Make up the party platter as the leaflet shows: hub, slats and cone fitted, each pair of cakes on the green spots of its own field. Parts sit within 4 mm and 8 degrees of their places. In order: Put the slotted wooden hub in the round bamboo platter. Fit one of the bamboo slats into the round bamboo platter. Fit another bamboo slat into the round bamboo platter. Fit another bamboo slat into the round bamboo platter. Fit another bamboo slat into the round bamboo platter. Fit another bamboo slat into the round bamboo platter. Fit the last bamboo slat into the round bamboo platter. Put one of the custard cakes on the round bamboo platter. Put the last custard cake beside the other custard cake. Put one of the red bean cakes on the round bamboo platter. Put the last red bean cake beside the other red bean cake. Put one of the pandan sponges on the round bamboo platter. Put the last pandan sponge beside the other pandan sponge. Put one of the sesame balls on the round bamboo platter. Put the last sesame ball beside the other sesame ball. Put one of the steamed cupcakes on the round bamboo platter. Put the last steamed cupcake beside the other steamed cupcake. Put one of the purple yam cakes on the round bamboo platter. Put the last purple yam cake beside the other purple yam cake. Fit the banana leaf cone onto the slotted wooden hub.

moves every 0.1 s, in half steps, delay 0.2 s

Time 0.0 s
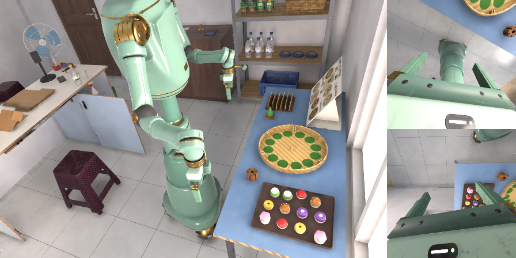C539 R477689405500600500519500598110e432644461 L520704573500600500481499402110e469658623

hold
B502499495
B506496483
R501500498 B512493468
L501500496 B518490454
B522486443
B524484435
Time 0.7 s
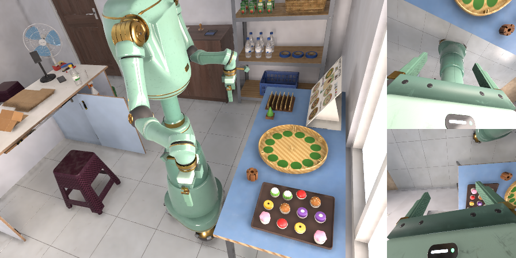C539 R466689398500600500528500596110e426644457 L524704562500600499473499404110e478658616

B525484432
B525484433
B523486439
B520488448
B515491461
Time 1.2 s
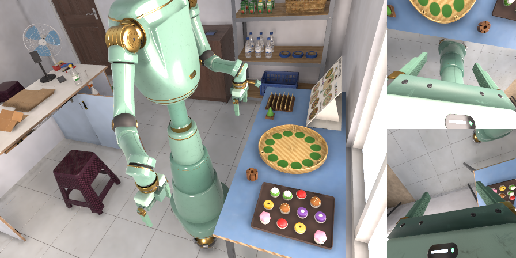C539 R434689383500600500551500586110e410644451 L531704528499600500450500413110e498658593

B509495477
hold
hold
hold
hold
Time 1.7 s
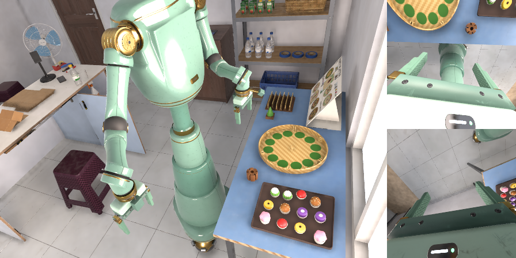C539 R424689381500600500557500582110e404644450 L531704517499600500443500418110e504658584

hold
hold
hold
hold
R502498501
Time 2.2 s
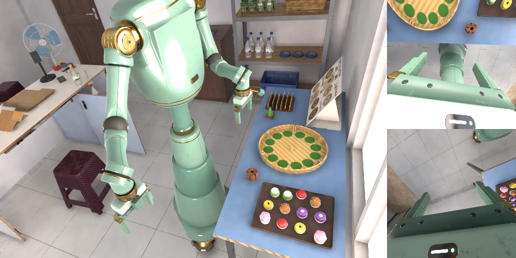C539 R424689381500600500557500582110e405644450 L531704517499600500444500417110e504658584

R510492495498496499500
R527480485497490497500
R551462478494482494500e511484478
R571444473490472493500e514478469
R587426468488464492500e519470460
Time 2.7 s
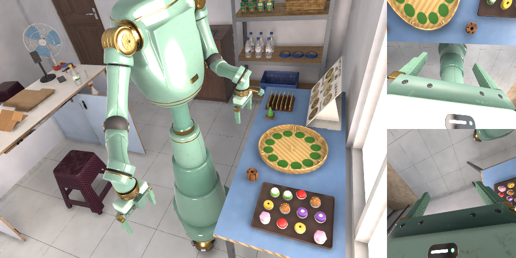C539 R430685378502600497551501586110e406642447 L531704518499600500444499417110e504658584

R602410468486458490500e523460453
R607394472484454491500e522450448
R607384478481448492500e522442448
R600378487480444496500e518434447
R589374498479442500500e514424448
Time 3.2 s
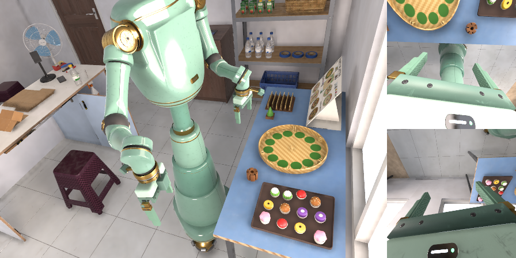C539 R457659370512598486512512598110e413630434 L531704518499600500444500417110e504658584

R573376508480442502500e506420454
R554384514484444506500e498414458
R532396520486448510500e488412465
R508410523489452515500e479412473
R488424526493456517500e470416481
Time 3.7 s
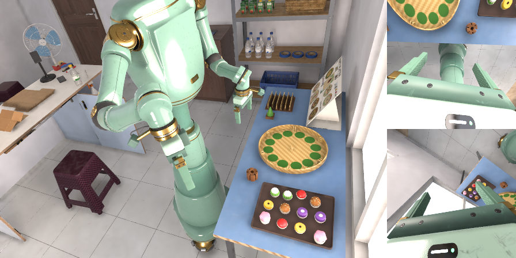C539 R475628372517596477461527588110e414608422 L531704518499600500444499417110e504658584

R470440524499462518500e464424489
R455456524503468518500e457430495
R445470523507472517500e451438502
R438480525510476516500e450452508
R436488526513482512500e451464510
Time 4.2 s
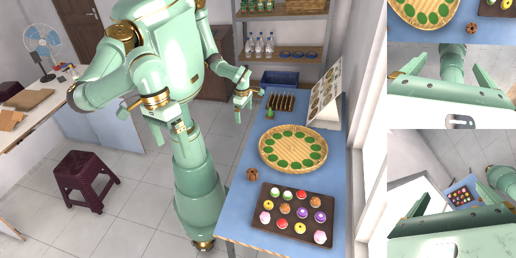C539 R467613379507598480429519568110e403588420 L531704518500600500444500417110e504659584

R437498527515486511500e454470513 Le502498501
R444504527517488507500e460480515
R451506525515490505500e466488515
R460506521513492504500e471490512
R469506518512494502500 Le498504499
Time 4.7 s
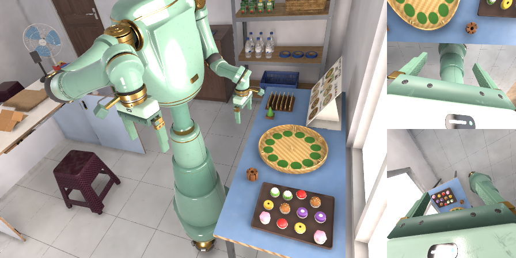C539 R451613385501600493419505559110e391581423 L531704518499600500444499417110e504658585

R479506514510496501500e487498509
R487502509
hold
hold
hold
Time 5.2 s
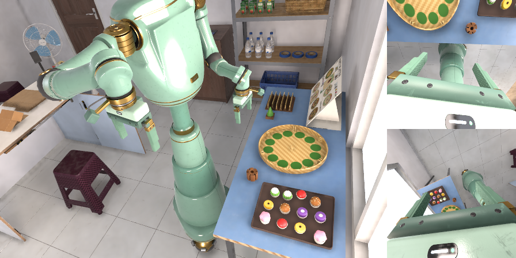C539 R446614388500600500417500556110e387580425 L531704518499600500444499417110e504658585

L501498498
L501492490498506499500
L502482473494514500500
L503468455489524501500e532490483
L503454440485534500500e547484477
R502500501 L505442428482544499500e555476471
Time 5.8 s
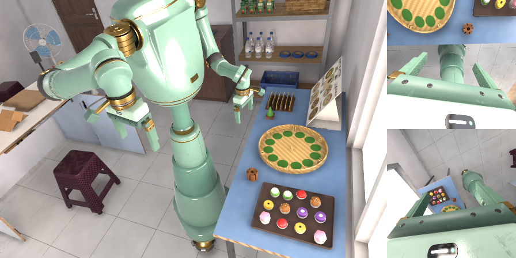C539 R446614388500600499417500556110e387580425 L531700512499600495435496424110e507656582

L501430421482552497500e561468464
L497420420483560495500e569458458
L490412422483566495500e576450456
L486406429483572493500e578438457
L484406441486576490500e578426457
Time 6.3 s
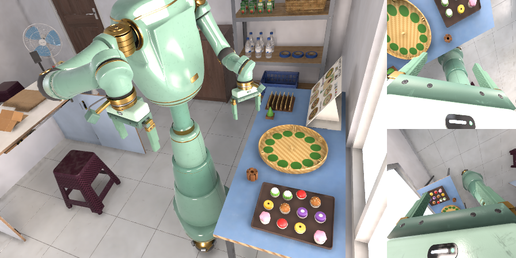C539 R446614388500600500417500556110e388580425 L531681491497598480406491467110e525647572

L485408454491576487500e577414459
L486412469498576487500e575404460
L491416483502574486500e567398466
L495422494504570487500e559394472
L501428504508564488500e551390478
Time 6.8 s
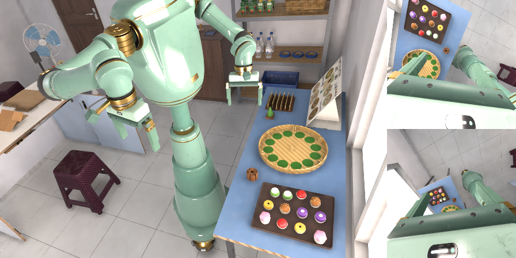C539 R446614388500600500417500556110e387580425 L528657480494598479407502537110e545623561

L507434512510556488500e541388483
L511438518512550489500e532390491
L514440523513544491500e525394495
L516446524512536493500e516408501
L516450522512528495500e511416505
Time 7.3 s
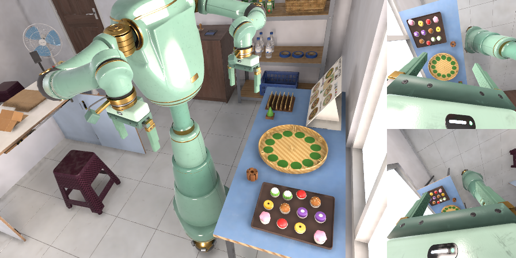C539 R446614388500600500417500556110e387580425 L530639484497600491438506579110e555594557

Re500502500 L515456519509522497500e505426504
L514466517507516496500e501442502
L510472514505512497500e499456502
L505482510504508499500e500470506
L503492505
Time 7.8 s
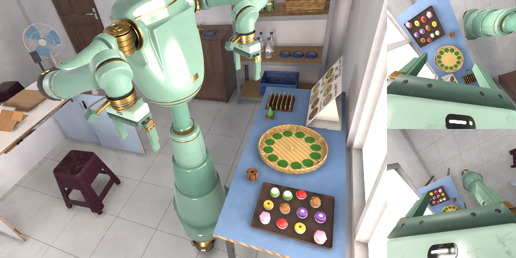C539 R446614388500600500417500556110e387580425 L534629488500600499455501589110e557576558

hold
L500498500
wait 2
R499502502 L499502502
R499508502e500508500 L499508502e500504500
R499516502e500518500 L499516502e500512500
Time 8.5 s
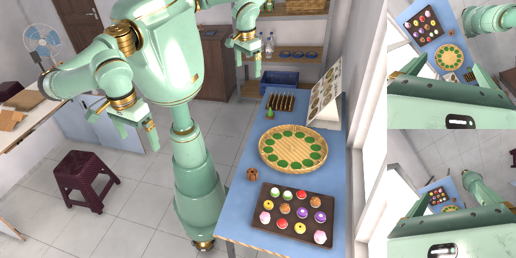C539 R446614388500600500417500556110e387581425 L534628489500600500457500590110e557574558

R498526499e502530499 L500526500e500522500
R498534499e502538499 L500534500e500530500
R499542502e500544500 L500542500e500538500
R501550502e500546500 L499550502e500544500
R500554500e500548500 L499554502e502546501
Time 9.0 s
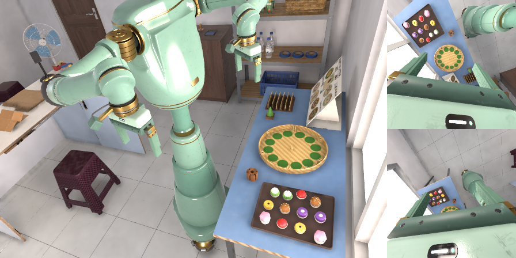C539 R446621388500600500417500556110e387589425 L534635489500600500457500590110e557581558

R500550500e500548500 L499550502e502546501
R499544502e500544500 L500542500e500542500
R499540502e500544500 L500540500e500540500
R498544501e500546500 L499544502e500542500
R499546502e500546500 L499546502e502544501
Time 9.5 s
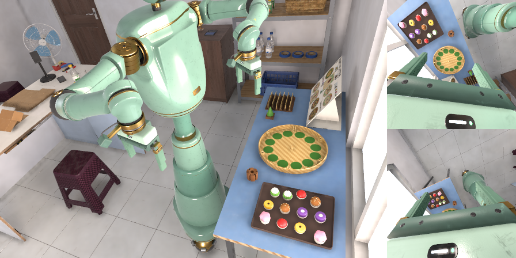C539 R446635388500600499417500556110e387602425 L534649489500600500456500590110e557593558

R500542500e502544499 L500542500e500542500
R500544500e502544499 L500544500e501542498
R500546500e500546500 L499546502e502544499
R499540502e502544499 L499542502e502542501
R499542502e501544498 L500542500e502542499
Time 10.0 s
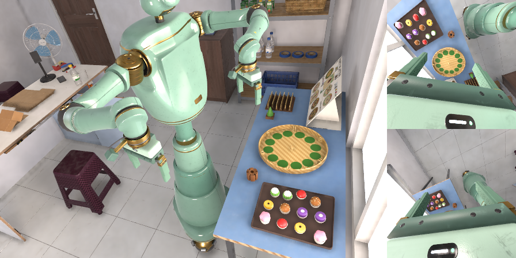C539 R446647388500600499417500556110e387614425 L534661489500600500456500590110e557605558

R499544502e501544498 L499544502e502542499
R500542500502500501500e502544499 L499542502e502540499
R500542500e501542498 L500542500e502540499
R499540502e500540500 L500540500e502540499
R499538502e498540499 L500538500e502538499
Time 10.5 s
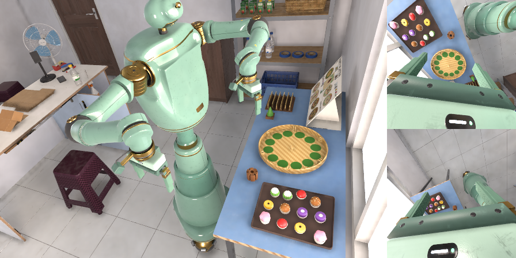C539 R446659388500600500417500556110e388626425 L534673489500600500456500590110e558616558

R499538502e500542500 L499538502e502538499
R499542502e498544499 L499542502e504542499
R500542500e500544500 L500540500e504540499
R500534500e501542498 L498532499e502534499
R498522499e501534498 L498524501e502524499
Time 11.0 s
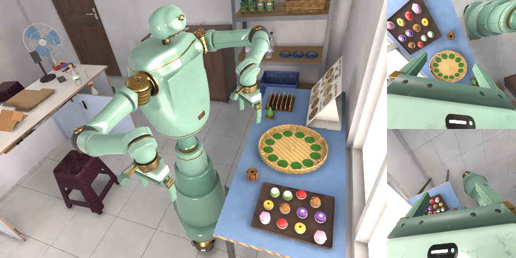C539 R446671388500600500417500556110e387638424 L534685489500600500456500590110e559627557

R498512501e500520500 L499514502
Re498506501 L499504502
hold
hold
hold
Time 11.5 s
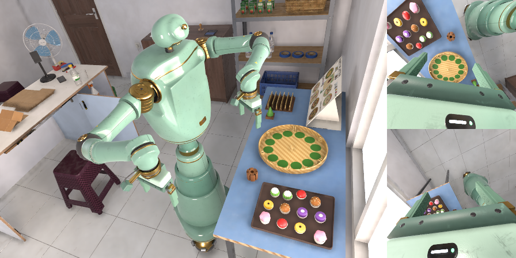C539 R446675388500600500417500556110e388642424 L534689489500600500456500590110e559630557

hold
R500502500 L500502500
R500506500e500506500 L500506500
R499514502e500516500 L499514502e502512501
R499524502e500526500 L499524502e502522499
R500534500e500534500 L500534500e504532499
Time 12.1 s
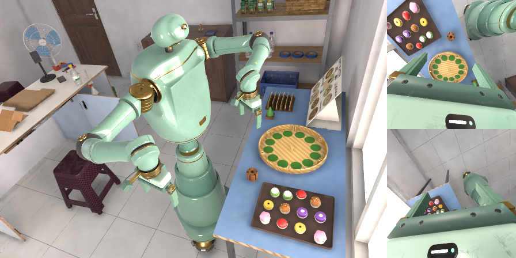C539 R446676388500600500418500557110e388644424 L534690489500600500456500590110e559632557

R502542501e500540500 L500542500e505540497
R502548501e498542499 L500550500e507546498
R500556500e496540501 L502556501e507550496
R500554500e495538503 L500552500e509548497
R499544502e498534501 L499544502e507544496
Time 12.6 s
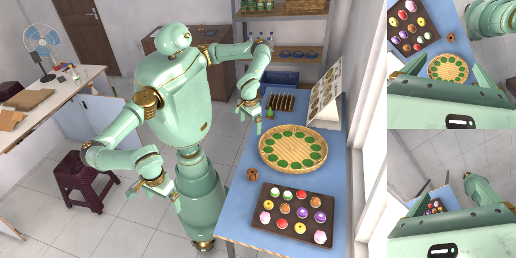C539 R446687388500600500417500556110e387654424 L534702489500600500456500590110e561643556

R499536502e498532501 L499538502e507538498
R499536502e498530499 L500536500e507534498
R498536499e498528501 L500536500e507534496
R498532499e498524501 L500532500e507530496
R500526500e500522500 L499526502e507526496
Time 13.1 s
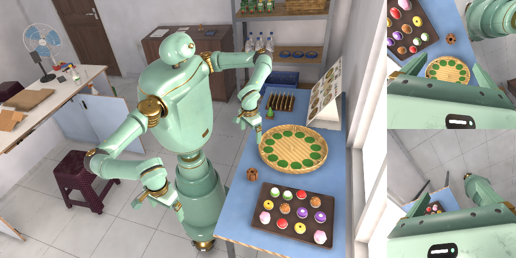C539 R446699388500600500417500556110e387663425 L534713489500600500456500590110e563654555

R499526502e500520500 L499526502e507526498
R499528502e499518502 L500528500e507528498
R500530500e499518502 L500530500e507530496
R500536500e499522502 L500536500501500502500e509534497
R499542502e499526502 L500542500e510540495
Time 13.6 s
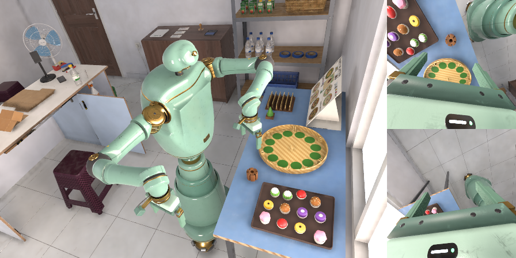C539 R446707388499600500417500556110e386668425 L534721489500600500456500590110e564662555

R500538500e499524502 L500540500500500500500e510538495
R500536500e499520504 L499538502e509536497
R499536502e499518504 L499536502e509534497
R499534502e499516504 L499534502e510534495
R499534502e501516504 L500534500e510534495
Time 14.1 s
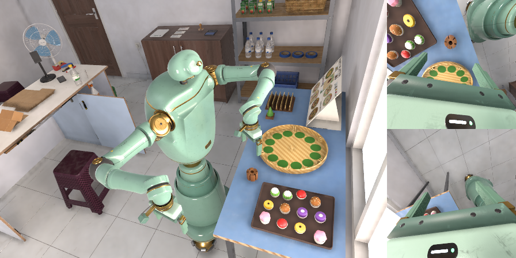C539 R446718388499600500417500556110e386675426 L534733489499600500456499590110e567672553

R498538501e501516504 L500538500e510536495
R498534501e501514504 L499534502e510532495
R499532502e503512505 L498532501e510530495
R499534502e504512507 L498532501e511530493
R500536500e503512509 L500534500e511532493
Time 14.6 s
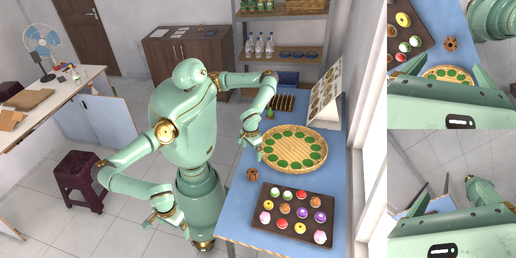C539 R446728388499600500417500556110e386679427 L534742489499600500456499590110e570681552

R498530499e503510509 L500532500e512530493
R498522501e503504511 L498524501e510522495
R497512503501502498500e503496509 L498514501
Re502490507 L498504501498500499500
hold
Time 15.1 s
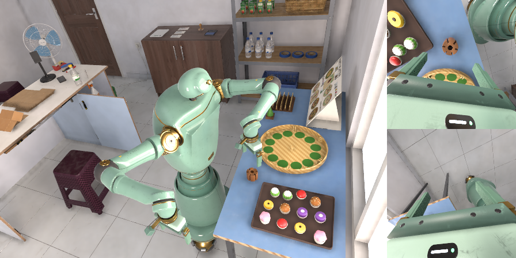C539 R446736388499600500417500556110e387680430 L534750489500600500456499590110e572687550

L499500502
hold
hold
L499500502500500500466
hold
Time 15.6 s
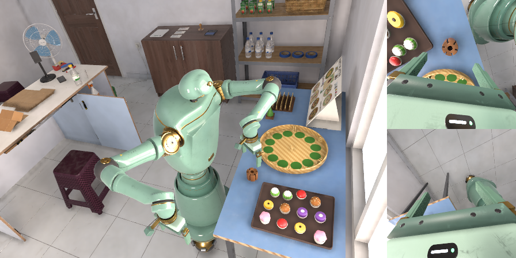C539 R446736388500600500418500557110e387679430 L534750489500600500456500590110e572687551

L500500500
hold
hold
hold
L500508500500510500500
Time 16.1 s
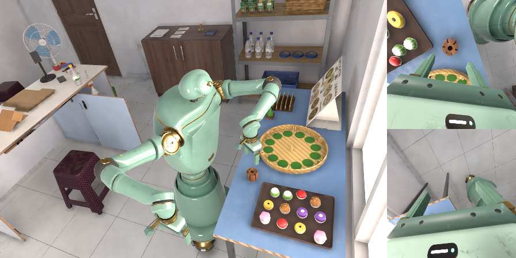C539 R446736388500600500418500557110e387679430 L534750489500600500456500590076e572687551

L501518498500520500500
L501530496501534498500
L499540496501548498500
L499544496500550500500
L501538496500542500500
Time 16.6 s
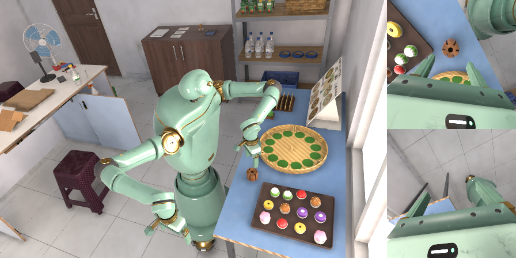C539 R446736388500600500418500557110e387679430 L534757488500600500480500598076e573695549

L501526498501530498500
L501516498501518498500
L500506500500508500500
L500500500
hold
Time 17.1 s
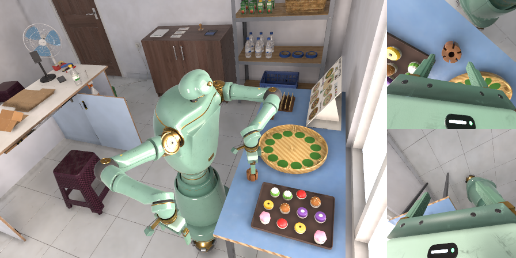C539 R446736388500600500418500557110e387679430 L534763487500600501506499600076e573702548

hold
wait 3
L498512501
L498526501
L498540501
L498548501
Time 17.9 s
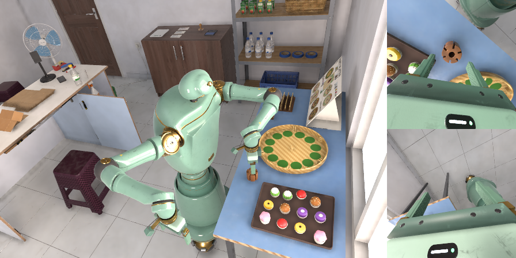C539 R446736388500600500418500557110e387679430 L534765487500600500505499600076e573704548

L498552501
L500546500498500501500
L499534502
L499522502
L499512502
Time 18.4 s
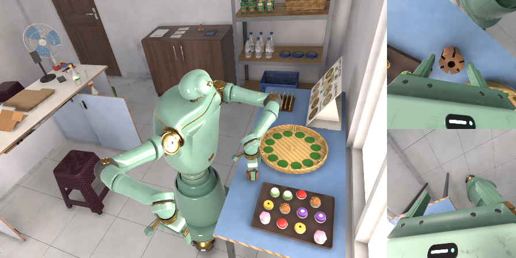C539 R446736388500600500418500557110e387679430 L534777487500600500505500600076e573713548

hold
hold
L500498500
hold
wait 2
L498498499
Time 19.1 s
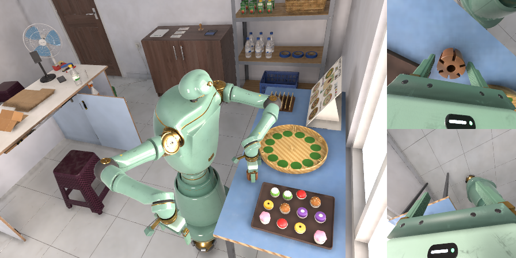C539 R446736388500600500418500557110e387679430 L534780487500600500505500600076e573714548

hold
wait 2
L499498502500500500476
hold
hold
L500500500
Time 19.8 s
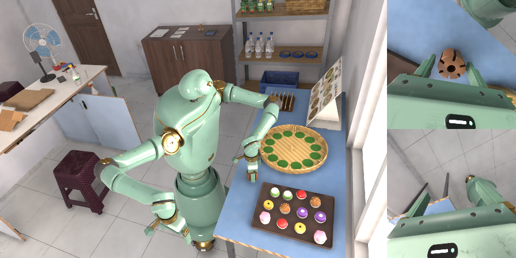C539 R446736388500600500418500557110e387679430 L534779487500600500505500600057e573714548

hold
hold
L500482500
L501462502
L505438506
L514422510
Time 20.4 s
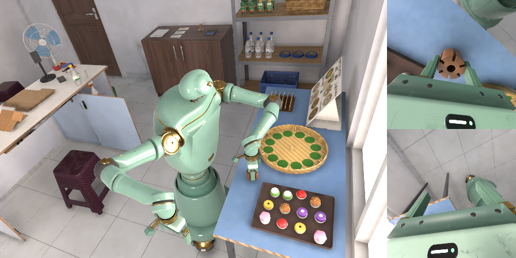C539 R446736388500600500418500557110e387679430 L534776487500600500505500600058e573711548

L541434525500496500500
L566458543502492501500
L591480559502492501500
L607494568501490498500
L612500572501488498500
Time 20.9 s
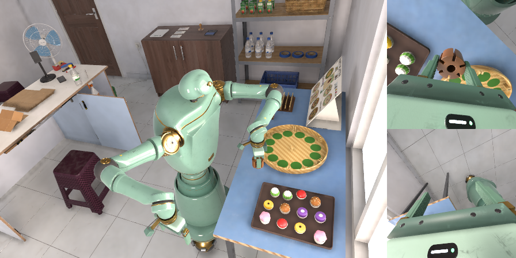C539 R446736388500600500418500557110e387679430 L548762496500600500501500600058e579702562

L614502572502490499500
L614502572502490499500
L614502572501488498500
L606500570501490498500
L598502563502492499500
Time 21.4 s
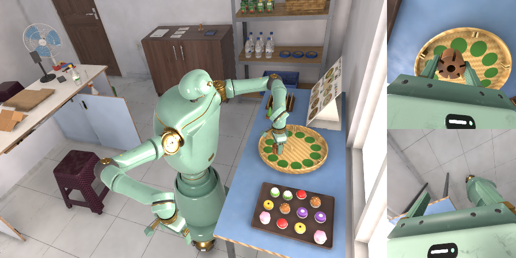C539 R446736388500600500418500557110e387679430 L578762515500600500491500600058e583704588

L577512550502492499500
L554522535501494498500
L530524519
L510522507
L502514501
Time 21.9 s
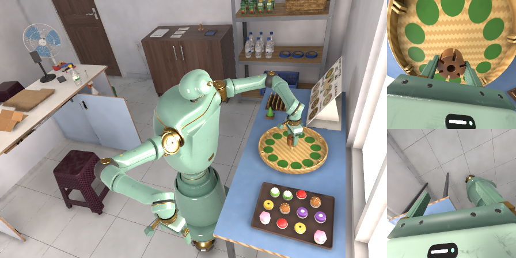C539 R446736388500600500418500557110e387679430 L596766527500600501485500599058e582708598

hold
hold
hold
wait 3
L498508508499498502500
L496516513
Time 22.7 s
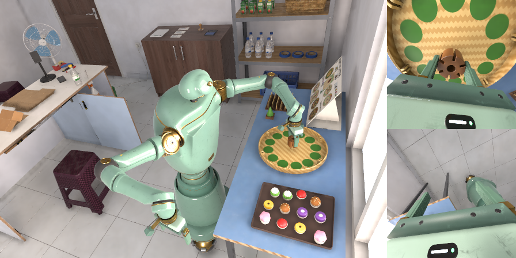C539 R446736388500600500418500557110e387679430 L597768527501600501485500599058e582709598

L497520511498498501500
L498520506
L499518504
L499512502
L500506500
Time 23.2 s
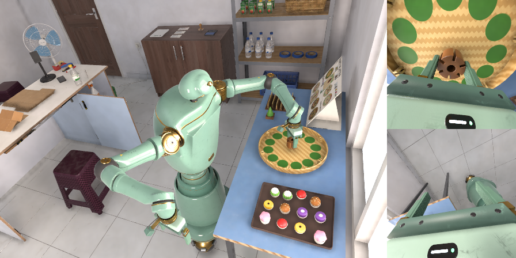C539 R446736388500600500418500557110e387679430 L596773529499600499484501599058e581711600

L500502500
hold
hold
L499506502
L499514502
L500518500
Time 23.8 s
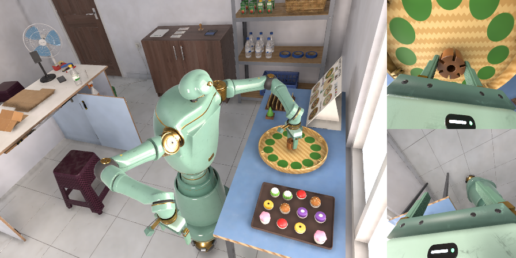C539 R446736388500600500418500557110e387679430 L596775529499600499484501599058e581712600

L500516500
hold
hold
hold
L498500501500500500514
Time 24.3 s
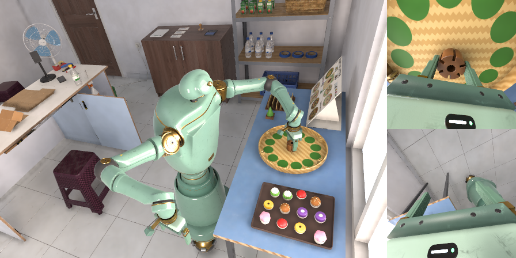C539 R446736388500600500418500557110e387679430 L596778529499600499484500599058e581714600

hold
hold
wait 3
L500482500
L499460502
L500436508500498500500
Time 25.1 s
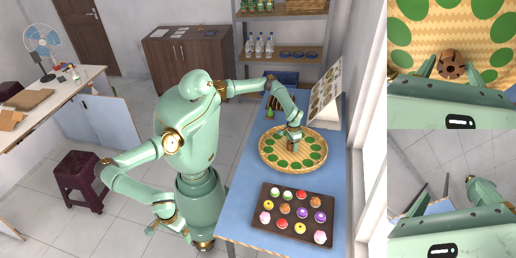C539 R446736388500600500418500557110e387679430 L596778529499600500484500599072e581713600

L500422521500496500500
L499434552502488501500
L497454587502480501500
L496470616500472500500
L496478630499468502500
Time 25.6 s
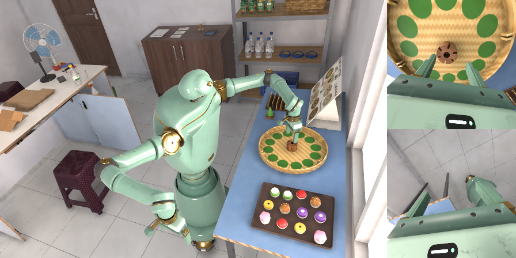C539 R446736388500600500418500557110e387679430 L596762537500600500478500597072e578705611

L496482637501468502500
L496484639504468501500
L496486639504468501500
L496488639502468501500
L497492639502466501500
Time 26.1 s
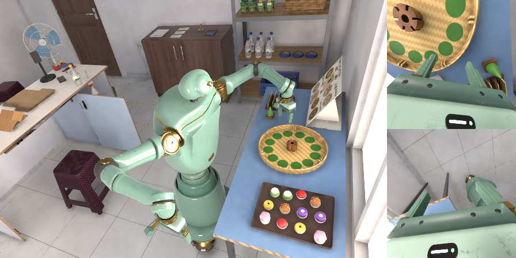C539 R446736388500600500418500557110e387679430 L595756572500600500450500587072e560704640

L497496639502466501500
L496500639502468501500e415512554
L495504641502468501500
L495506641502466501500
L496508639502466501500
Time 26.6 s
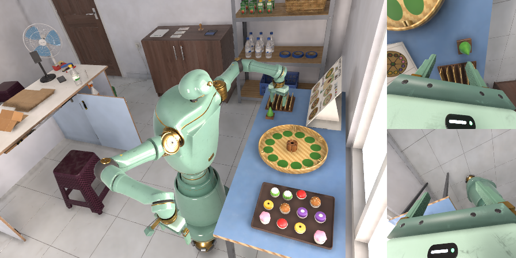C539 R446736388500600500418500557110e387679430 L594755609500600500427500568072e536707657

L496508630502468501500e447510517
L496508622502472501500e461514511
L497518599502478501500e470512508
L497526570502484499500e480512504
L499530539502490499500
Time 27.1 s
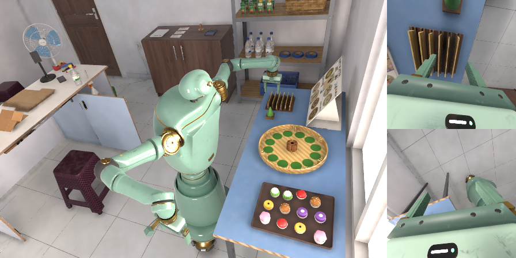C539 R446736388500600500418500557110e387679430 L593757644499600500410500544072e523709661

L500526515
L501516502
hold
hold
hold
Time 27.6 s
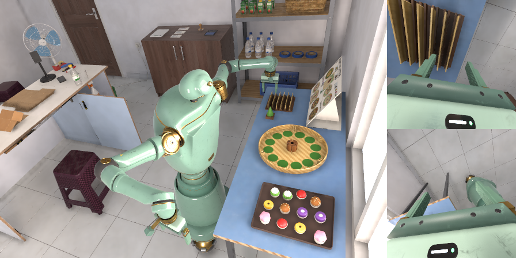C539 R446736388500600500418500557110e387679430 L593763651500600500408500539072e521711661

L498498501500500500460
L498498501500500500460
L500500500500500500463
hold
hold
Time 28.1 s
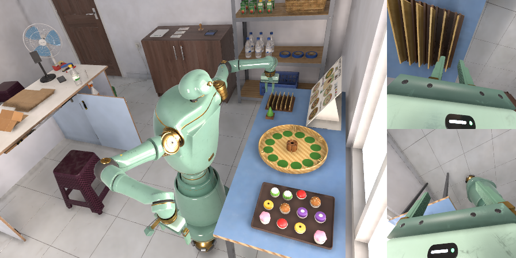C539 R446736388500600500418500557110e387679430 L593763651500600500408500539017e521711661

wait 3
L502514499
L505532497
L507548498498500499500
L505556497e505520497
L502546499
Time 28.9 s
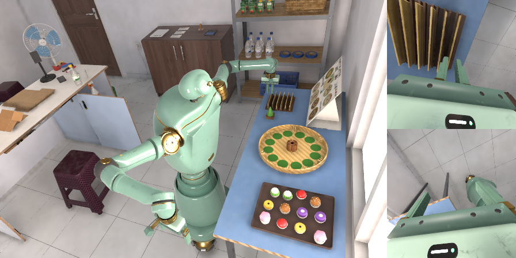C539 R446736388500600500418500557110e387679430 L594768650500600500408500539017e522712661

L500530500
L498514499
hold
hold
hold
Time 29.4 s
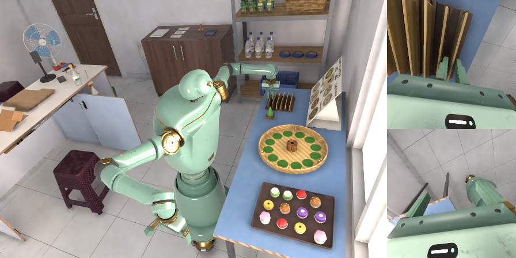C539 R446736388500600500418500557110e387679430 L595777650500600500408500539017e523714661

L499500502500500500483
hold
hold
hold
hold
hold
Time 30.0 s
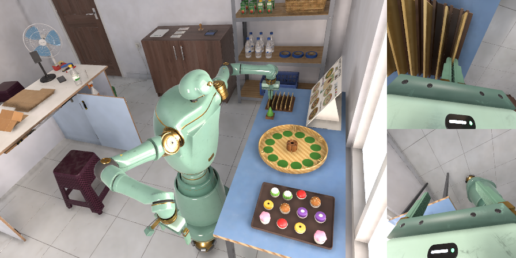C539 R446736388500600500418500557110e387679430 L595777650500600500408500539003e523714661

L500482500
L499460498
L497434489500506500500
L497414474500516500500e502486501
L493420439500534500500
L491436405499552502500
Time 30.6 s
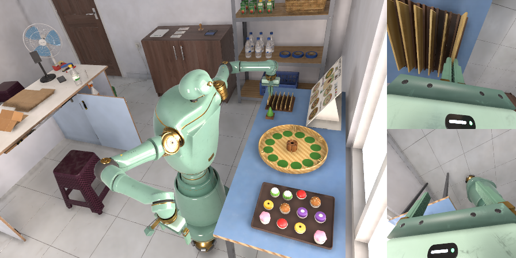C539 R446736388500600500418500557110e387679430 L594764647501600500410501544003e522711661

L487452383499564502500
L486464373499572502500e546492487
L486472368499574502500e556496481
L486476366500576500500e566492474
L484484366500576500500e576490464
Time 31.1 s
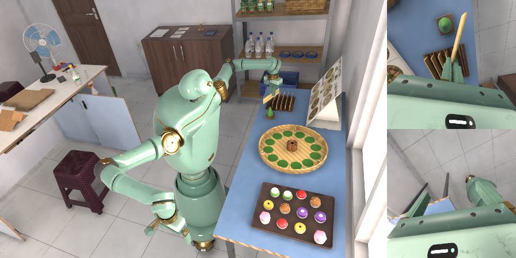C539 R446736388500600500418500557110e387679430 L591751617500600500450500587003e532708658

L485490364499576502500
L483502363498578501500
L483510363498576499500
L482518365498576499500
L484524368498576501500
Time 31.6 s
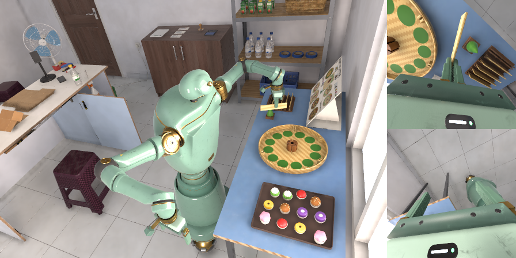C539 R446736388500600500418500557110e387679430 L587750581501600501519499598003e555704645

L485524372498572501500e577494404
L485526383498566499500e564496405
L490532409498552499500
L491538439498534499500
L495538469498518499500
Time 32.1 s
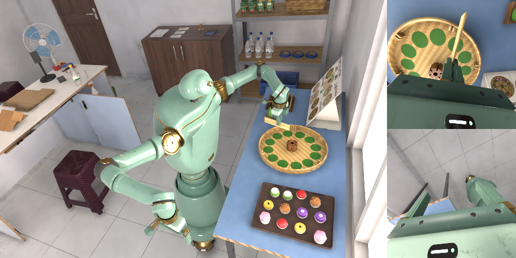C539 R446736388500600500418500557110e387679430 L584758549500600501573499569003e574703621

L499530489
hold
L498504499
hold
hold
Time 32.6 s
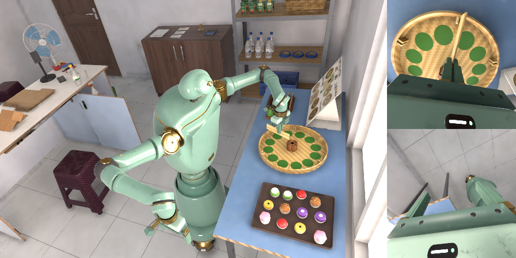C539 R446736388500600500418500557110e387679430 L583764545500600500578500563003e576706617

hold
L499498502
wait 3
L501504502
L501506502
L499506502
L499506502
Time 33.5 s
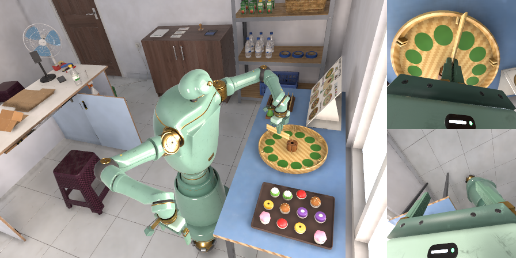C539 R446736388500600500418500557110e387679430 L583765545500600500578500563003e576707618

L499510502
L500514500
L501516498
L503516497
L501518496
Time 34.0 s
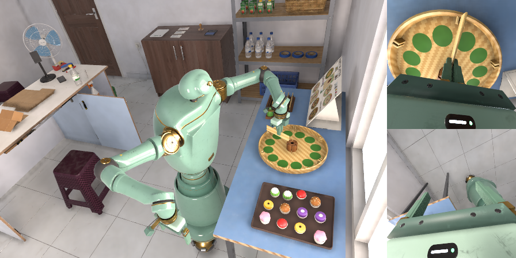C539 R446736388500600500418500557110e387679430 L583768545500600500578500563003e576708617

L501522498
L500528500
L500532500
L499528502
L498520501
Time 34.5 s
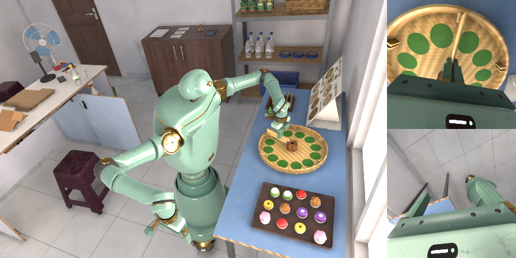C539 R446736388500600500418500557110e387679430 L584775545500600500578500563003e576711617

L500510500
hold
hold
hold
L499502502500500500514
hold
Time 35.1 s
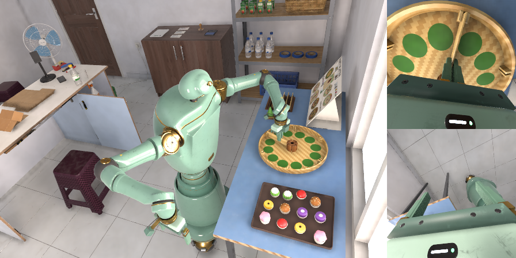C539 R446736388500600500418500557110e387679430 L584778545500600500578500563003e576713616

hold
hold
L498498499
hold
hold
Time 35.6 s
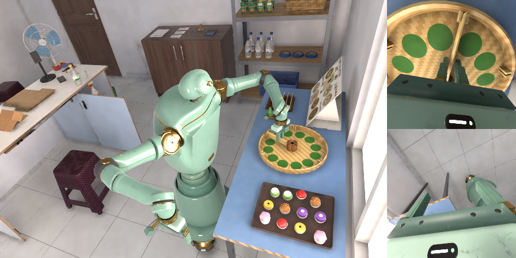C539 R446736388500600500418500557110e387679430 L584778545500600500578500563017e576713616

hold
L500482500
L499464502
L501440511500494500500
L503426524500486500500
L508440555500470500500
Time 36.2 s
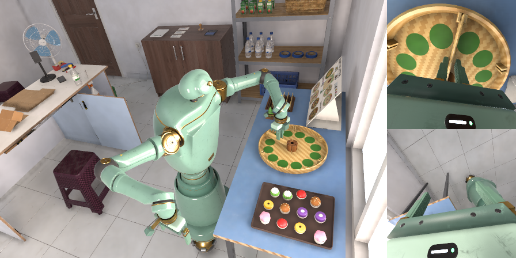C539 R446736388500600500418500557110e387679430 L584771546500600500577500564017e575710618

L514464586500452500500
L520484613500436500500
L522494628502426501500
L523498632502424501500
L523498632500424500500
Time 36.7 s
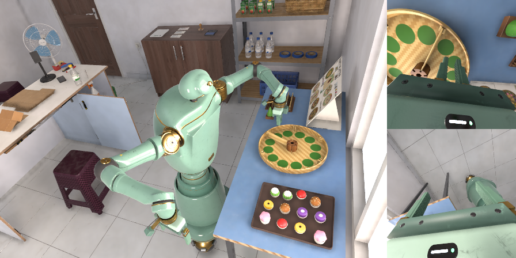C539 R446736388500600500418500557110e387679430 L588762570500600500538500592017e562705638

L523498632500424500500
L522498634502424501500e426502553
L522500634502424501500e428508543
L523500632502424501500e435508535
L520498634502424501500
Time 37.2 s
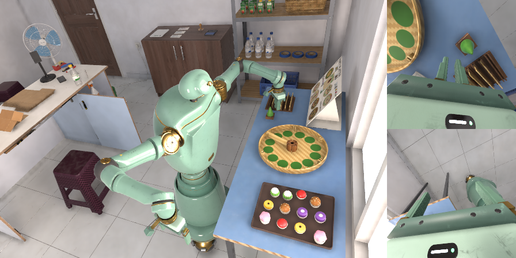C539 R446736388500600500418500557110e387679430 L594761605500600500469500595017e540706655

L521498632502424501500
L520498625502428501500
L520500613502436499500
L515510588502450499500e491504503
L510522564501464498500
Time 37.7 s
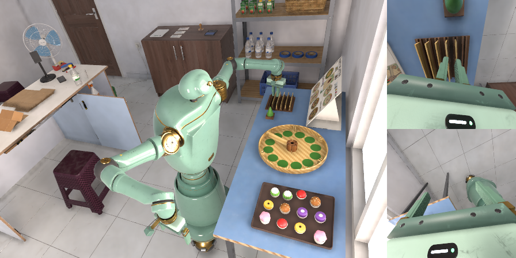C539 R446736388500600500418500557110e387679430 L600761639499600500416500554017e530705659

L506526535501480498500
L502524513
L499514502502500501500
hold
hold
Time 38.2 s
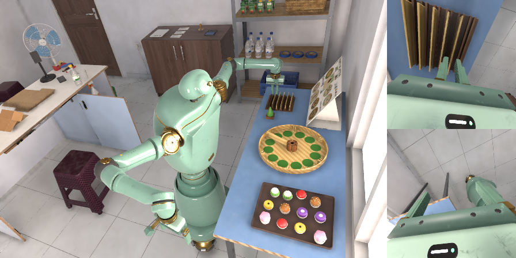C539 R446736388500600500418500557110e387679430 L601767647500600500408500539017e530706659

hold
hold
L500500500
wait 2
L500510500
L500524500498500499500
L500536500
L500540500
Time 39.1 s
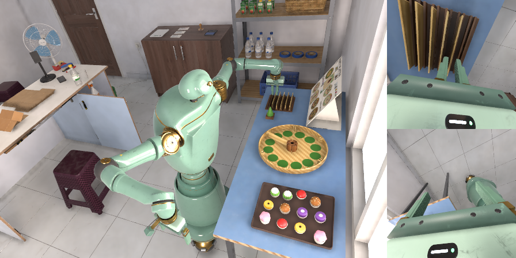C539 R446736388500600500418500557110e387679430 L601770647500600500408500539017e530706659

L500534500
L500522500
L500510500
hold
hold
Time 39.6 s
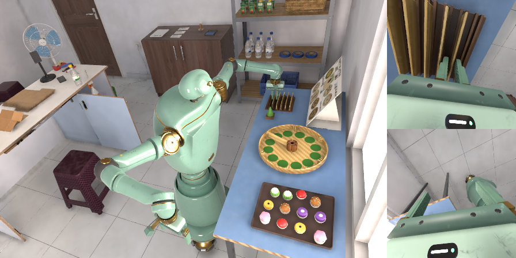C539 R446736388500600500418500557110e387679430 L601777647500600499408500539017e531707659

L498500499501500498483
hold
hold
hold
hold
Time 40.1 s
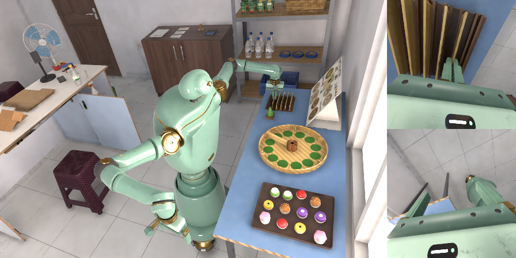C539 R446736388500600500418500557110e387679430 L601777647500600500408501539003e530707659

hold
L500482500
L501458498e498502501
L497430489500502500500e491498503
L494410473500506500500e493490502
L485412439499514502500e500486500
L479430404499522502500e509486497
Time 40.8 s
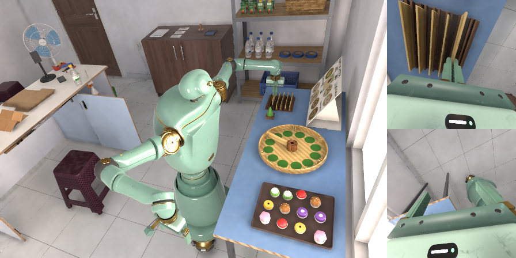C539 R446736388500600500418500557110e387679430 L601763644501600500409501541003e529706659

L477446382501528502500e526490491
L472462372501532502500
L472474366499532502500
L470486364499532502500
L468496363499534502500
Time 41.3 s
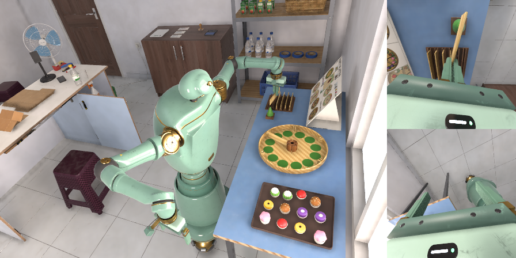C539 R446736388500600500418500557110e387679430 L594750613501600501422500563003e536703657

L468504363498534501500
L468508363498534501500
L468512363499532502500
L470516364499532502500
L470518364498532501500e584510402
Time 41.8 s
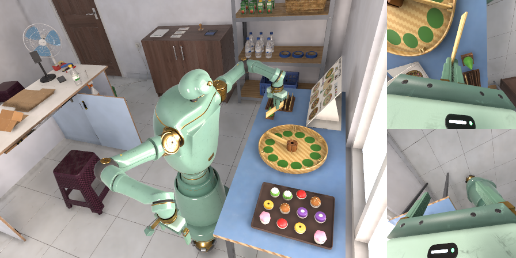C539 R446736388500600500418500557110e387679430 L586751577500600501445499583003e558705642

L468518363498532501500
L468514363498534499500
L471516370498532499500
L473518381498528499500
L478526408498522501500
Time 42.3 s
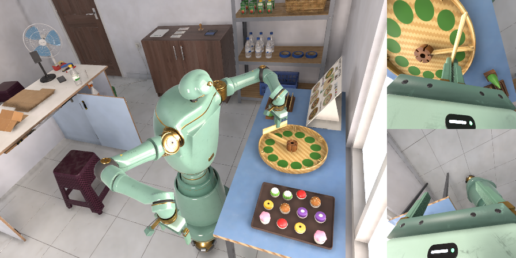C539 R446736388500600500418500557110e387679430 L579755540500600501472499596003e578708612

L484534437499516502500
L491536468498508499500
L495530488
L498518499
hold
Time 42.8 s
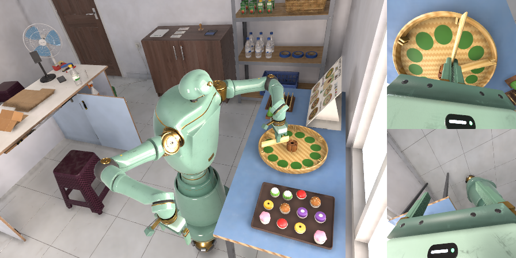C539 R446736388500600500418500557110e387679430 L575763526500600501484499599003e581713598

hold
L498498499
hold
hold
hold
hold
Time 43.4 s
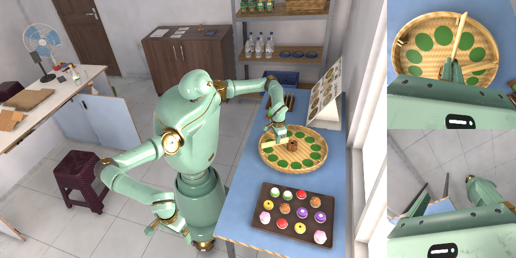C539 R446736388500600500418500557110e387679430 L575764525500600500484500599003e581714598

L500504500
L502510501
L501510502
L499506502
L498508499
L500512500
L504516501
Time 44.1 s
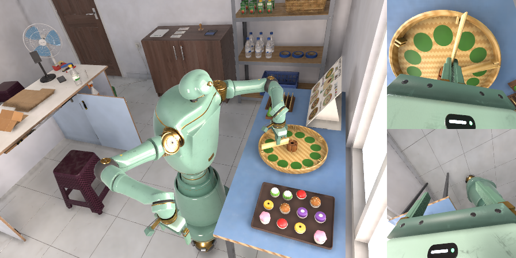C539 R446736388500600500418500557110e387679430 L576766526500600500484500599003e581715598

L505516504
L503518503
L500520500
L498528499
L500534500
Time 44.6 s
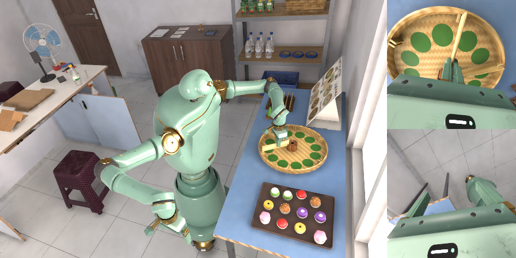C539 R446736388500600500418500557110e387679430 L576771526500600500484500599003e580719598

L499530502
L499520502
L500510500
L500502500
R500500500
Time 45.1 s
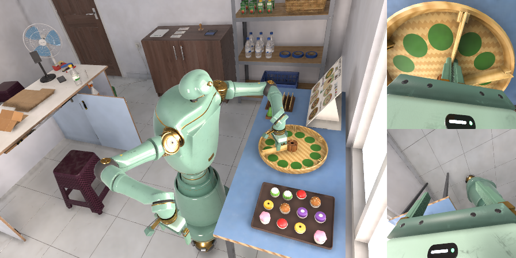C539 R446736388500600500418500557110e387679430 L576778526500600500484500599003e580722598

hold
L500502500500500500514
hold
hold
hold
L499498502
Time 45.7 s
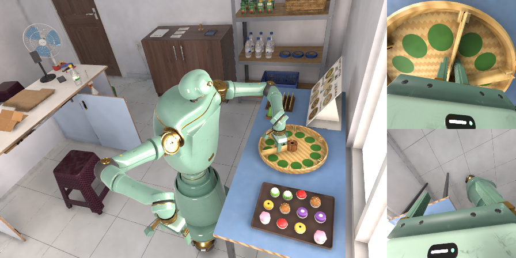C539 R446736388500600500418500557110e387679430 L576778526500600500484500599017e580723598

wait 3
L500482500
L499462502
L501438511500498500500
L505424525500494500500
L514440557500486500500
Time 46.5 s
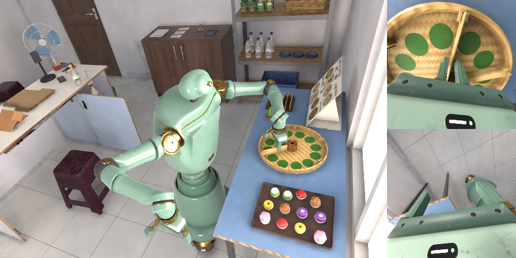C539 R446736388500600500418500557110e387679430 L576773526500600500484500599017e580718599

L523466590502478501500
L530484616501472502500
L534494629499470502500
L535500634500468500500
L535500634502468501500
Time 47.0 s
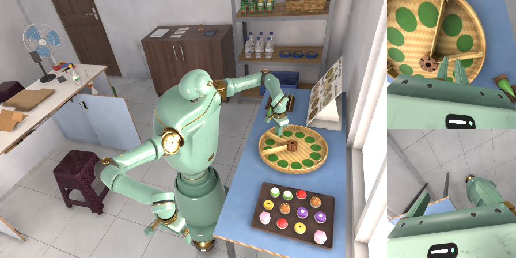C539 R446736388500600500418500557110e387679430 L582762548500600500466500594017e572710623

L533498633502468501500
L535498634502468501500
L535498634502468499500
L533498633502468499500
L533498631502468501500
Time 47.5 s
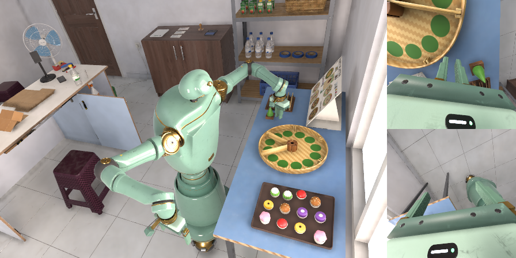C539 R446736388500600500418500557110e387679430 L592761584499600500440500580017e552704648

L535498632502468501500
L535500632500466500500e453490525
L533500631501468498500e463496518
L531498624502470499500e473500513
L530500614502472499500
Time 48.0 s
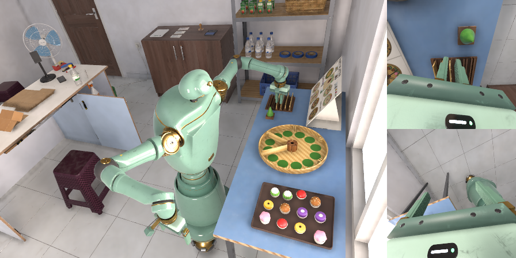C539 R446736388500600500418500557110e387679430 L601761620499600499418500558017e537700656

L525510589502478499500
L517522562502484501500
L509526532
L505524512501498498500
L501514502
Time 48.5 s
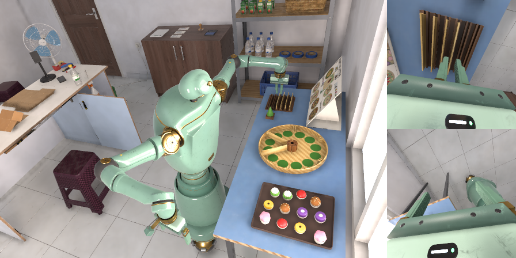C539 R446736388500600500418500557110e387679430 L607764644499600500408499539017e537701656

L498504499
hold
L500500500
hold
hold
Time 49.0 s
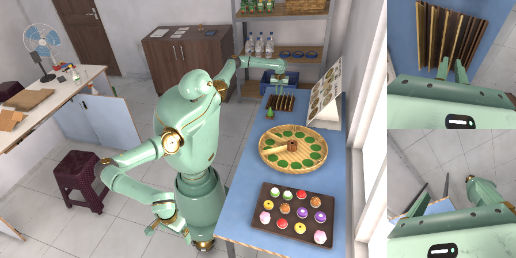C539 R446736388500600500418500557110e387679430 L607767645500600500408500539017e536701656

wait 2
L500510500
L501524498
L500536500
L498542499
L500534500
L500520500
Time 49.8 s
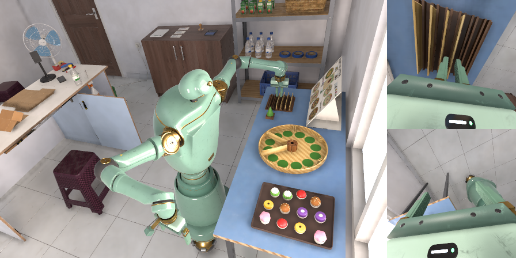C539 R446736388500600500418500557110e387679430 L607773644500600500408500539017e538702656

L500510500
hold
hold
hold
L498498499498500499483
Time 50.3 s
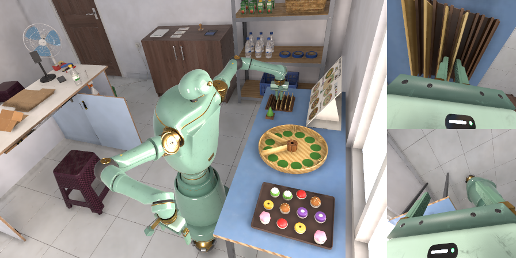C539 R446736388500600500418500557110e387679430 L608778644500600500408500539017e539702655

hold
hold
hold
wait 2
L500482500
L501462498
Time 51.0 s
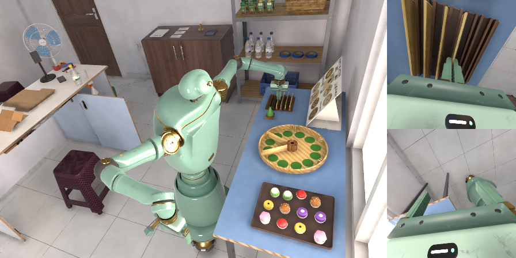C539 R446736388500600500418500557110e387679430 L607777644500600499408500539003e538702656

L499436489e493498504
L495420474e493500504
L491432441
L486458408501498502500
L483480384
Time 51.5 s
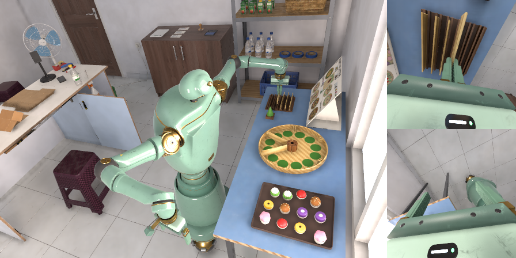C539 R446736388500600500418500557110e387679430 L607762637501600499408501539003e536701657

L481492371
L479498364
L479500362
L479500362498498501500
L479498364
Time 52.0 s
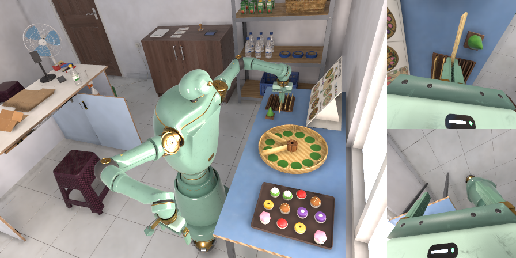C539 R446736388500600500418500557110e387679430 L602759603500600501408500538003e547702651

L480498366
L481498365e575524425
L481496365
L480496366500498500500
L480498366
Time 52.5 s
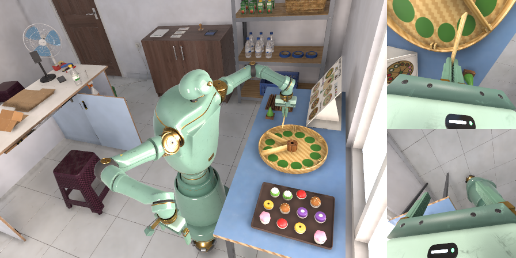C539 R446736388500600500418500557110e387679430 L597758566500600501407499538003e567709632

L480498366
L480496366
L479496368
L481496375498498499500
L484500388
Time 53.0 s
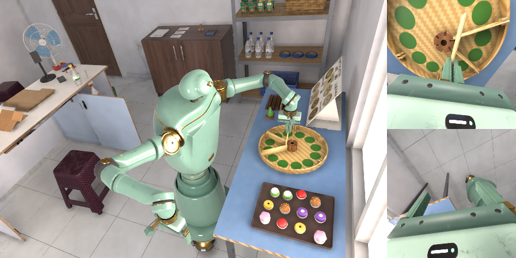C539 R446736388500600500418500557110e387679430 L591757530499600502407499537003e581711600

L488512415
L493526446
L497530474
L500528494
L500516500
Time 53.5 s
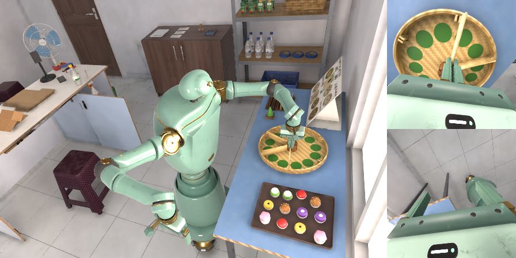C539 R446736388500600500418500557110e387679430 L588762509499600501407499536003e582713581

hold
hold
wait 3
L501500502
hold
hold
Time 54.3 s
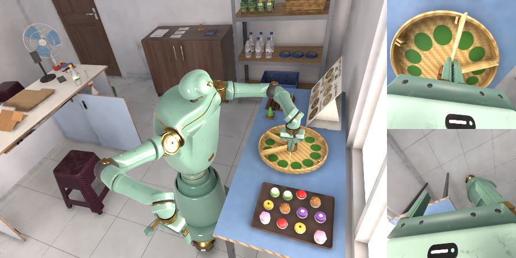C539 R446736388500600500418500557110e387679430 L589764509499600501407499536003e582715581

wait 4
L500502500
L501504498498500499500
L501506498
L500506500
L500510500
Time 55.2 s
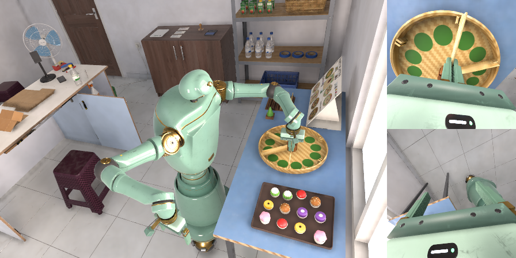C539 R446736388500600500418500557110e387679430 L589765509500600500407500536003e582716581

L500512500
L499514504
L500516506
L500520506
L499522502
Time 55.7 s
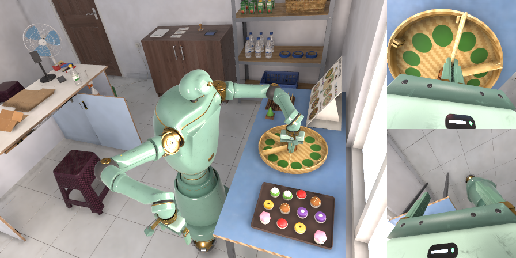C539 R446736388500600500418500557110e387679430 L589769510500600500407500536003e582718582

L500528500
L500532500
L499530502
L499520502
L498510501
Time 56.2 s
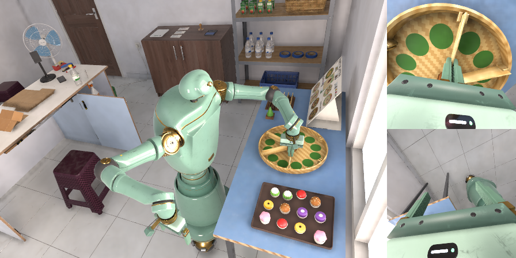C539 R446736388500600500418500557110e387679430 L589777510499600500407500536003e581722582

L498502499
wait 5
L498500499
hold
hold
L500500500500500500515
L500500500500500500514
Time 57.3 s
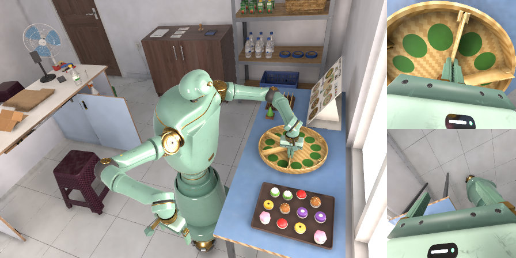C539 R446736388500600500418500557110e387679430 L589778510500600500407500536003e581723582

hold
hold
hold
hold
L498482499
L499462502
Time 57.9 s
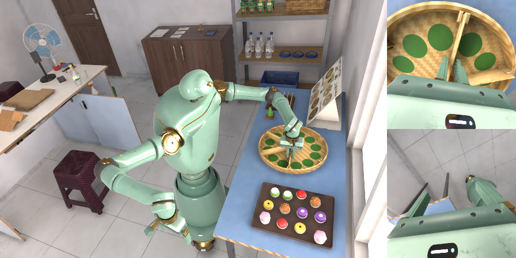C539 R446736388500600500418500557110e387679430 L589778510500600500407500536017e581723582

L501440511
L503428526
L510442557
L517466589
L522486613
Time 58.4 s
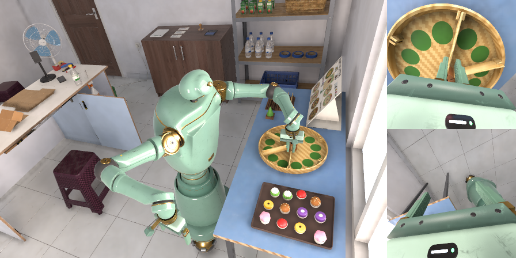C539 R446736388500600500418500557110e387679430 L590765513500600500407500536017e582715588

L524494627
L524498633500502500500
L524500635
L524500635
L524500635
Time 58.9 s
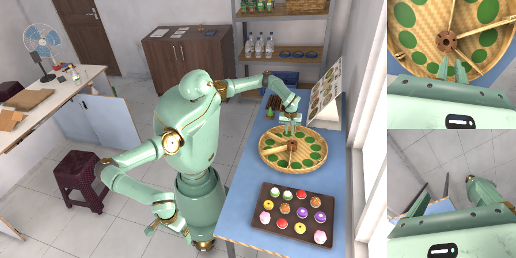C539 R446736388500600500418500557110e387679430 L596762545500600499407501537017e575712619

L524498633504502501500
L526498633
L524500633
L524498633
L524496633500502500500
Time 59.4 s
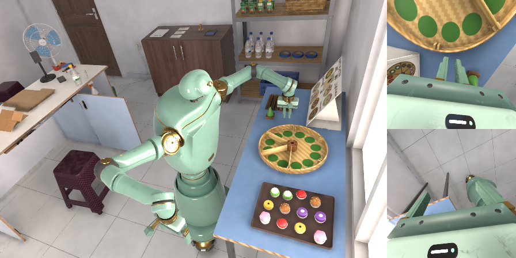C539 R446736388500600500418500557110e387679430 L602762581500600500407500538017e558707642

L524498633
L524498633
L523498630
L523498624502502499500
L521500611
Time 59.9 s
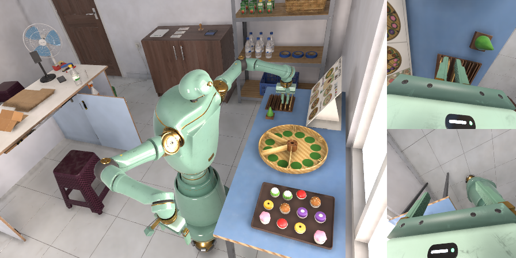C539 R446736388500600500418500557110e387679430 L609761617499600499408500538017e544701652

L516512586
L511522560
L507526533
L503524511
L500514500
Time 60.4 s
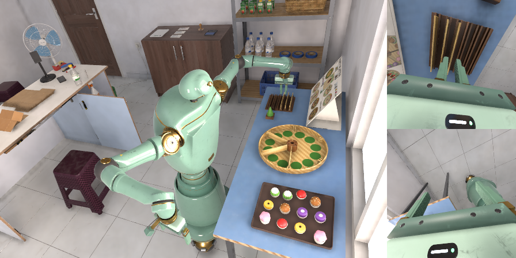C539 R446736388500600500418500557110e387679430 L613764641499600500408500539017e543700653

hold
L500500500
L500500500
hold
hold
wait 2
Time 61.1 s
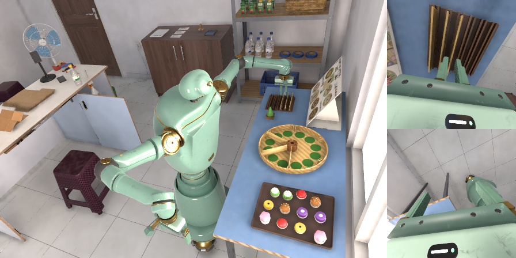C539 R446736388500600500418500557110e387679430 L614767642500600500408500539017e543701653

hold
L500510500
L500522500
L500536500
L498542499
L500532500
L500520500
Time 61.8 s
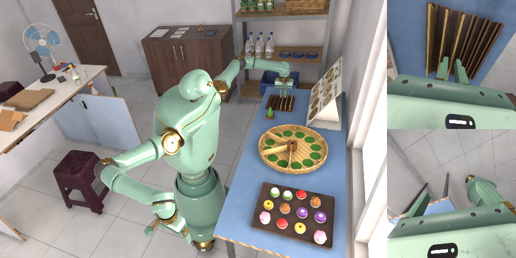C539 R446736388500600500418500557110e387679430 L614774642500600500408500539017e544701652

L500510500
hold
hold
hold
L498498499498498499483
hold
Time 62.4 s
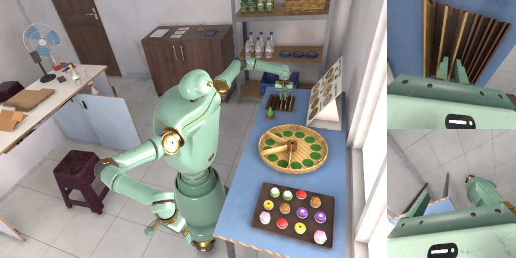C539 R446736388500600500418500557110e387679430 L614777642500600500408500539017e545702652

L499500502500500500500
hold
L500500500
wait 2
L500484500
L499464498
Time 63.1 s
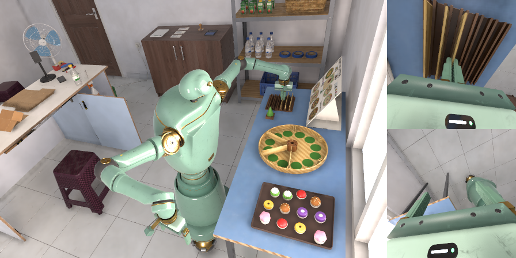C539 R446736388500600500418500557110e387679430 L614777642500600500408500539003e545702652

L498438491500498500500e492498506
L498422479500494500500e494500505
L497434447500486500500
L496456415499480502500
L496478388499474502500
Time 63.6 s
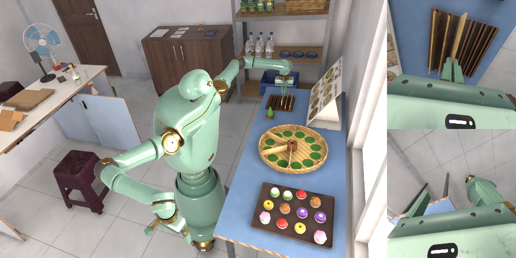C539 R446736388500600500418500557110e387679430 L614763638501600500407501536003e543701653

L497492374499470502500
L496498369499470502500
L493498370499470502500
L493498370498468499500
L496498369498468499500
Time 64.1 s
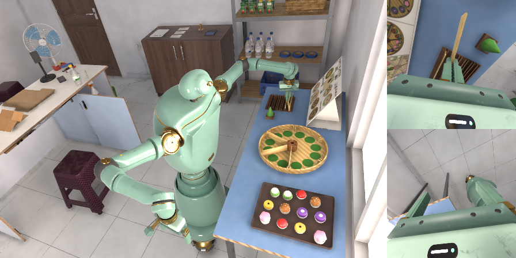C539 R446736388500600500418500557110e387679430 L613759606499600500401499511003e554705646

L496496369498468499500
L494496369499468502500e561518424
L494498369499468502500e559510416
L495496371500468500500
L495498371498468499500
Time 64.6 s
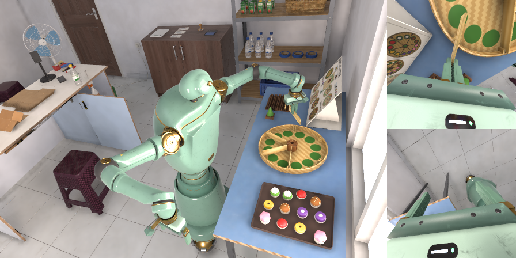C539 R446736388500600500418500557110e387679430 L611758570499600500402499481003e571711626

L495498371498470499500
L493496370498470499500
L495496371498468499500
L494498381498470499500
L496500396498476499500
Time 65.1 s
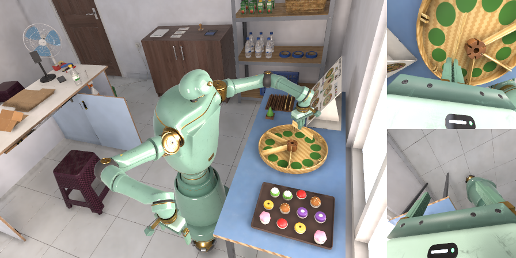C539 R446736388500600500418500557110e387679430 L610758535499600500412499453003e582711597

L496514424499482498500
L499526449499486498500
L501530477
L502526494
L499516502
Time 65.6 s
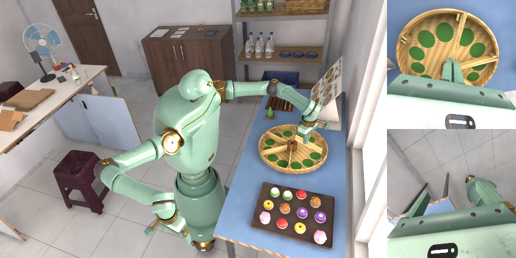C539 R446736388500600500418500557110e387679430 L609761512499600500422500437003e582712579

hold
hold
hold
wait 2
L501500502
hold
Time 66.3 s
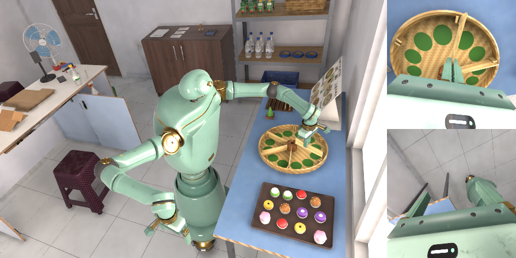C539 R446736388500600500418500557110e387679430 L609764512499600500422499437003e582713580

hold
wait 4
L500500500502500501500
L501504498
L501506498
L500506500
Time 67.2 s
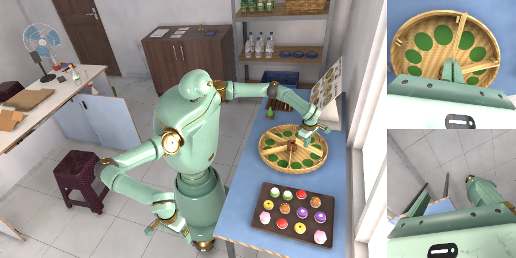C539 R446736388500600500418500557110e387679430 L610765512499600501422500437003e582713579

L499508502
L499512502
L497514503
L496516505
L497518503
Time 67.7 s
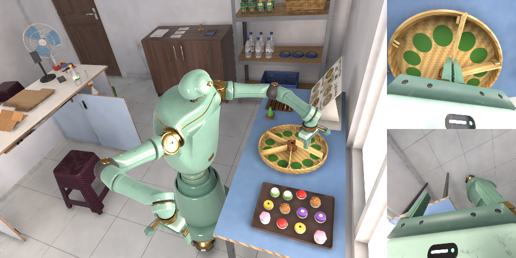C539 R446736388500600500418500557110e387679430 L610768512499600501422500437003e582715579

L498522501
L499528502
L499532502
L500530500
L500522500
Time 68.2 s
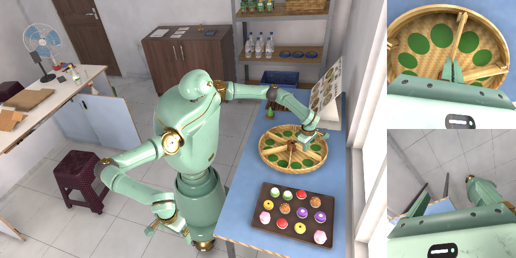C539 R446736388500600500418500557110e387679430 L609775513499600501422500437003e581719580

L500510500
hold
hold
L499504502502500501515
L499504502502500501514
L499504502
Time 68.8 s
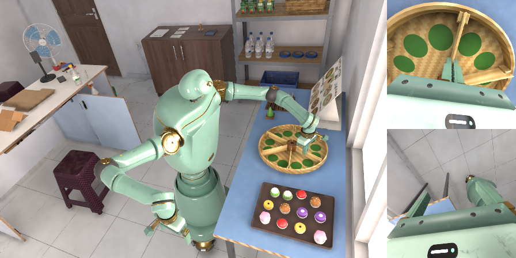C539 R446736388500600500418500557110e387679430 L609777513500600500422500437003e581720580

hold
hold
hold
hold
L498482499
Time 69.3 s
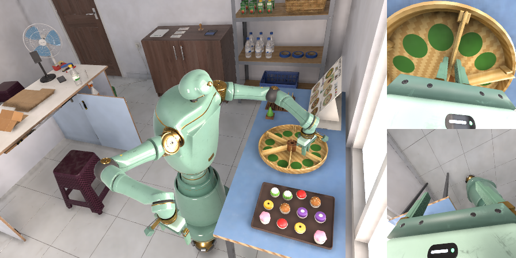C539 R446736388500600500418500557110e387679430 L609778513500600501422500437017e581720580

L499462502500498500500
L501440511500494500500
L501428525500488500500
L503442557500472500500
L504466589500456500500
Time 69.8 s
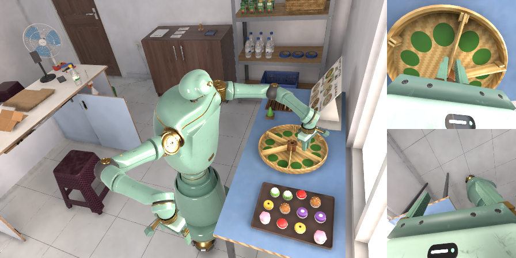C539 R446736388500600500418500557110e387679430 L610766515500600501425500434017e582714583

L507484615499444502500
L509494630499438502500
L509498635499434502500
L509498635500432500500
L509498636500434500500
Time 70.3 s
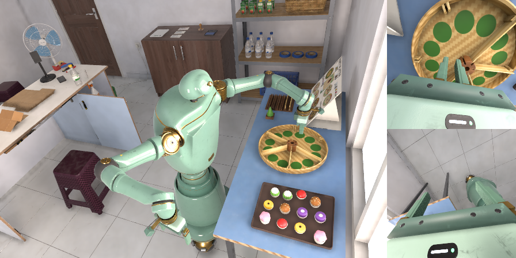C539 R446736388500600500418500557110e387679430 L612762546500600500468500405017e578709611

L509498636499434502500
L509500636499434502500
L507500634500434500500
L507498634502434501500
L509498635502434501500
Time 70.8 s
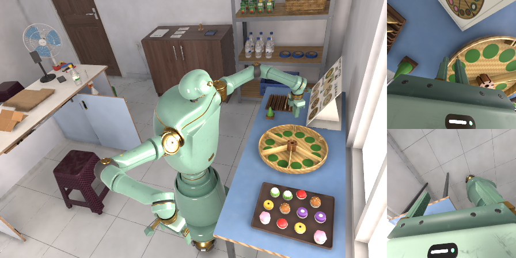C539 R446736388500600500418500557110e387679430 L614762582500600499530499404017e564707636

L509498635500434500500
L508498632500436500500
L508498626500438500500
L507500613500444500500
L505510587500458500500
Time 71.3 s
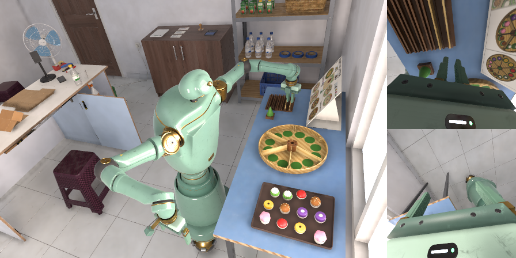C539 R446736388500600500418500557110e387679430 L616761618500600499580499440017e550705649

L504520562502470501500
L502526534502484501500
L500524513
L499514502
L500504500501500498500
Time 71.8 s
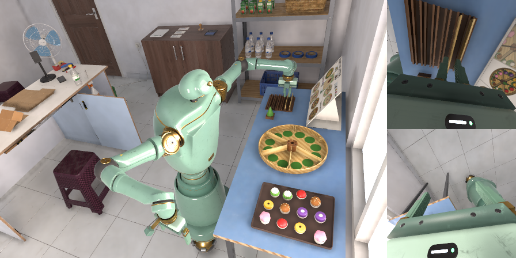C539 R446736388500600500418500557110e387679430 L617767633500600499592500461017e547704651

hold
hold
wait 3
L499500498
hold
hold
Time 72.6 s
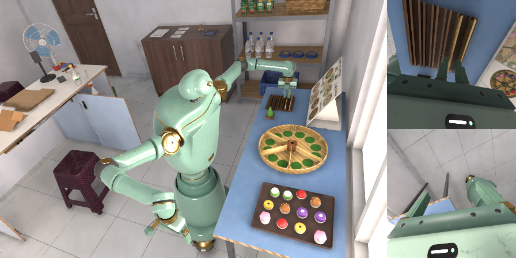C539 R446736388500600500418500557110e387679430 L617767632501600499592499461017e547704651

L500498500
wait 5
L499510502
L498524501501500502500
L498536501
L500540500
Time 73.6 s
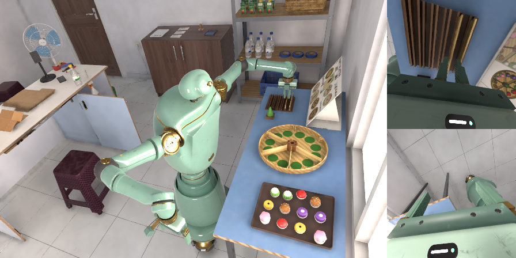C539 R446736388500600500418500557110e387679430 L617770632500600499592500461017e547704650

L500532500
L498522499
hold
L500502500
hold
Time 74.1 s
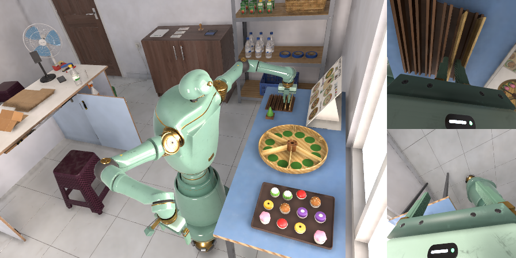C539 R446736388500600500418500557110e387679430 L617777632499600500592500461017e549705650

hold
L498500501500498500483
hold
hold
L500498500
hold
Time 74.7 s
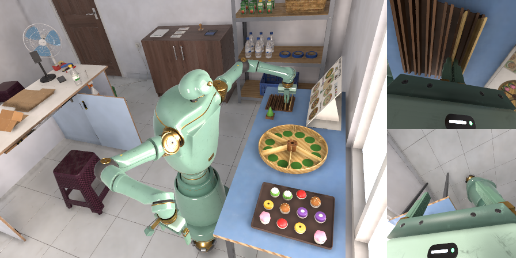C539 R446736388500600500418500557110e387679430 L617777632499600499592500462003e549705650

hold
hold
L500484500
L498464499
L497438491
L496424478
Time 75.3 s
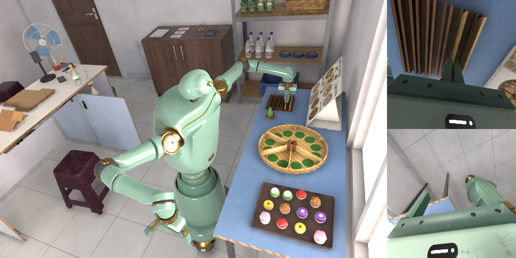C539 R446736388500600500418500557110e387679430 L617775632499600500592500462003e548705650

L492434450
L487454419
L483474392
L481490377500498500500
L478496372
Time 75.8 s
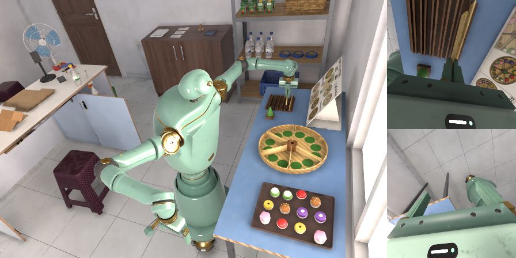C539 R446736388500600500418500557110e387679430 L615759619500600500592500462003e550704649

L478496372
L478496372e554506452
L478496372498498501500e555500442
L480494373
L478496374
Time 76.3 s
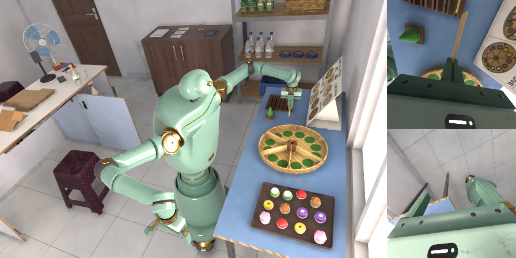C539 R446736388500600500418500557110e387679430 L610758584500600500593500463003e563706637

L480496387e546472430
L484498407e537442434
L490504430e524446447
L492520450498498499500e517472459
L495528469e509492476
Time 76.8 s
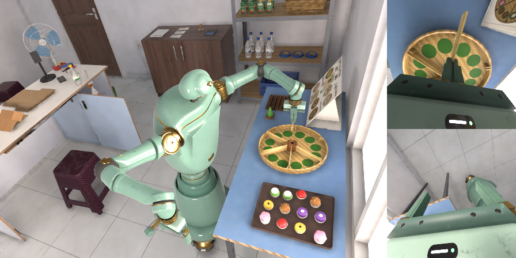C539 R446736388500600500418500557110e387679430 L605758554500600501593501463003e575698618

L497528489e505506489
L498518499
L499508502
hold
hold
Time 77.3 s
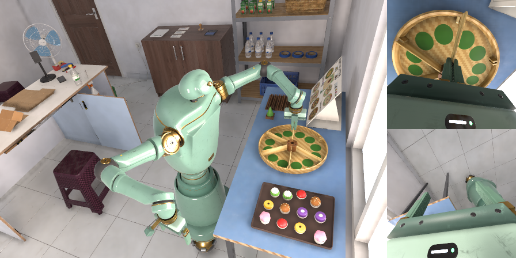C539 R446736388500600500418500557110e387679430 L604764548500600500593500464003e576698615

hold
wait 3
L499504502502500501500
L501508502
L501508502
L499508502
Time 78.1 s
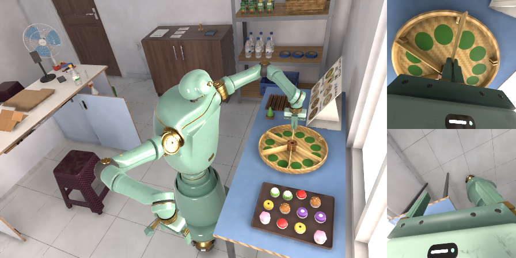C539 R446736388500600500418500557110e387679430 L604764549499600501593501464003e577698615

L499510502
L498512499
L499514498
L497516495
L499518498
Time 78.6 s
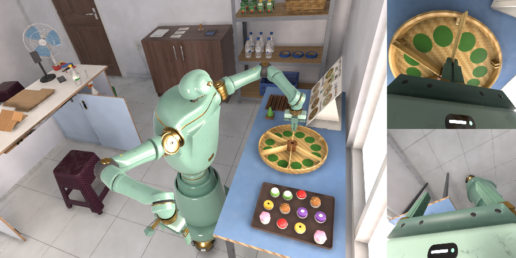C539 R446736388500600500418500557110e387679430 L604768549499600501593501464003e577699614

L498520499
L498528499
L500534500
L500530500
L499522502
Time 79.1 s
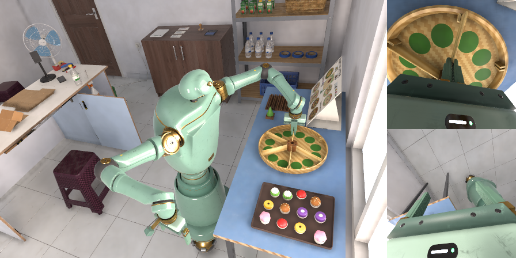C539 R446736388500600500418500557110e387679430 L604774548500600501593501464003e578702613

hold
hold
hold
L500502500502500501515
L500502500502500501514
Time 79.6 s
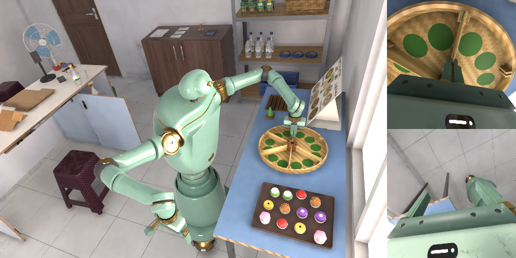C539 R446736388500600500418500557110e387679430 L604778548499600500593501464003e578703613

hold
hold
hold
hold
L499484502
L499464502
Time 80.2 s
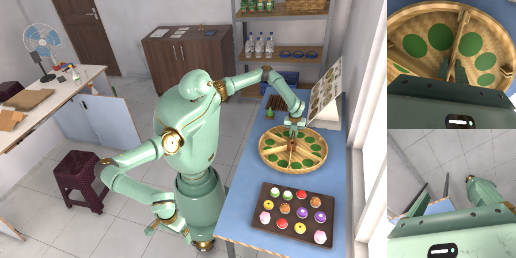C539 R446736388500600500418500557110e387679430 L604778548499600501593501464017e578704612

L500442508
L504428520
L511440547
L519462575500502500500
L526482602
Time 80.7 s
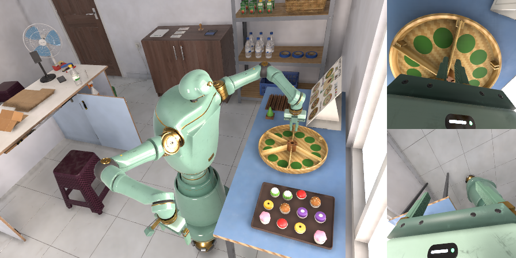C539 R446736388500600500418500557110e387679430 L605764553499600501593501464017e575699618

L529494618
L529498624500500500500
L529498626500502500500
L529498626
L529498624501502498500
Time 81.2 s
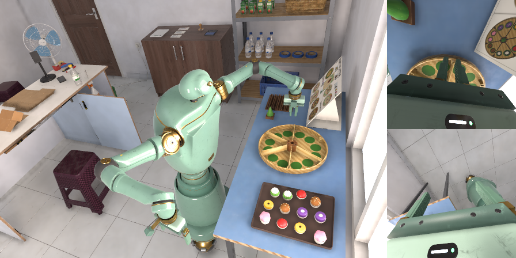C539 R446736388500600500418500557110e387679430 L612762584499600500593500463017e563703637

L531498624
L530498622
L528500615500500500500
L525502604
L518512579
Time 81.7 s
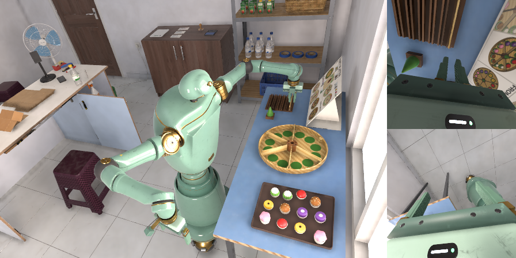C539 R446736388500600500418500557110e387679430 L620761617500600499592500462017e553706646

L513522554502502499500
L508526528
L503522509
L499514502
hold
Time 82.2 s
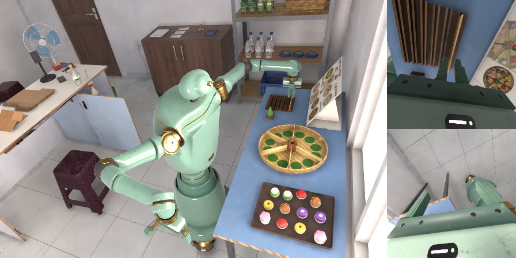C539 R446736388500600500418500557110e387679430 L624766630500600499592500461017e553706647

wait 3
L500498500
hold
hold
L500510500
L500522500
L500534500500498500500
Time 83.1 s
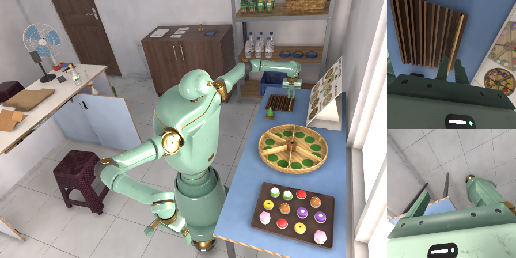C539 R446736388500600500418500557110e387679430 L624767630500600499592499461017e553706647

L500540500
L500534500
L500522500
hold
hold
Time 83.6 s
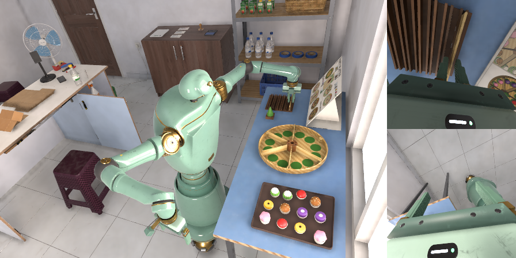C539 R446736388500600500418500557110e387679430 L624776630500600499592500462017e554707646

hold
L500500500500500500483
hold
hold
hold
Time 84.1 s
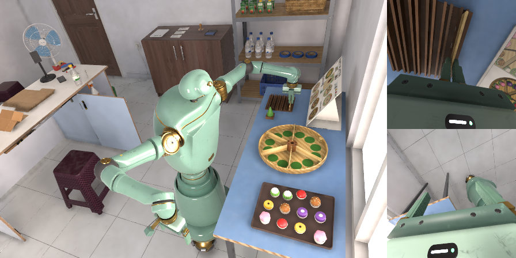C539 R446736388500600500418500557110e387679430 L624777629500600499592500462003e554707646

hold
hold
L500484500
L498466499
L497440491500502500500
L496424480500506500500
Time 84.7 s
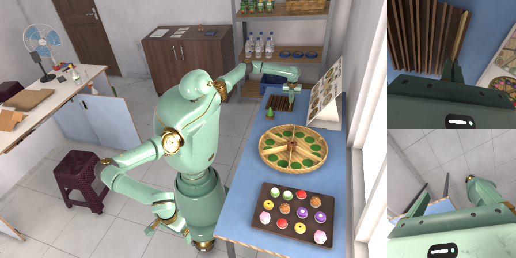C539 R446736388500600500418500557110e387679430 L624774629500600499592500461003e554707646

L490434451499516502500
L485456420499526502500
L482476394502534501500
L478490378502538501500
L476496372499540502500
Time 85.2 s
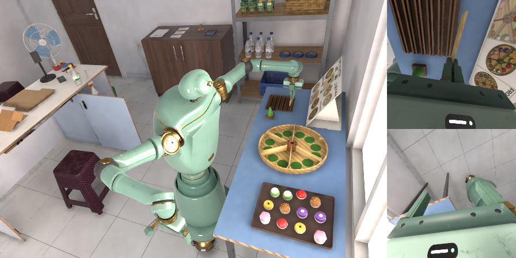C539 R446736388500600500418500557110e387679430 L621759613500600500584500445003e555705645

L478496372498540501500
L480496373498538501500e547486449
L480496373499538502500
L485494372500540500500
L489498371498540499500
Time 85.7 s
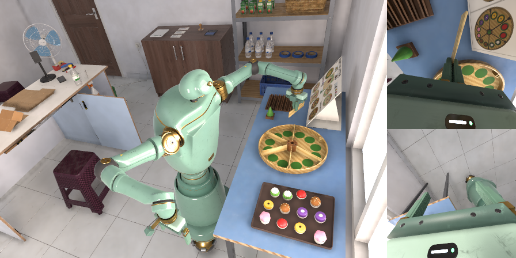C539 R446736388500600500418500557110e387679430 L615758578499600500558501419003e567702632

L497496372498538499500
L504496376500536500500
L510496386500532500500
L512500399498526499500
L512514426498520499500
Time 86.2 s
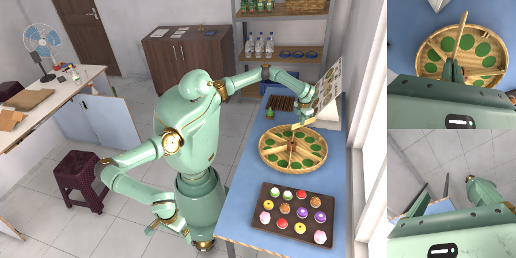C539 R446736388500600500418500557110e387679430 L615758544499600501526502404003e580701607

L508526452498514499500
L504528478
L504524495
L501514502
L499504502
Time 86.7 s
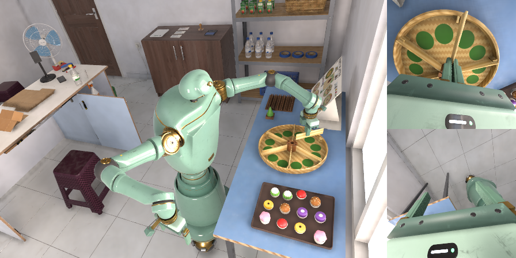C539 R446736388500600500418500557110e387679430 L617764532499600500516501401003e582704595

hold
hold
hold
hold
hold
L499498502
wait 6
L500502500501500498500
L502506501
L502508501
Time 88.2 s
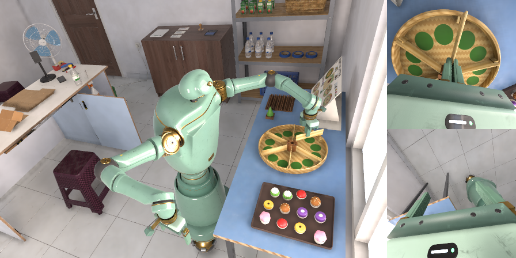C539 R446736388500600500418500557110e387679430 L617764532499600500516501401003e582704596

L499506502
L498508501
L498512501
L498516499
L496518499
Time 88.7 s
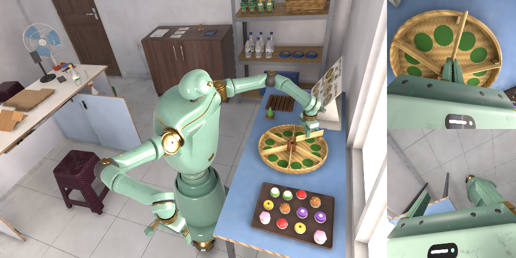C539 R446736388500600500418500557110e387679430 L617767533500600501516501401003e582706596

L496518499
L496520501
L498528501
L499536502500500500500
L502530501
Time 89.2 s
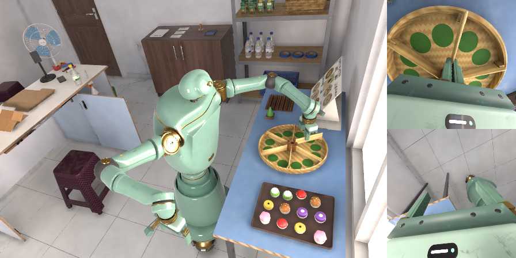C539 R446736388500600500418500557110e387679430 L616772532500600501516501401003e582709595

L500520500
L498510501
L498504501
hold
hold
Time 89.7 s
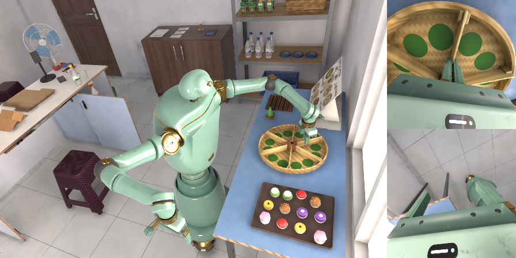C539 R446736388500600500418500557110e387679430 L616778532499600500516500401003e582711595

L499504502501500498514
hold
L500502500
hold
hold
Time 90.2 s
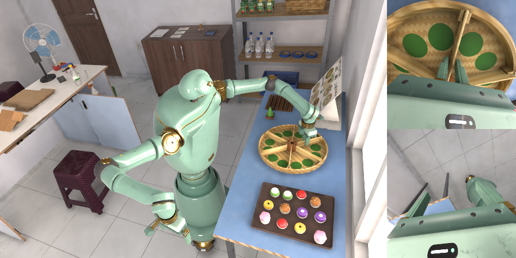C539 R446736388500600500418500557110e387679430 L616778532500600501516501401017e582711595

hold
L499482502
L499462502500502500500
L492432506500508500500
L481410515500516500500
L460412536499538502500
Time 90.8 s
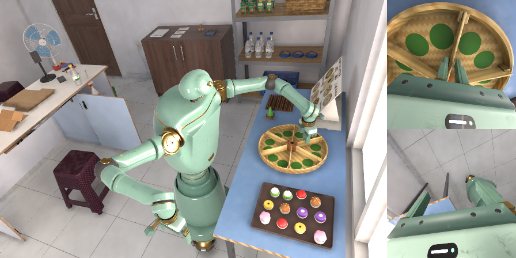C539 R446736388500600500418500557110e387679430 L616773533500600501515501401017e582707597

L437426556499564502500
L422440572501580502500
L414448578501586502500
L411454580501588502500
L414458576501586502500
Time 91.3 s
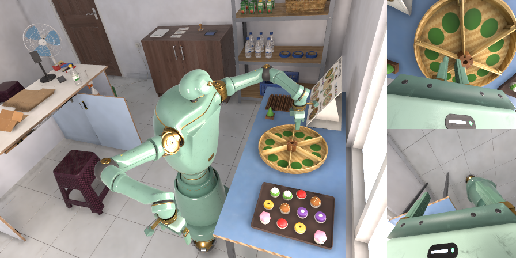C539 R446736388500600500418500557110e387679430 L601752546500600500464500407017e576701617

L426464565501574502500
L440472553501560502500
L457480537501540502500
L475488522502524501500
L488494511502512501500
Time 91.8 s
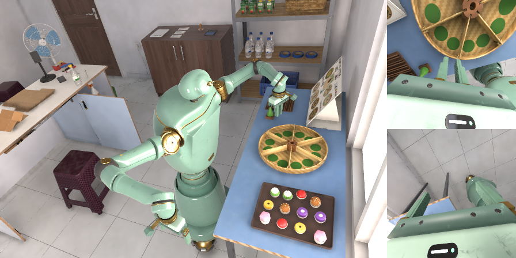C539 R446736388500600500418500557110e387679430 L582743563500600499413500450017e566701634

hold
hold
hold
B500500503
B501501511
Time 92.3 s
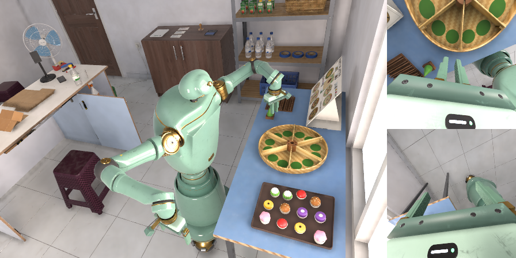C539 R446736388500600500418500557110e387679430 L580742565500600500410500457017e565701635

B503502522
B504503533
B505504544
B506504554
B507505562
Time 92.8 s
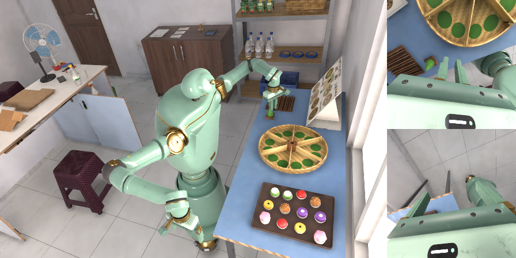C539 R464736389500600500412500548110e401679425 L579742578500600500415500448017e558701646

B508506568
B508506573
B508507577
B508507578
B508507577
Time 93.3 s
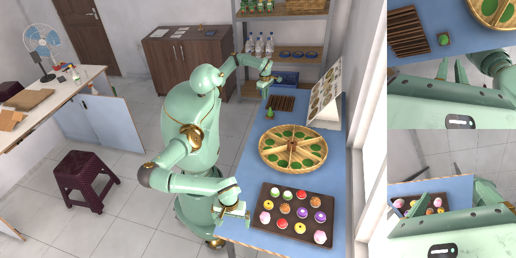C539 R510736399500600500403500524110e441679417 L573742611500600500431500427017e534701671

B508506574
B508506569
B507506562
B506505554
B505503545
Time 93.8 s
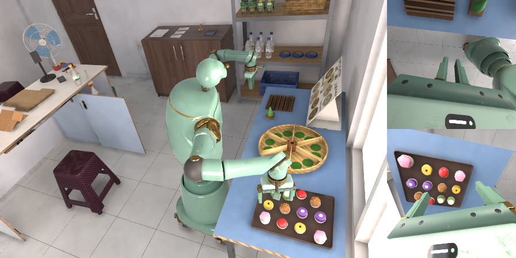C539 R554736421500600500400500497110e482679420 L557742642500600500453500412017e504701690

B504502534
B503502523
B501501512
hold
hold
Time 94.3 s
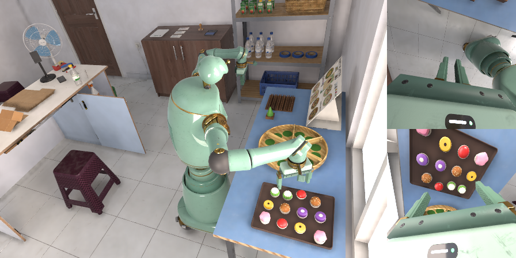C539 R570736434500600500401500485110e499679424 L548742654500600500464500407017e489701695

hold
hold
hold
hold
hold
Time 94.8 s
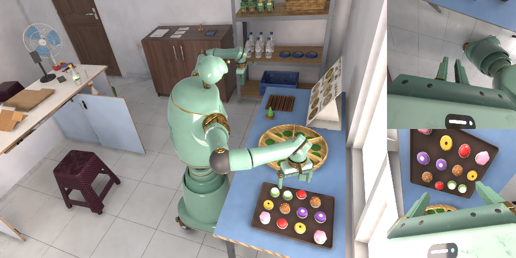C539 R570736434500600500401500485110e498679424 L548742654500600500464500407017e489701695

R499500498500504500500
R495502494500510500500e495510496
R490504491502520501500e492522493
R489506488502528501500e490530491
R490508486502534501500e493538489
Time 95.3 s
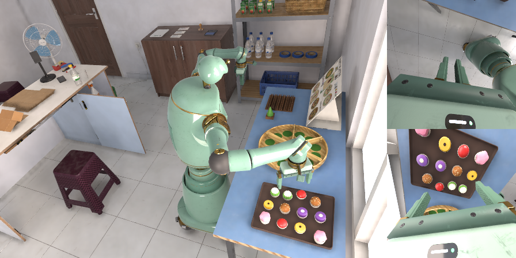C539 R569737433500600501400500494110e497682423 L548742654500600500464500407017e489701695

R493510489501538502500e497544489
R495512490501540502500e501544490
R500510492499542502500e505544491
R504508495499540502500e512544493
R507506498498536501500e512538495
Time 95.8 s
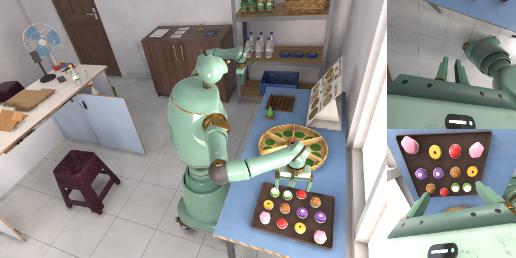C539 R568740430500600503405499530110e496693421 L548742654500600500464500407017e489701695

R511504499496532501500e518532497
R511500499496528501500e515522498
R511498499498522501500e517518499
R508498500498514499500e511514499
R504498501498508499500e506508500
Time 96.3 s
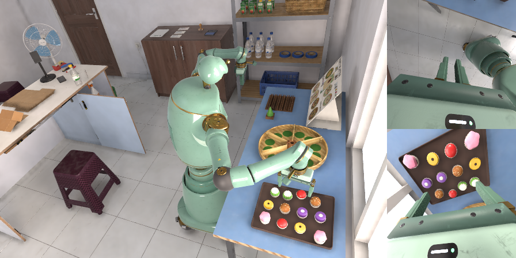C539 R570741429499600501417499556110e500701420 L548742654500600500464500407017e489701695

hold
R500500500
hold
hold
R499508489500498500460
R501520477500494500460
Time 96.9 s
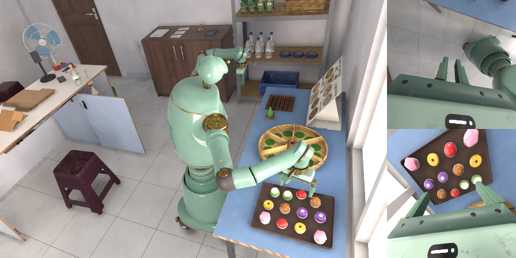C539 R571741429500600500419500559110e501702420 L548742654500600500464500407017e489701695

R503540457501488498460
R504558439501484498474
R503570428498480499500
R504574426498480499500
R503568440499484498500
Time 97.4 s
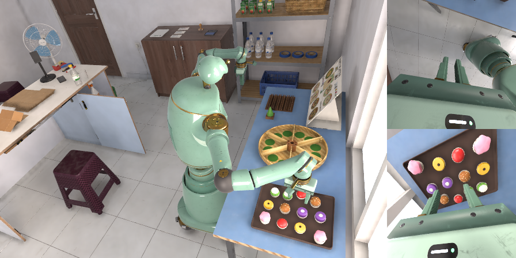C539 R572751418500600501414499551054e500703420 L548742654500600500464500407017e489701695

R501558461499490498500
R500542479
R500528494498498499500
hold
R498502499
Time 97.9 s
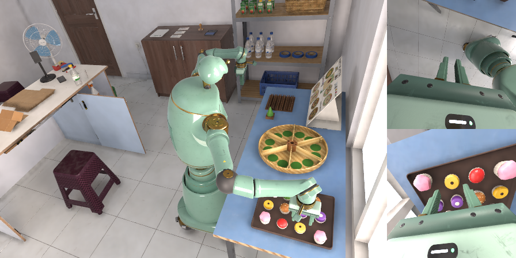C539 R573767407500600500409500541054e502704420 L548742654500600500464500407017e489701695

hold
R500500500
hold
hold
hold
hold
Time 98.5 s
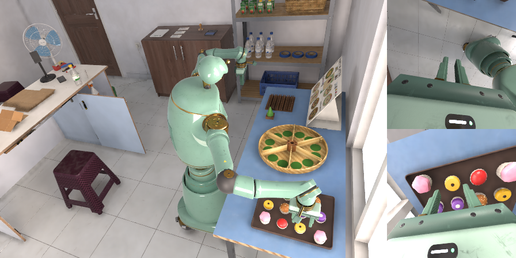C539 R573768407500600499409500541054e502704420 L548742654500600500464500407017e489701695

R497514503502500499500
R496532505
R497548503
R498556501
R498546501
R498530499
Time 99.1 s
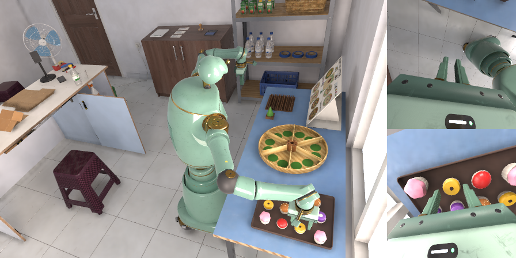C539 R572778408500600501409500541054e503705420 L548742654500600500464500407017e489701695

R498514499
hold
hold
R500500500500500500486
hold
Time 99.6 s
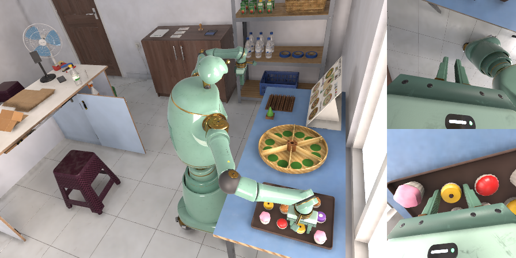C539 R572782407501600500409500541054e504705420 L548742654500600500464500407017e489701695

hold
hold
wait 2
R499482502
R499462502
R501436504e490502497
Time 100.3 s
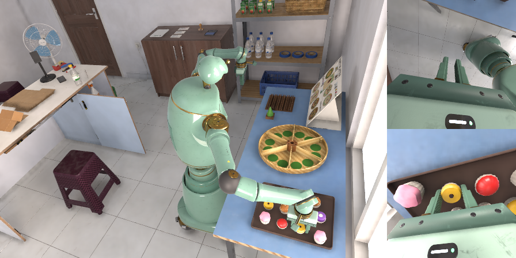C539 R572781408501600500409500541045e504705420 L548742654500600500464500407017e489701695

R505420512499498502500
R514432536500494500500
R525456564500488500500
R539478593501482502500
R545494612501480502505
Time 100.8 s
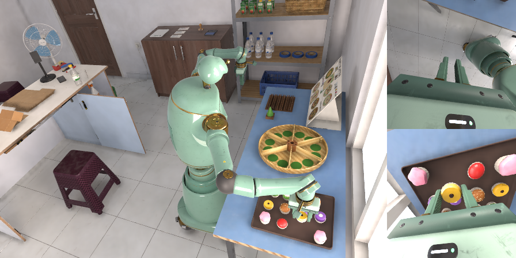C539 R575764416501600500407501537046e503704420 L548742654500600500464500407017e489701695

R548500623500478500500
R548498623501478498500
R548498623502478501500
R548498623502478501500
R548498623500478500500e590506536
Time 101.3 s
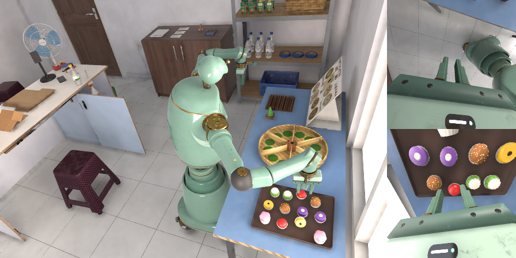C539 R588763448500600500401500517041e520706423 L548742654500600500464500407017e489701695

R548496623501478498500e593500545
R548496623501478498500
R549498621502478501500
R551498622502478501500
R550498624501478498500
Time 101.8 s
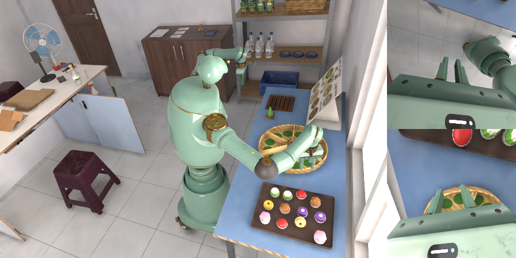C539 R602763482500600500400500496041e546708437 L548742654500600500464500407017e489701695

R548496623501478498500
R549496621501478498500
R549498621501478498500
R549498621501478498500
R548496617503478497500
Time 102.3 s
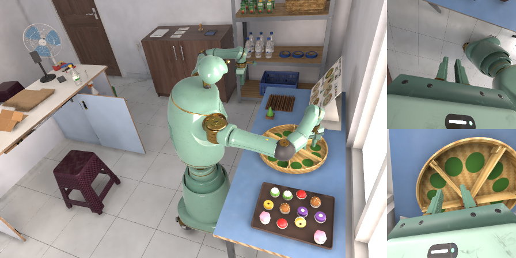C539 R615763516499600500403499475041e567709463 L548742654500600500464500407017e489701695

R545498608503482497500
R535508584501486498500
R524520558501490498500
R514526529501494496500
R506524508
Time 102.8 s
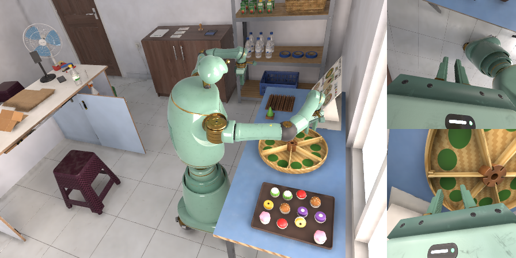C539 R625764542499600500408499461041e575711491 L548742654500600500464500407017e489701695

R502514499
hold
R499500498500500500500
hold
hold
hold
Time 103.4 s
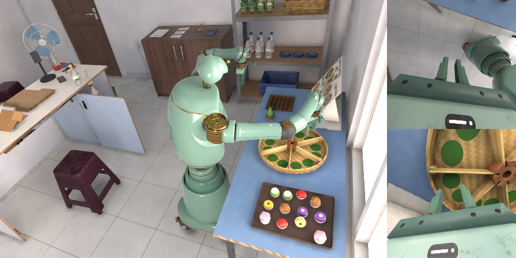C539 R626768543500600501409500460041e575713492 L548742654500600500464500407017e489701695

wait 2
R494498486500500500514
R486496464e495492455
R473496431
R460494404
R453492385
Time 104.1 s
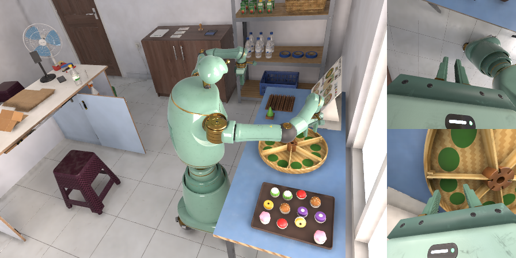C539 R623768535501600500409501460055e573712482 L548742654500600500464500407017e489701695

R449490378
R448490374
R447492373
R447492373
R448492376501500504500
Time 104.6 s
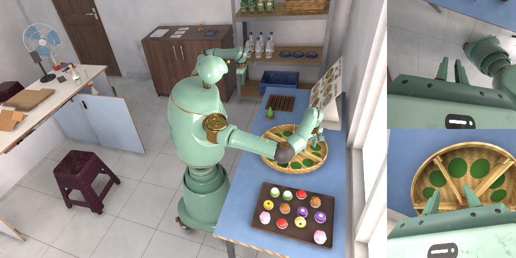C539 R610765503502600501409502460055e559711451 L548742654500600500464500407017e489701695

R448490376
R450490374
R448492374
R448492374
R450490374
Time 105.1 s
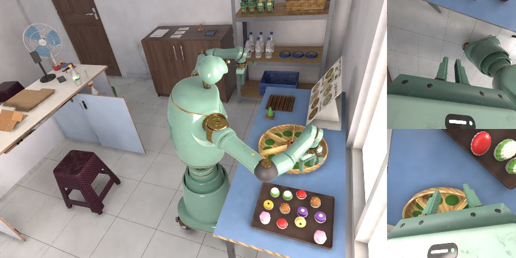C539 R597763469501600501409501460055e535709430 L548742654500600500464500407017e489701695

R450490374
R448492376
R450492376
R452492377
R452492381e442492491
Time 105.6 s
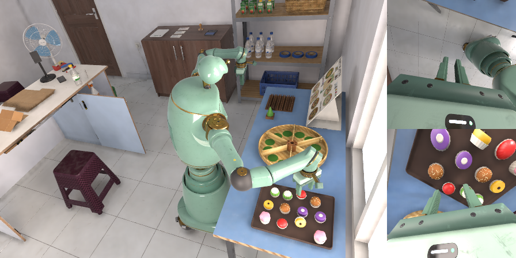C539 R583761434500600501409500459055e512704421 L548742654500600500464500407017e489701695

R457492399e457498495
R467494421
R479496446498500499500
R487496467
R493498483
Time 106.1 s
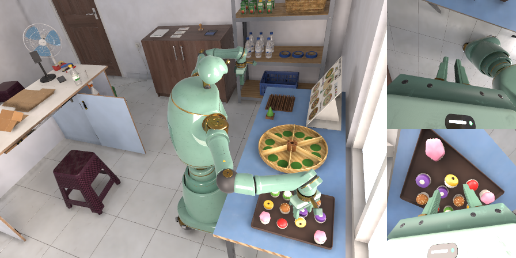C539 R573759410500600501409500459055e502703420 L548742654500600500464500407017e489701695

hold
hold
hold
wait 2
R501498502
hold
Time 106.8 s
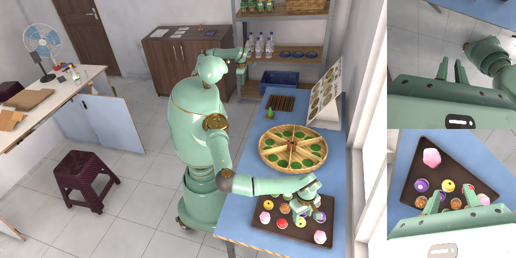C539 R572759407500600500409500459055e501703420 L548742654500600500464500407017e489701695

hold
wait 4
R500502500504510499500
R499504502511522499500
R500506506520538498500
R502508507526554497500
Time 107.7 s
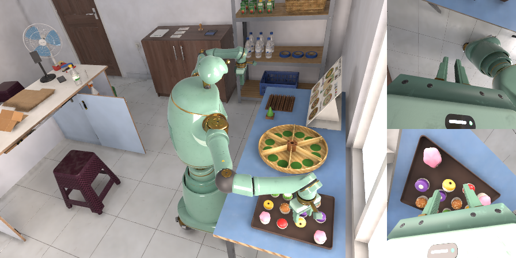C539 R573760408501600502407501464055e501703420 L548742654500600500464500407017e489701695

R500508506529562500500
R500510508530560503500
R500518506526548504500
R501526504520536504500
R499528502511520503500
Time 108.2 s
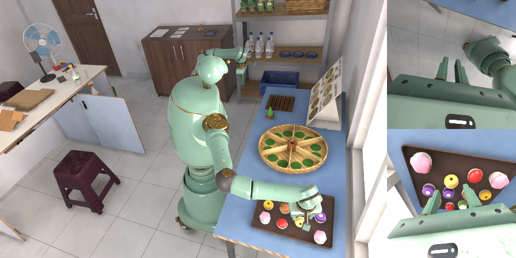C539 R573762410507596526401504515055e501702420 L548742654500600500464500407017e489701695

R500524500504508501500
R500514500
hold
hold
hold
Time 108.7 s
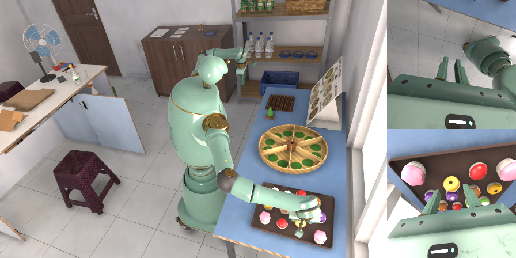C539 R573768410510594532404500528055e502703420 L548742654500600500464500407017e489701695

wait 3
R502514507
R504528514
R504536516
R502538513
R503534511
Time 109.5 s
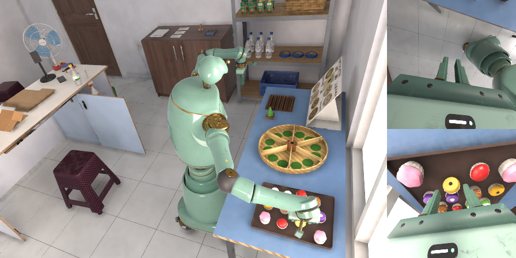C539 R574772412509594532404500528055e503704420 L548742654500600500464500407017e489701695

R502526509
R500514506
hold
hold
hold
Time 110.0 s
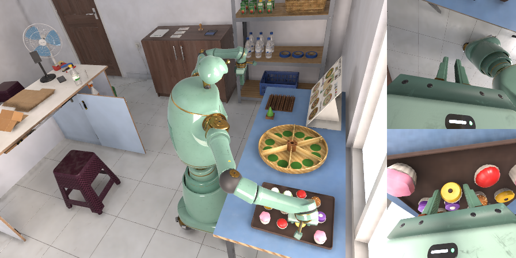C539 R574780415509594531404500528055e505704420 L548742654500600500464500407017e489701695

R500498500500500500485
hold
hold
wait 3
R500482500
R500464500
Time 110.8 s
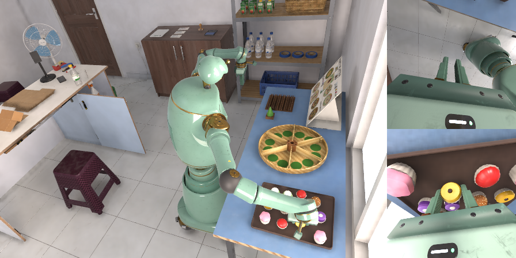C539 R574779415509594531404500528044e505704420 L548742654500600500464500407017e489701695

R498446499e486498498
R501436502e488500498
R514444515491500503500
R528460532479498508500
R542480546467498511500
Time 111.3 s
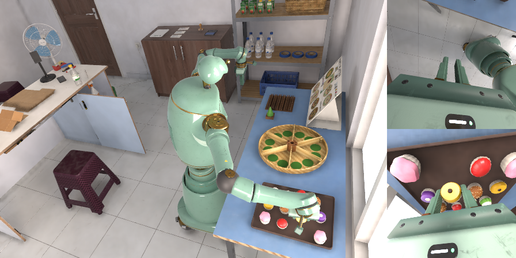C539 R575767415510595530404501528044e502703420 L548741654500600500464500407017e489701695

R550496555459500511500
R553500558457500512500
R555498559457500512500
R555498559456500514500
R555498559454498513500
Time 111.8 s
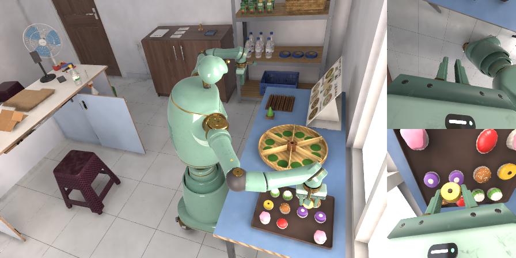C539 R587763428499600497404500528044e519706423 L548742654500600500464500407017e489701695

R556496557455498511500
R553494558457500512500
R553494558457500512500
R555494559457500512500
R555494559457500512500e599480601
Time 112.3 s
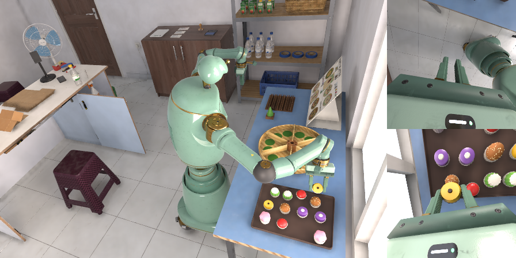C539 R603763445488589457404500527044e548710439 L548742654500600500464500407017e489701695

R550496555459500511500e586470608
R536512540469500507500e562488592
R520536525482500503500e534516560
R508554509493498502500
R500558500
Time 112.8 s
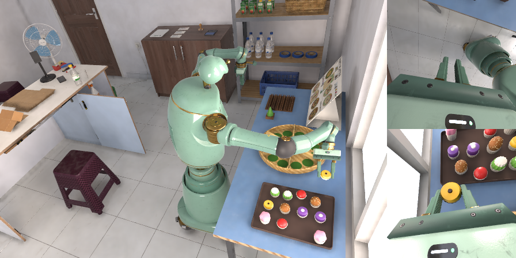C539 R615764459480567429404500528044e567708463 L548742654500600500464500407017e489701695

R498558499
R498552499
R498538499
R498524499
hold
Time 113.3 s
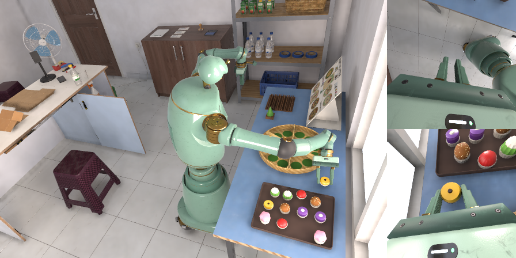C539 R616779459479566428404500527044e568718467 L548742654500600500464500407017e489701695

hold
hold
R498502499500500500514
hold
hold
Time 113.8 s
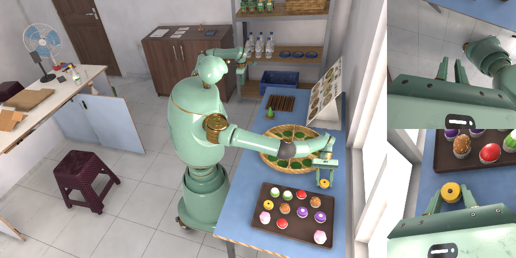C539 R616781459480566428404500527048e568719467 L548742654500600500464500407017e489701695

hold
hold
hold
R503492509
R506480521
R509466532502500499500
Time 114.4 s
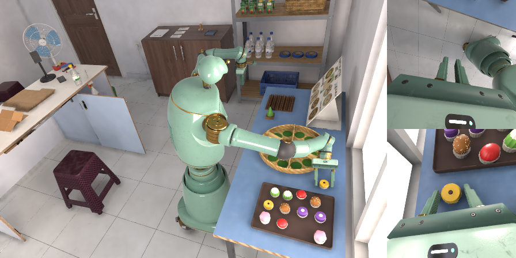C539 R616781460480566428404500527058e568718468 L548742654500600500464500407017e489701695

R510460536507502498500
R507464525518502495500
R500472506532500491500
R495476490545500489500
R493476483552500487500
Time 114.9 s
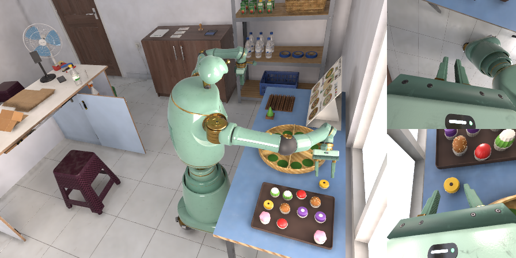C539 R618772467482576438404500527058e568712465 L548742654500600500464500407017e489701695

R493476483555500483500
R493474483555502483500
R493474483552502487500
R494478486548500487500
R497482491535500490500
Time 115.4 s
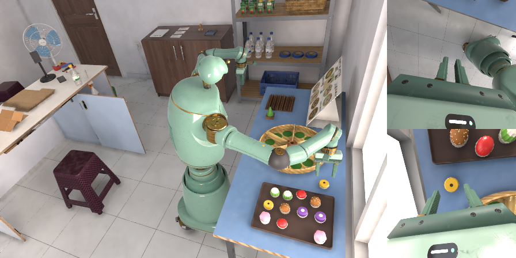C539 R616765462495598482404500528058e553710444 L548742654500600500464500407017e489701695

R497488495521500494500
R499494498509500497500
hold
hold
hold
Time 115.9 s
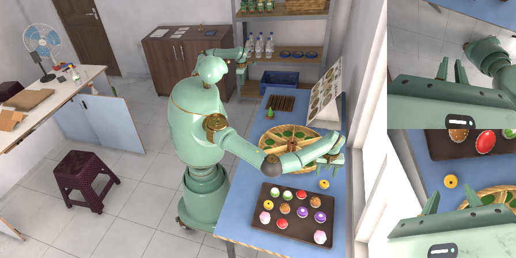C539 R616763461501600500404501527058e547710438 L548742654500600500464500407017e489701695

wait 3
R500500500500490500496
R500500500500478500500
R502500501500462500500
R503502503502452501500
R501512502502458501500
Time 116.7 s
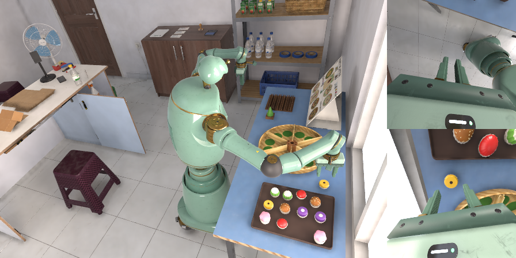C539 R616763461501600500401501511054e547710438 L548742654500600500464500407017e489701695

R501522502500468500500
R500526500498482499500
R500522500
R498514499500498500500
hold
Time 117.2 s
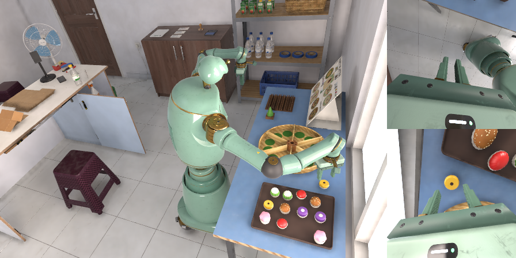C539 R617768461500600500401500486054e548713439 L548742654500600500464500407017e489701695

hold
hold
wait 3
R499514502
R499532502502502501500
R498548501
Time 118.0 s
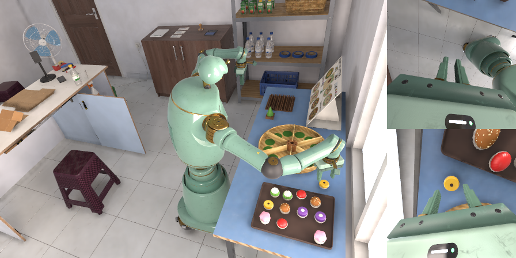C539 R617770461500600500401500486054e548714439 L548742654500600500464500407017e489701695

R498556499
R498548499
R500530500
R500514500
hold
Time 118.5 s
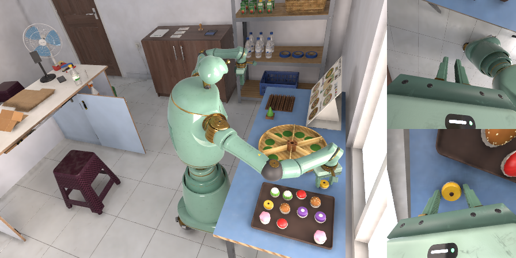C539 R617782461500600501401500487054e548719440 L548742654500600500464500407017e489701695

hold
R498500499500500500486
hold
hold
hold
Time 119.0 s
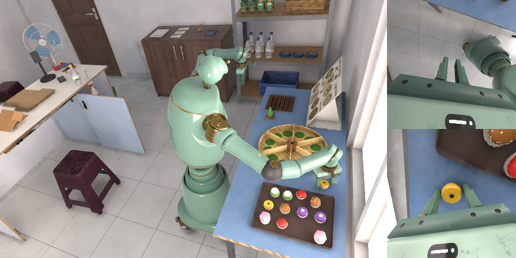C539 R617783461500600500401500487045e548719440 L548742654500600500464500407017e489701695

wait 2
R500484500
R499464502
R501436504
R502420509500498500500
R503426532500496500500
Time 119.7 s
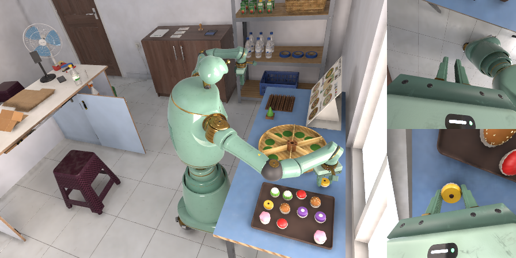C539 R617775462500600501401500487044e548716440 L548742654500600500464500407017e489701695

R505446560500494500500
R510470591500490500500e534484531
R513488615500486500500
R514496626500486500500
R514498627500486500500
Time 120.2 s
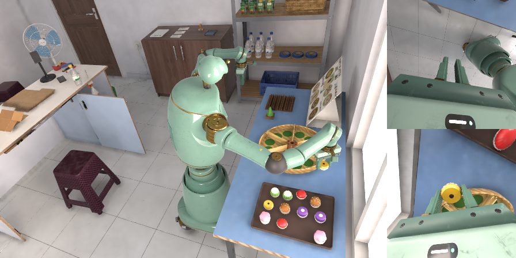C539 R619763481500600500402501479044e555712446 L548742654500600500464500407017e489701695

R514496626500486500500
R514494627500486500500
R514496627501486498500
R514496626502486499500
R514496619502486499500
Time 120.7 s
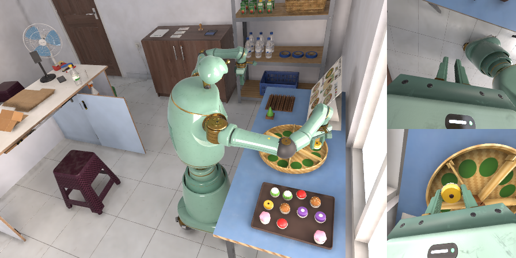C539 R623763516500600500406500466044e569712468 L548742654500600500464500407017e489701695

R513498608501488498500
R510508583501490498500
R506518556501492498500
R504524528
R502524509
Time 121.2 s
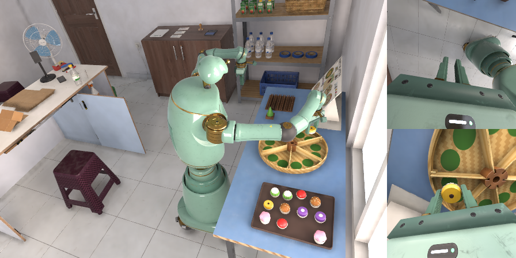C539 R626764542499600500410500456044e575713491 L548742654500600500464500407017e489701695

hold
R498502499
hold
hold
R501500498
hold
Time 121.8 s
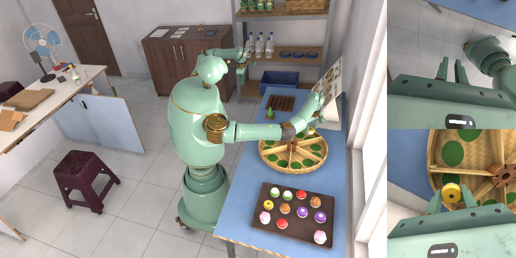C539 R626768543500600501410500456044e575715492 L548742654500600500464500407017e489701695

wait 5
R498498499
hold
R498498499
R498498499
hold
hold
R501514496
R502530492
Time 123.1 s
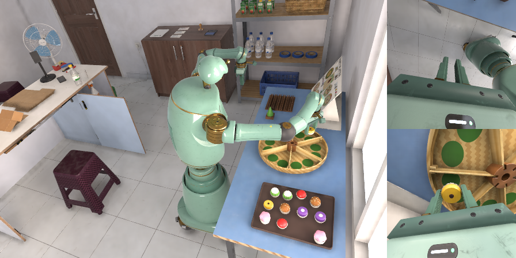C539 R626768543500600501410500456044e574715492 L548742654500600500464500407017e489701695

R502546494
R501554498
R499544502501500498500
R499526502
R498510499
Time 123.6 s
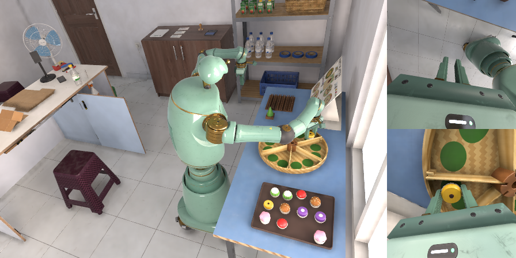C539 R626779542500600500410500456044e573721493 L548742654500600500464500407017e489701695

hold
hold
hold
R500500500500500500514
R500500500500500500510
hold
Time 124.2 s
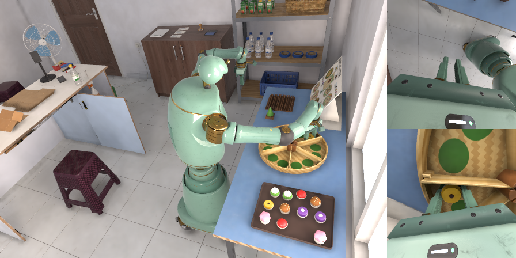C539 R627781542500600501410501456044e573722493 L548742654500600500464500407017e489701695

R498498499
hold
hold
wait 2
R500482500
R498462499
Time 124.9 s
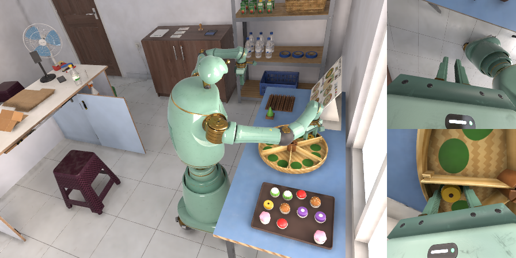C539 R626781542500600501410501456054e573722493 L548742654500600500464500407017e489701695

R495438494
R489424488e505454476
R474434467
R455456442
R435480418
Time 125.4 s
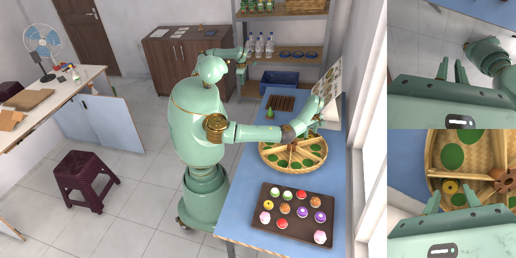C539 R625767540501600501410501456054e574714486 L548742654500600500464500407017e489701695

R421494403
R414498397
R415498395499500504500
R415498395
R414498397
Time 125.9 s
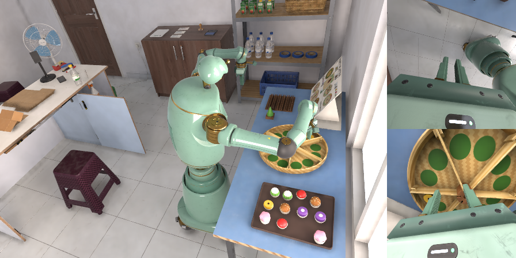C539 R606763517502600501410502456054e562712454 L548742654500600500464500407017e489701695

R412498396
R413498394
R415498395
R416498397
R414498397501500502500
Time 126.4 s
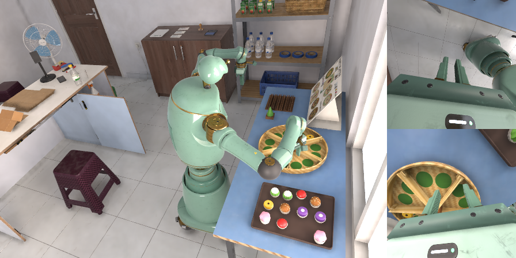C539 R584762488502600500410502456054e535709430 L548742654500600500464500407017e489701695

R415498395
R415498395
R416496397e362474492
R421496403e370482502
R429500411e386492511
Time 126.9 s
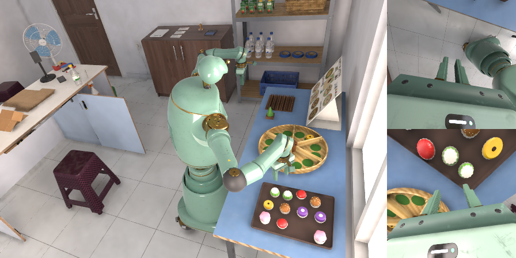C539 R561762460501600501410502456054e497701420 L548742654500600500464500407017e489701695

R442510430
R459520450
R479524473
R490524491
R497514497
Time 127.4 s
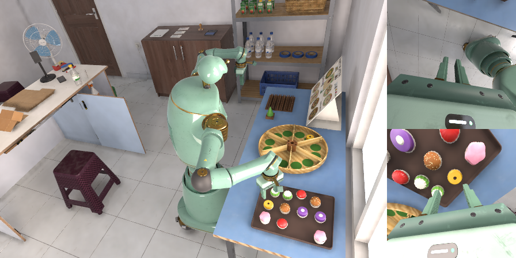C539 R546764441501600501410501456054e476700423 L548742654500600500464500407017e489701695

hold
R500500500
hold
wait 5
R499514496500502500500
R500532494
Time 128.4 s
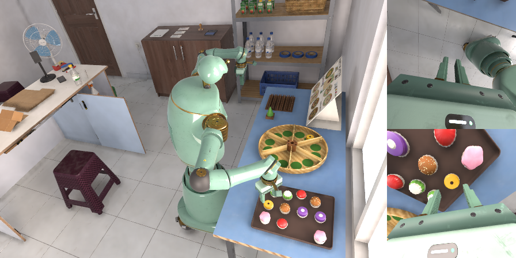C539 R546767440501600500410501456054e476701423 L548742654500600500464500407017e489701695

R499548496
R499556498e513514498
R500546500e507518498
R500530500e502512499
R498514499e504500499
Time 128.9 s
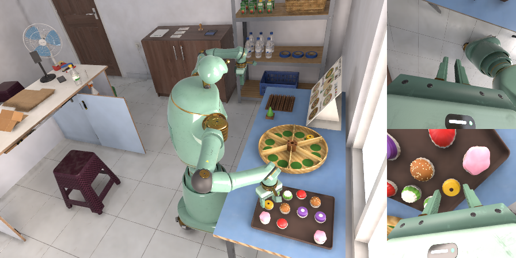C539 R546778439500600500410500457054e479704422 L548742654500600500464500407017e489701695

Re500498500
hold
hold
hold
hold
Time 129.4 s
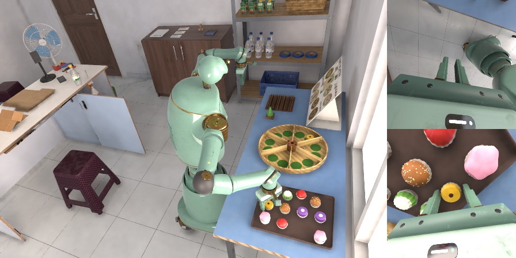C539 R546781439500600500410501457054e479704422 L548742654500600500464500407017e489701695

R500500500500500500487
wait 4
R500498500500500500496
hold
hold
R500482500
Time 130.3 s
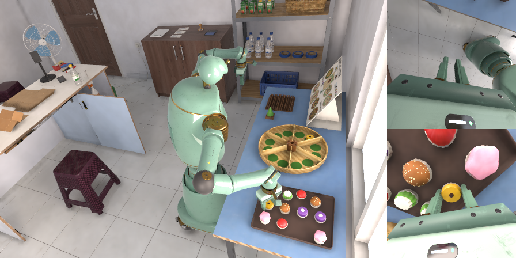C539 R546781439500600500410501457044e479704422 L548742654500600500464500407017e489701695

R499462502
R501436504
R507420511e498488501
R522434536501496502500e525494493
R539458564501492502500
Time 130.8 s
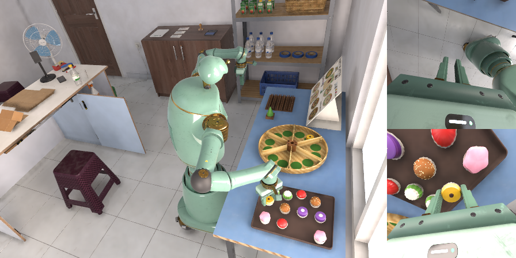C539 R547768441501600500410501457044e477701422 L548742654500600500464500407017e489701695

R556480590499488502500
R566492606500486500500
R570498615501486498500
R569498617501486498500
R570498615501486498500
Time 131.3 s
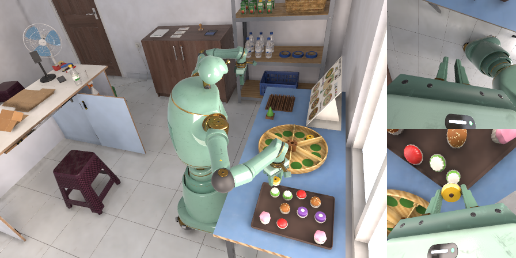C539 R562763465500600500415500447044e505703420 L548742654500600500464500407017e489701695

R571498616501486498500e640526547
R571496616501486498500e637516565
R571496616501486498500
R572498614501486498500
R572498614501486498500
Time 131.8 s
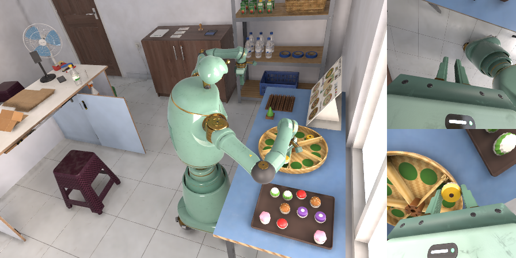C539 R581762497500600500423500437044e544710435 L548742654500600500464500407017e489701695

R571496616501486498500
R574496614501486498500
R574498614501486496500
R572498614501488496500
R569496609501488496500
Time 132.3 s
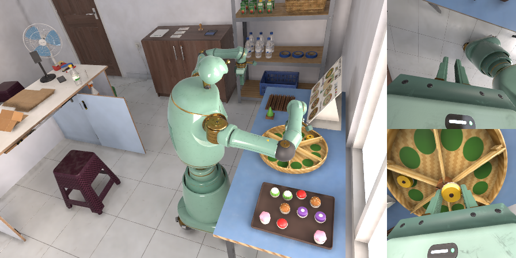C539 R600762529499600500432499427044e568712465 L548742654500600500464500407017e489701695

R565498601501488496500
R553508579501490496500
R538518555501494496500
R523522528501496496500
R510524507
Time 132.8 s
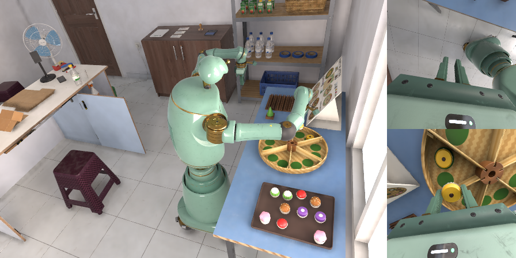C539 R615764554499600500439500421044e575714494 L548742654500600500464500407017e489701695

R505516497
hold
hold
hold
hold
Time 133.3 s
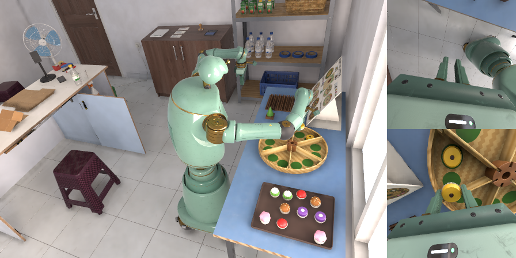C539 R616767555501600500440501420044e575716496 L548742654500600500464500407017e489701695

hold
hold
R498498499
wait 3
R500514500
R500532500
R498550499
R498554499
R498544499
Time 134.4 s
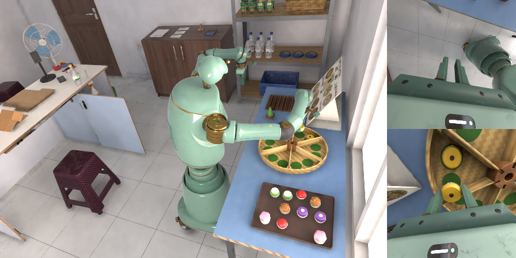C539 R616772555500600500440500420044e574720496 L548742654500600500464500407017e489701695

R500528500
R500512500
hold
hold
R498500499500500500514
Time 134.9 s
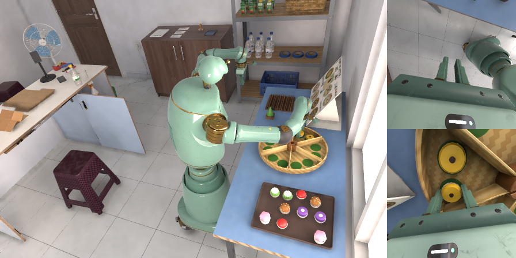C539 R616781555501600500440501420044e573724497 L548742654500600500464500407017e489701695

R498500499500500500510
hold
hold
hold
hold
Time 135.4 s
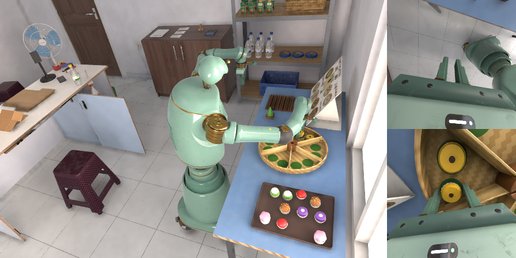C539 R616781555501600500440501420054e573724497 L548742654500600500464500407017e489701695

R500480500
R499460498
R496434493
R493420483500504500500
R480436454501508502500
R465462422499514502500
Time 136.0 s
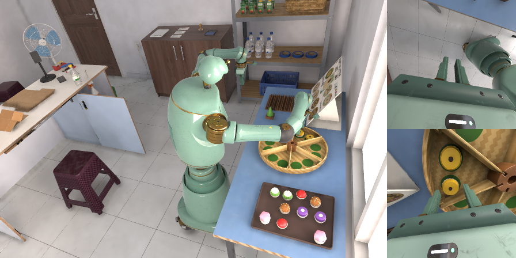C539 R616768553501600500439501421054e574717493 L548742654500600500464500407017e489701695

R452484396499518502500
R447494379499520502500
R443498372499522502500
R441498371499522502500
R441498371499522504500
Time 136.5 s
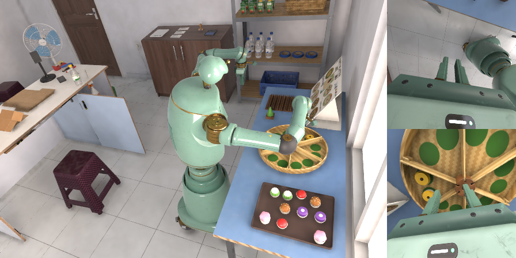C539 R604763526502600501427502432054e567713463 L548742654500600500464500407017e489701695

R442498374501522504500
R442498374501522502500
R441498371499522502500
R441498371499522502500
R442498374499522502500
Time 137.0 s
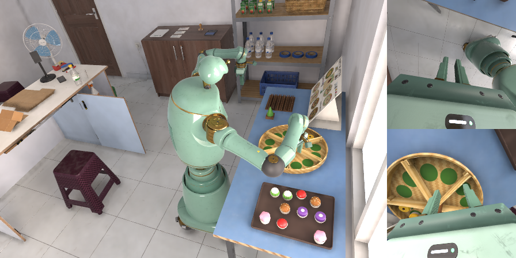C539 R589762491502600501414502448054e542710434 L548742654500600500464500407017e489701695

R443498372499522502500
R445496372499522502500
R445498372499522502500
R445498372498522501500
R442498374498522501500e400484493
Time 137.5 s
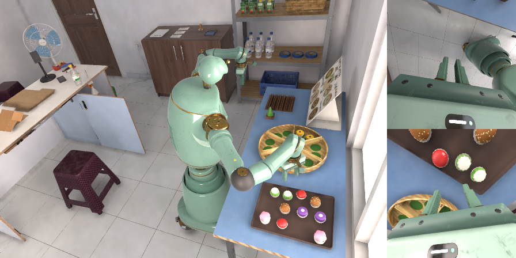C539 R574762456501600501406502467054e510704421 L548742654500600500464500407017e489701695

R444496374500522500500
R447498379500520500500
R450500389499518502500
R460508411498516501500
R471518437498512499500
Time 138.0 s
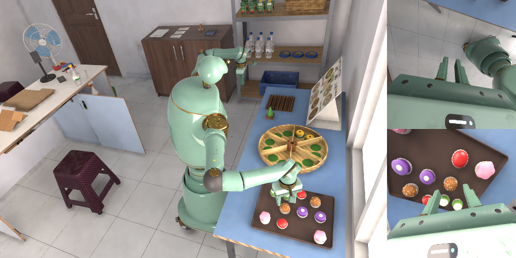C539 R559761423501600501401501486054e487700421 L548742654500600500464500407017e489701695

R485524466e489512501
R496524486
R499516498
hold
hold
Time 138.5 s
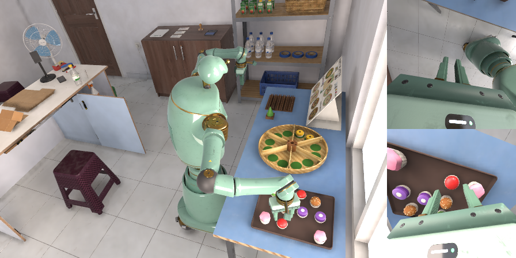C539 R555767414501600501400501491054e483702421 L548742654500600500464500407017e489701695

hold
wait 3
R500514500499502502500
R499534502
R499550502500502500500
R500556500
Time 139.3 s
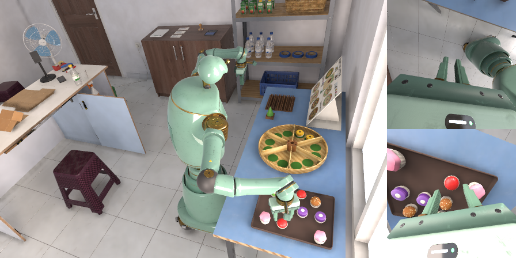C539 R555769414500600500400500492054e485702421 L548742654500600500464500407017e489701695

R500546500
R500530500
R499514502
hold
R498498499
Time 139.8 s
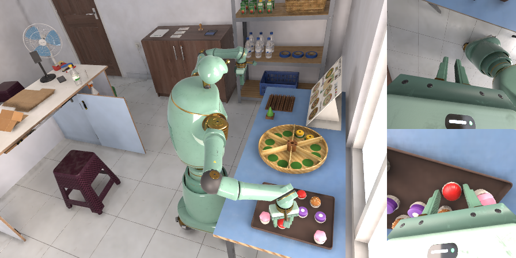C539 R555781414500600500400500492054e487703420 L548742654500600500464500407017e489701695

hold
R500498500500500500487
hold
hold
hold
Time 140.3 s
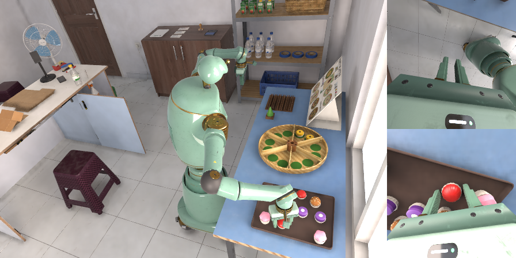C539 R555781414500600500400500492045e487703420 L548742654500600500464500407017e489701695

hold
R500500500500500500497
R500500500500500500497
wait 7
R500500500
hold
hold
R500484500
R500462500e491500502
R503436503e487498502
R509420513
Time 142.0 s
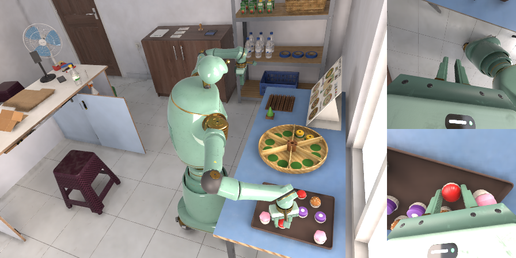C539 R555779414500600500400500492044e486703421 L548742654500600500464500407017e489701695

R521434534
R538458560499502502500
R558478584499506502500
R569492603502506501500
R573498612502506501500
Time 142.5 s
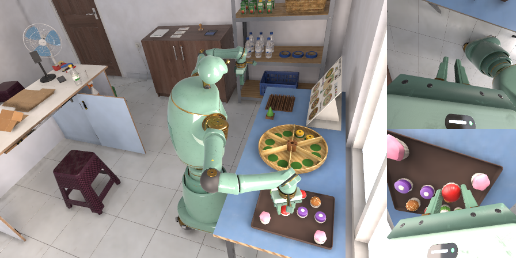C539 R562763424500600500400500494044e492701420 L548742654500600500464500407017e489701695

R573498612500506500500
R575498612501506498500
R575498612501506498500
R573496610e612522536
R573496610501504498500
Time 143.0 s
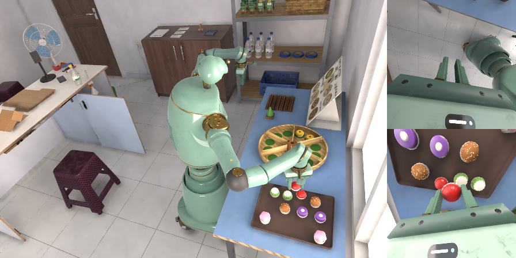C539 R582762455500600500400500500044e521707423 L548742654500600500464500407017e489701695

R575496611501506498500
R573498612500506500500
R575498612499506498500
R575498611499506498500
R575496611501506498500
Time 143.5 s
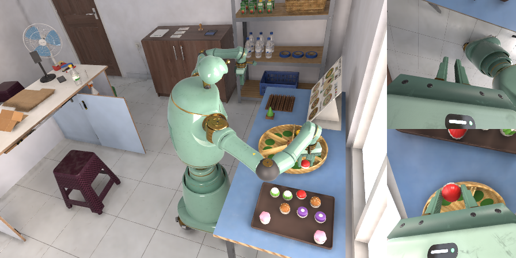C539 R602762485499600500400499505044e550711441 L548742654500600500464500407017e489701695

R573496610501506496500
R571498605501506496500
R565500595501506498500
R553508574
R538518553501502496500
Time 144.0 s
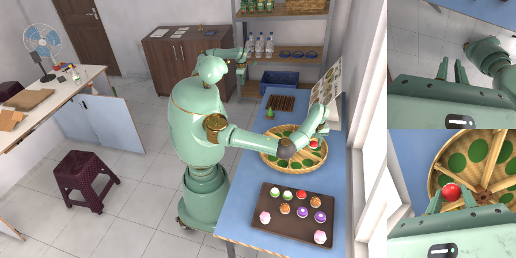C539 R622762515500600500401500511044e570711470 L548742654500600500464500407017e489701695

R521524527501502496497
R508524507
R501516498
hold
hold
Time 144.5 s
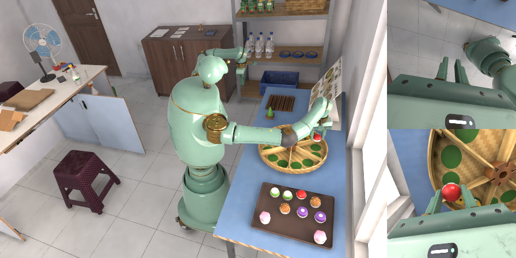C539 R629767526500600500401500512044e573714480 L548742654500600500464500407017e489701695

hold
hold
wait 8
R500514500
R500532500
R500548500
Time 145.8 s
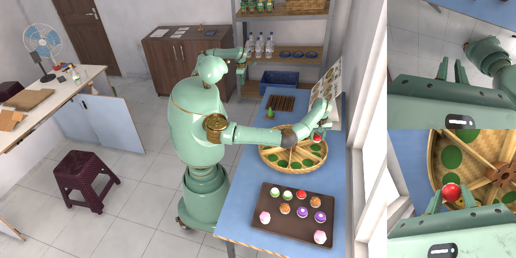C539 R629767526501600500401501512044e573714480 L548742654500600500464500407017e489701695

R500556500
R498546499500500500500
R498528501
R500512500
hold
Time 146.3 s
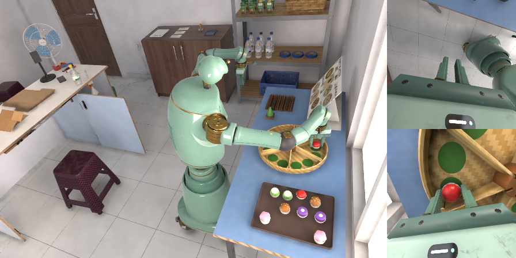C539 R629780526500600500401500512044e572721481 L548742654500600500464500407017e489701695

hold
R498500499500500500511
hold
hold
hold
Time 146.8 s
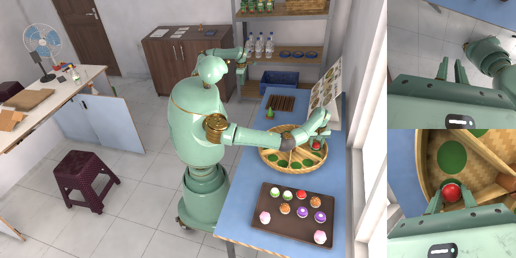C539 R629781526500600500401500512055e572721481 L548742654500600500464500407017e489701695

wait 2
R500482500
R498462499
R497436495500502500500
R492422485
R478434462500506500500e492458452
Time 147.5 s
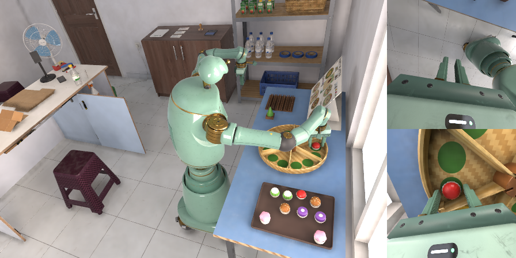C539 R629776525500600500401500513055e572717480 L548742654500600500464500407017e489701695

R463458436500512500500
R446478408499516502500
R437492391501518502500
R433496384501520502500
R431496383499522502500
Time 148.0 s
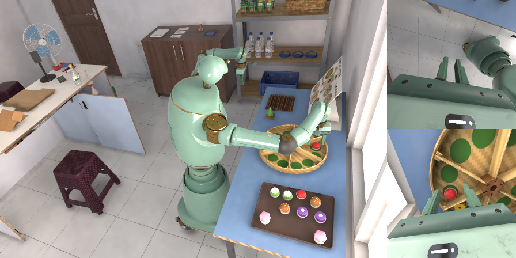C539 R620763509501600500403501522055e564711458 L548742654500600500464500407017e489701695

R430498385499522502500
R432498385501520502500
R433498384501520504500
R433498384499520504500
R436496388499520502500
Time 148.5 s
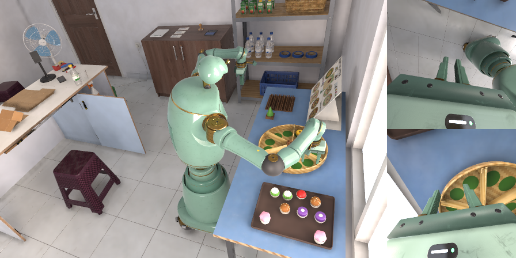C539 R603762478502600501409501541055e541709433 L548742654500600500464500407017e489701695

R442498401500518500500
R453508421499514502500
R467520444499510502500
R482526469499506502500
R493524488
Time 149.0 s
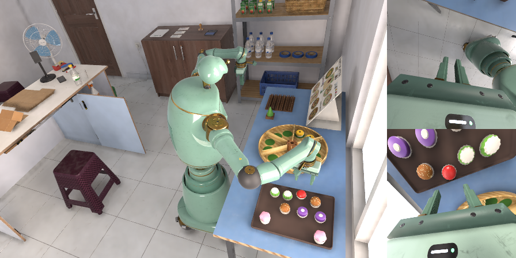C539 R588763452501600500416500555055e520706423 L548742654500600500464500407017e489701695

R499514498
hold
hold
hold
hold
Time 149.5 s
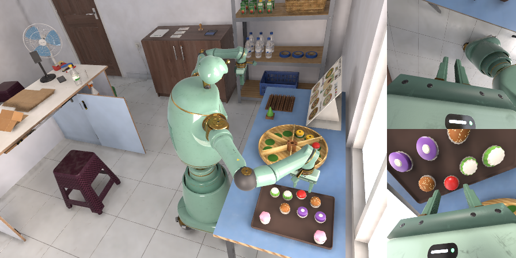C539 R586767449500600500417500556055e519707423 L548742654500600500464500407017e489701695

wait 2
R500512500
R501526502501502498500
R499540502
R498546499
R498538499
R500524500
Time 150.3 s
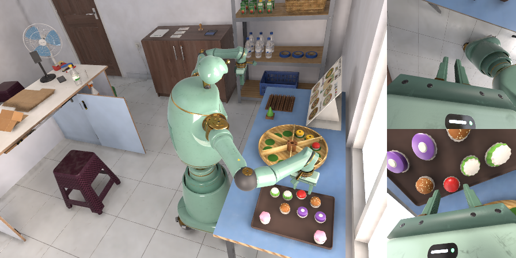C539 R587774449501600500418500557055e520708423 L548742654500600500464500407017e489701695

R500510500
hold
hold
R498500499500500500496
hold
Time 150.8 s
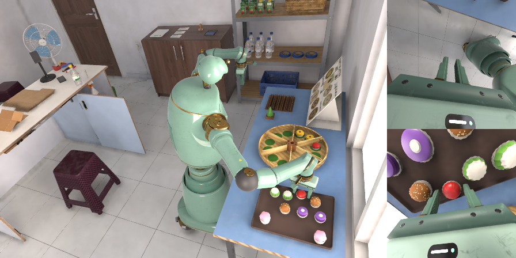C539 R587778449501600500418501557055e520708423 L548742654500600500464500407017e489701695

R499500502500500500496
hold
R500498500500500500496
hold
R498498499500500500496
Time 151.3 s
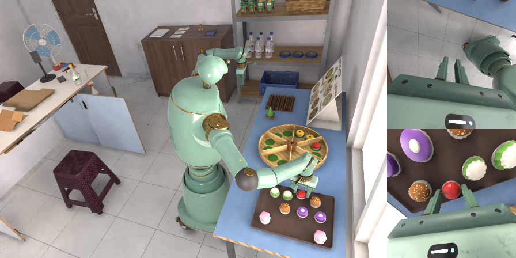C539 R587779450501600500418501557043e521708423 L548742654500600500464500407017e489701695

hold
R500500500500500500496
R500500500
hold
hold
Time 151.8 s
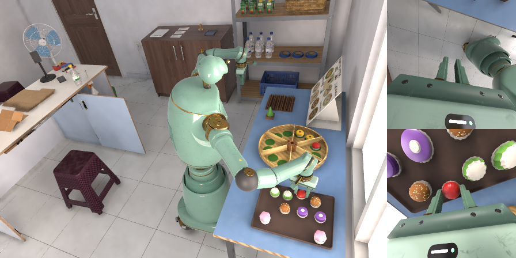C539 R587778449501600500418500557040e521708423 L548742654500600500464500407017e489701695

R500484500
R500462500
R501436502
R505420510
R519430533
R534452559
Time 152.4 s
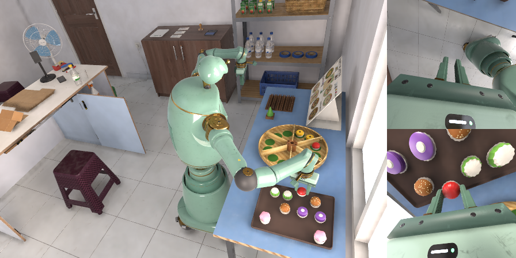C539 R587768450501600500418501557040e520707423 L548742654500600500464500407017e489701695

R552476585e582502533
R563492603
R569496611
R568496613
R568496613
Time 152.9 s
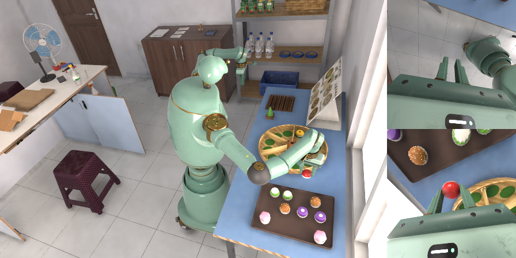C539 R599760471500600500418500557040e541708434 L548742654500600500464500407017e489701695

R566498612499498498500
R564498607
R560498598
R546508577
R532520554
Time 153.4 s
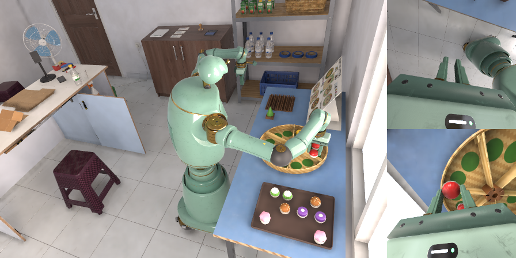C539 R617759501500600500417500556040e564708457 L548742654500600500464500407017e489701695

R517526528
R505524510
R500514500
hold
hold
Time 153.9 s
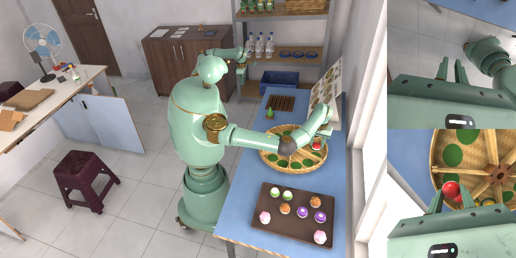C539 R623764511500600500417500556040e568711465 L548742654500600500464500407017e489701695

hold
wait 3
R500516500
R500534500
R500550500502500501500
R500556500
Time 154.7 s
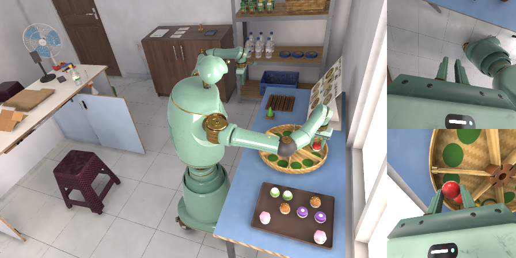C539 R624767511500600500417500556040e567713465 L548742654500600500464500407017e489701695

R498546499
R498528499
R498512499
hold
hold
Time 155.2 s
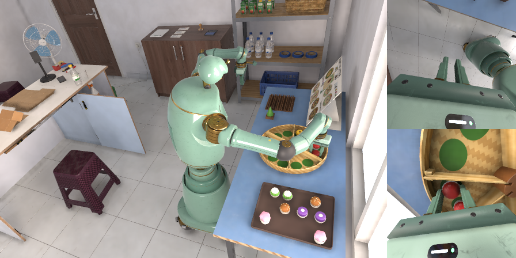C539 R624778511500600501417500556040e567719466 L548742654500600500464500407017e489701695

R500502500500500500515
hold
hold
hold
hold
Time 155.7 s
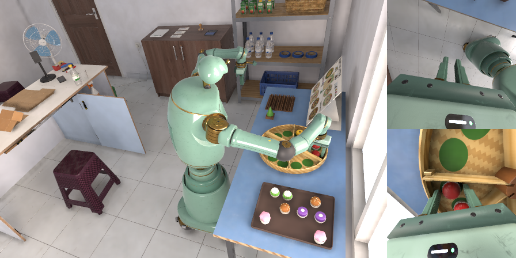C539 R624779511500600501417500556055e567719466 L548742654500600500464500407017e489701695

R498498499
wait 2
R500482500
R499464498
R495442494500502500500
R488430490500504500500
R468444476499508502500
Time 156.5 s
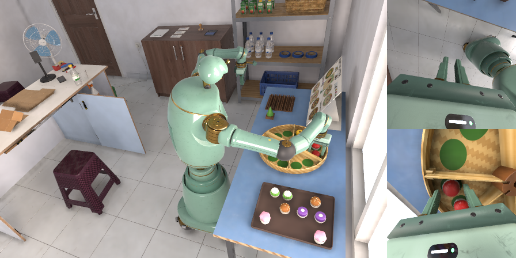C539 R624774510501600501417500556055e567715464 L548742654500600500464500407017e489701695

R442468455499514502500
R420484434499522502500
R405492421499526502500
R396496416499528502500
R394498416499528502500
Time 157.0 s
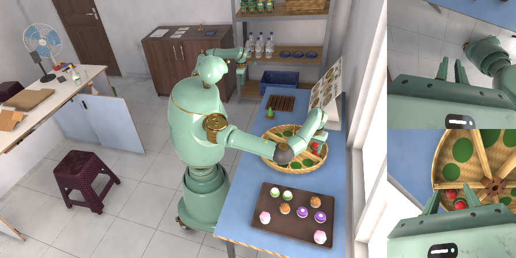C539 R610763499501600500426501567055e555709446 L548742654500600500464500407017e489701695

R396498416501528502500
R395498418501528502500
R396496416499528504500
R395496418499528504500
R400498422501526502500
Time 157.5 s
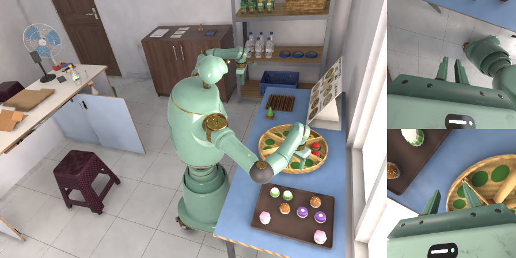C539 R582762476502600500446501584055e525706425 L548742654500600500464500407017e489701695

R411500429501524502500
R429508443499518502500e406496492
R451518460499512502500e435504499
R473526479499508502500
R488526490
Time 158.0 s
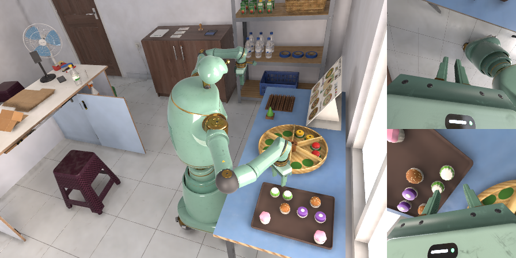C539 R560763458501600500464500593055e496704420 L547742654500600500464500407017e489701695

R497514497
R498504499
hold
hold
hold
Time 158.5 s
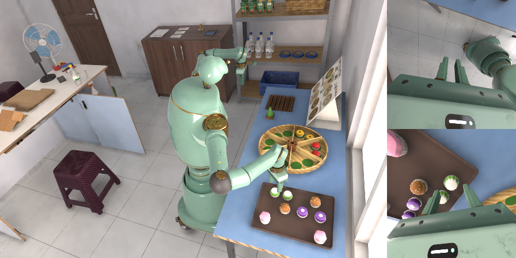C539 R557767456500600500466500594055e495704420 L548742654500600500464500407017e489701695

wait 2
R500514500
R502532501
R500548500502500501500
R498556499
R498546499501500498500
R498530499
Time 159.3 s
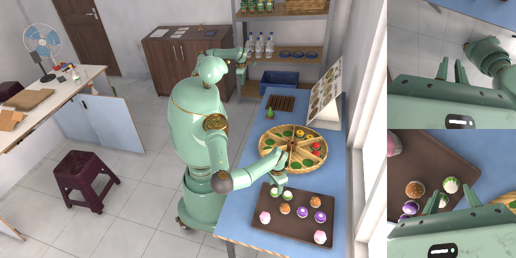C539 R558775456500600501466499594055e497705420 L548742654500600500464500407017e489701695

R498514499
hold
R500498500
hold
hold
hold
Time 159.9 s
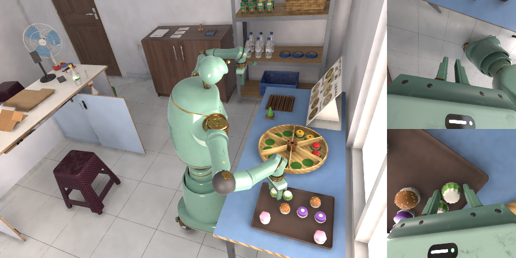C539 R558781456501600501466500594055e498705420 L548742654500600500464500407017e489701695

R500500500500500500486
hold
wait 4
R498484499
R500464500
R503438503e488502498
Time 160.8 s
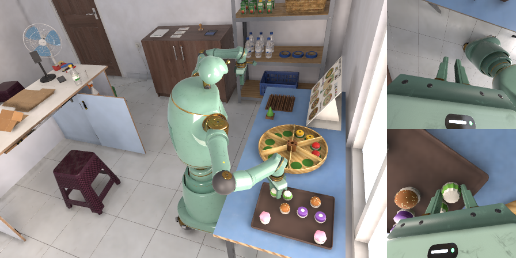C539 R558781456501600501466499594044e497705420 L548742654500600500464500407017e489701695

R508422507
R525432522
R547454539499498502500
R574476560
R592490574500498500500
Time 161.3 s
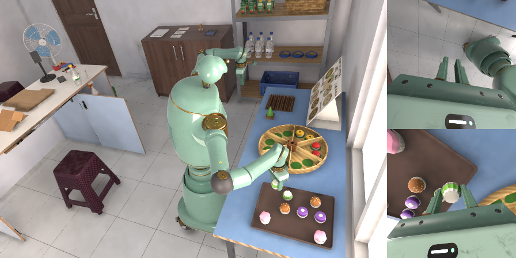C539 R561764459501600501467500594044e503704420 L547742654500600500464500407017e489700695

R599496580498496499500
R600498583
R600498583499498498500
R598496582501496498500
R593496578501496496500
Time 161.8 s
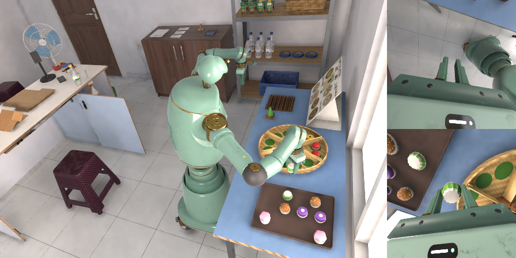C539 R587762480499600500464500593044e538707432 L548742654500600500464500407017e489700695

R585500570
R567510554499498498500
R547520539
R525524520
R509524505
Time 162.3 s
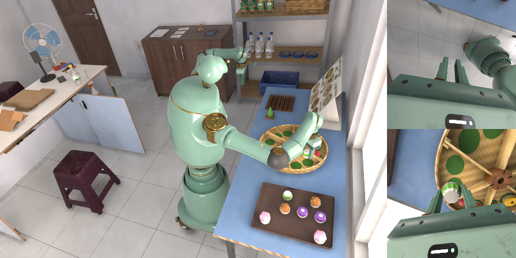C539 R608763498499600500462500592044e558709449 L548742654500600500464500407017e489700695

R501514498
R499504498501500498500
hold
hold
hold
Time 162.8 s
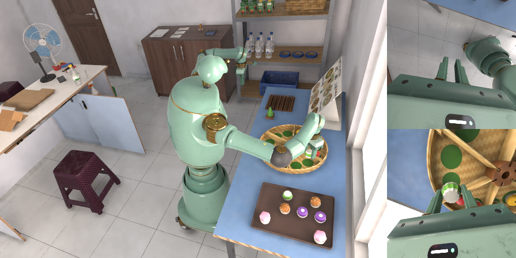C539 R611767500501600500462500592044e558710450 L548742654500600500464500407017e489700695

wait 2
R500514500
R502534501502500501500
R500550500
R498554499
R498544499
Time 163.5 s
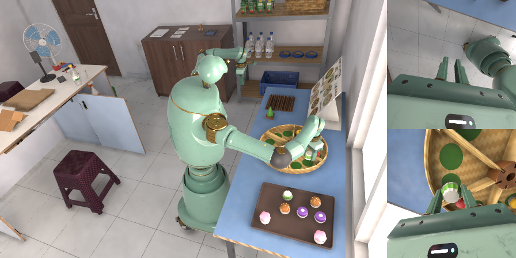C539 R611774500500600501462499592044e558714450 L548742654500600500464500407017e489700695

R500528500
R500512500
hold
hold
R498502499500500500514
R498502499500500500511
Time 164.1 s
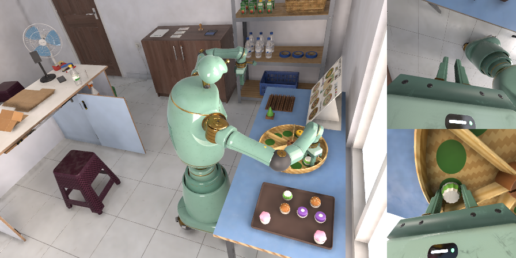C539 R611781500500600501462499592044e558717451 L548742654500600500464500407017e489700695

hold
hold
hold
hold
R500480500
R498458499
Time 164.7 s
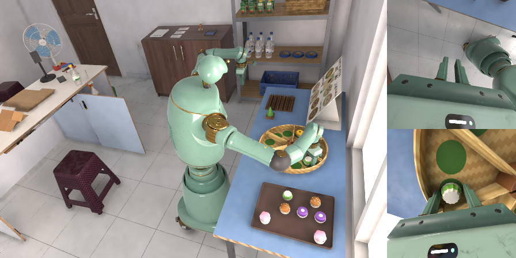C539 R611781500500600501462499592055e558717451 L548742654500600500464500407017e489700695

R495434494500502500500
R488420484500504500500
R467432459500510500500
R443458433499516502500
R427480409499520502500
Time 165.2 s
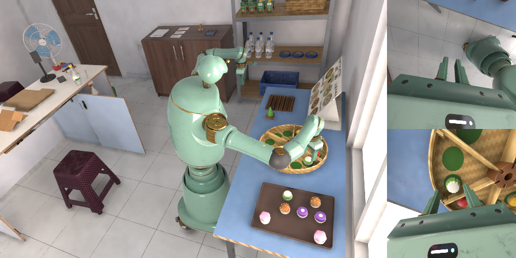C539 R608765496501600501465500594055e554709445 L548742654500600500464500407017e489700695

R417492395499524502500
R410496391499526502500
R410496391499526502500
R414496397501526502500
R421498403501524502500
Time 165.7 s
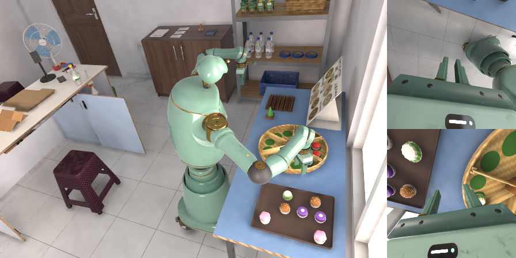C539 R586762468501600500487500599055e527706426 L548742654500600500464500407017e489700695

R436506422499520502500e409496477
R452516444499514502500e435502487
R474524469499508502500
R490526486
R495518494
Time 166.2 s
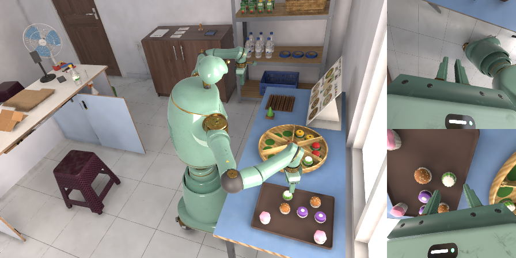C539 R571765450501600501502499600055e505705420 L548741654500600500464500407017e489701695

hold
hold
hold
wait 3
R499514502
R498532501
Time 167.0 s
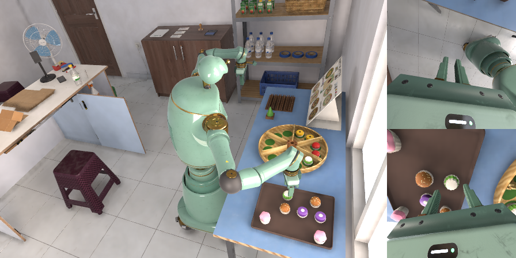C539 R571767449500600501503499600055e505705420 L548742654500600500464500407017e489701695

R498548501
R498556499
R500546500
R498530499
R498514499
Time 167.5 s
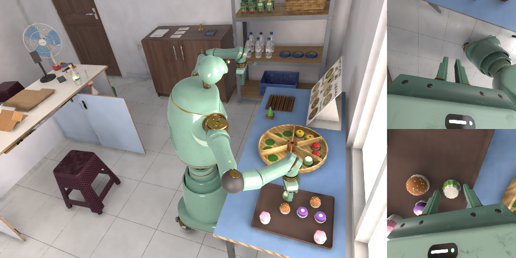C539 R571779449500600500502500600055e507706420 L548742654500600500464500407017e489701695

hold
hold
R500498500500500500486
hold
hold
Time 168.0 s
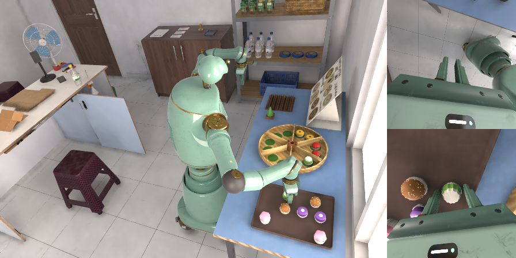C539 R571781449500600500503500600045e507706420 L548742654500600500464500407017e489701695

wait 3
R500484500
R499464502
R499438504
R504422507
R515432527
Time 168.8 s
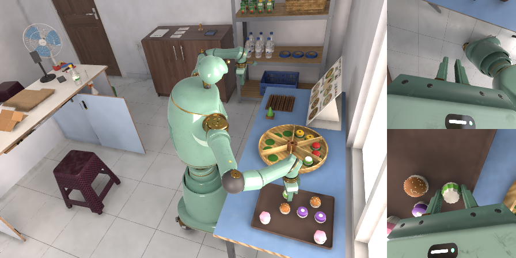C539 R571776450500600501503499600045e506705420 L548742654500600500464500407017e489701695

R528452552499502502500
R542474582
R552488604500504500500
R558496612e614504539
R556496611500504500500e611500548
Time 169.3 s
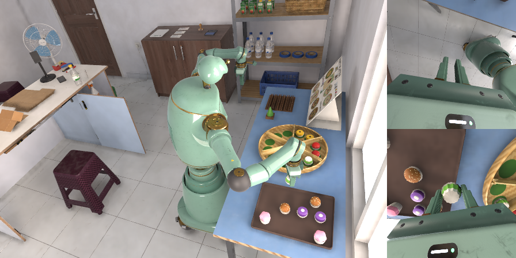C539 R578762464500600500504500600045e522706424 L548742654500600500464500407017e489701695

R553496606
R548500596501502498500
R538508574
R524520551501502498500
R511526526
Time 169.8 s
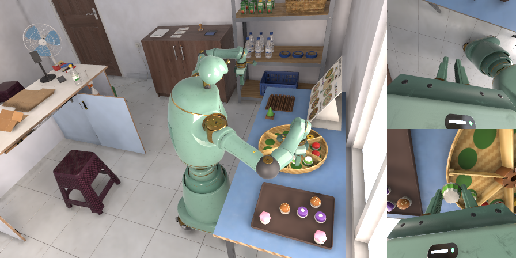C539 R592762492500600500507500600045e547707438 L548742654500600500464500407017e489701695

R504522507
R500514500
hold
hold
hold
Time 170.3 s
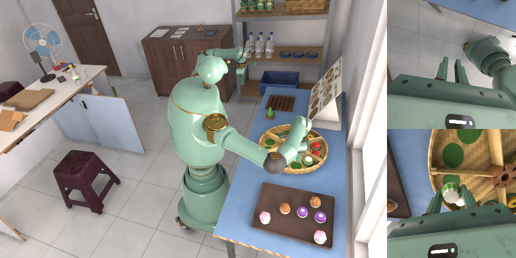C539 R595767497500600500508500600045e550709441 L548742654500600500464500407017e489701695

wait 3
R500514500
R500532500
R500548500501500498500
R498554499
R498544499
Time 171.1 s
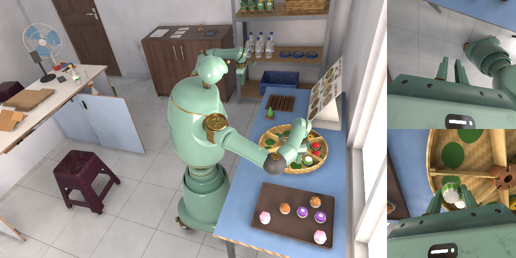C539 R595772497500600500508500600045e550712441 L548742654500600500464500407017e489701695

R500528500
R500514500
hold
hold
R498500499500500500514
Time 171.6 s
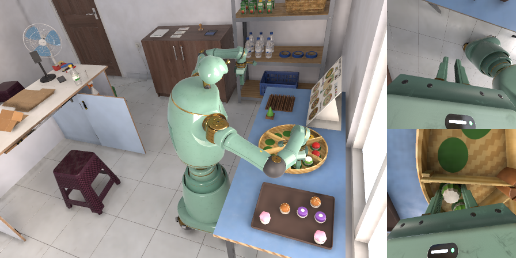C539 R595781497501600500508499600045e550715441 L548742654500600500464500407017e489701695

R498500499500500500510
hold
hold
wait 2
R500482500
R501460498
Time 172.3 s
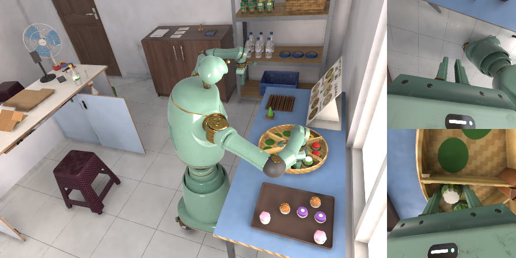C539 R595781497501600500508499600055e550715441 L548742654500600500464500407017e489701695

R500434494500498500500
R499420483499492502500
R502434452499480502500
R505458420500468500500
R506478391500456500500
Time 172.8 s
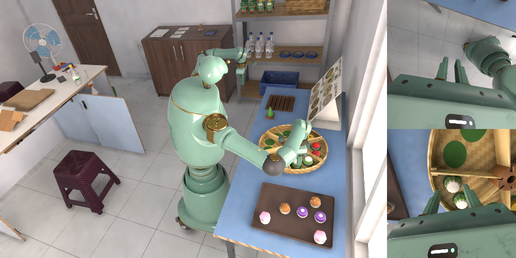C539 R595766494501600500503500600055e547708438 L548742654500600500464500407017e489701695

R505490374500446500500
R505496366500444500500
R508496364500444500500
R508496371498446499500
R504498382498450499500
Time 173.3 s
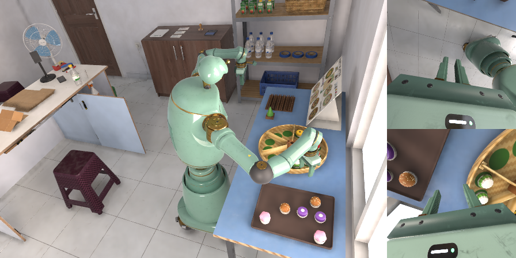C539 R597762462501600501459499591055e531708428 L548742654500600500464500407017e489701695

R503506407498460499500
R504516432498472499500
R503524463498484499500
R500526487
R501514498
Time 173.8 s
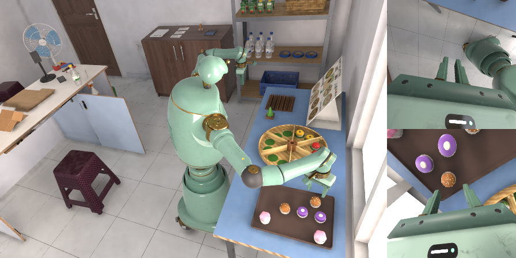C539 R598764437500600501428500570055e527708426 L548742654500600500464500407017e489701695

R500504500
hold
hold
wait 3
R499514504502500499500
R498532506
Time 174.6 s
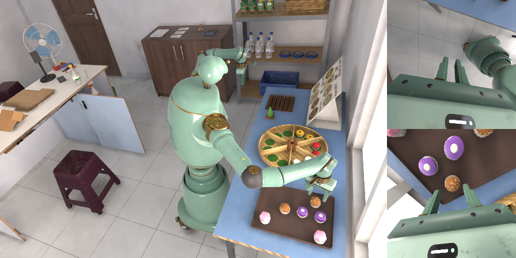C539 R598767436500600500428500569055e527709426 L548742654500600500464500407017e489701695

R497548503
R498554501
R498546499
R498530499
R500514500
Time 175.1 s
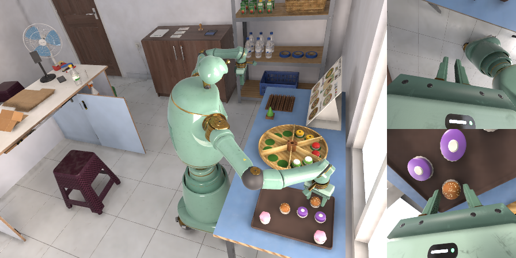C539 R598779436501600501427500569055e527711426 L548742654500600500464500407017e489701695

R500504500
hold
hold
R498498499500500500486
hold
hold
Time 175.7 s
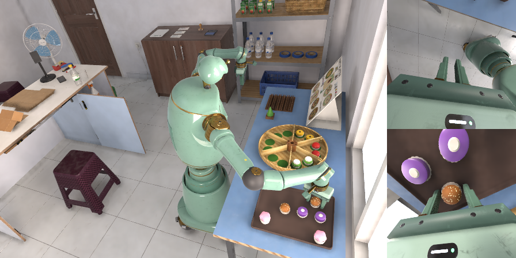C539 R598781437501600501427500569045e528712426 L548742654500600500464500407017e489701695

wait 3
R500484500
R500464500
R499436504
R497420511500496500500
R486430533500486500500
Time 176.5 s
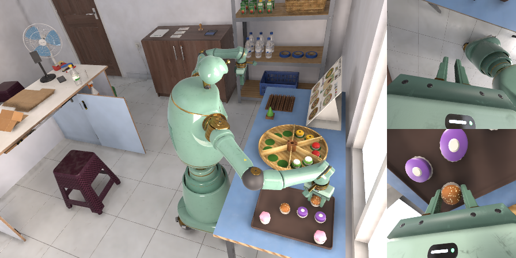C539 R598776436501600501428500569045e526710426 L548742654500600500464500407017e489701695

R475452561499474502500
R466474590499462502500
R459490613502454501500e506494502
R455496622502448501500e511492503
R454498624500448500500e524500509
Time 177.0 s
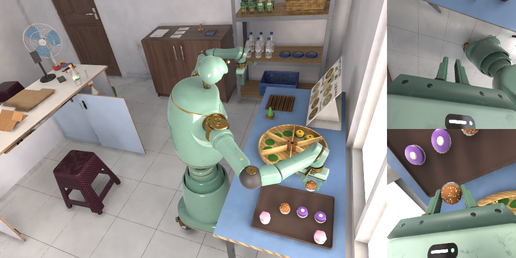C539 R592762452501600500414501551045e525707425 L548742654500600500464500407017e489701695

R453498626499448502500
R452498625501446502500
R452498623502448501500
R453498621502448501500
R456498618501450502500
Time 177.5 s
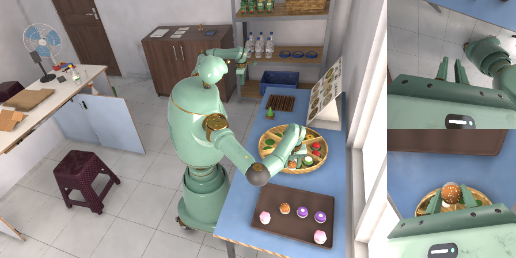C539 R580761486501600500400501504045e536709430 L548742654500600500464500407017e489701695

R459500607499456502500
R468510584500464500500
R478518558502474501500
R486524531502486501500
R492524512
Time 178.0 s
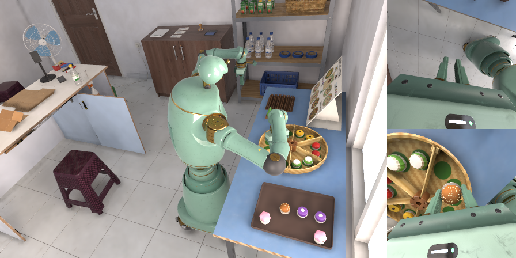C539 R570763513501600500406501465045e553712444 L548742654500600500464500407017e489701695

R497514503
hold
hold
hold
hold
hold
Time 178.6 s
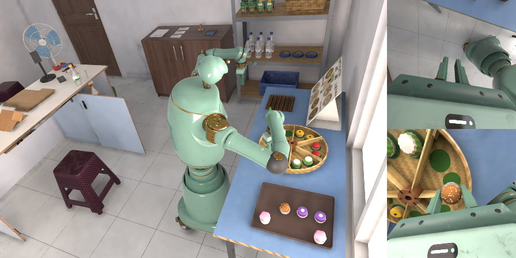C539 R569767516501600500408501462045e554714445 L548742654500600500464500407017e489701695

R498516499
R498536499
R498552499
R498558501
R498546501502500499500
R498528499
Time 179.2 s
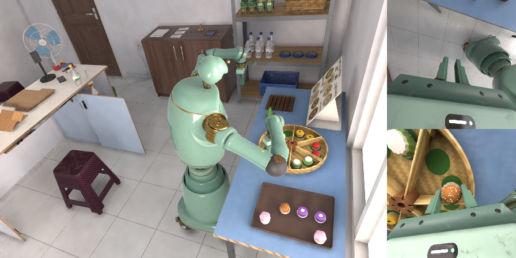C539 R569777516500600500408500462045e553720445 L548742654500600500464500407017e489701695

R500512500
hold
hold
R500504500500500500514
R500504500500500500510
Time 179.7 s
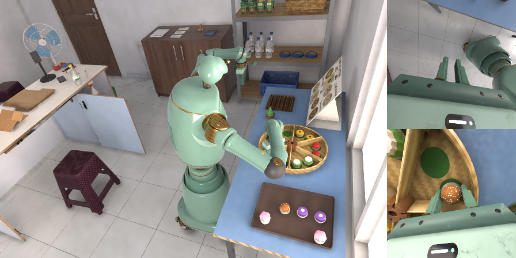C539 R569781516501600501408501462045e552723445 L548742654500600500464500407017e489701695

hold
R498498499
hold
hold
R500498500
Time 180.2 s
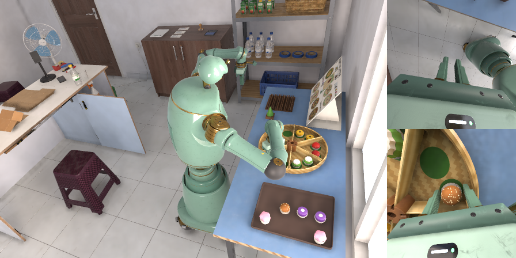C539 R569781516501600501408501462055e552723445 L548742654500600500464500407017e489701695

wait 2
R500484500
R500464500
R499438496
R498422487
R495432461
R493452433
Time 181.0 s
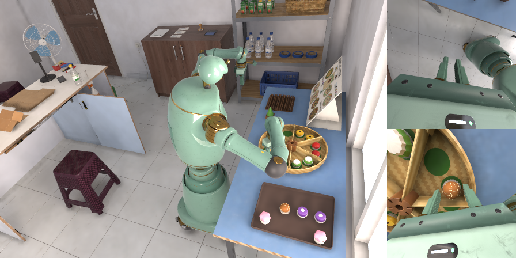C539 R569771515501600501408502462055e552716444 L548742654500600500464500407017e489701695

R492474403
R490490380
R491496372
R489498371
R489498371
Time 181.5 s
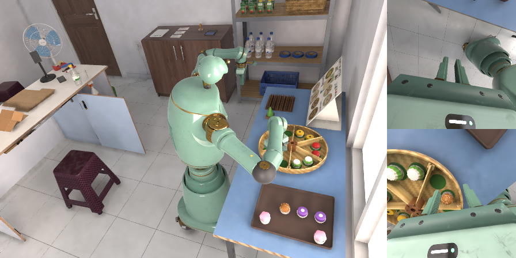C539 R567762491501600501408502462055e528709426 L548742654500600500464500407017e489701695

R491496370500502500500
R491496370
R490498374e418484494
R490498380e432492498
R491500391e452498500
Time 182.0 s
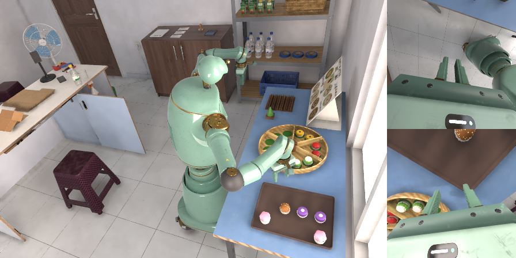C539 R565762456501600501407501462055e500701420 L548742654500600500464500407017e489701695

R493510414
R495520440
R497526468
R499522489
R500512500
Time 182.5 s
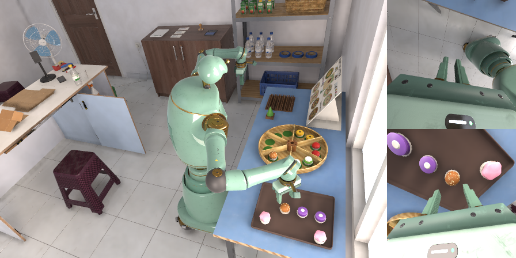C539 R563764432501600501407501462055e492701420 L548742654500600500464500407017e489701695

R499504502
hold
hold
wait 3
R500516500
R498532499
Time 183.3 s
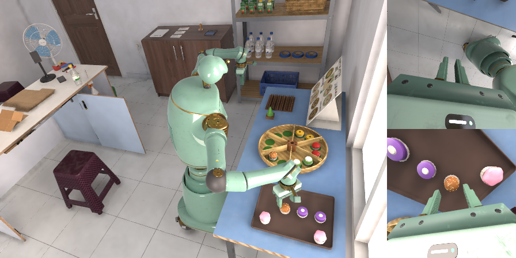C539 R563767432501600501407501462055e492701420 L548742654500600500464500407017e489701695

R498546499
R498554499
R500546500
R500530500
R498514499
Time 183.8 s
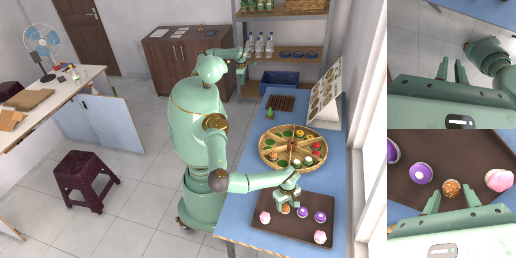C539 R563778432500600501407501462055e495702420 L548742654500600500464500407017e489701695

hold
hold
hold
R500498500501498498486
hold
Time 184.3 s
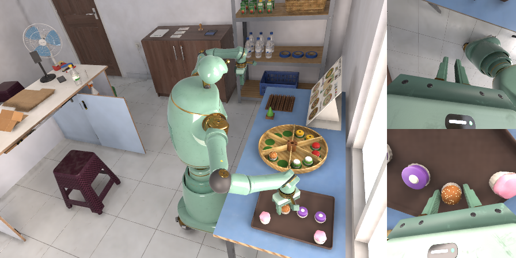C539 R563781432501600501407501462055e495702420 L548742654500600500464500407017e489701695

R498500499500500500500
hold
R500500500
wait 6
R502484501e494506500
R502464501
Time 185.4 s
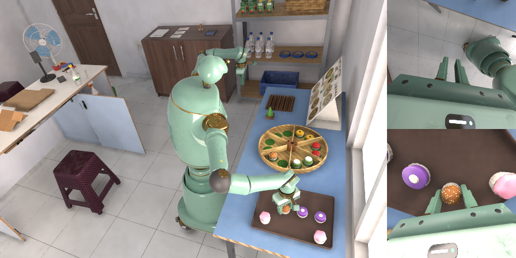C539 R563781432501600501408501462045e495702420 L548742654500600500464500407017e489701695

R501436504
R502418513500498500500
R507430538500492500500
R515456567499484502500
R524480599499478502500
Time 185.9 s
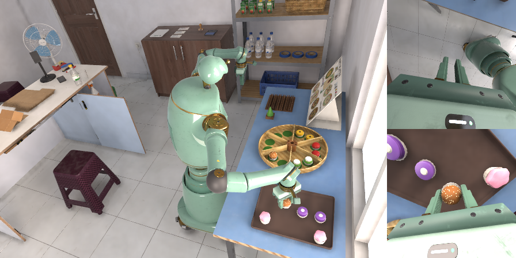C539 R564766434502600501408502461045e493701420 L548741654500600500464500407017e489701695

R528492621500474500500
R528496630502474501500
R527498632502474501500
R529498630502472501500
R530498628500472500500e619526540
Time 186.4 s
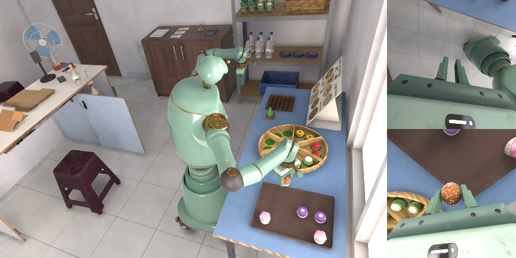C539 R570762464501600500419501442045e515705422 L548742654500600500464500407017e489701695

R527498623501474498500e613516549
R524498614501476498500
R519508589502482501500
R514518563502486501500
R507524533
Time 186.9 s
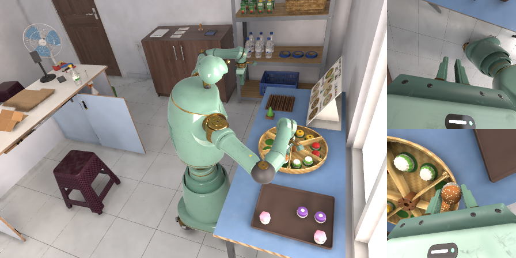C539 R578762497501600500435501424045e544711435 L548742654500600500464500407017e489701695

R501526511501498498500
hold
R498504499
hold
hold
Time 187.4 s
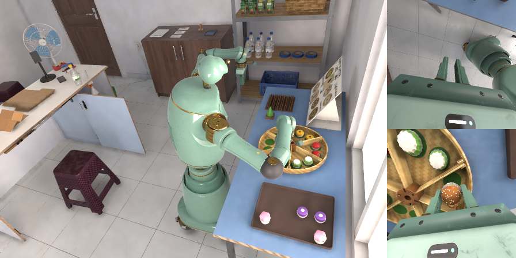C539 R579767504501600501439501421045e547713438 L548742654500600500464500407017e489701695

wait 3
R499514498
R497532495
R497548497
R498556499
R498546499
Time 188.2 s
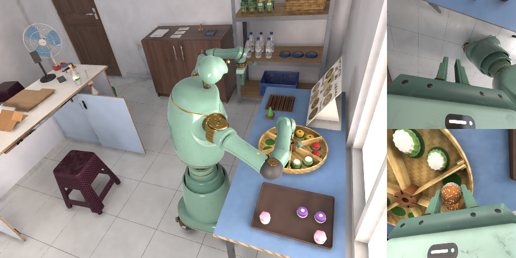C539 R579772503501600501439501421045e546716438 L548742654500600500464500407017e489701695

R498528499
R498510499500500500500
hold
hold
R500504500500500500515
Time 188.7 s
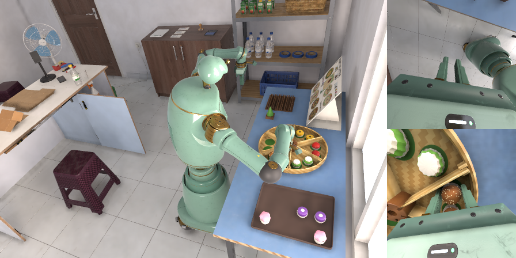C539 R579781503501600500439501421045e546719439 L548742654500600500464500407017e489701695

R500504500500500500510
hold
hold
hold
hold
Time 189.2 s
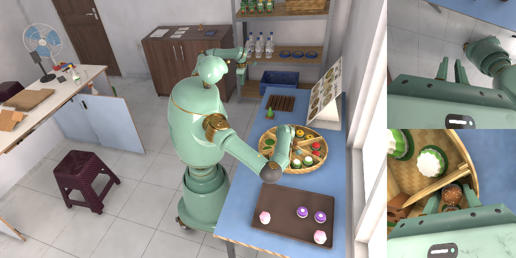C539 R579781503501600500439501421055e546720439 L548742654500600500464500407017e489701695

R498498499
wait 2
R500482500
R500462500
R497436495500502500500
R492420485500504500500
R479432458500512500500
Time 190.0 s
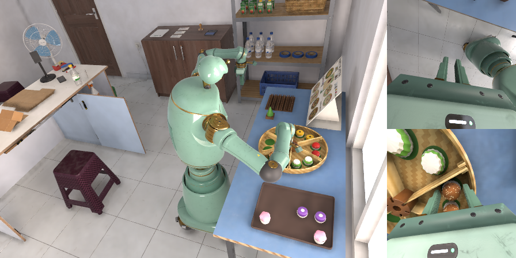C539 R579773503501600501438501421055e546716438 L548742654500600500464500407017e489701695

R465456429499520502500
R451478401499528502500
R441492386499534502500
R436496380499536502500
R439496379500538500500
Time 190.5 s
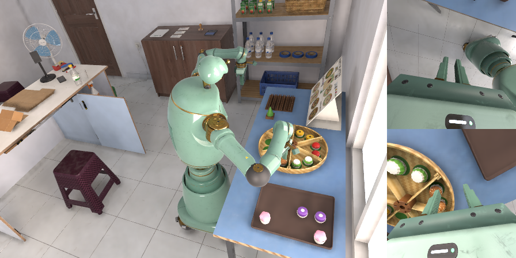C539 R569763482501600501423501436055e524707424 L548742654500600500464500407017e489701695

R439496379500538500500e354468485
R439496379499536502500e359478497
R439496379499536502500e371482511
R439498379499536502500e385486520
R441498384499534502500e405490523
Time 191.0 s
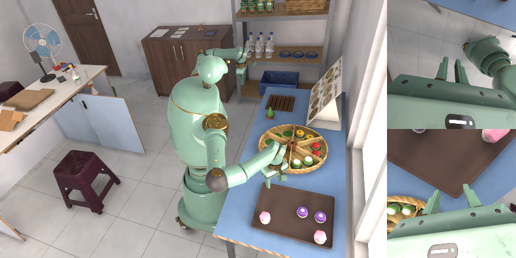C539 R552761449501600501406502466055e485700421 L548742654500600500464500407017e489701695

R447498392498532499500e424494523
R457508414498526499500e453500517
R471518439498518501500e476506510
R485524466
R493524488500504500500
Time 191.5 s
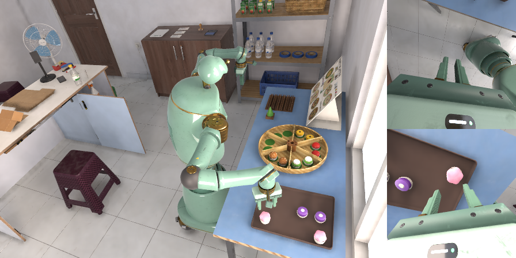C539 R539763423501600501400501491055e467699426 L547742654500600500464500407017e489701695

R497514497500502500500
R498504499
hold
hold
hold
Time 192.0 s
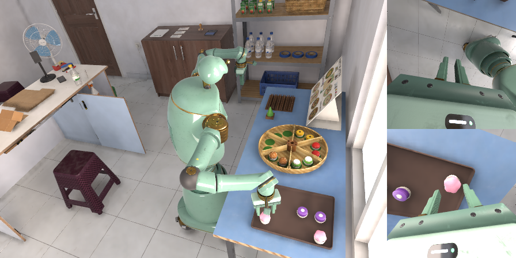C539 R539767422501600501400501493055e467700426 L548742654500600500464500407017e489701695

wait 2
R498516499
R498534499
R498548499
R498554499e509524497
R498546499
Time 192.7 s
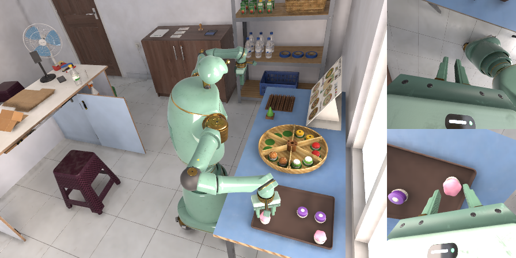C539 R538773422501600501400501493055e468702426 L548742654500600500464500407017e489701695

R500532500
hold
hold
R498500499
hold
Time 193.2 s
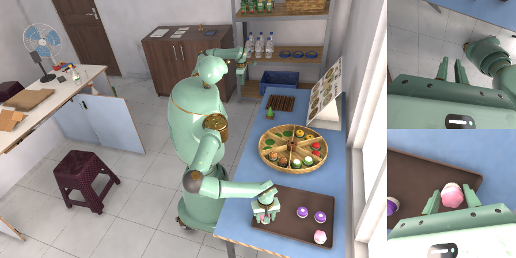C539 R538781422501600501400501493055e469705425 L548742654500600500464500407017e489701695

R500500500500500500486
hold
hold
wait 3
R500482500
R499462502
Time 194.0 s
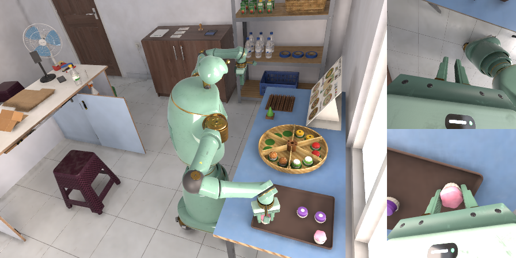C539 R538781422501600501400501493045e469705425 L548742654500600500464500407017e489701695

R501436504e493482504
R505420512e497478503
R517432534499502502500e509476497
R529456563e533480489
R543480592500504500500e553488483
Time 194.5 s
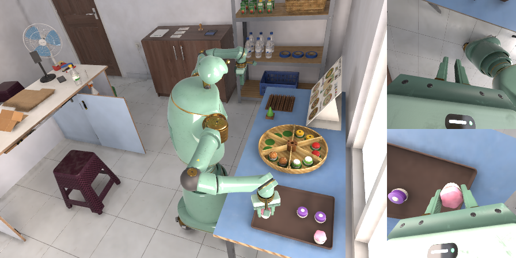C539 R539766424501600500400501493045e468700426 L548742654500600500464500407017e489701695

R552494612502506501500e576494477
R556498619502504501500e597502477
R555498621500504500500e614512482
R555498621500506500500e625526488
R553498623
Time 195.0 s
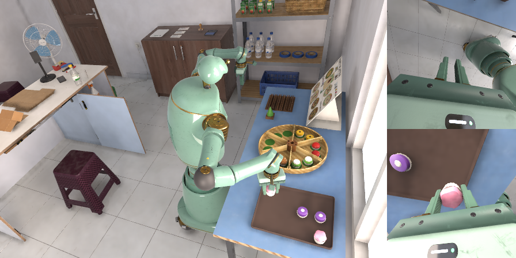C539 R552762451500600499400500497045e491699420 L548742654500600500464500407017e489701695

R548498623501504498500
R543498626501506498500
R539498627502506501500
R530498628502506501500
R517498631501506498500
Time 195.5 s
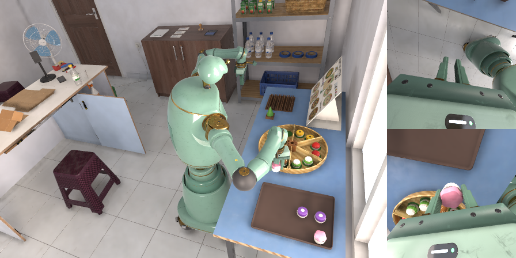C539 R566762485501600500400501502045e529710427 L548742654500600500464500407017e489701695

R507498630501504498500
R495498626500504500500
R486498615500504500500
R485508590
R489520564502502499500
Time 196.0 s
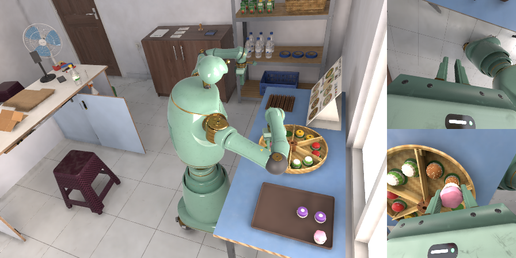C539 R568762521501600499400501507045e560713453 L548742654500600500464500407017e489701695

R494524534
R497524510
R498516499
hold
hold
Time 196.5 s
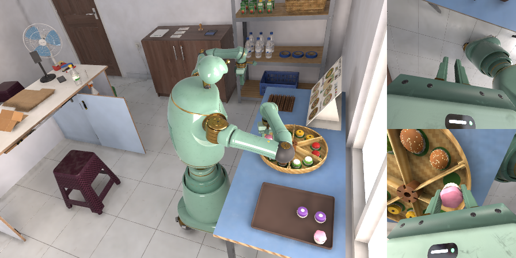C539 R566767533501600500400501508045e565717461 L548742654500600500464500407017e489701695

hold
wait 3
R500516500500502500500
R501534502
R499550502502500501500
R498556499502500501500
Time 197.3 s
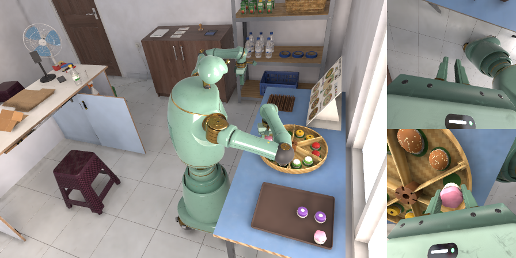C539 R566770533501600500400501509045e564720461 L548742654500600500464500407017e489701695

R498546499
R500530500
R500514500
hold
hold
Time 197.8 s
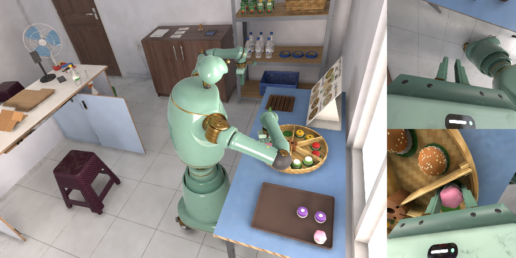C539 R566781533501600501400501509045e562727460 L548742654500600500464500407017e489701695

R498504499500500500514
R498504499500500500510
hold
hold
hold
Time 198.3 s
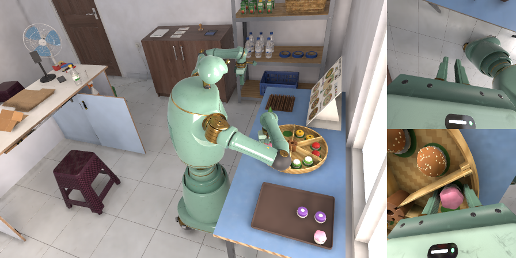C539 R566782533501600501400501509055e562727460 L548742654500600500464500407017e489701695

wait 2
R500480500
R501458498
R500434492
R502418480500502500500
R509432450500506500500
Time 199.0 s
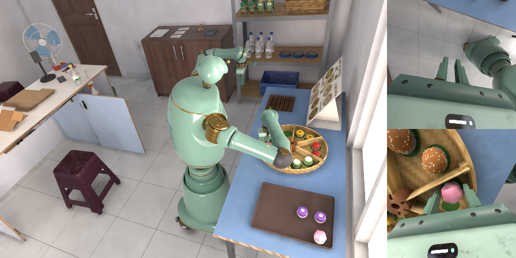C539 R566773532501600501400501509055e563721459 L548742654500600500464500407017e489701695

R513458416499510502500
R518480386499512502500
R521492370500514500500
R521498362500516500500
R522498360498516499500
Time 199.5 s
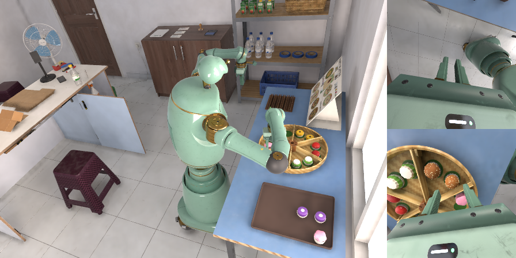C539 R570763508501600502402500518055e548712439 L548742654500600500464500407017e489701695

R522500360498516499500
R521500362498516499500
R522498360498514499500
R522498360498514501500
R522498360500516500500
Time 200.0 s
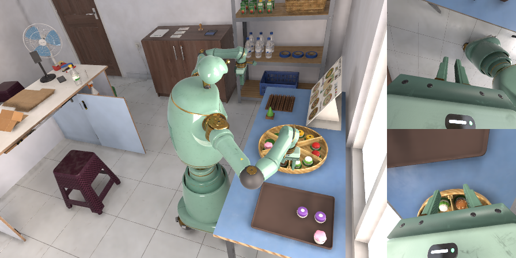C539 R576762470501600501405501532055e521707423 L548742654500600500464500407017e489701695

R522498360498516499500
R522498360498514499500
R522498360498514499500
R523498361498516499500
R523498361498516499500
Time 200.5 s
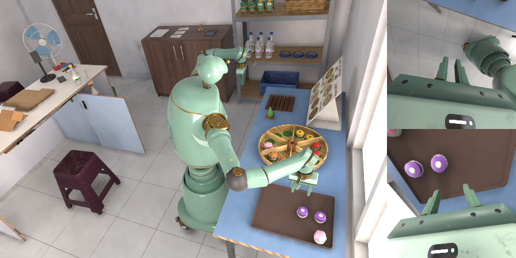C539 R582762433500600502410500544055e511704421 L548742654500600500464500407017e489701695

R522498367496514499500
R521500377496514499500
R516508400496512499500
R511518428498508499500
R506524458
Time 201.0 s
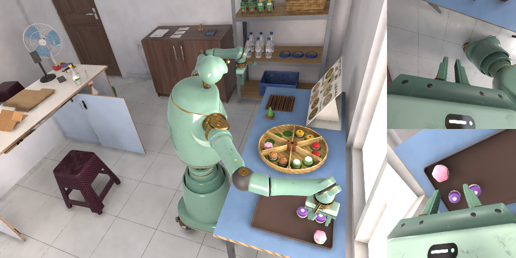C539 R588762399500600502417499556055e520707423 L548742654500600500464500407017e489701695

R503526484
R501518496
hold
hold
hold
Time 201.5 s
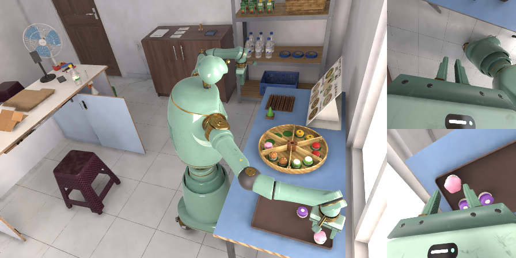C539 R589767394500600501418500557055e523709424 L548742654500600500464500407017e489701695

hold
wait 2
R495510503499502498500
R492524506
R493538504
R495546503
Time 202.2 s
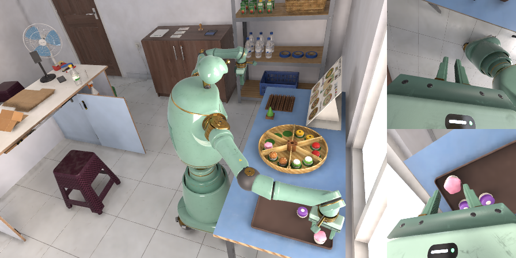C539 R588770394501600500418501558055e522709424 L548742654500600500464500407017e489701695

R498540501
R500524500
R500510500
hold
hold
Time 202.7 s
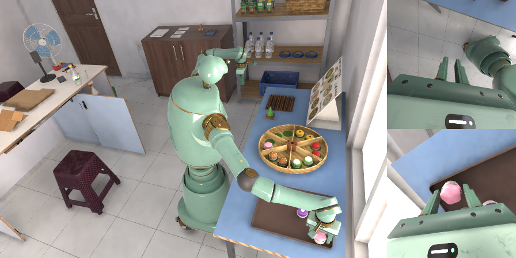C539 R588778394501600500418501558055e522710424 L548742654500600500464500407017e489701695

hold
R500500500500500500496
hold
R500498500500500500496
R498498499
R498498499500500500496
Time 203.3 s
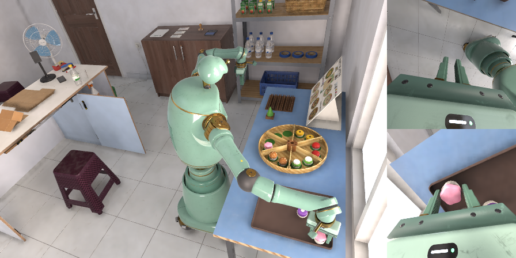C539 R588779394501600500418501558047e522711424 L548742654500600500464500407017e489701695

hold
R499500502500500500496
hold
hold
hold
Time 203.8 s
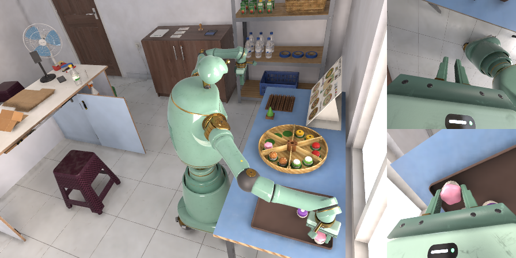C539 R588778395501600500418501558044e522710424 L548742654500600500464500407017e489701695

R500482500
R500460500
R498432506
R497416516
R495432544
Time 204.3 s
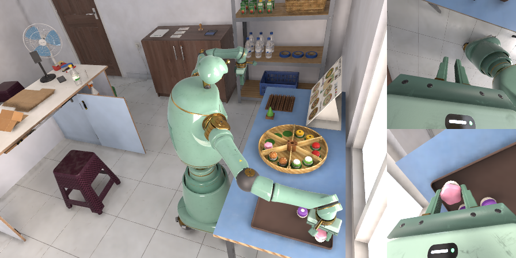C539 R588770395502600500418501558044e521708423 L548742654500600500464500407017e489701695

R491460579
R488482609
R485494631
R485498640
R484498642
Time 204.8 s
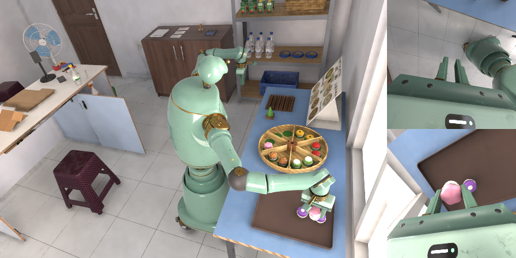C539 R585760418502600499418502558044e512703421 L548742654500600500464500407017e489701695

R484500642
R484500642
R484498642
R484500642
R485500640e570526523
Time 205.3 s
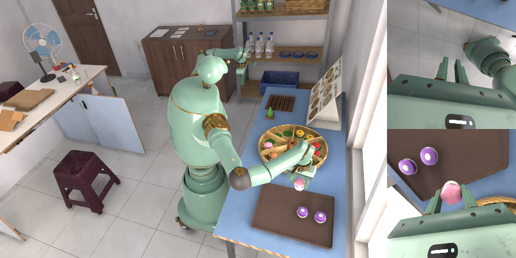C539 R581759456502600499419502558044e516705422 L548742654500600500464500407017e489701695

R485498640
R485498640501498502500
R485500640
R487498638
R485496638
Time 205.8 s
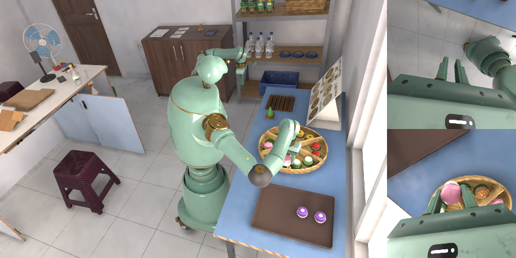C539 R578759494501600500418501558044e539713433 L548742654500600500464500407017e489701695

R485498638
R486498636
R485498631
R486500623501500498500
R489508599
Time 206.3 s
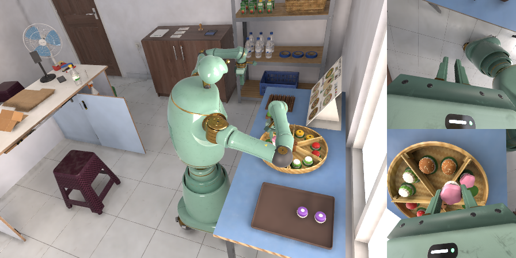C539 R574759531500600500418500557044e565714460 L548742654500600500464500407017e489701695

R492518573
R497524539
R498526514e499530510
R499518502
hold
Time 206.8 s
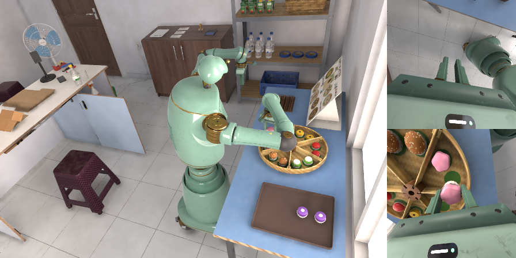C539 R572764548501600500418501557044e571717476 L548742654500600500464500407017e489701695

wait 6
R498498499
hold
R498498499
hold
hold
R498516501502500501500
R498534501
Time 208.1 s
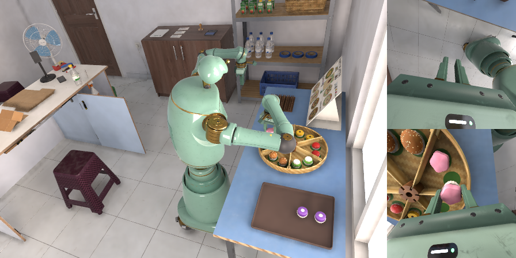C539 R572765548501600500418501557044e571718476 L548742654500600500464500407017e489701695

R498550501
R498556501
R498544499
R498528499
R498512499
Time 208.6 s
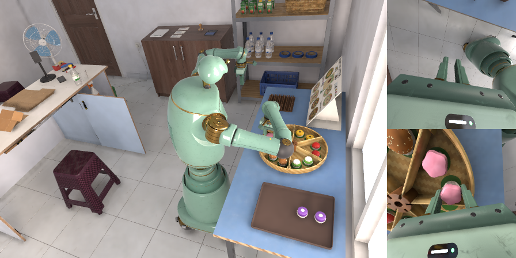C539 R572777548501600501418500558044e569727476 L548742654500600500464500407017e489701695

R498504499
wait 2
R500502500500500500515
R500502500500500500511
hold
R498498499
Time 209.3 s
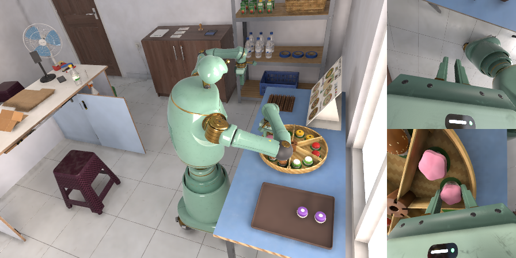C539 R572779548501600501418500558058e568729476 L548742654500600500464500407017e489701695

hold
hold
R500482500
R501462498e508480500
R500442494
R503430484500502500500
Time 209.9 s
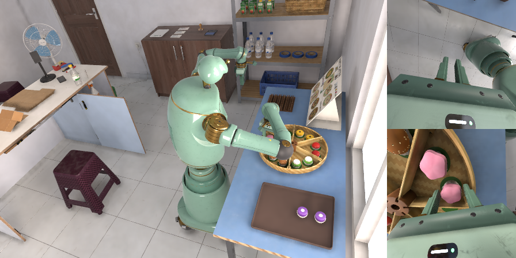C539 R572775548501600501418500557055e569726475 L548742654500600500464500407017e489701695

R509444457499506502500
R513468424499510502500
R519486395500512500500
R523494377500514500500e436498393
R522498371499514502500e425500396
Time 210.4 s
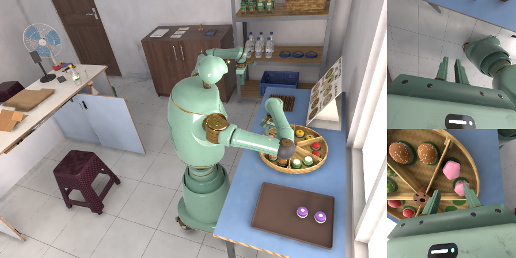C539 R575763532501600501422500563055e565716460 L548742654500600500464500407017e489701695

R523498369499514502500e418494404
R524498367498516501500
R524498367498516499500
R526498368498516499500
R526498368498516499500
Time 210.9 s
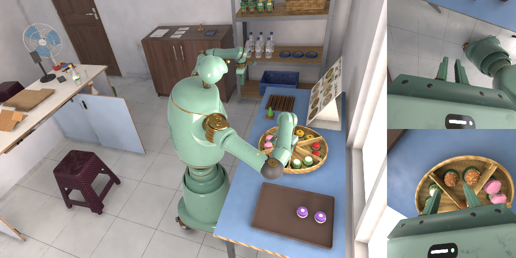C539 R581762497501600501432499573055e543714435 L548742654500600500464500407017e489701695

R526500368500516500500
R526498368500516500500
R523498369498514499500
R525498370498514499500
R526498368498516499500
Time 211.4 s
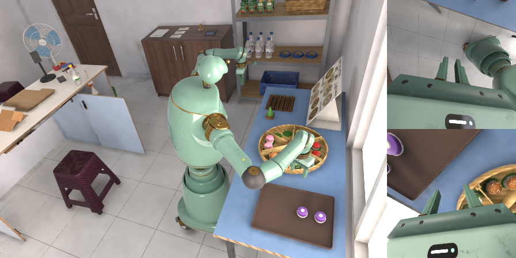C539 R588762461501600502443499582055e525709425 L548742654500600500464500407017e489701695

R526498368498516499500
R523498375498514499500
R522500386498514499500
R517508409498512499500
R513520437498508499500
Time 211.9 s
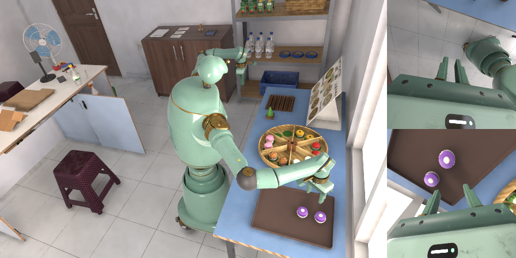C539 R595761426500600502455499589055e522708424 L548742654500600500464500407017e489701695

R508526467
R503526489
hold
R499504502498500499500
hold
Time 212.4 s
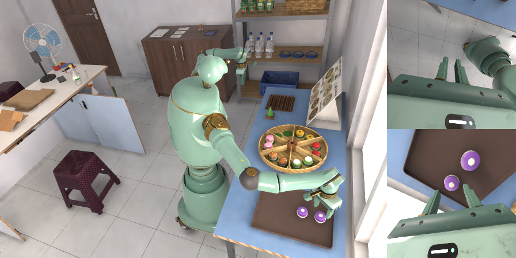C539 R597767417500600501458499591055e525710425 L548742654500600500464500407017e489701695

R500500500
hold
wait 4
R499516502
R499532502
R499548502
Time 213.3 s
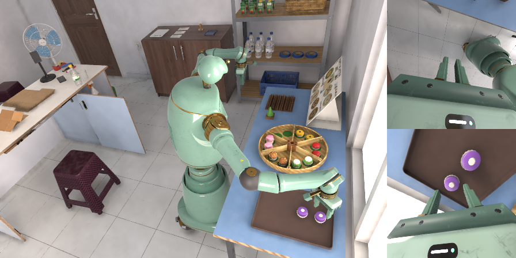C539 R597768417501600500458500591055e525710425 L548742654500600500464500407017e489701695

R499556502501502498500
R498546499
R498530499
R498514499
hold
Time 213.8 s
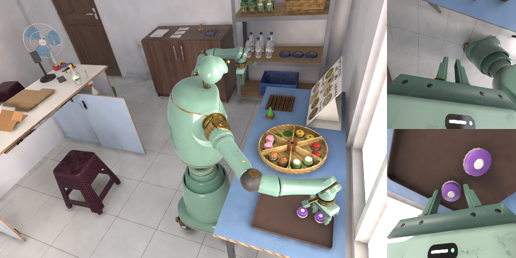C539 R597780417501600501459500591055e526713426 L548742654500600500464500407017e489701695

hold
hold
hold
R500500500500500500486
hold
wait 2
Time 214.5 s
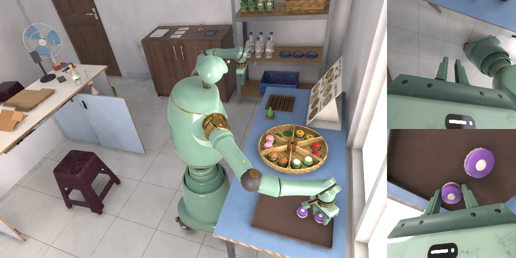C539 R597781417501600501459500591045e526713426 L548742654500600500464500407017e489701695

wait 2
R499482502
R499462502
R499436504
R499420510
R496432534
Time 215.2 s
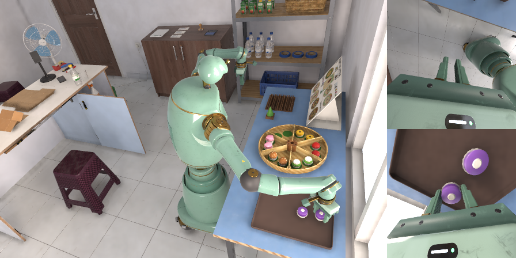C539 R597773418501600501459500591045e524711425 L548742654500600500464500407017e489701695

R493454563
R492476596
R489492620
R488498630
R489498633e528506511
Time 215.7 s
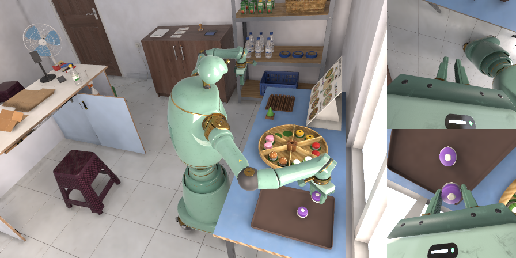C539 R595762438502600500459501591045e523709424 L548742654500600500464500407017e489701695

R489498633501498502500e539508516
R489498633
R487498632
R487498632
R489498633
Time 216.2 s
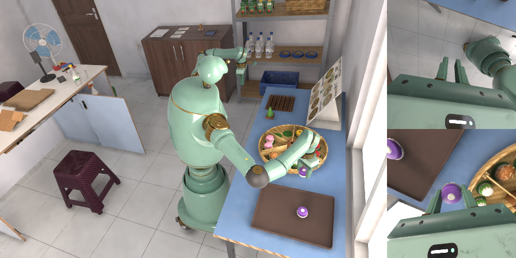C539 R592762473501600500458500591044e534712430 L548742654500600500464500407017e489701695

R490498631
R488498630
R488498630
R488498630
R490496629
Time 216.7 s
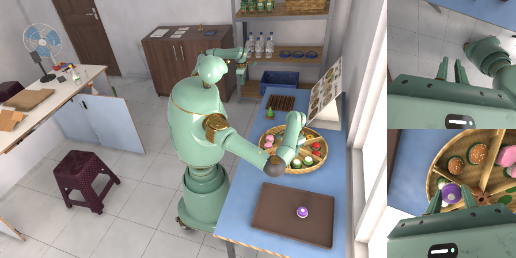C539 R589762509501600500458500591044e555715446 L548742654500600500464500407017e489701695

R490496629501500498500
R488498628
R490498622
R492500610e532502600
R495508586e519512581
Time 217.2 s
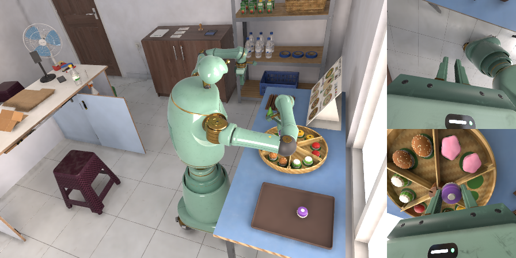C539 R586762544501600500458500591044e571713474 L548742654500600500464500407017e489701695

R496520561e510518557
R496524532e501522530
R499524510
R500514500
hold
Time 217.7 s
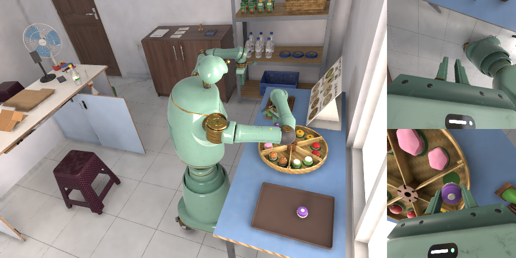C539 R585766559501600501458500591044e573717488 L548742654500600500464500407017e489701695

R500500500
hold
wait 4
R498516499
R497534497498498501500
R499550498
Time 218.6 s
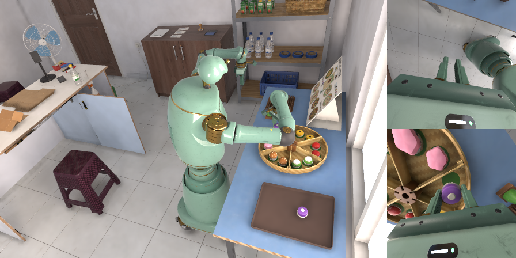C539 R585769559501600501458500591044e573719487 L548742654500600500464500407017e489701695

R498558499500500500500
R498546499
R498528499
R500512500
hold
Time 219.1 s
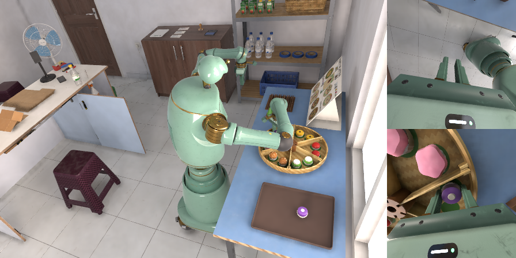C539 R585781559500600500458500591045e571727488 L548742654500600500464500407017e489701695

hold
R498504499500500500514
R498504499500500500511
hold
hold
hold
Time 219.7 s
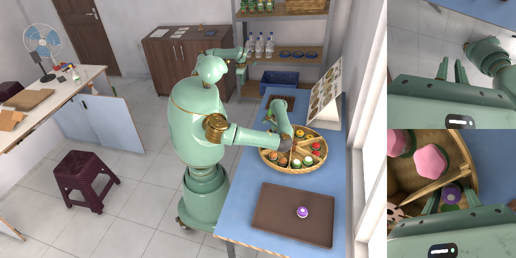C539 R585782559500600500458500591055e571728488 L548742654500600500464500407017e489701695

hold
R500482500
R501462498
R500436494
R499420483500502500500e510446486
R497432455500504500500e500456458
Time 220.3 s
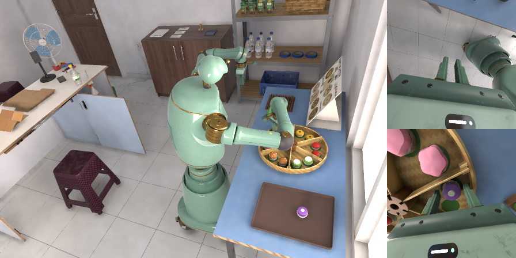C539 R585774558500600500458500591055e573722487 L548742654500600500464500407017e489701695

R496456424500508500500e489470428
R495478394499510502500e473484402
R495490373499512502500e458492385
R495496365499512502500e442496380
R493498364499512502500e432496387
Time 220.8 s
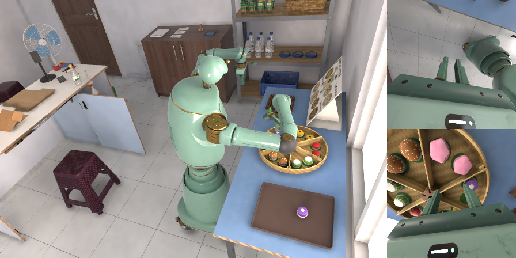C539 R584763536501600501464500593055e567715465 L548742654500600500464500407017e489701695

R493498366498512501500e422492393
R491500364498514501500e413492402
R493498364499514502500
R493498364499512502500
R493498364499512502500
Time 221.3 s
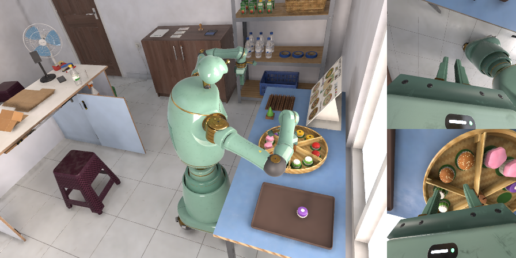C539 R583762499501600501476499597055e545713437 L548742654500600500464500407017e489701695

R493498364498512499500
R493498364498512499500
R495498365498514499500
R494498367500514500500
R494498367500512500500
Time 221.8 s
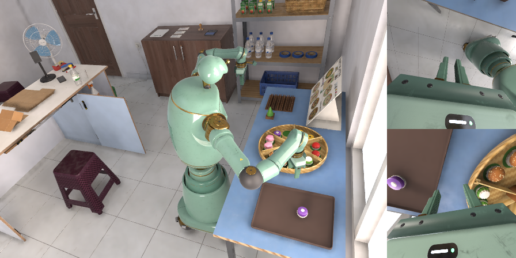C539 R582762462501600501487500599055e520707423 L548742654500600500464500407017e489701695

R495496373498512499500
R496498384498510499500
R497508407498508499500
R497520434498506499500
R498526466
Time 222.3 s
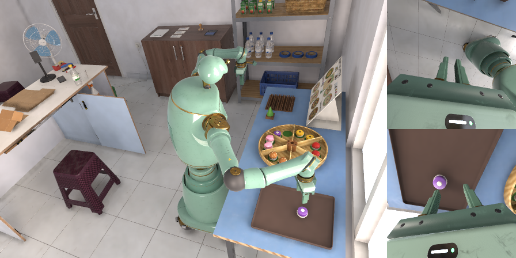C539 R581762430501600501497499600055e509702421 L548742654500600500464500407017e489701695

R498524487
R499514498
hold
hold
hold
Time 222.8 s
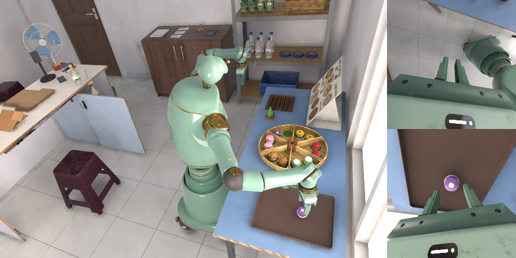C539 R580767425501600500498500600055e508703421 L548742654500600500464500407017e489701695

hold
R500500500
R499500502
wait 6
R501516498499502502500
R503534497
R502548499502502501500
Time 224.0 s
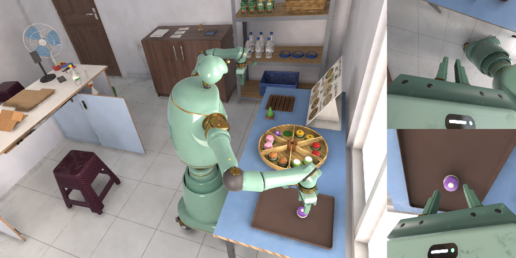C539 R580767426501600500498500600055e509703421 L548742654500600500464500407017e489701695

R500556500
R498546499
R498530499
R498514499
hold
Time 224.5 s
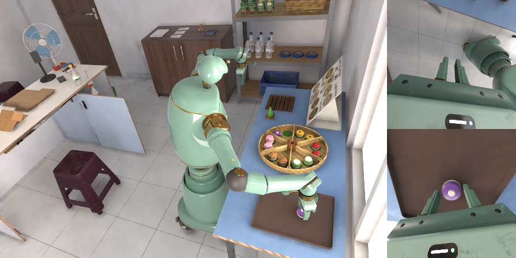C539 R581780425500600501499499600055e512705421 L548742654500600500464500407017e489701695

hold
hold
R499500502500500500486
hold
hold
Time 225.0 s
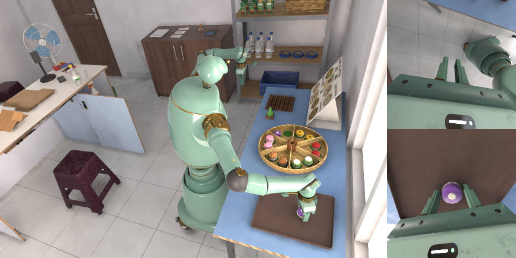C539 R581781425500600501499499600045e512705421 L548742654500600500464500407017e489701695

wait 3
R500482500
R500460500
R501434504
R502418515
R508432544
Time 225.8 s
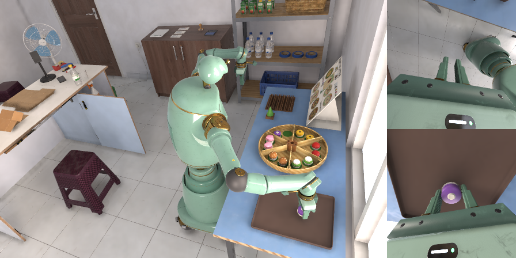C539 R581775425500600501499499600045e510704421 L548742654500600500464500407017e489701695

R513458575
R516480607499502502500
R518492627500504500500
R519498635
R521498636500502500500e580522526
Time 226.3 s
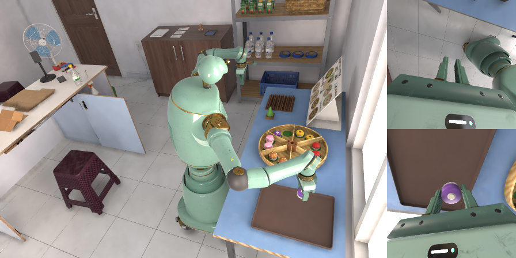C539 R584762445500600500501500600045e517706422 L548742654500600500464500407017e489701695

R519498635
R519496635500502500500
R519498635502504501500
R519498635
R519498635501502498500
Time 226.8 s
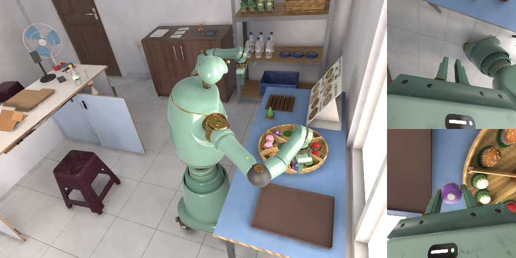C539 R589762482500600500503500600045e541712433 L548742654500600500464500407017e489701695

R519498635501504498500
R522498634
R522498634501502498500
R521498636501502498500
R521496636502504499500
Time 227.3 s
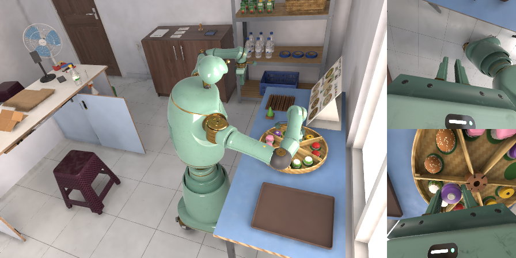C539 R595762519500600500506500600045e564713459 L548742654500600500464500407017e489701695

R521496630502504499500
R518500618e529504611
R515508596e516512593
R510518570501502498500e507516567
R506524535
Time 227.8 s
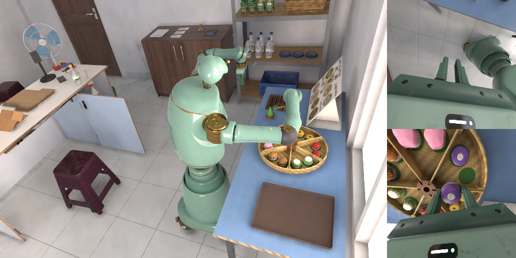C539 R600762554500600499508501600045e574712489 L548742654500600500464500407017e489701695

R503526511
R502516501502500499500
hold
R501500498
hold
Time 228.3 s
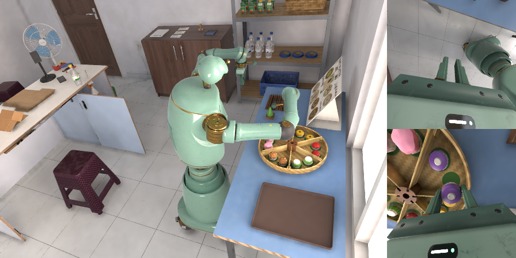C539 R601767562501600500509500600045e575716494 L548742654500600500464500407017e489701695

hold
hold
hold
R497500497
hold
hold
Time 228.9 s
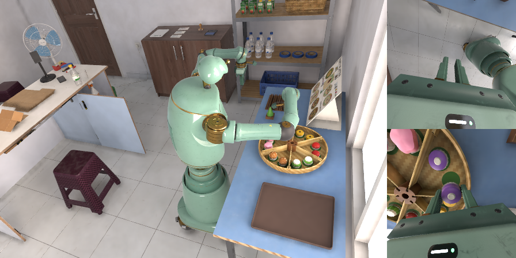C539 R601767561501600500509500600045e574716494 L548742654500600500464500407017e489701695

R500498500
hold
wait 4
R498514499
R496532501502500501500
R496550501
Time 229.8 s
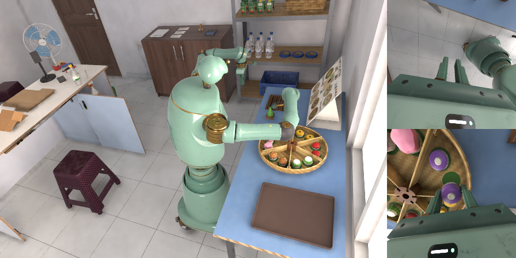C539 R601768561501600500509500600045e574717494 L548742654500600500464500407017e489701695

R498554499
R498544499
R498528499
hold
R500502500
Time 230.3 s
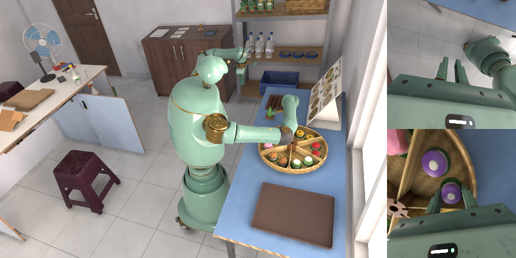C539 R601780561500600501509499600045e573724494 L548742654500600500464500407017e489701695

hold
hold
R500500500500502500514
R500500500500502500510
hold
hold
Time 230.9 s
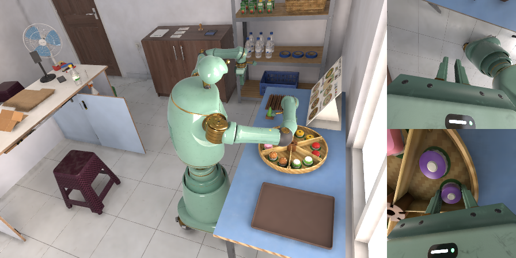C539 R601781561500600501510499600059e573725494 L548742654500600500464500407017e489701695

hold
hold
R500482500
R498460499
R500430494
R502408486
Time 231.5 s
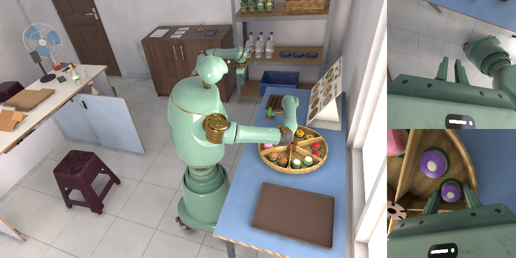C539 R601777561500600501510499600055e573722494 L548742654500600500464500407017e489701695

R506402458
R509410428
R512428399498500501500e486460421
R515442381e477472410
R517450376e472476408
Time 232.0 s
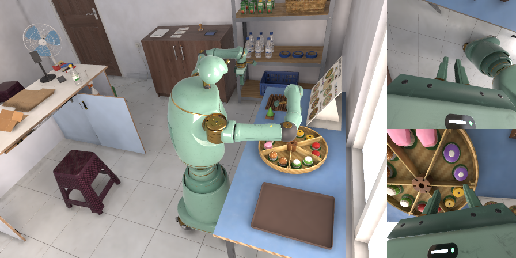C539 R603754547501600501509499600055e573707481 L548742654500600500464500407017e489701695

R516454379e469476417
R513460395e470480434
R509466415
R505476441
R505486464498500501500
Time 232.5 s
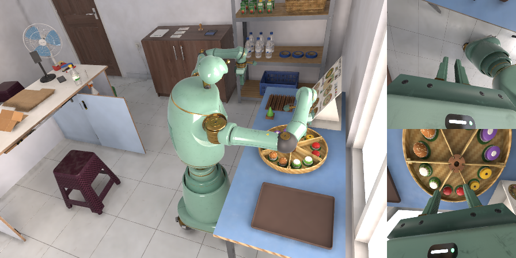C539 R607742517501600501509499600055e565702460 L548742654500600500464500407017e489701695

R503494482
R500498494499500502500
hold
hold
hold
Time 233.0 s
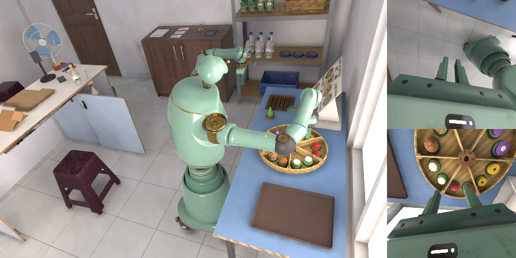C539 R608741512500600500509500600055e564701457 L548742654500600500464500407017e489701695

hold
R499498502
hold
R499500502
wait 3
B500500497
B500500486
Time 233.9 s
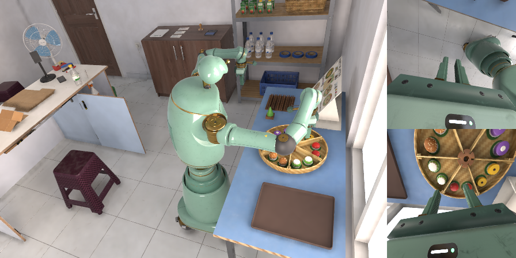C539 R608741513500600500509500600055e564701458 L548742654500600500464500407017e489701695

B500500471
B500500456
B499500445
B499499436
B499499431
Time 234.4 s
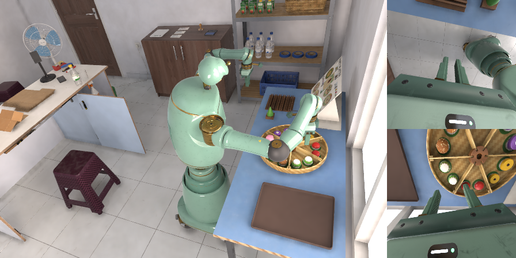C539 R601741495500600500522500598055e551701446 L560742643500600500452500412017e507701691

B499500430
B500500432
B500500438
B499500448
B499499461
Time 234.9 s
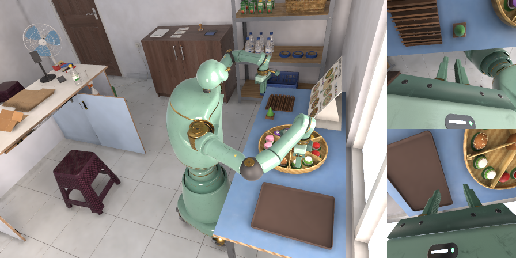C539 R582741462500600500546500589055e520701427 L579742615499600500432500427017e540701675

B500499475
hold
hold
hold
hold
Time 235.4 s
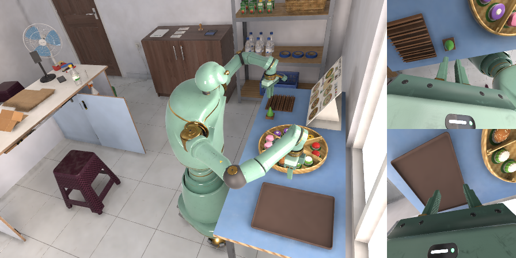C539 R573741452500600500553500585055e509701423 L583742606500600500426500433017e549701668

hold
hold
hold
L499514502500500500538
L501532504
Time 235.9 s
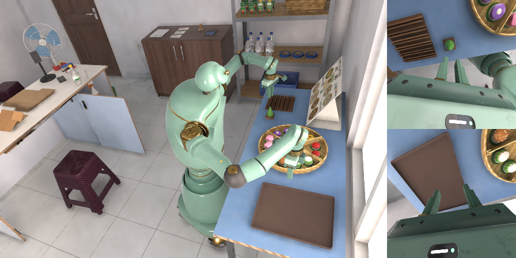C539 R573741452500600500553500585055e510701423 L583742606500600500426500433017e549701668

L504550507
L506558508
L504548507
L501530504
L499512502
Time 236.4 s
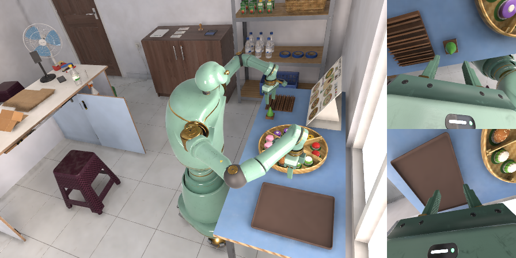C539 R574741452500600500553500585055e510701423 L584754607499600500426499433055e547704670

hold
hold
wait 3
L500512500501506498493
L501528498501514498500
L501546498500518500500
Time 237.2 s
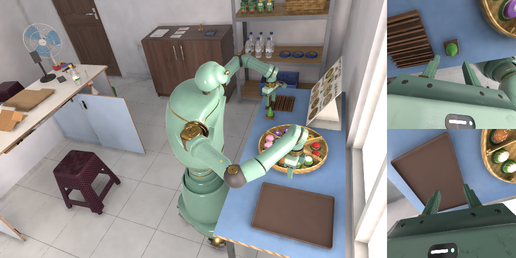C539 R573741452500600500553500585055e510701423 L584757608500600500425500434048e547705670

L500558500500518500500
L498560499
L498552499499504498500
L500540500
L499530502
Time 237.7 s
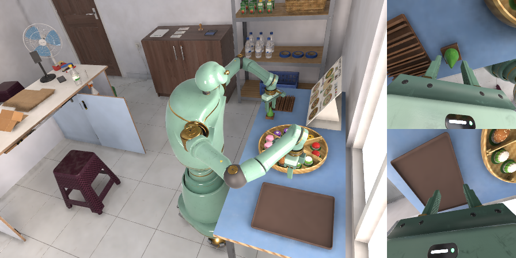C539 R574741452500600500553500585055e510701423 L584772607500600500418500443048e547708669

L499522502
L498516499
L498510499
hold
hold
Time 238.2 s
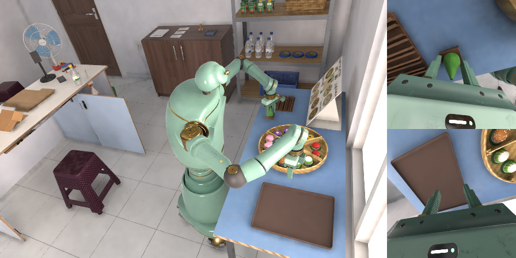C539 R574741452500600500553500585055e510701423 L584778607501600500417500444048e547710669

hold
L500498500500500500491
hold
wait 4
L498482499
L498464499
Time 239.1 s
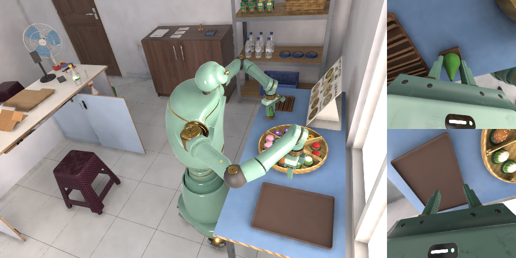C539 R574741452500600500553500585055e510701423 L584778607501600500417500443039e548710669

L500444494
L501432482
L508436454500498500500
L512452426e563486452
L516472405e580486430
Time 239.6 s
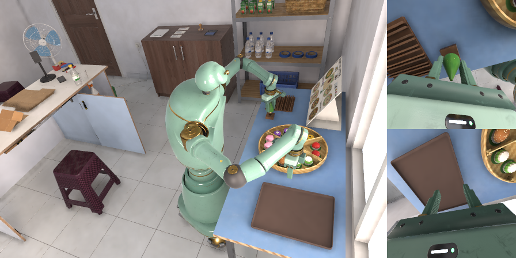C539 R573740453500600500553500585055e510701423 L585765604501600500418501443039e551707667

L518488393
L517494388499498502500
L518494386
L516494386498498499500
L516494386
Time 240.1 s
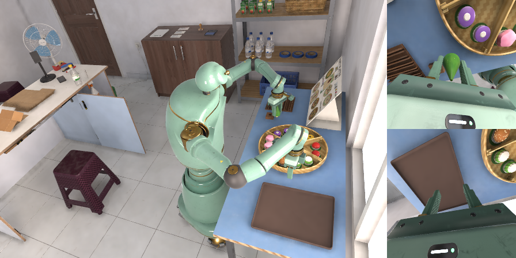C539 R574741452500600500553500585055e510701423 L590759577500600500418500442039e572704644

L518494386498498499500
L518494386
L517494388
L517496395498498499500
L513506414
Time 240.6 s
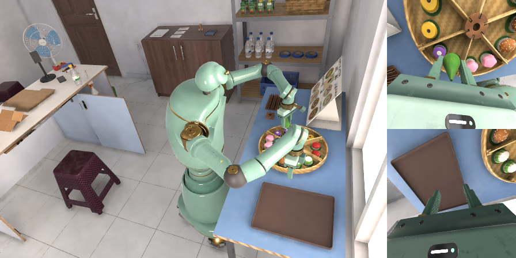C539 R574741452500600500553500585055e510701423 L594758546500600501419500441039e582702614

L510516438
L506524466
L502524488
L501516498
hold
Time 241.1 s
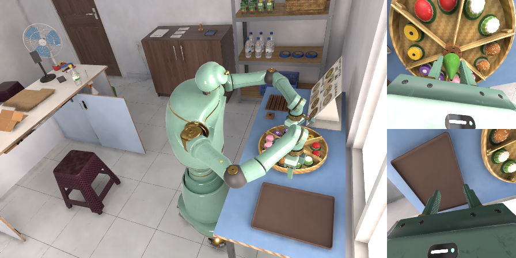C539 R574741452500600500553500585055e510701423 L597761528500600501420500440039e583705600

hold
hold
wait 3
L494506505
L492514506
L494514505
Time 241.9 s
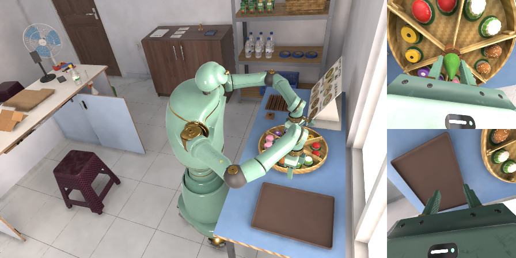C539 R574741452500600500553500585055e510701423 L597763528500600500420500440039e583706600

L497510503
L498512501
L500514500
L500510500
hold
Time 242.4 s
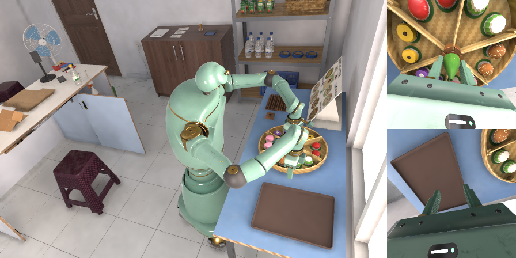C539 R573741452500600500553500585055e510701423 L596767529500600500420500440039e583709601

hold
hold
L499504502
L499510502
L500512500
L500510500
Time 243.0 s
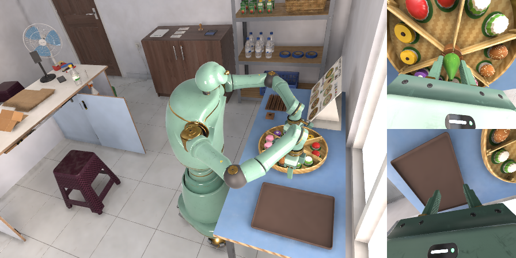C539 R574741452500600500553500585055e510701423 L597768529500600500420500440039e583710601

L498506499
hold
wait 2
L499500502500500500515
hold
hold
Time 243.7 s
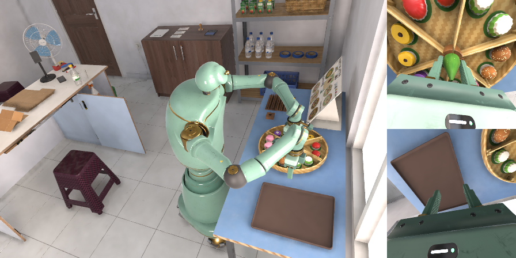C539 R574741452500600500553500585055e510701423 L597770529500600500420500440039e583711601

hold
L498498499
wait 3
L500484500
L500464500
L498436501
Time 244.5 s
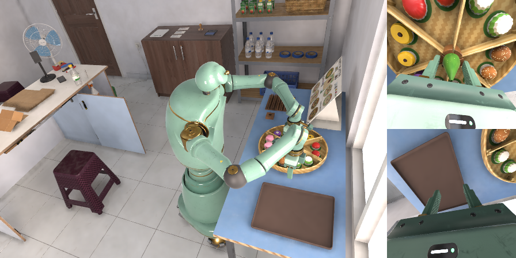C539 R574741452500600500553500585055e510701423 L597769529500600500420500440054e583710601

L496414501
L489402503
L474400505
L445410510e492440512
L423424514
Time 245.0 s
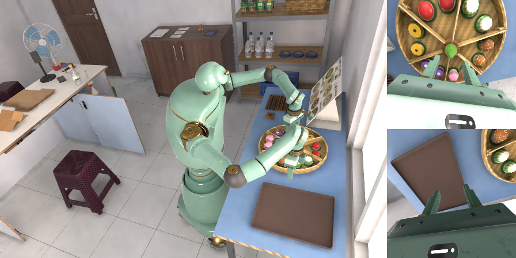C539 R574741452500600500553500585055e510701423 L594747530500600500420500440054e582695602

L420442515
L431458515
L451472510
L469482505
L484492504
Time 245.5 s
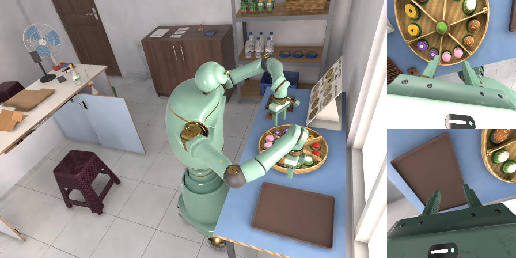C539 R573741452500600500553500585055e510701423 L576732533501600500420501440054e580682606

hold
hold
hold
hold
hold
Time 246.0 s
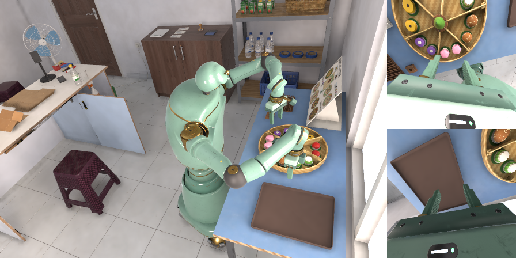C539 R574741452500600500553500585055e510701423 L574731534500600500420500440054e579681606

hold
hold
hold
hold
hold
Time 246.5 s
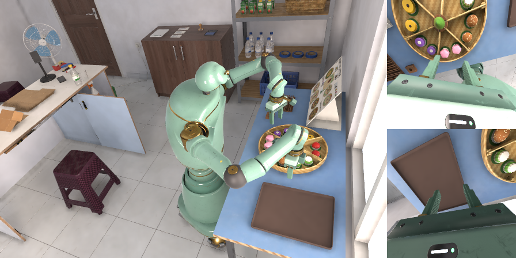C539 R574741452500600500553500585055e510701423 L574732534500600500420500440054e579681606

hold
hold
hold
hold
hold
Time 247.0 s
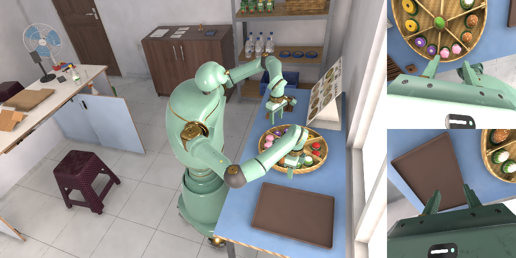C539 R574741452500600500553500585055e510701423 L574732534500600500420500440054e579681606

done
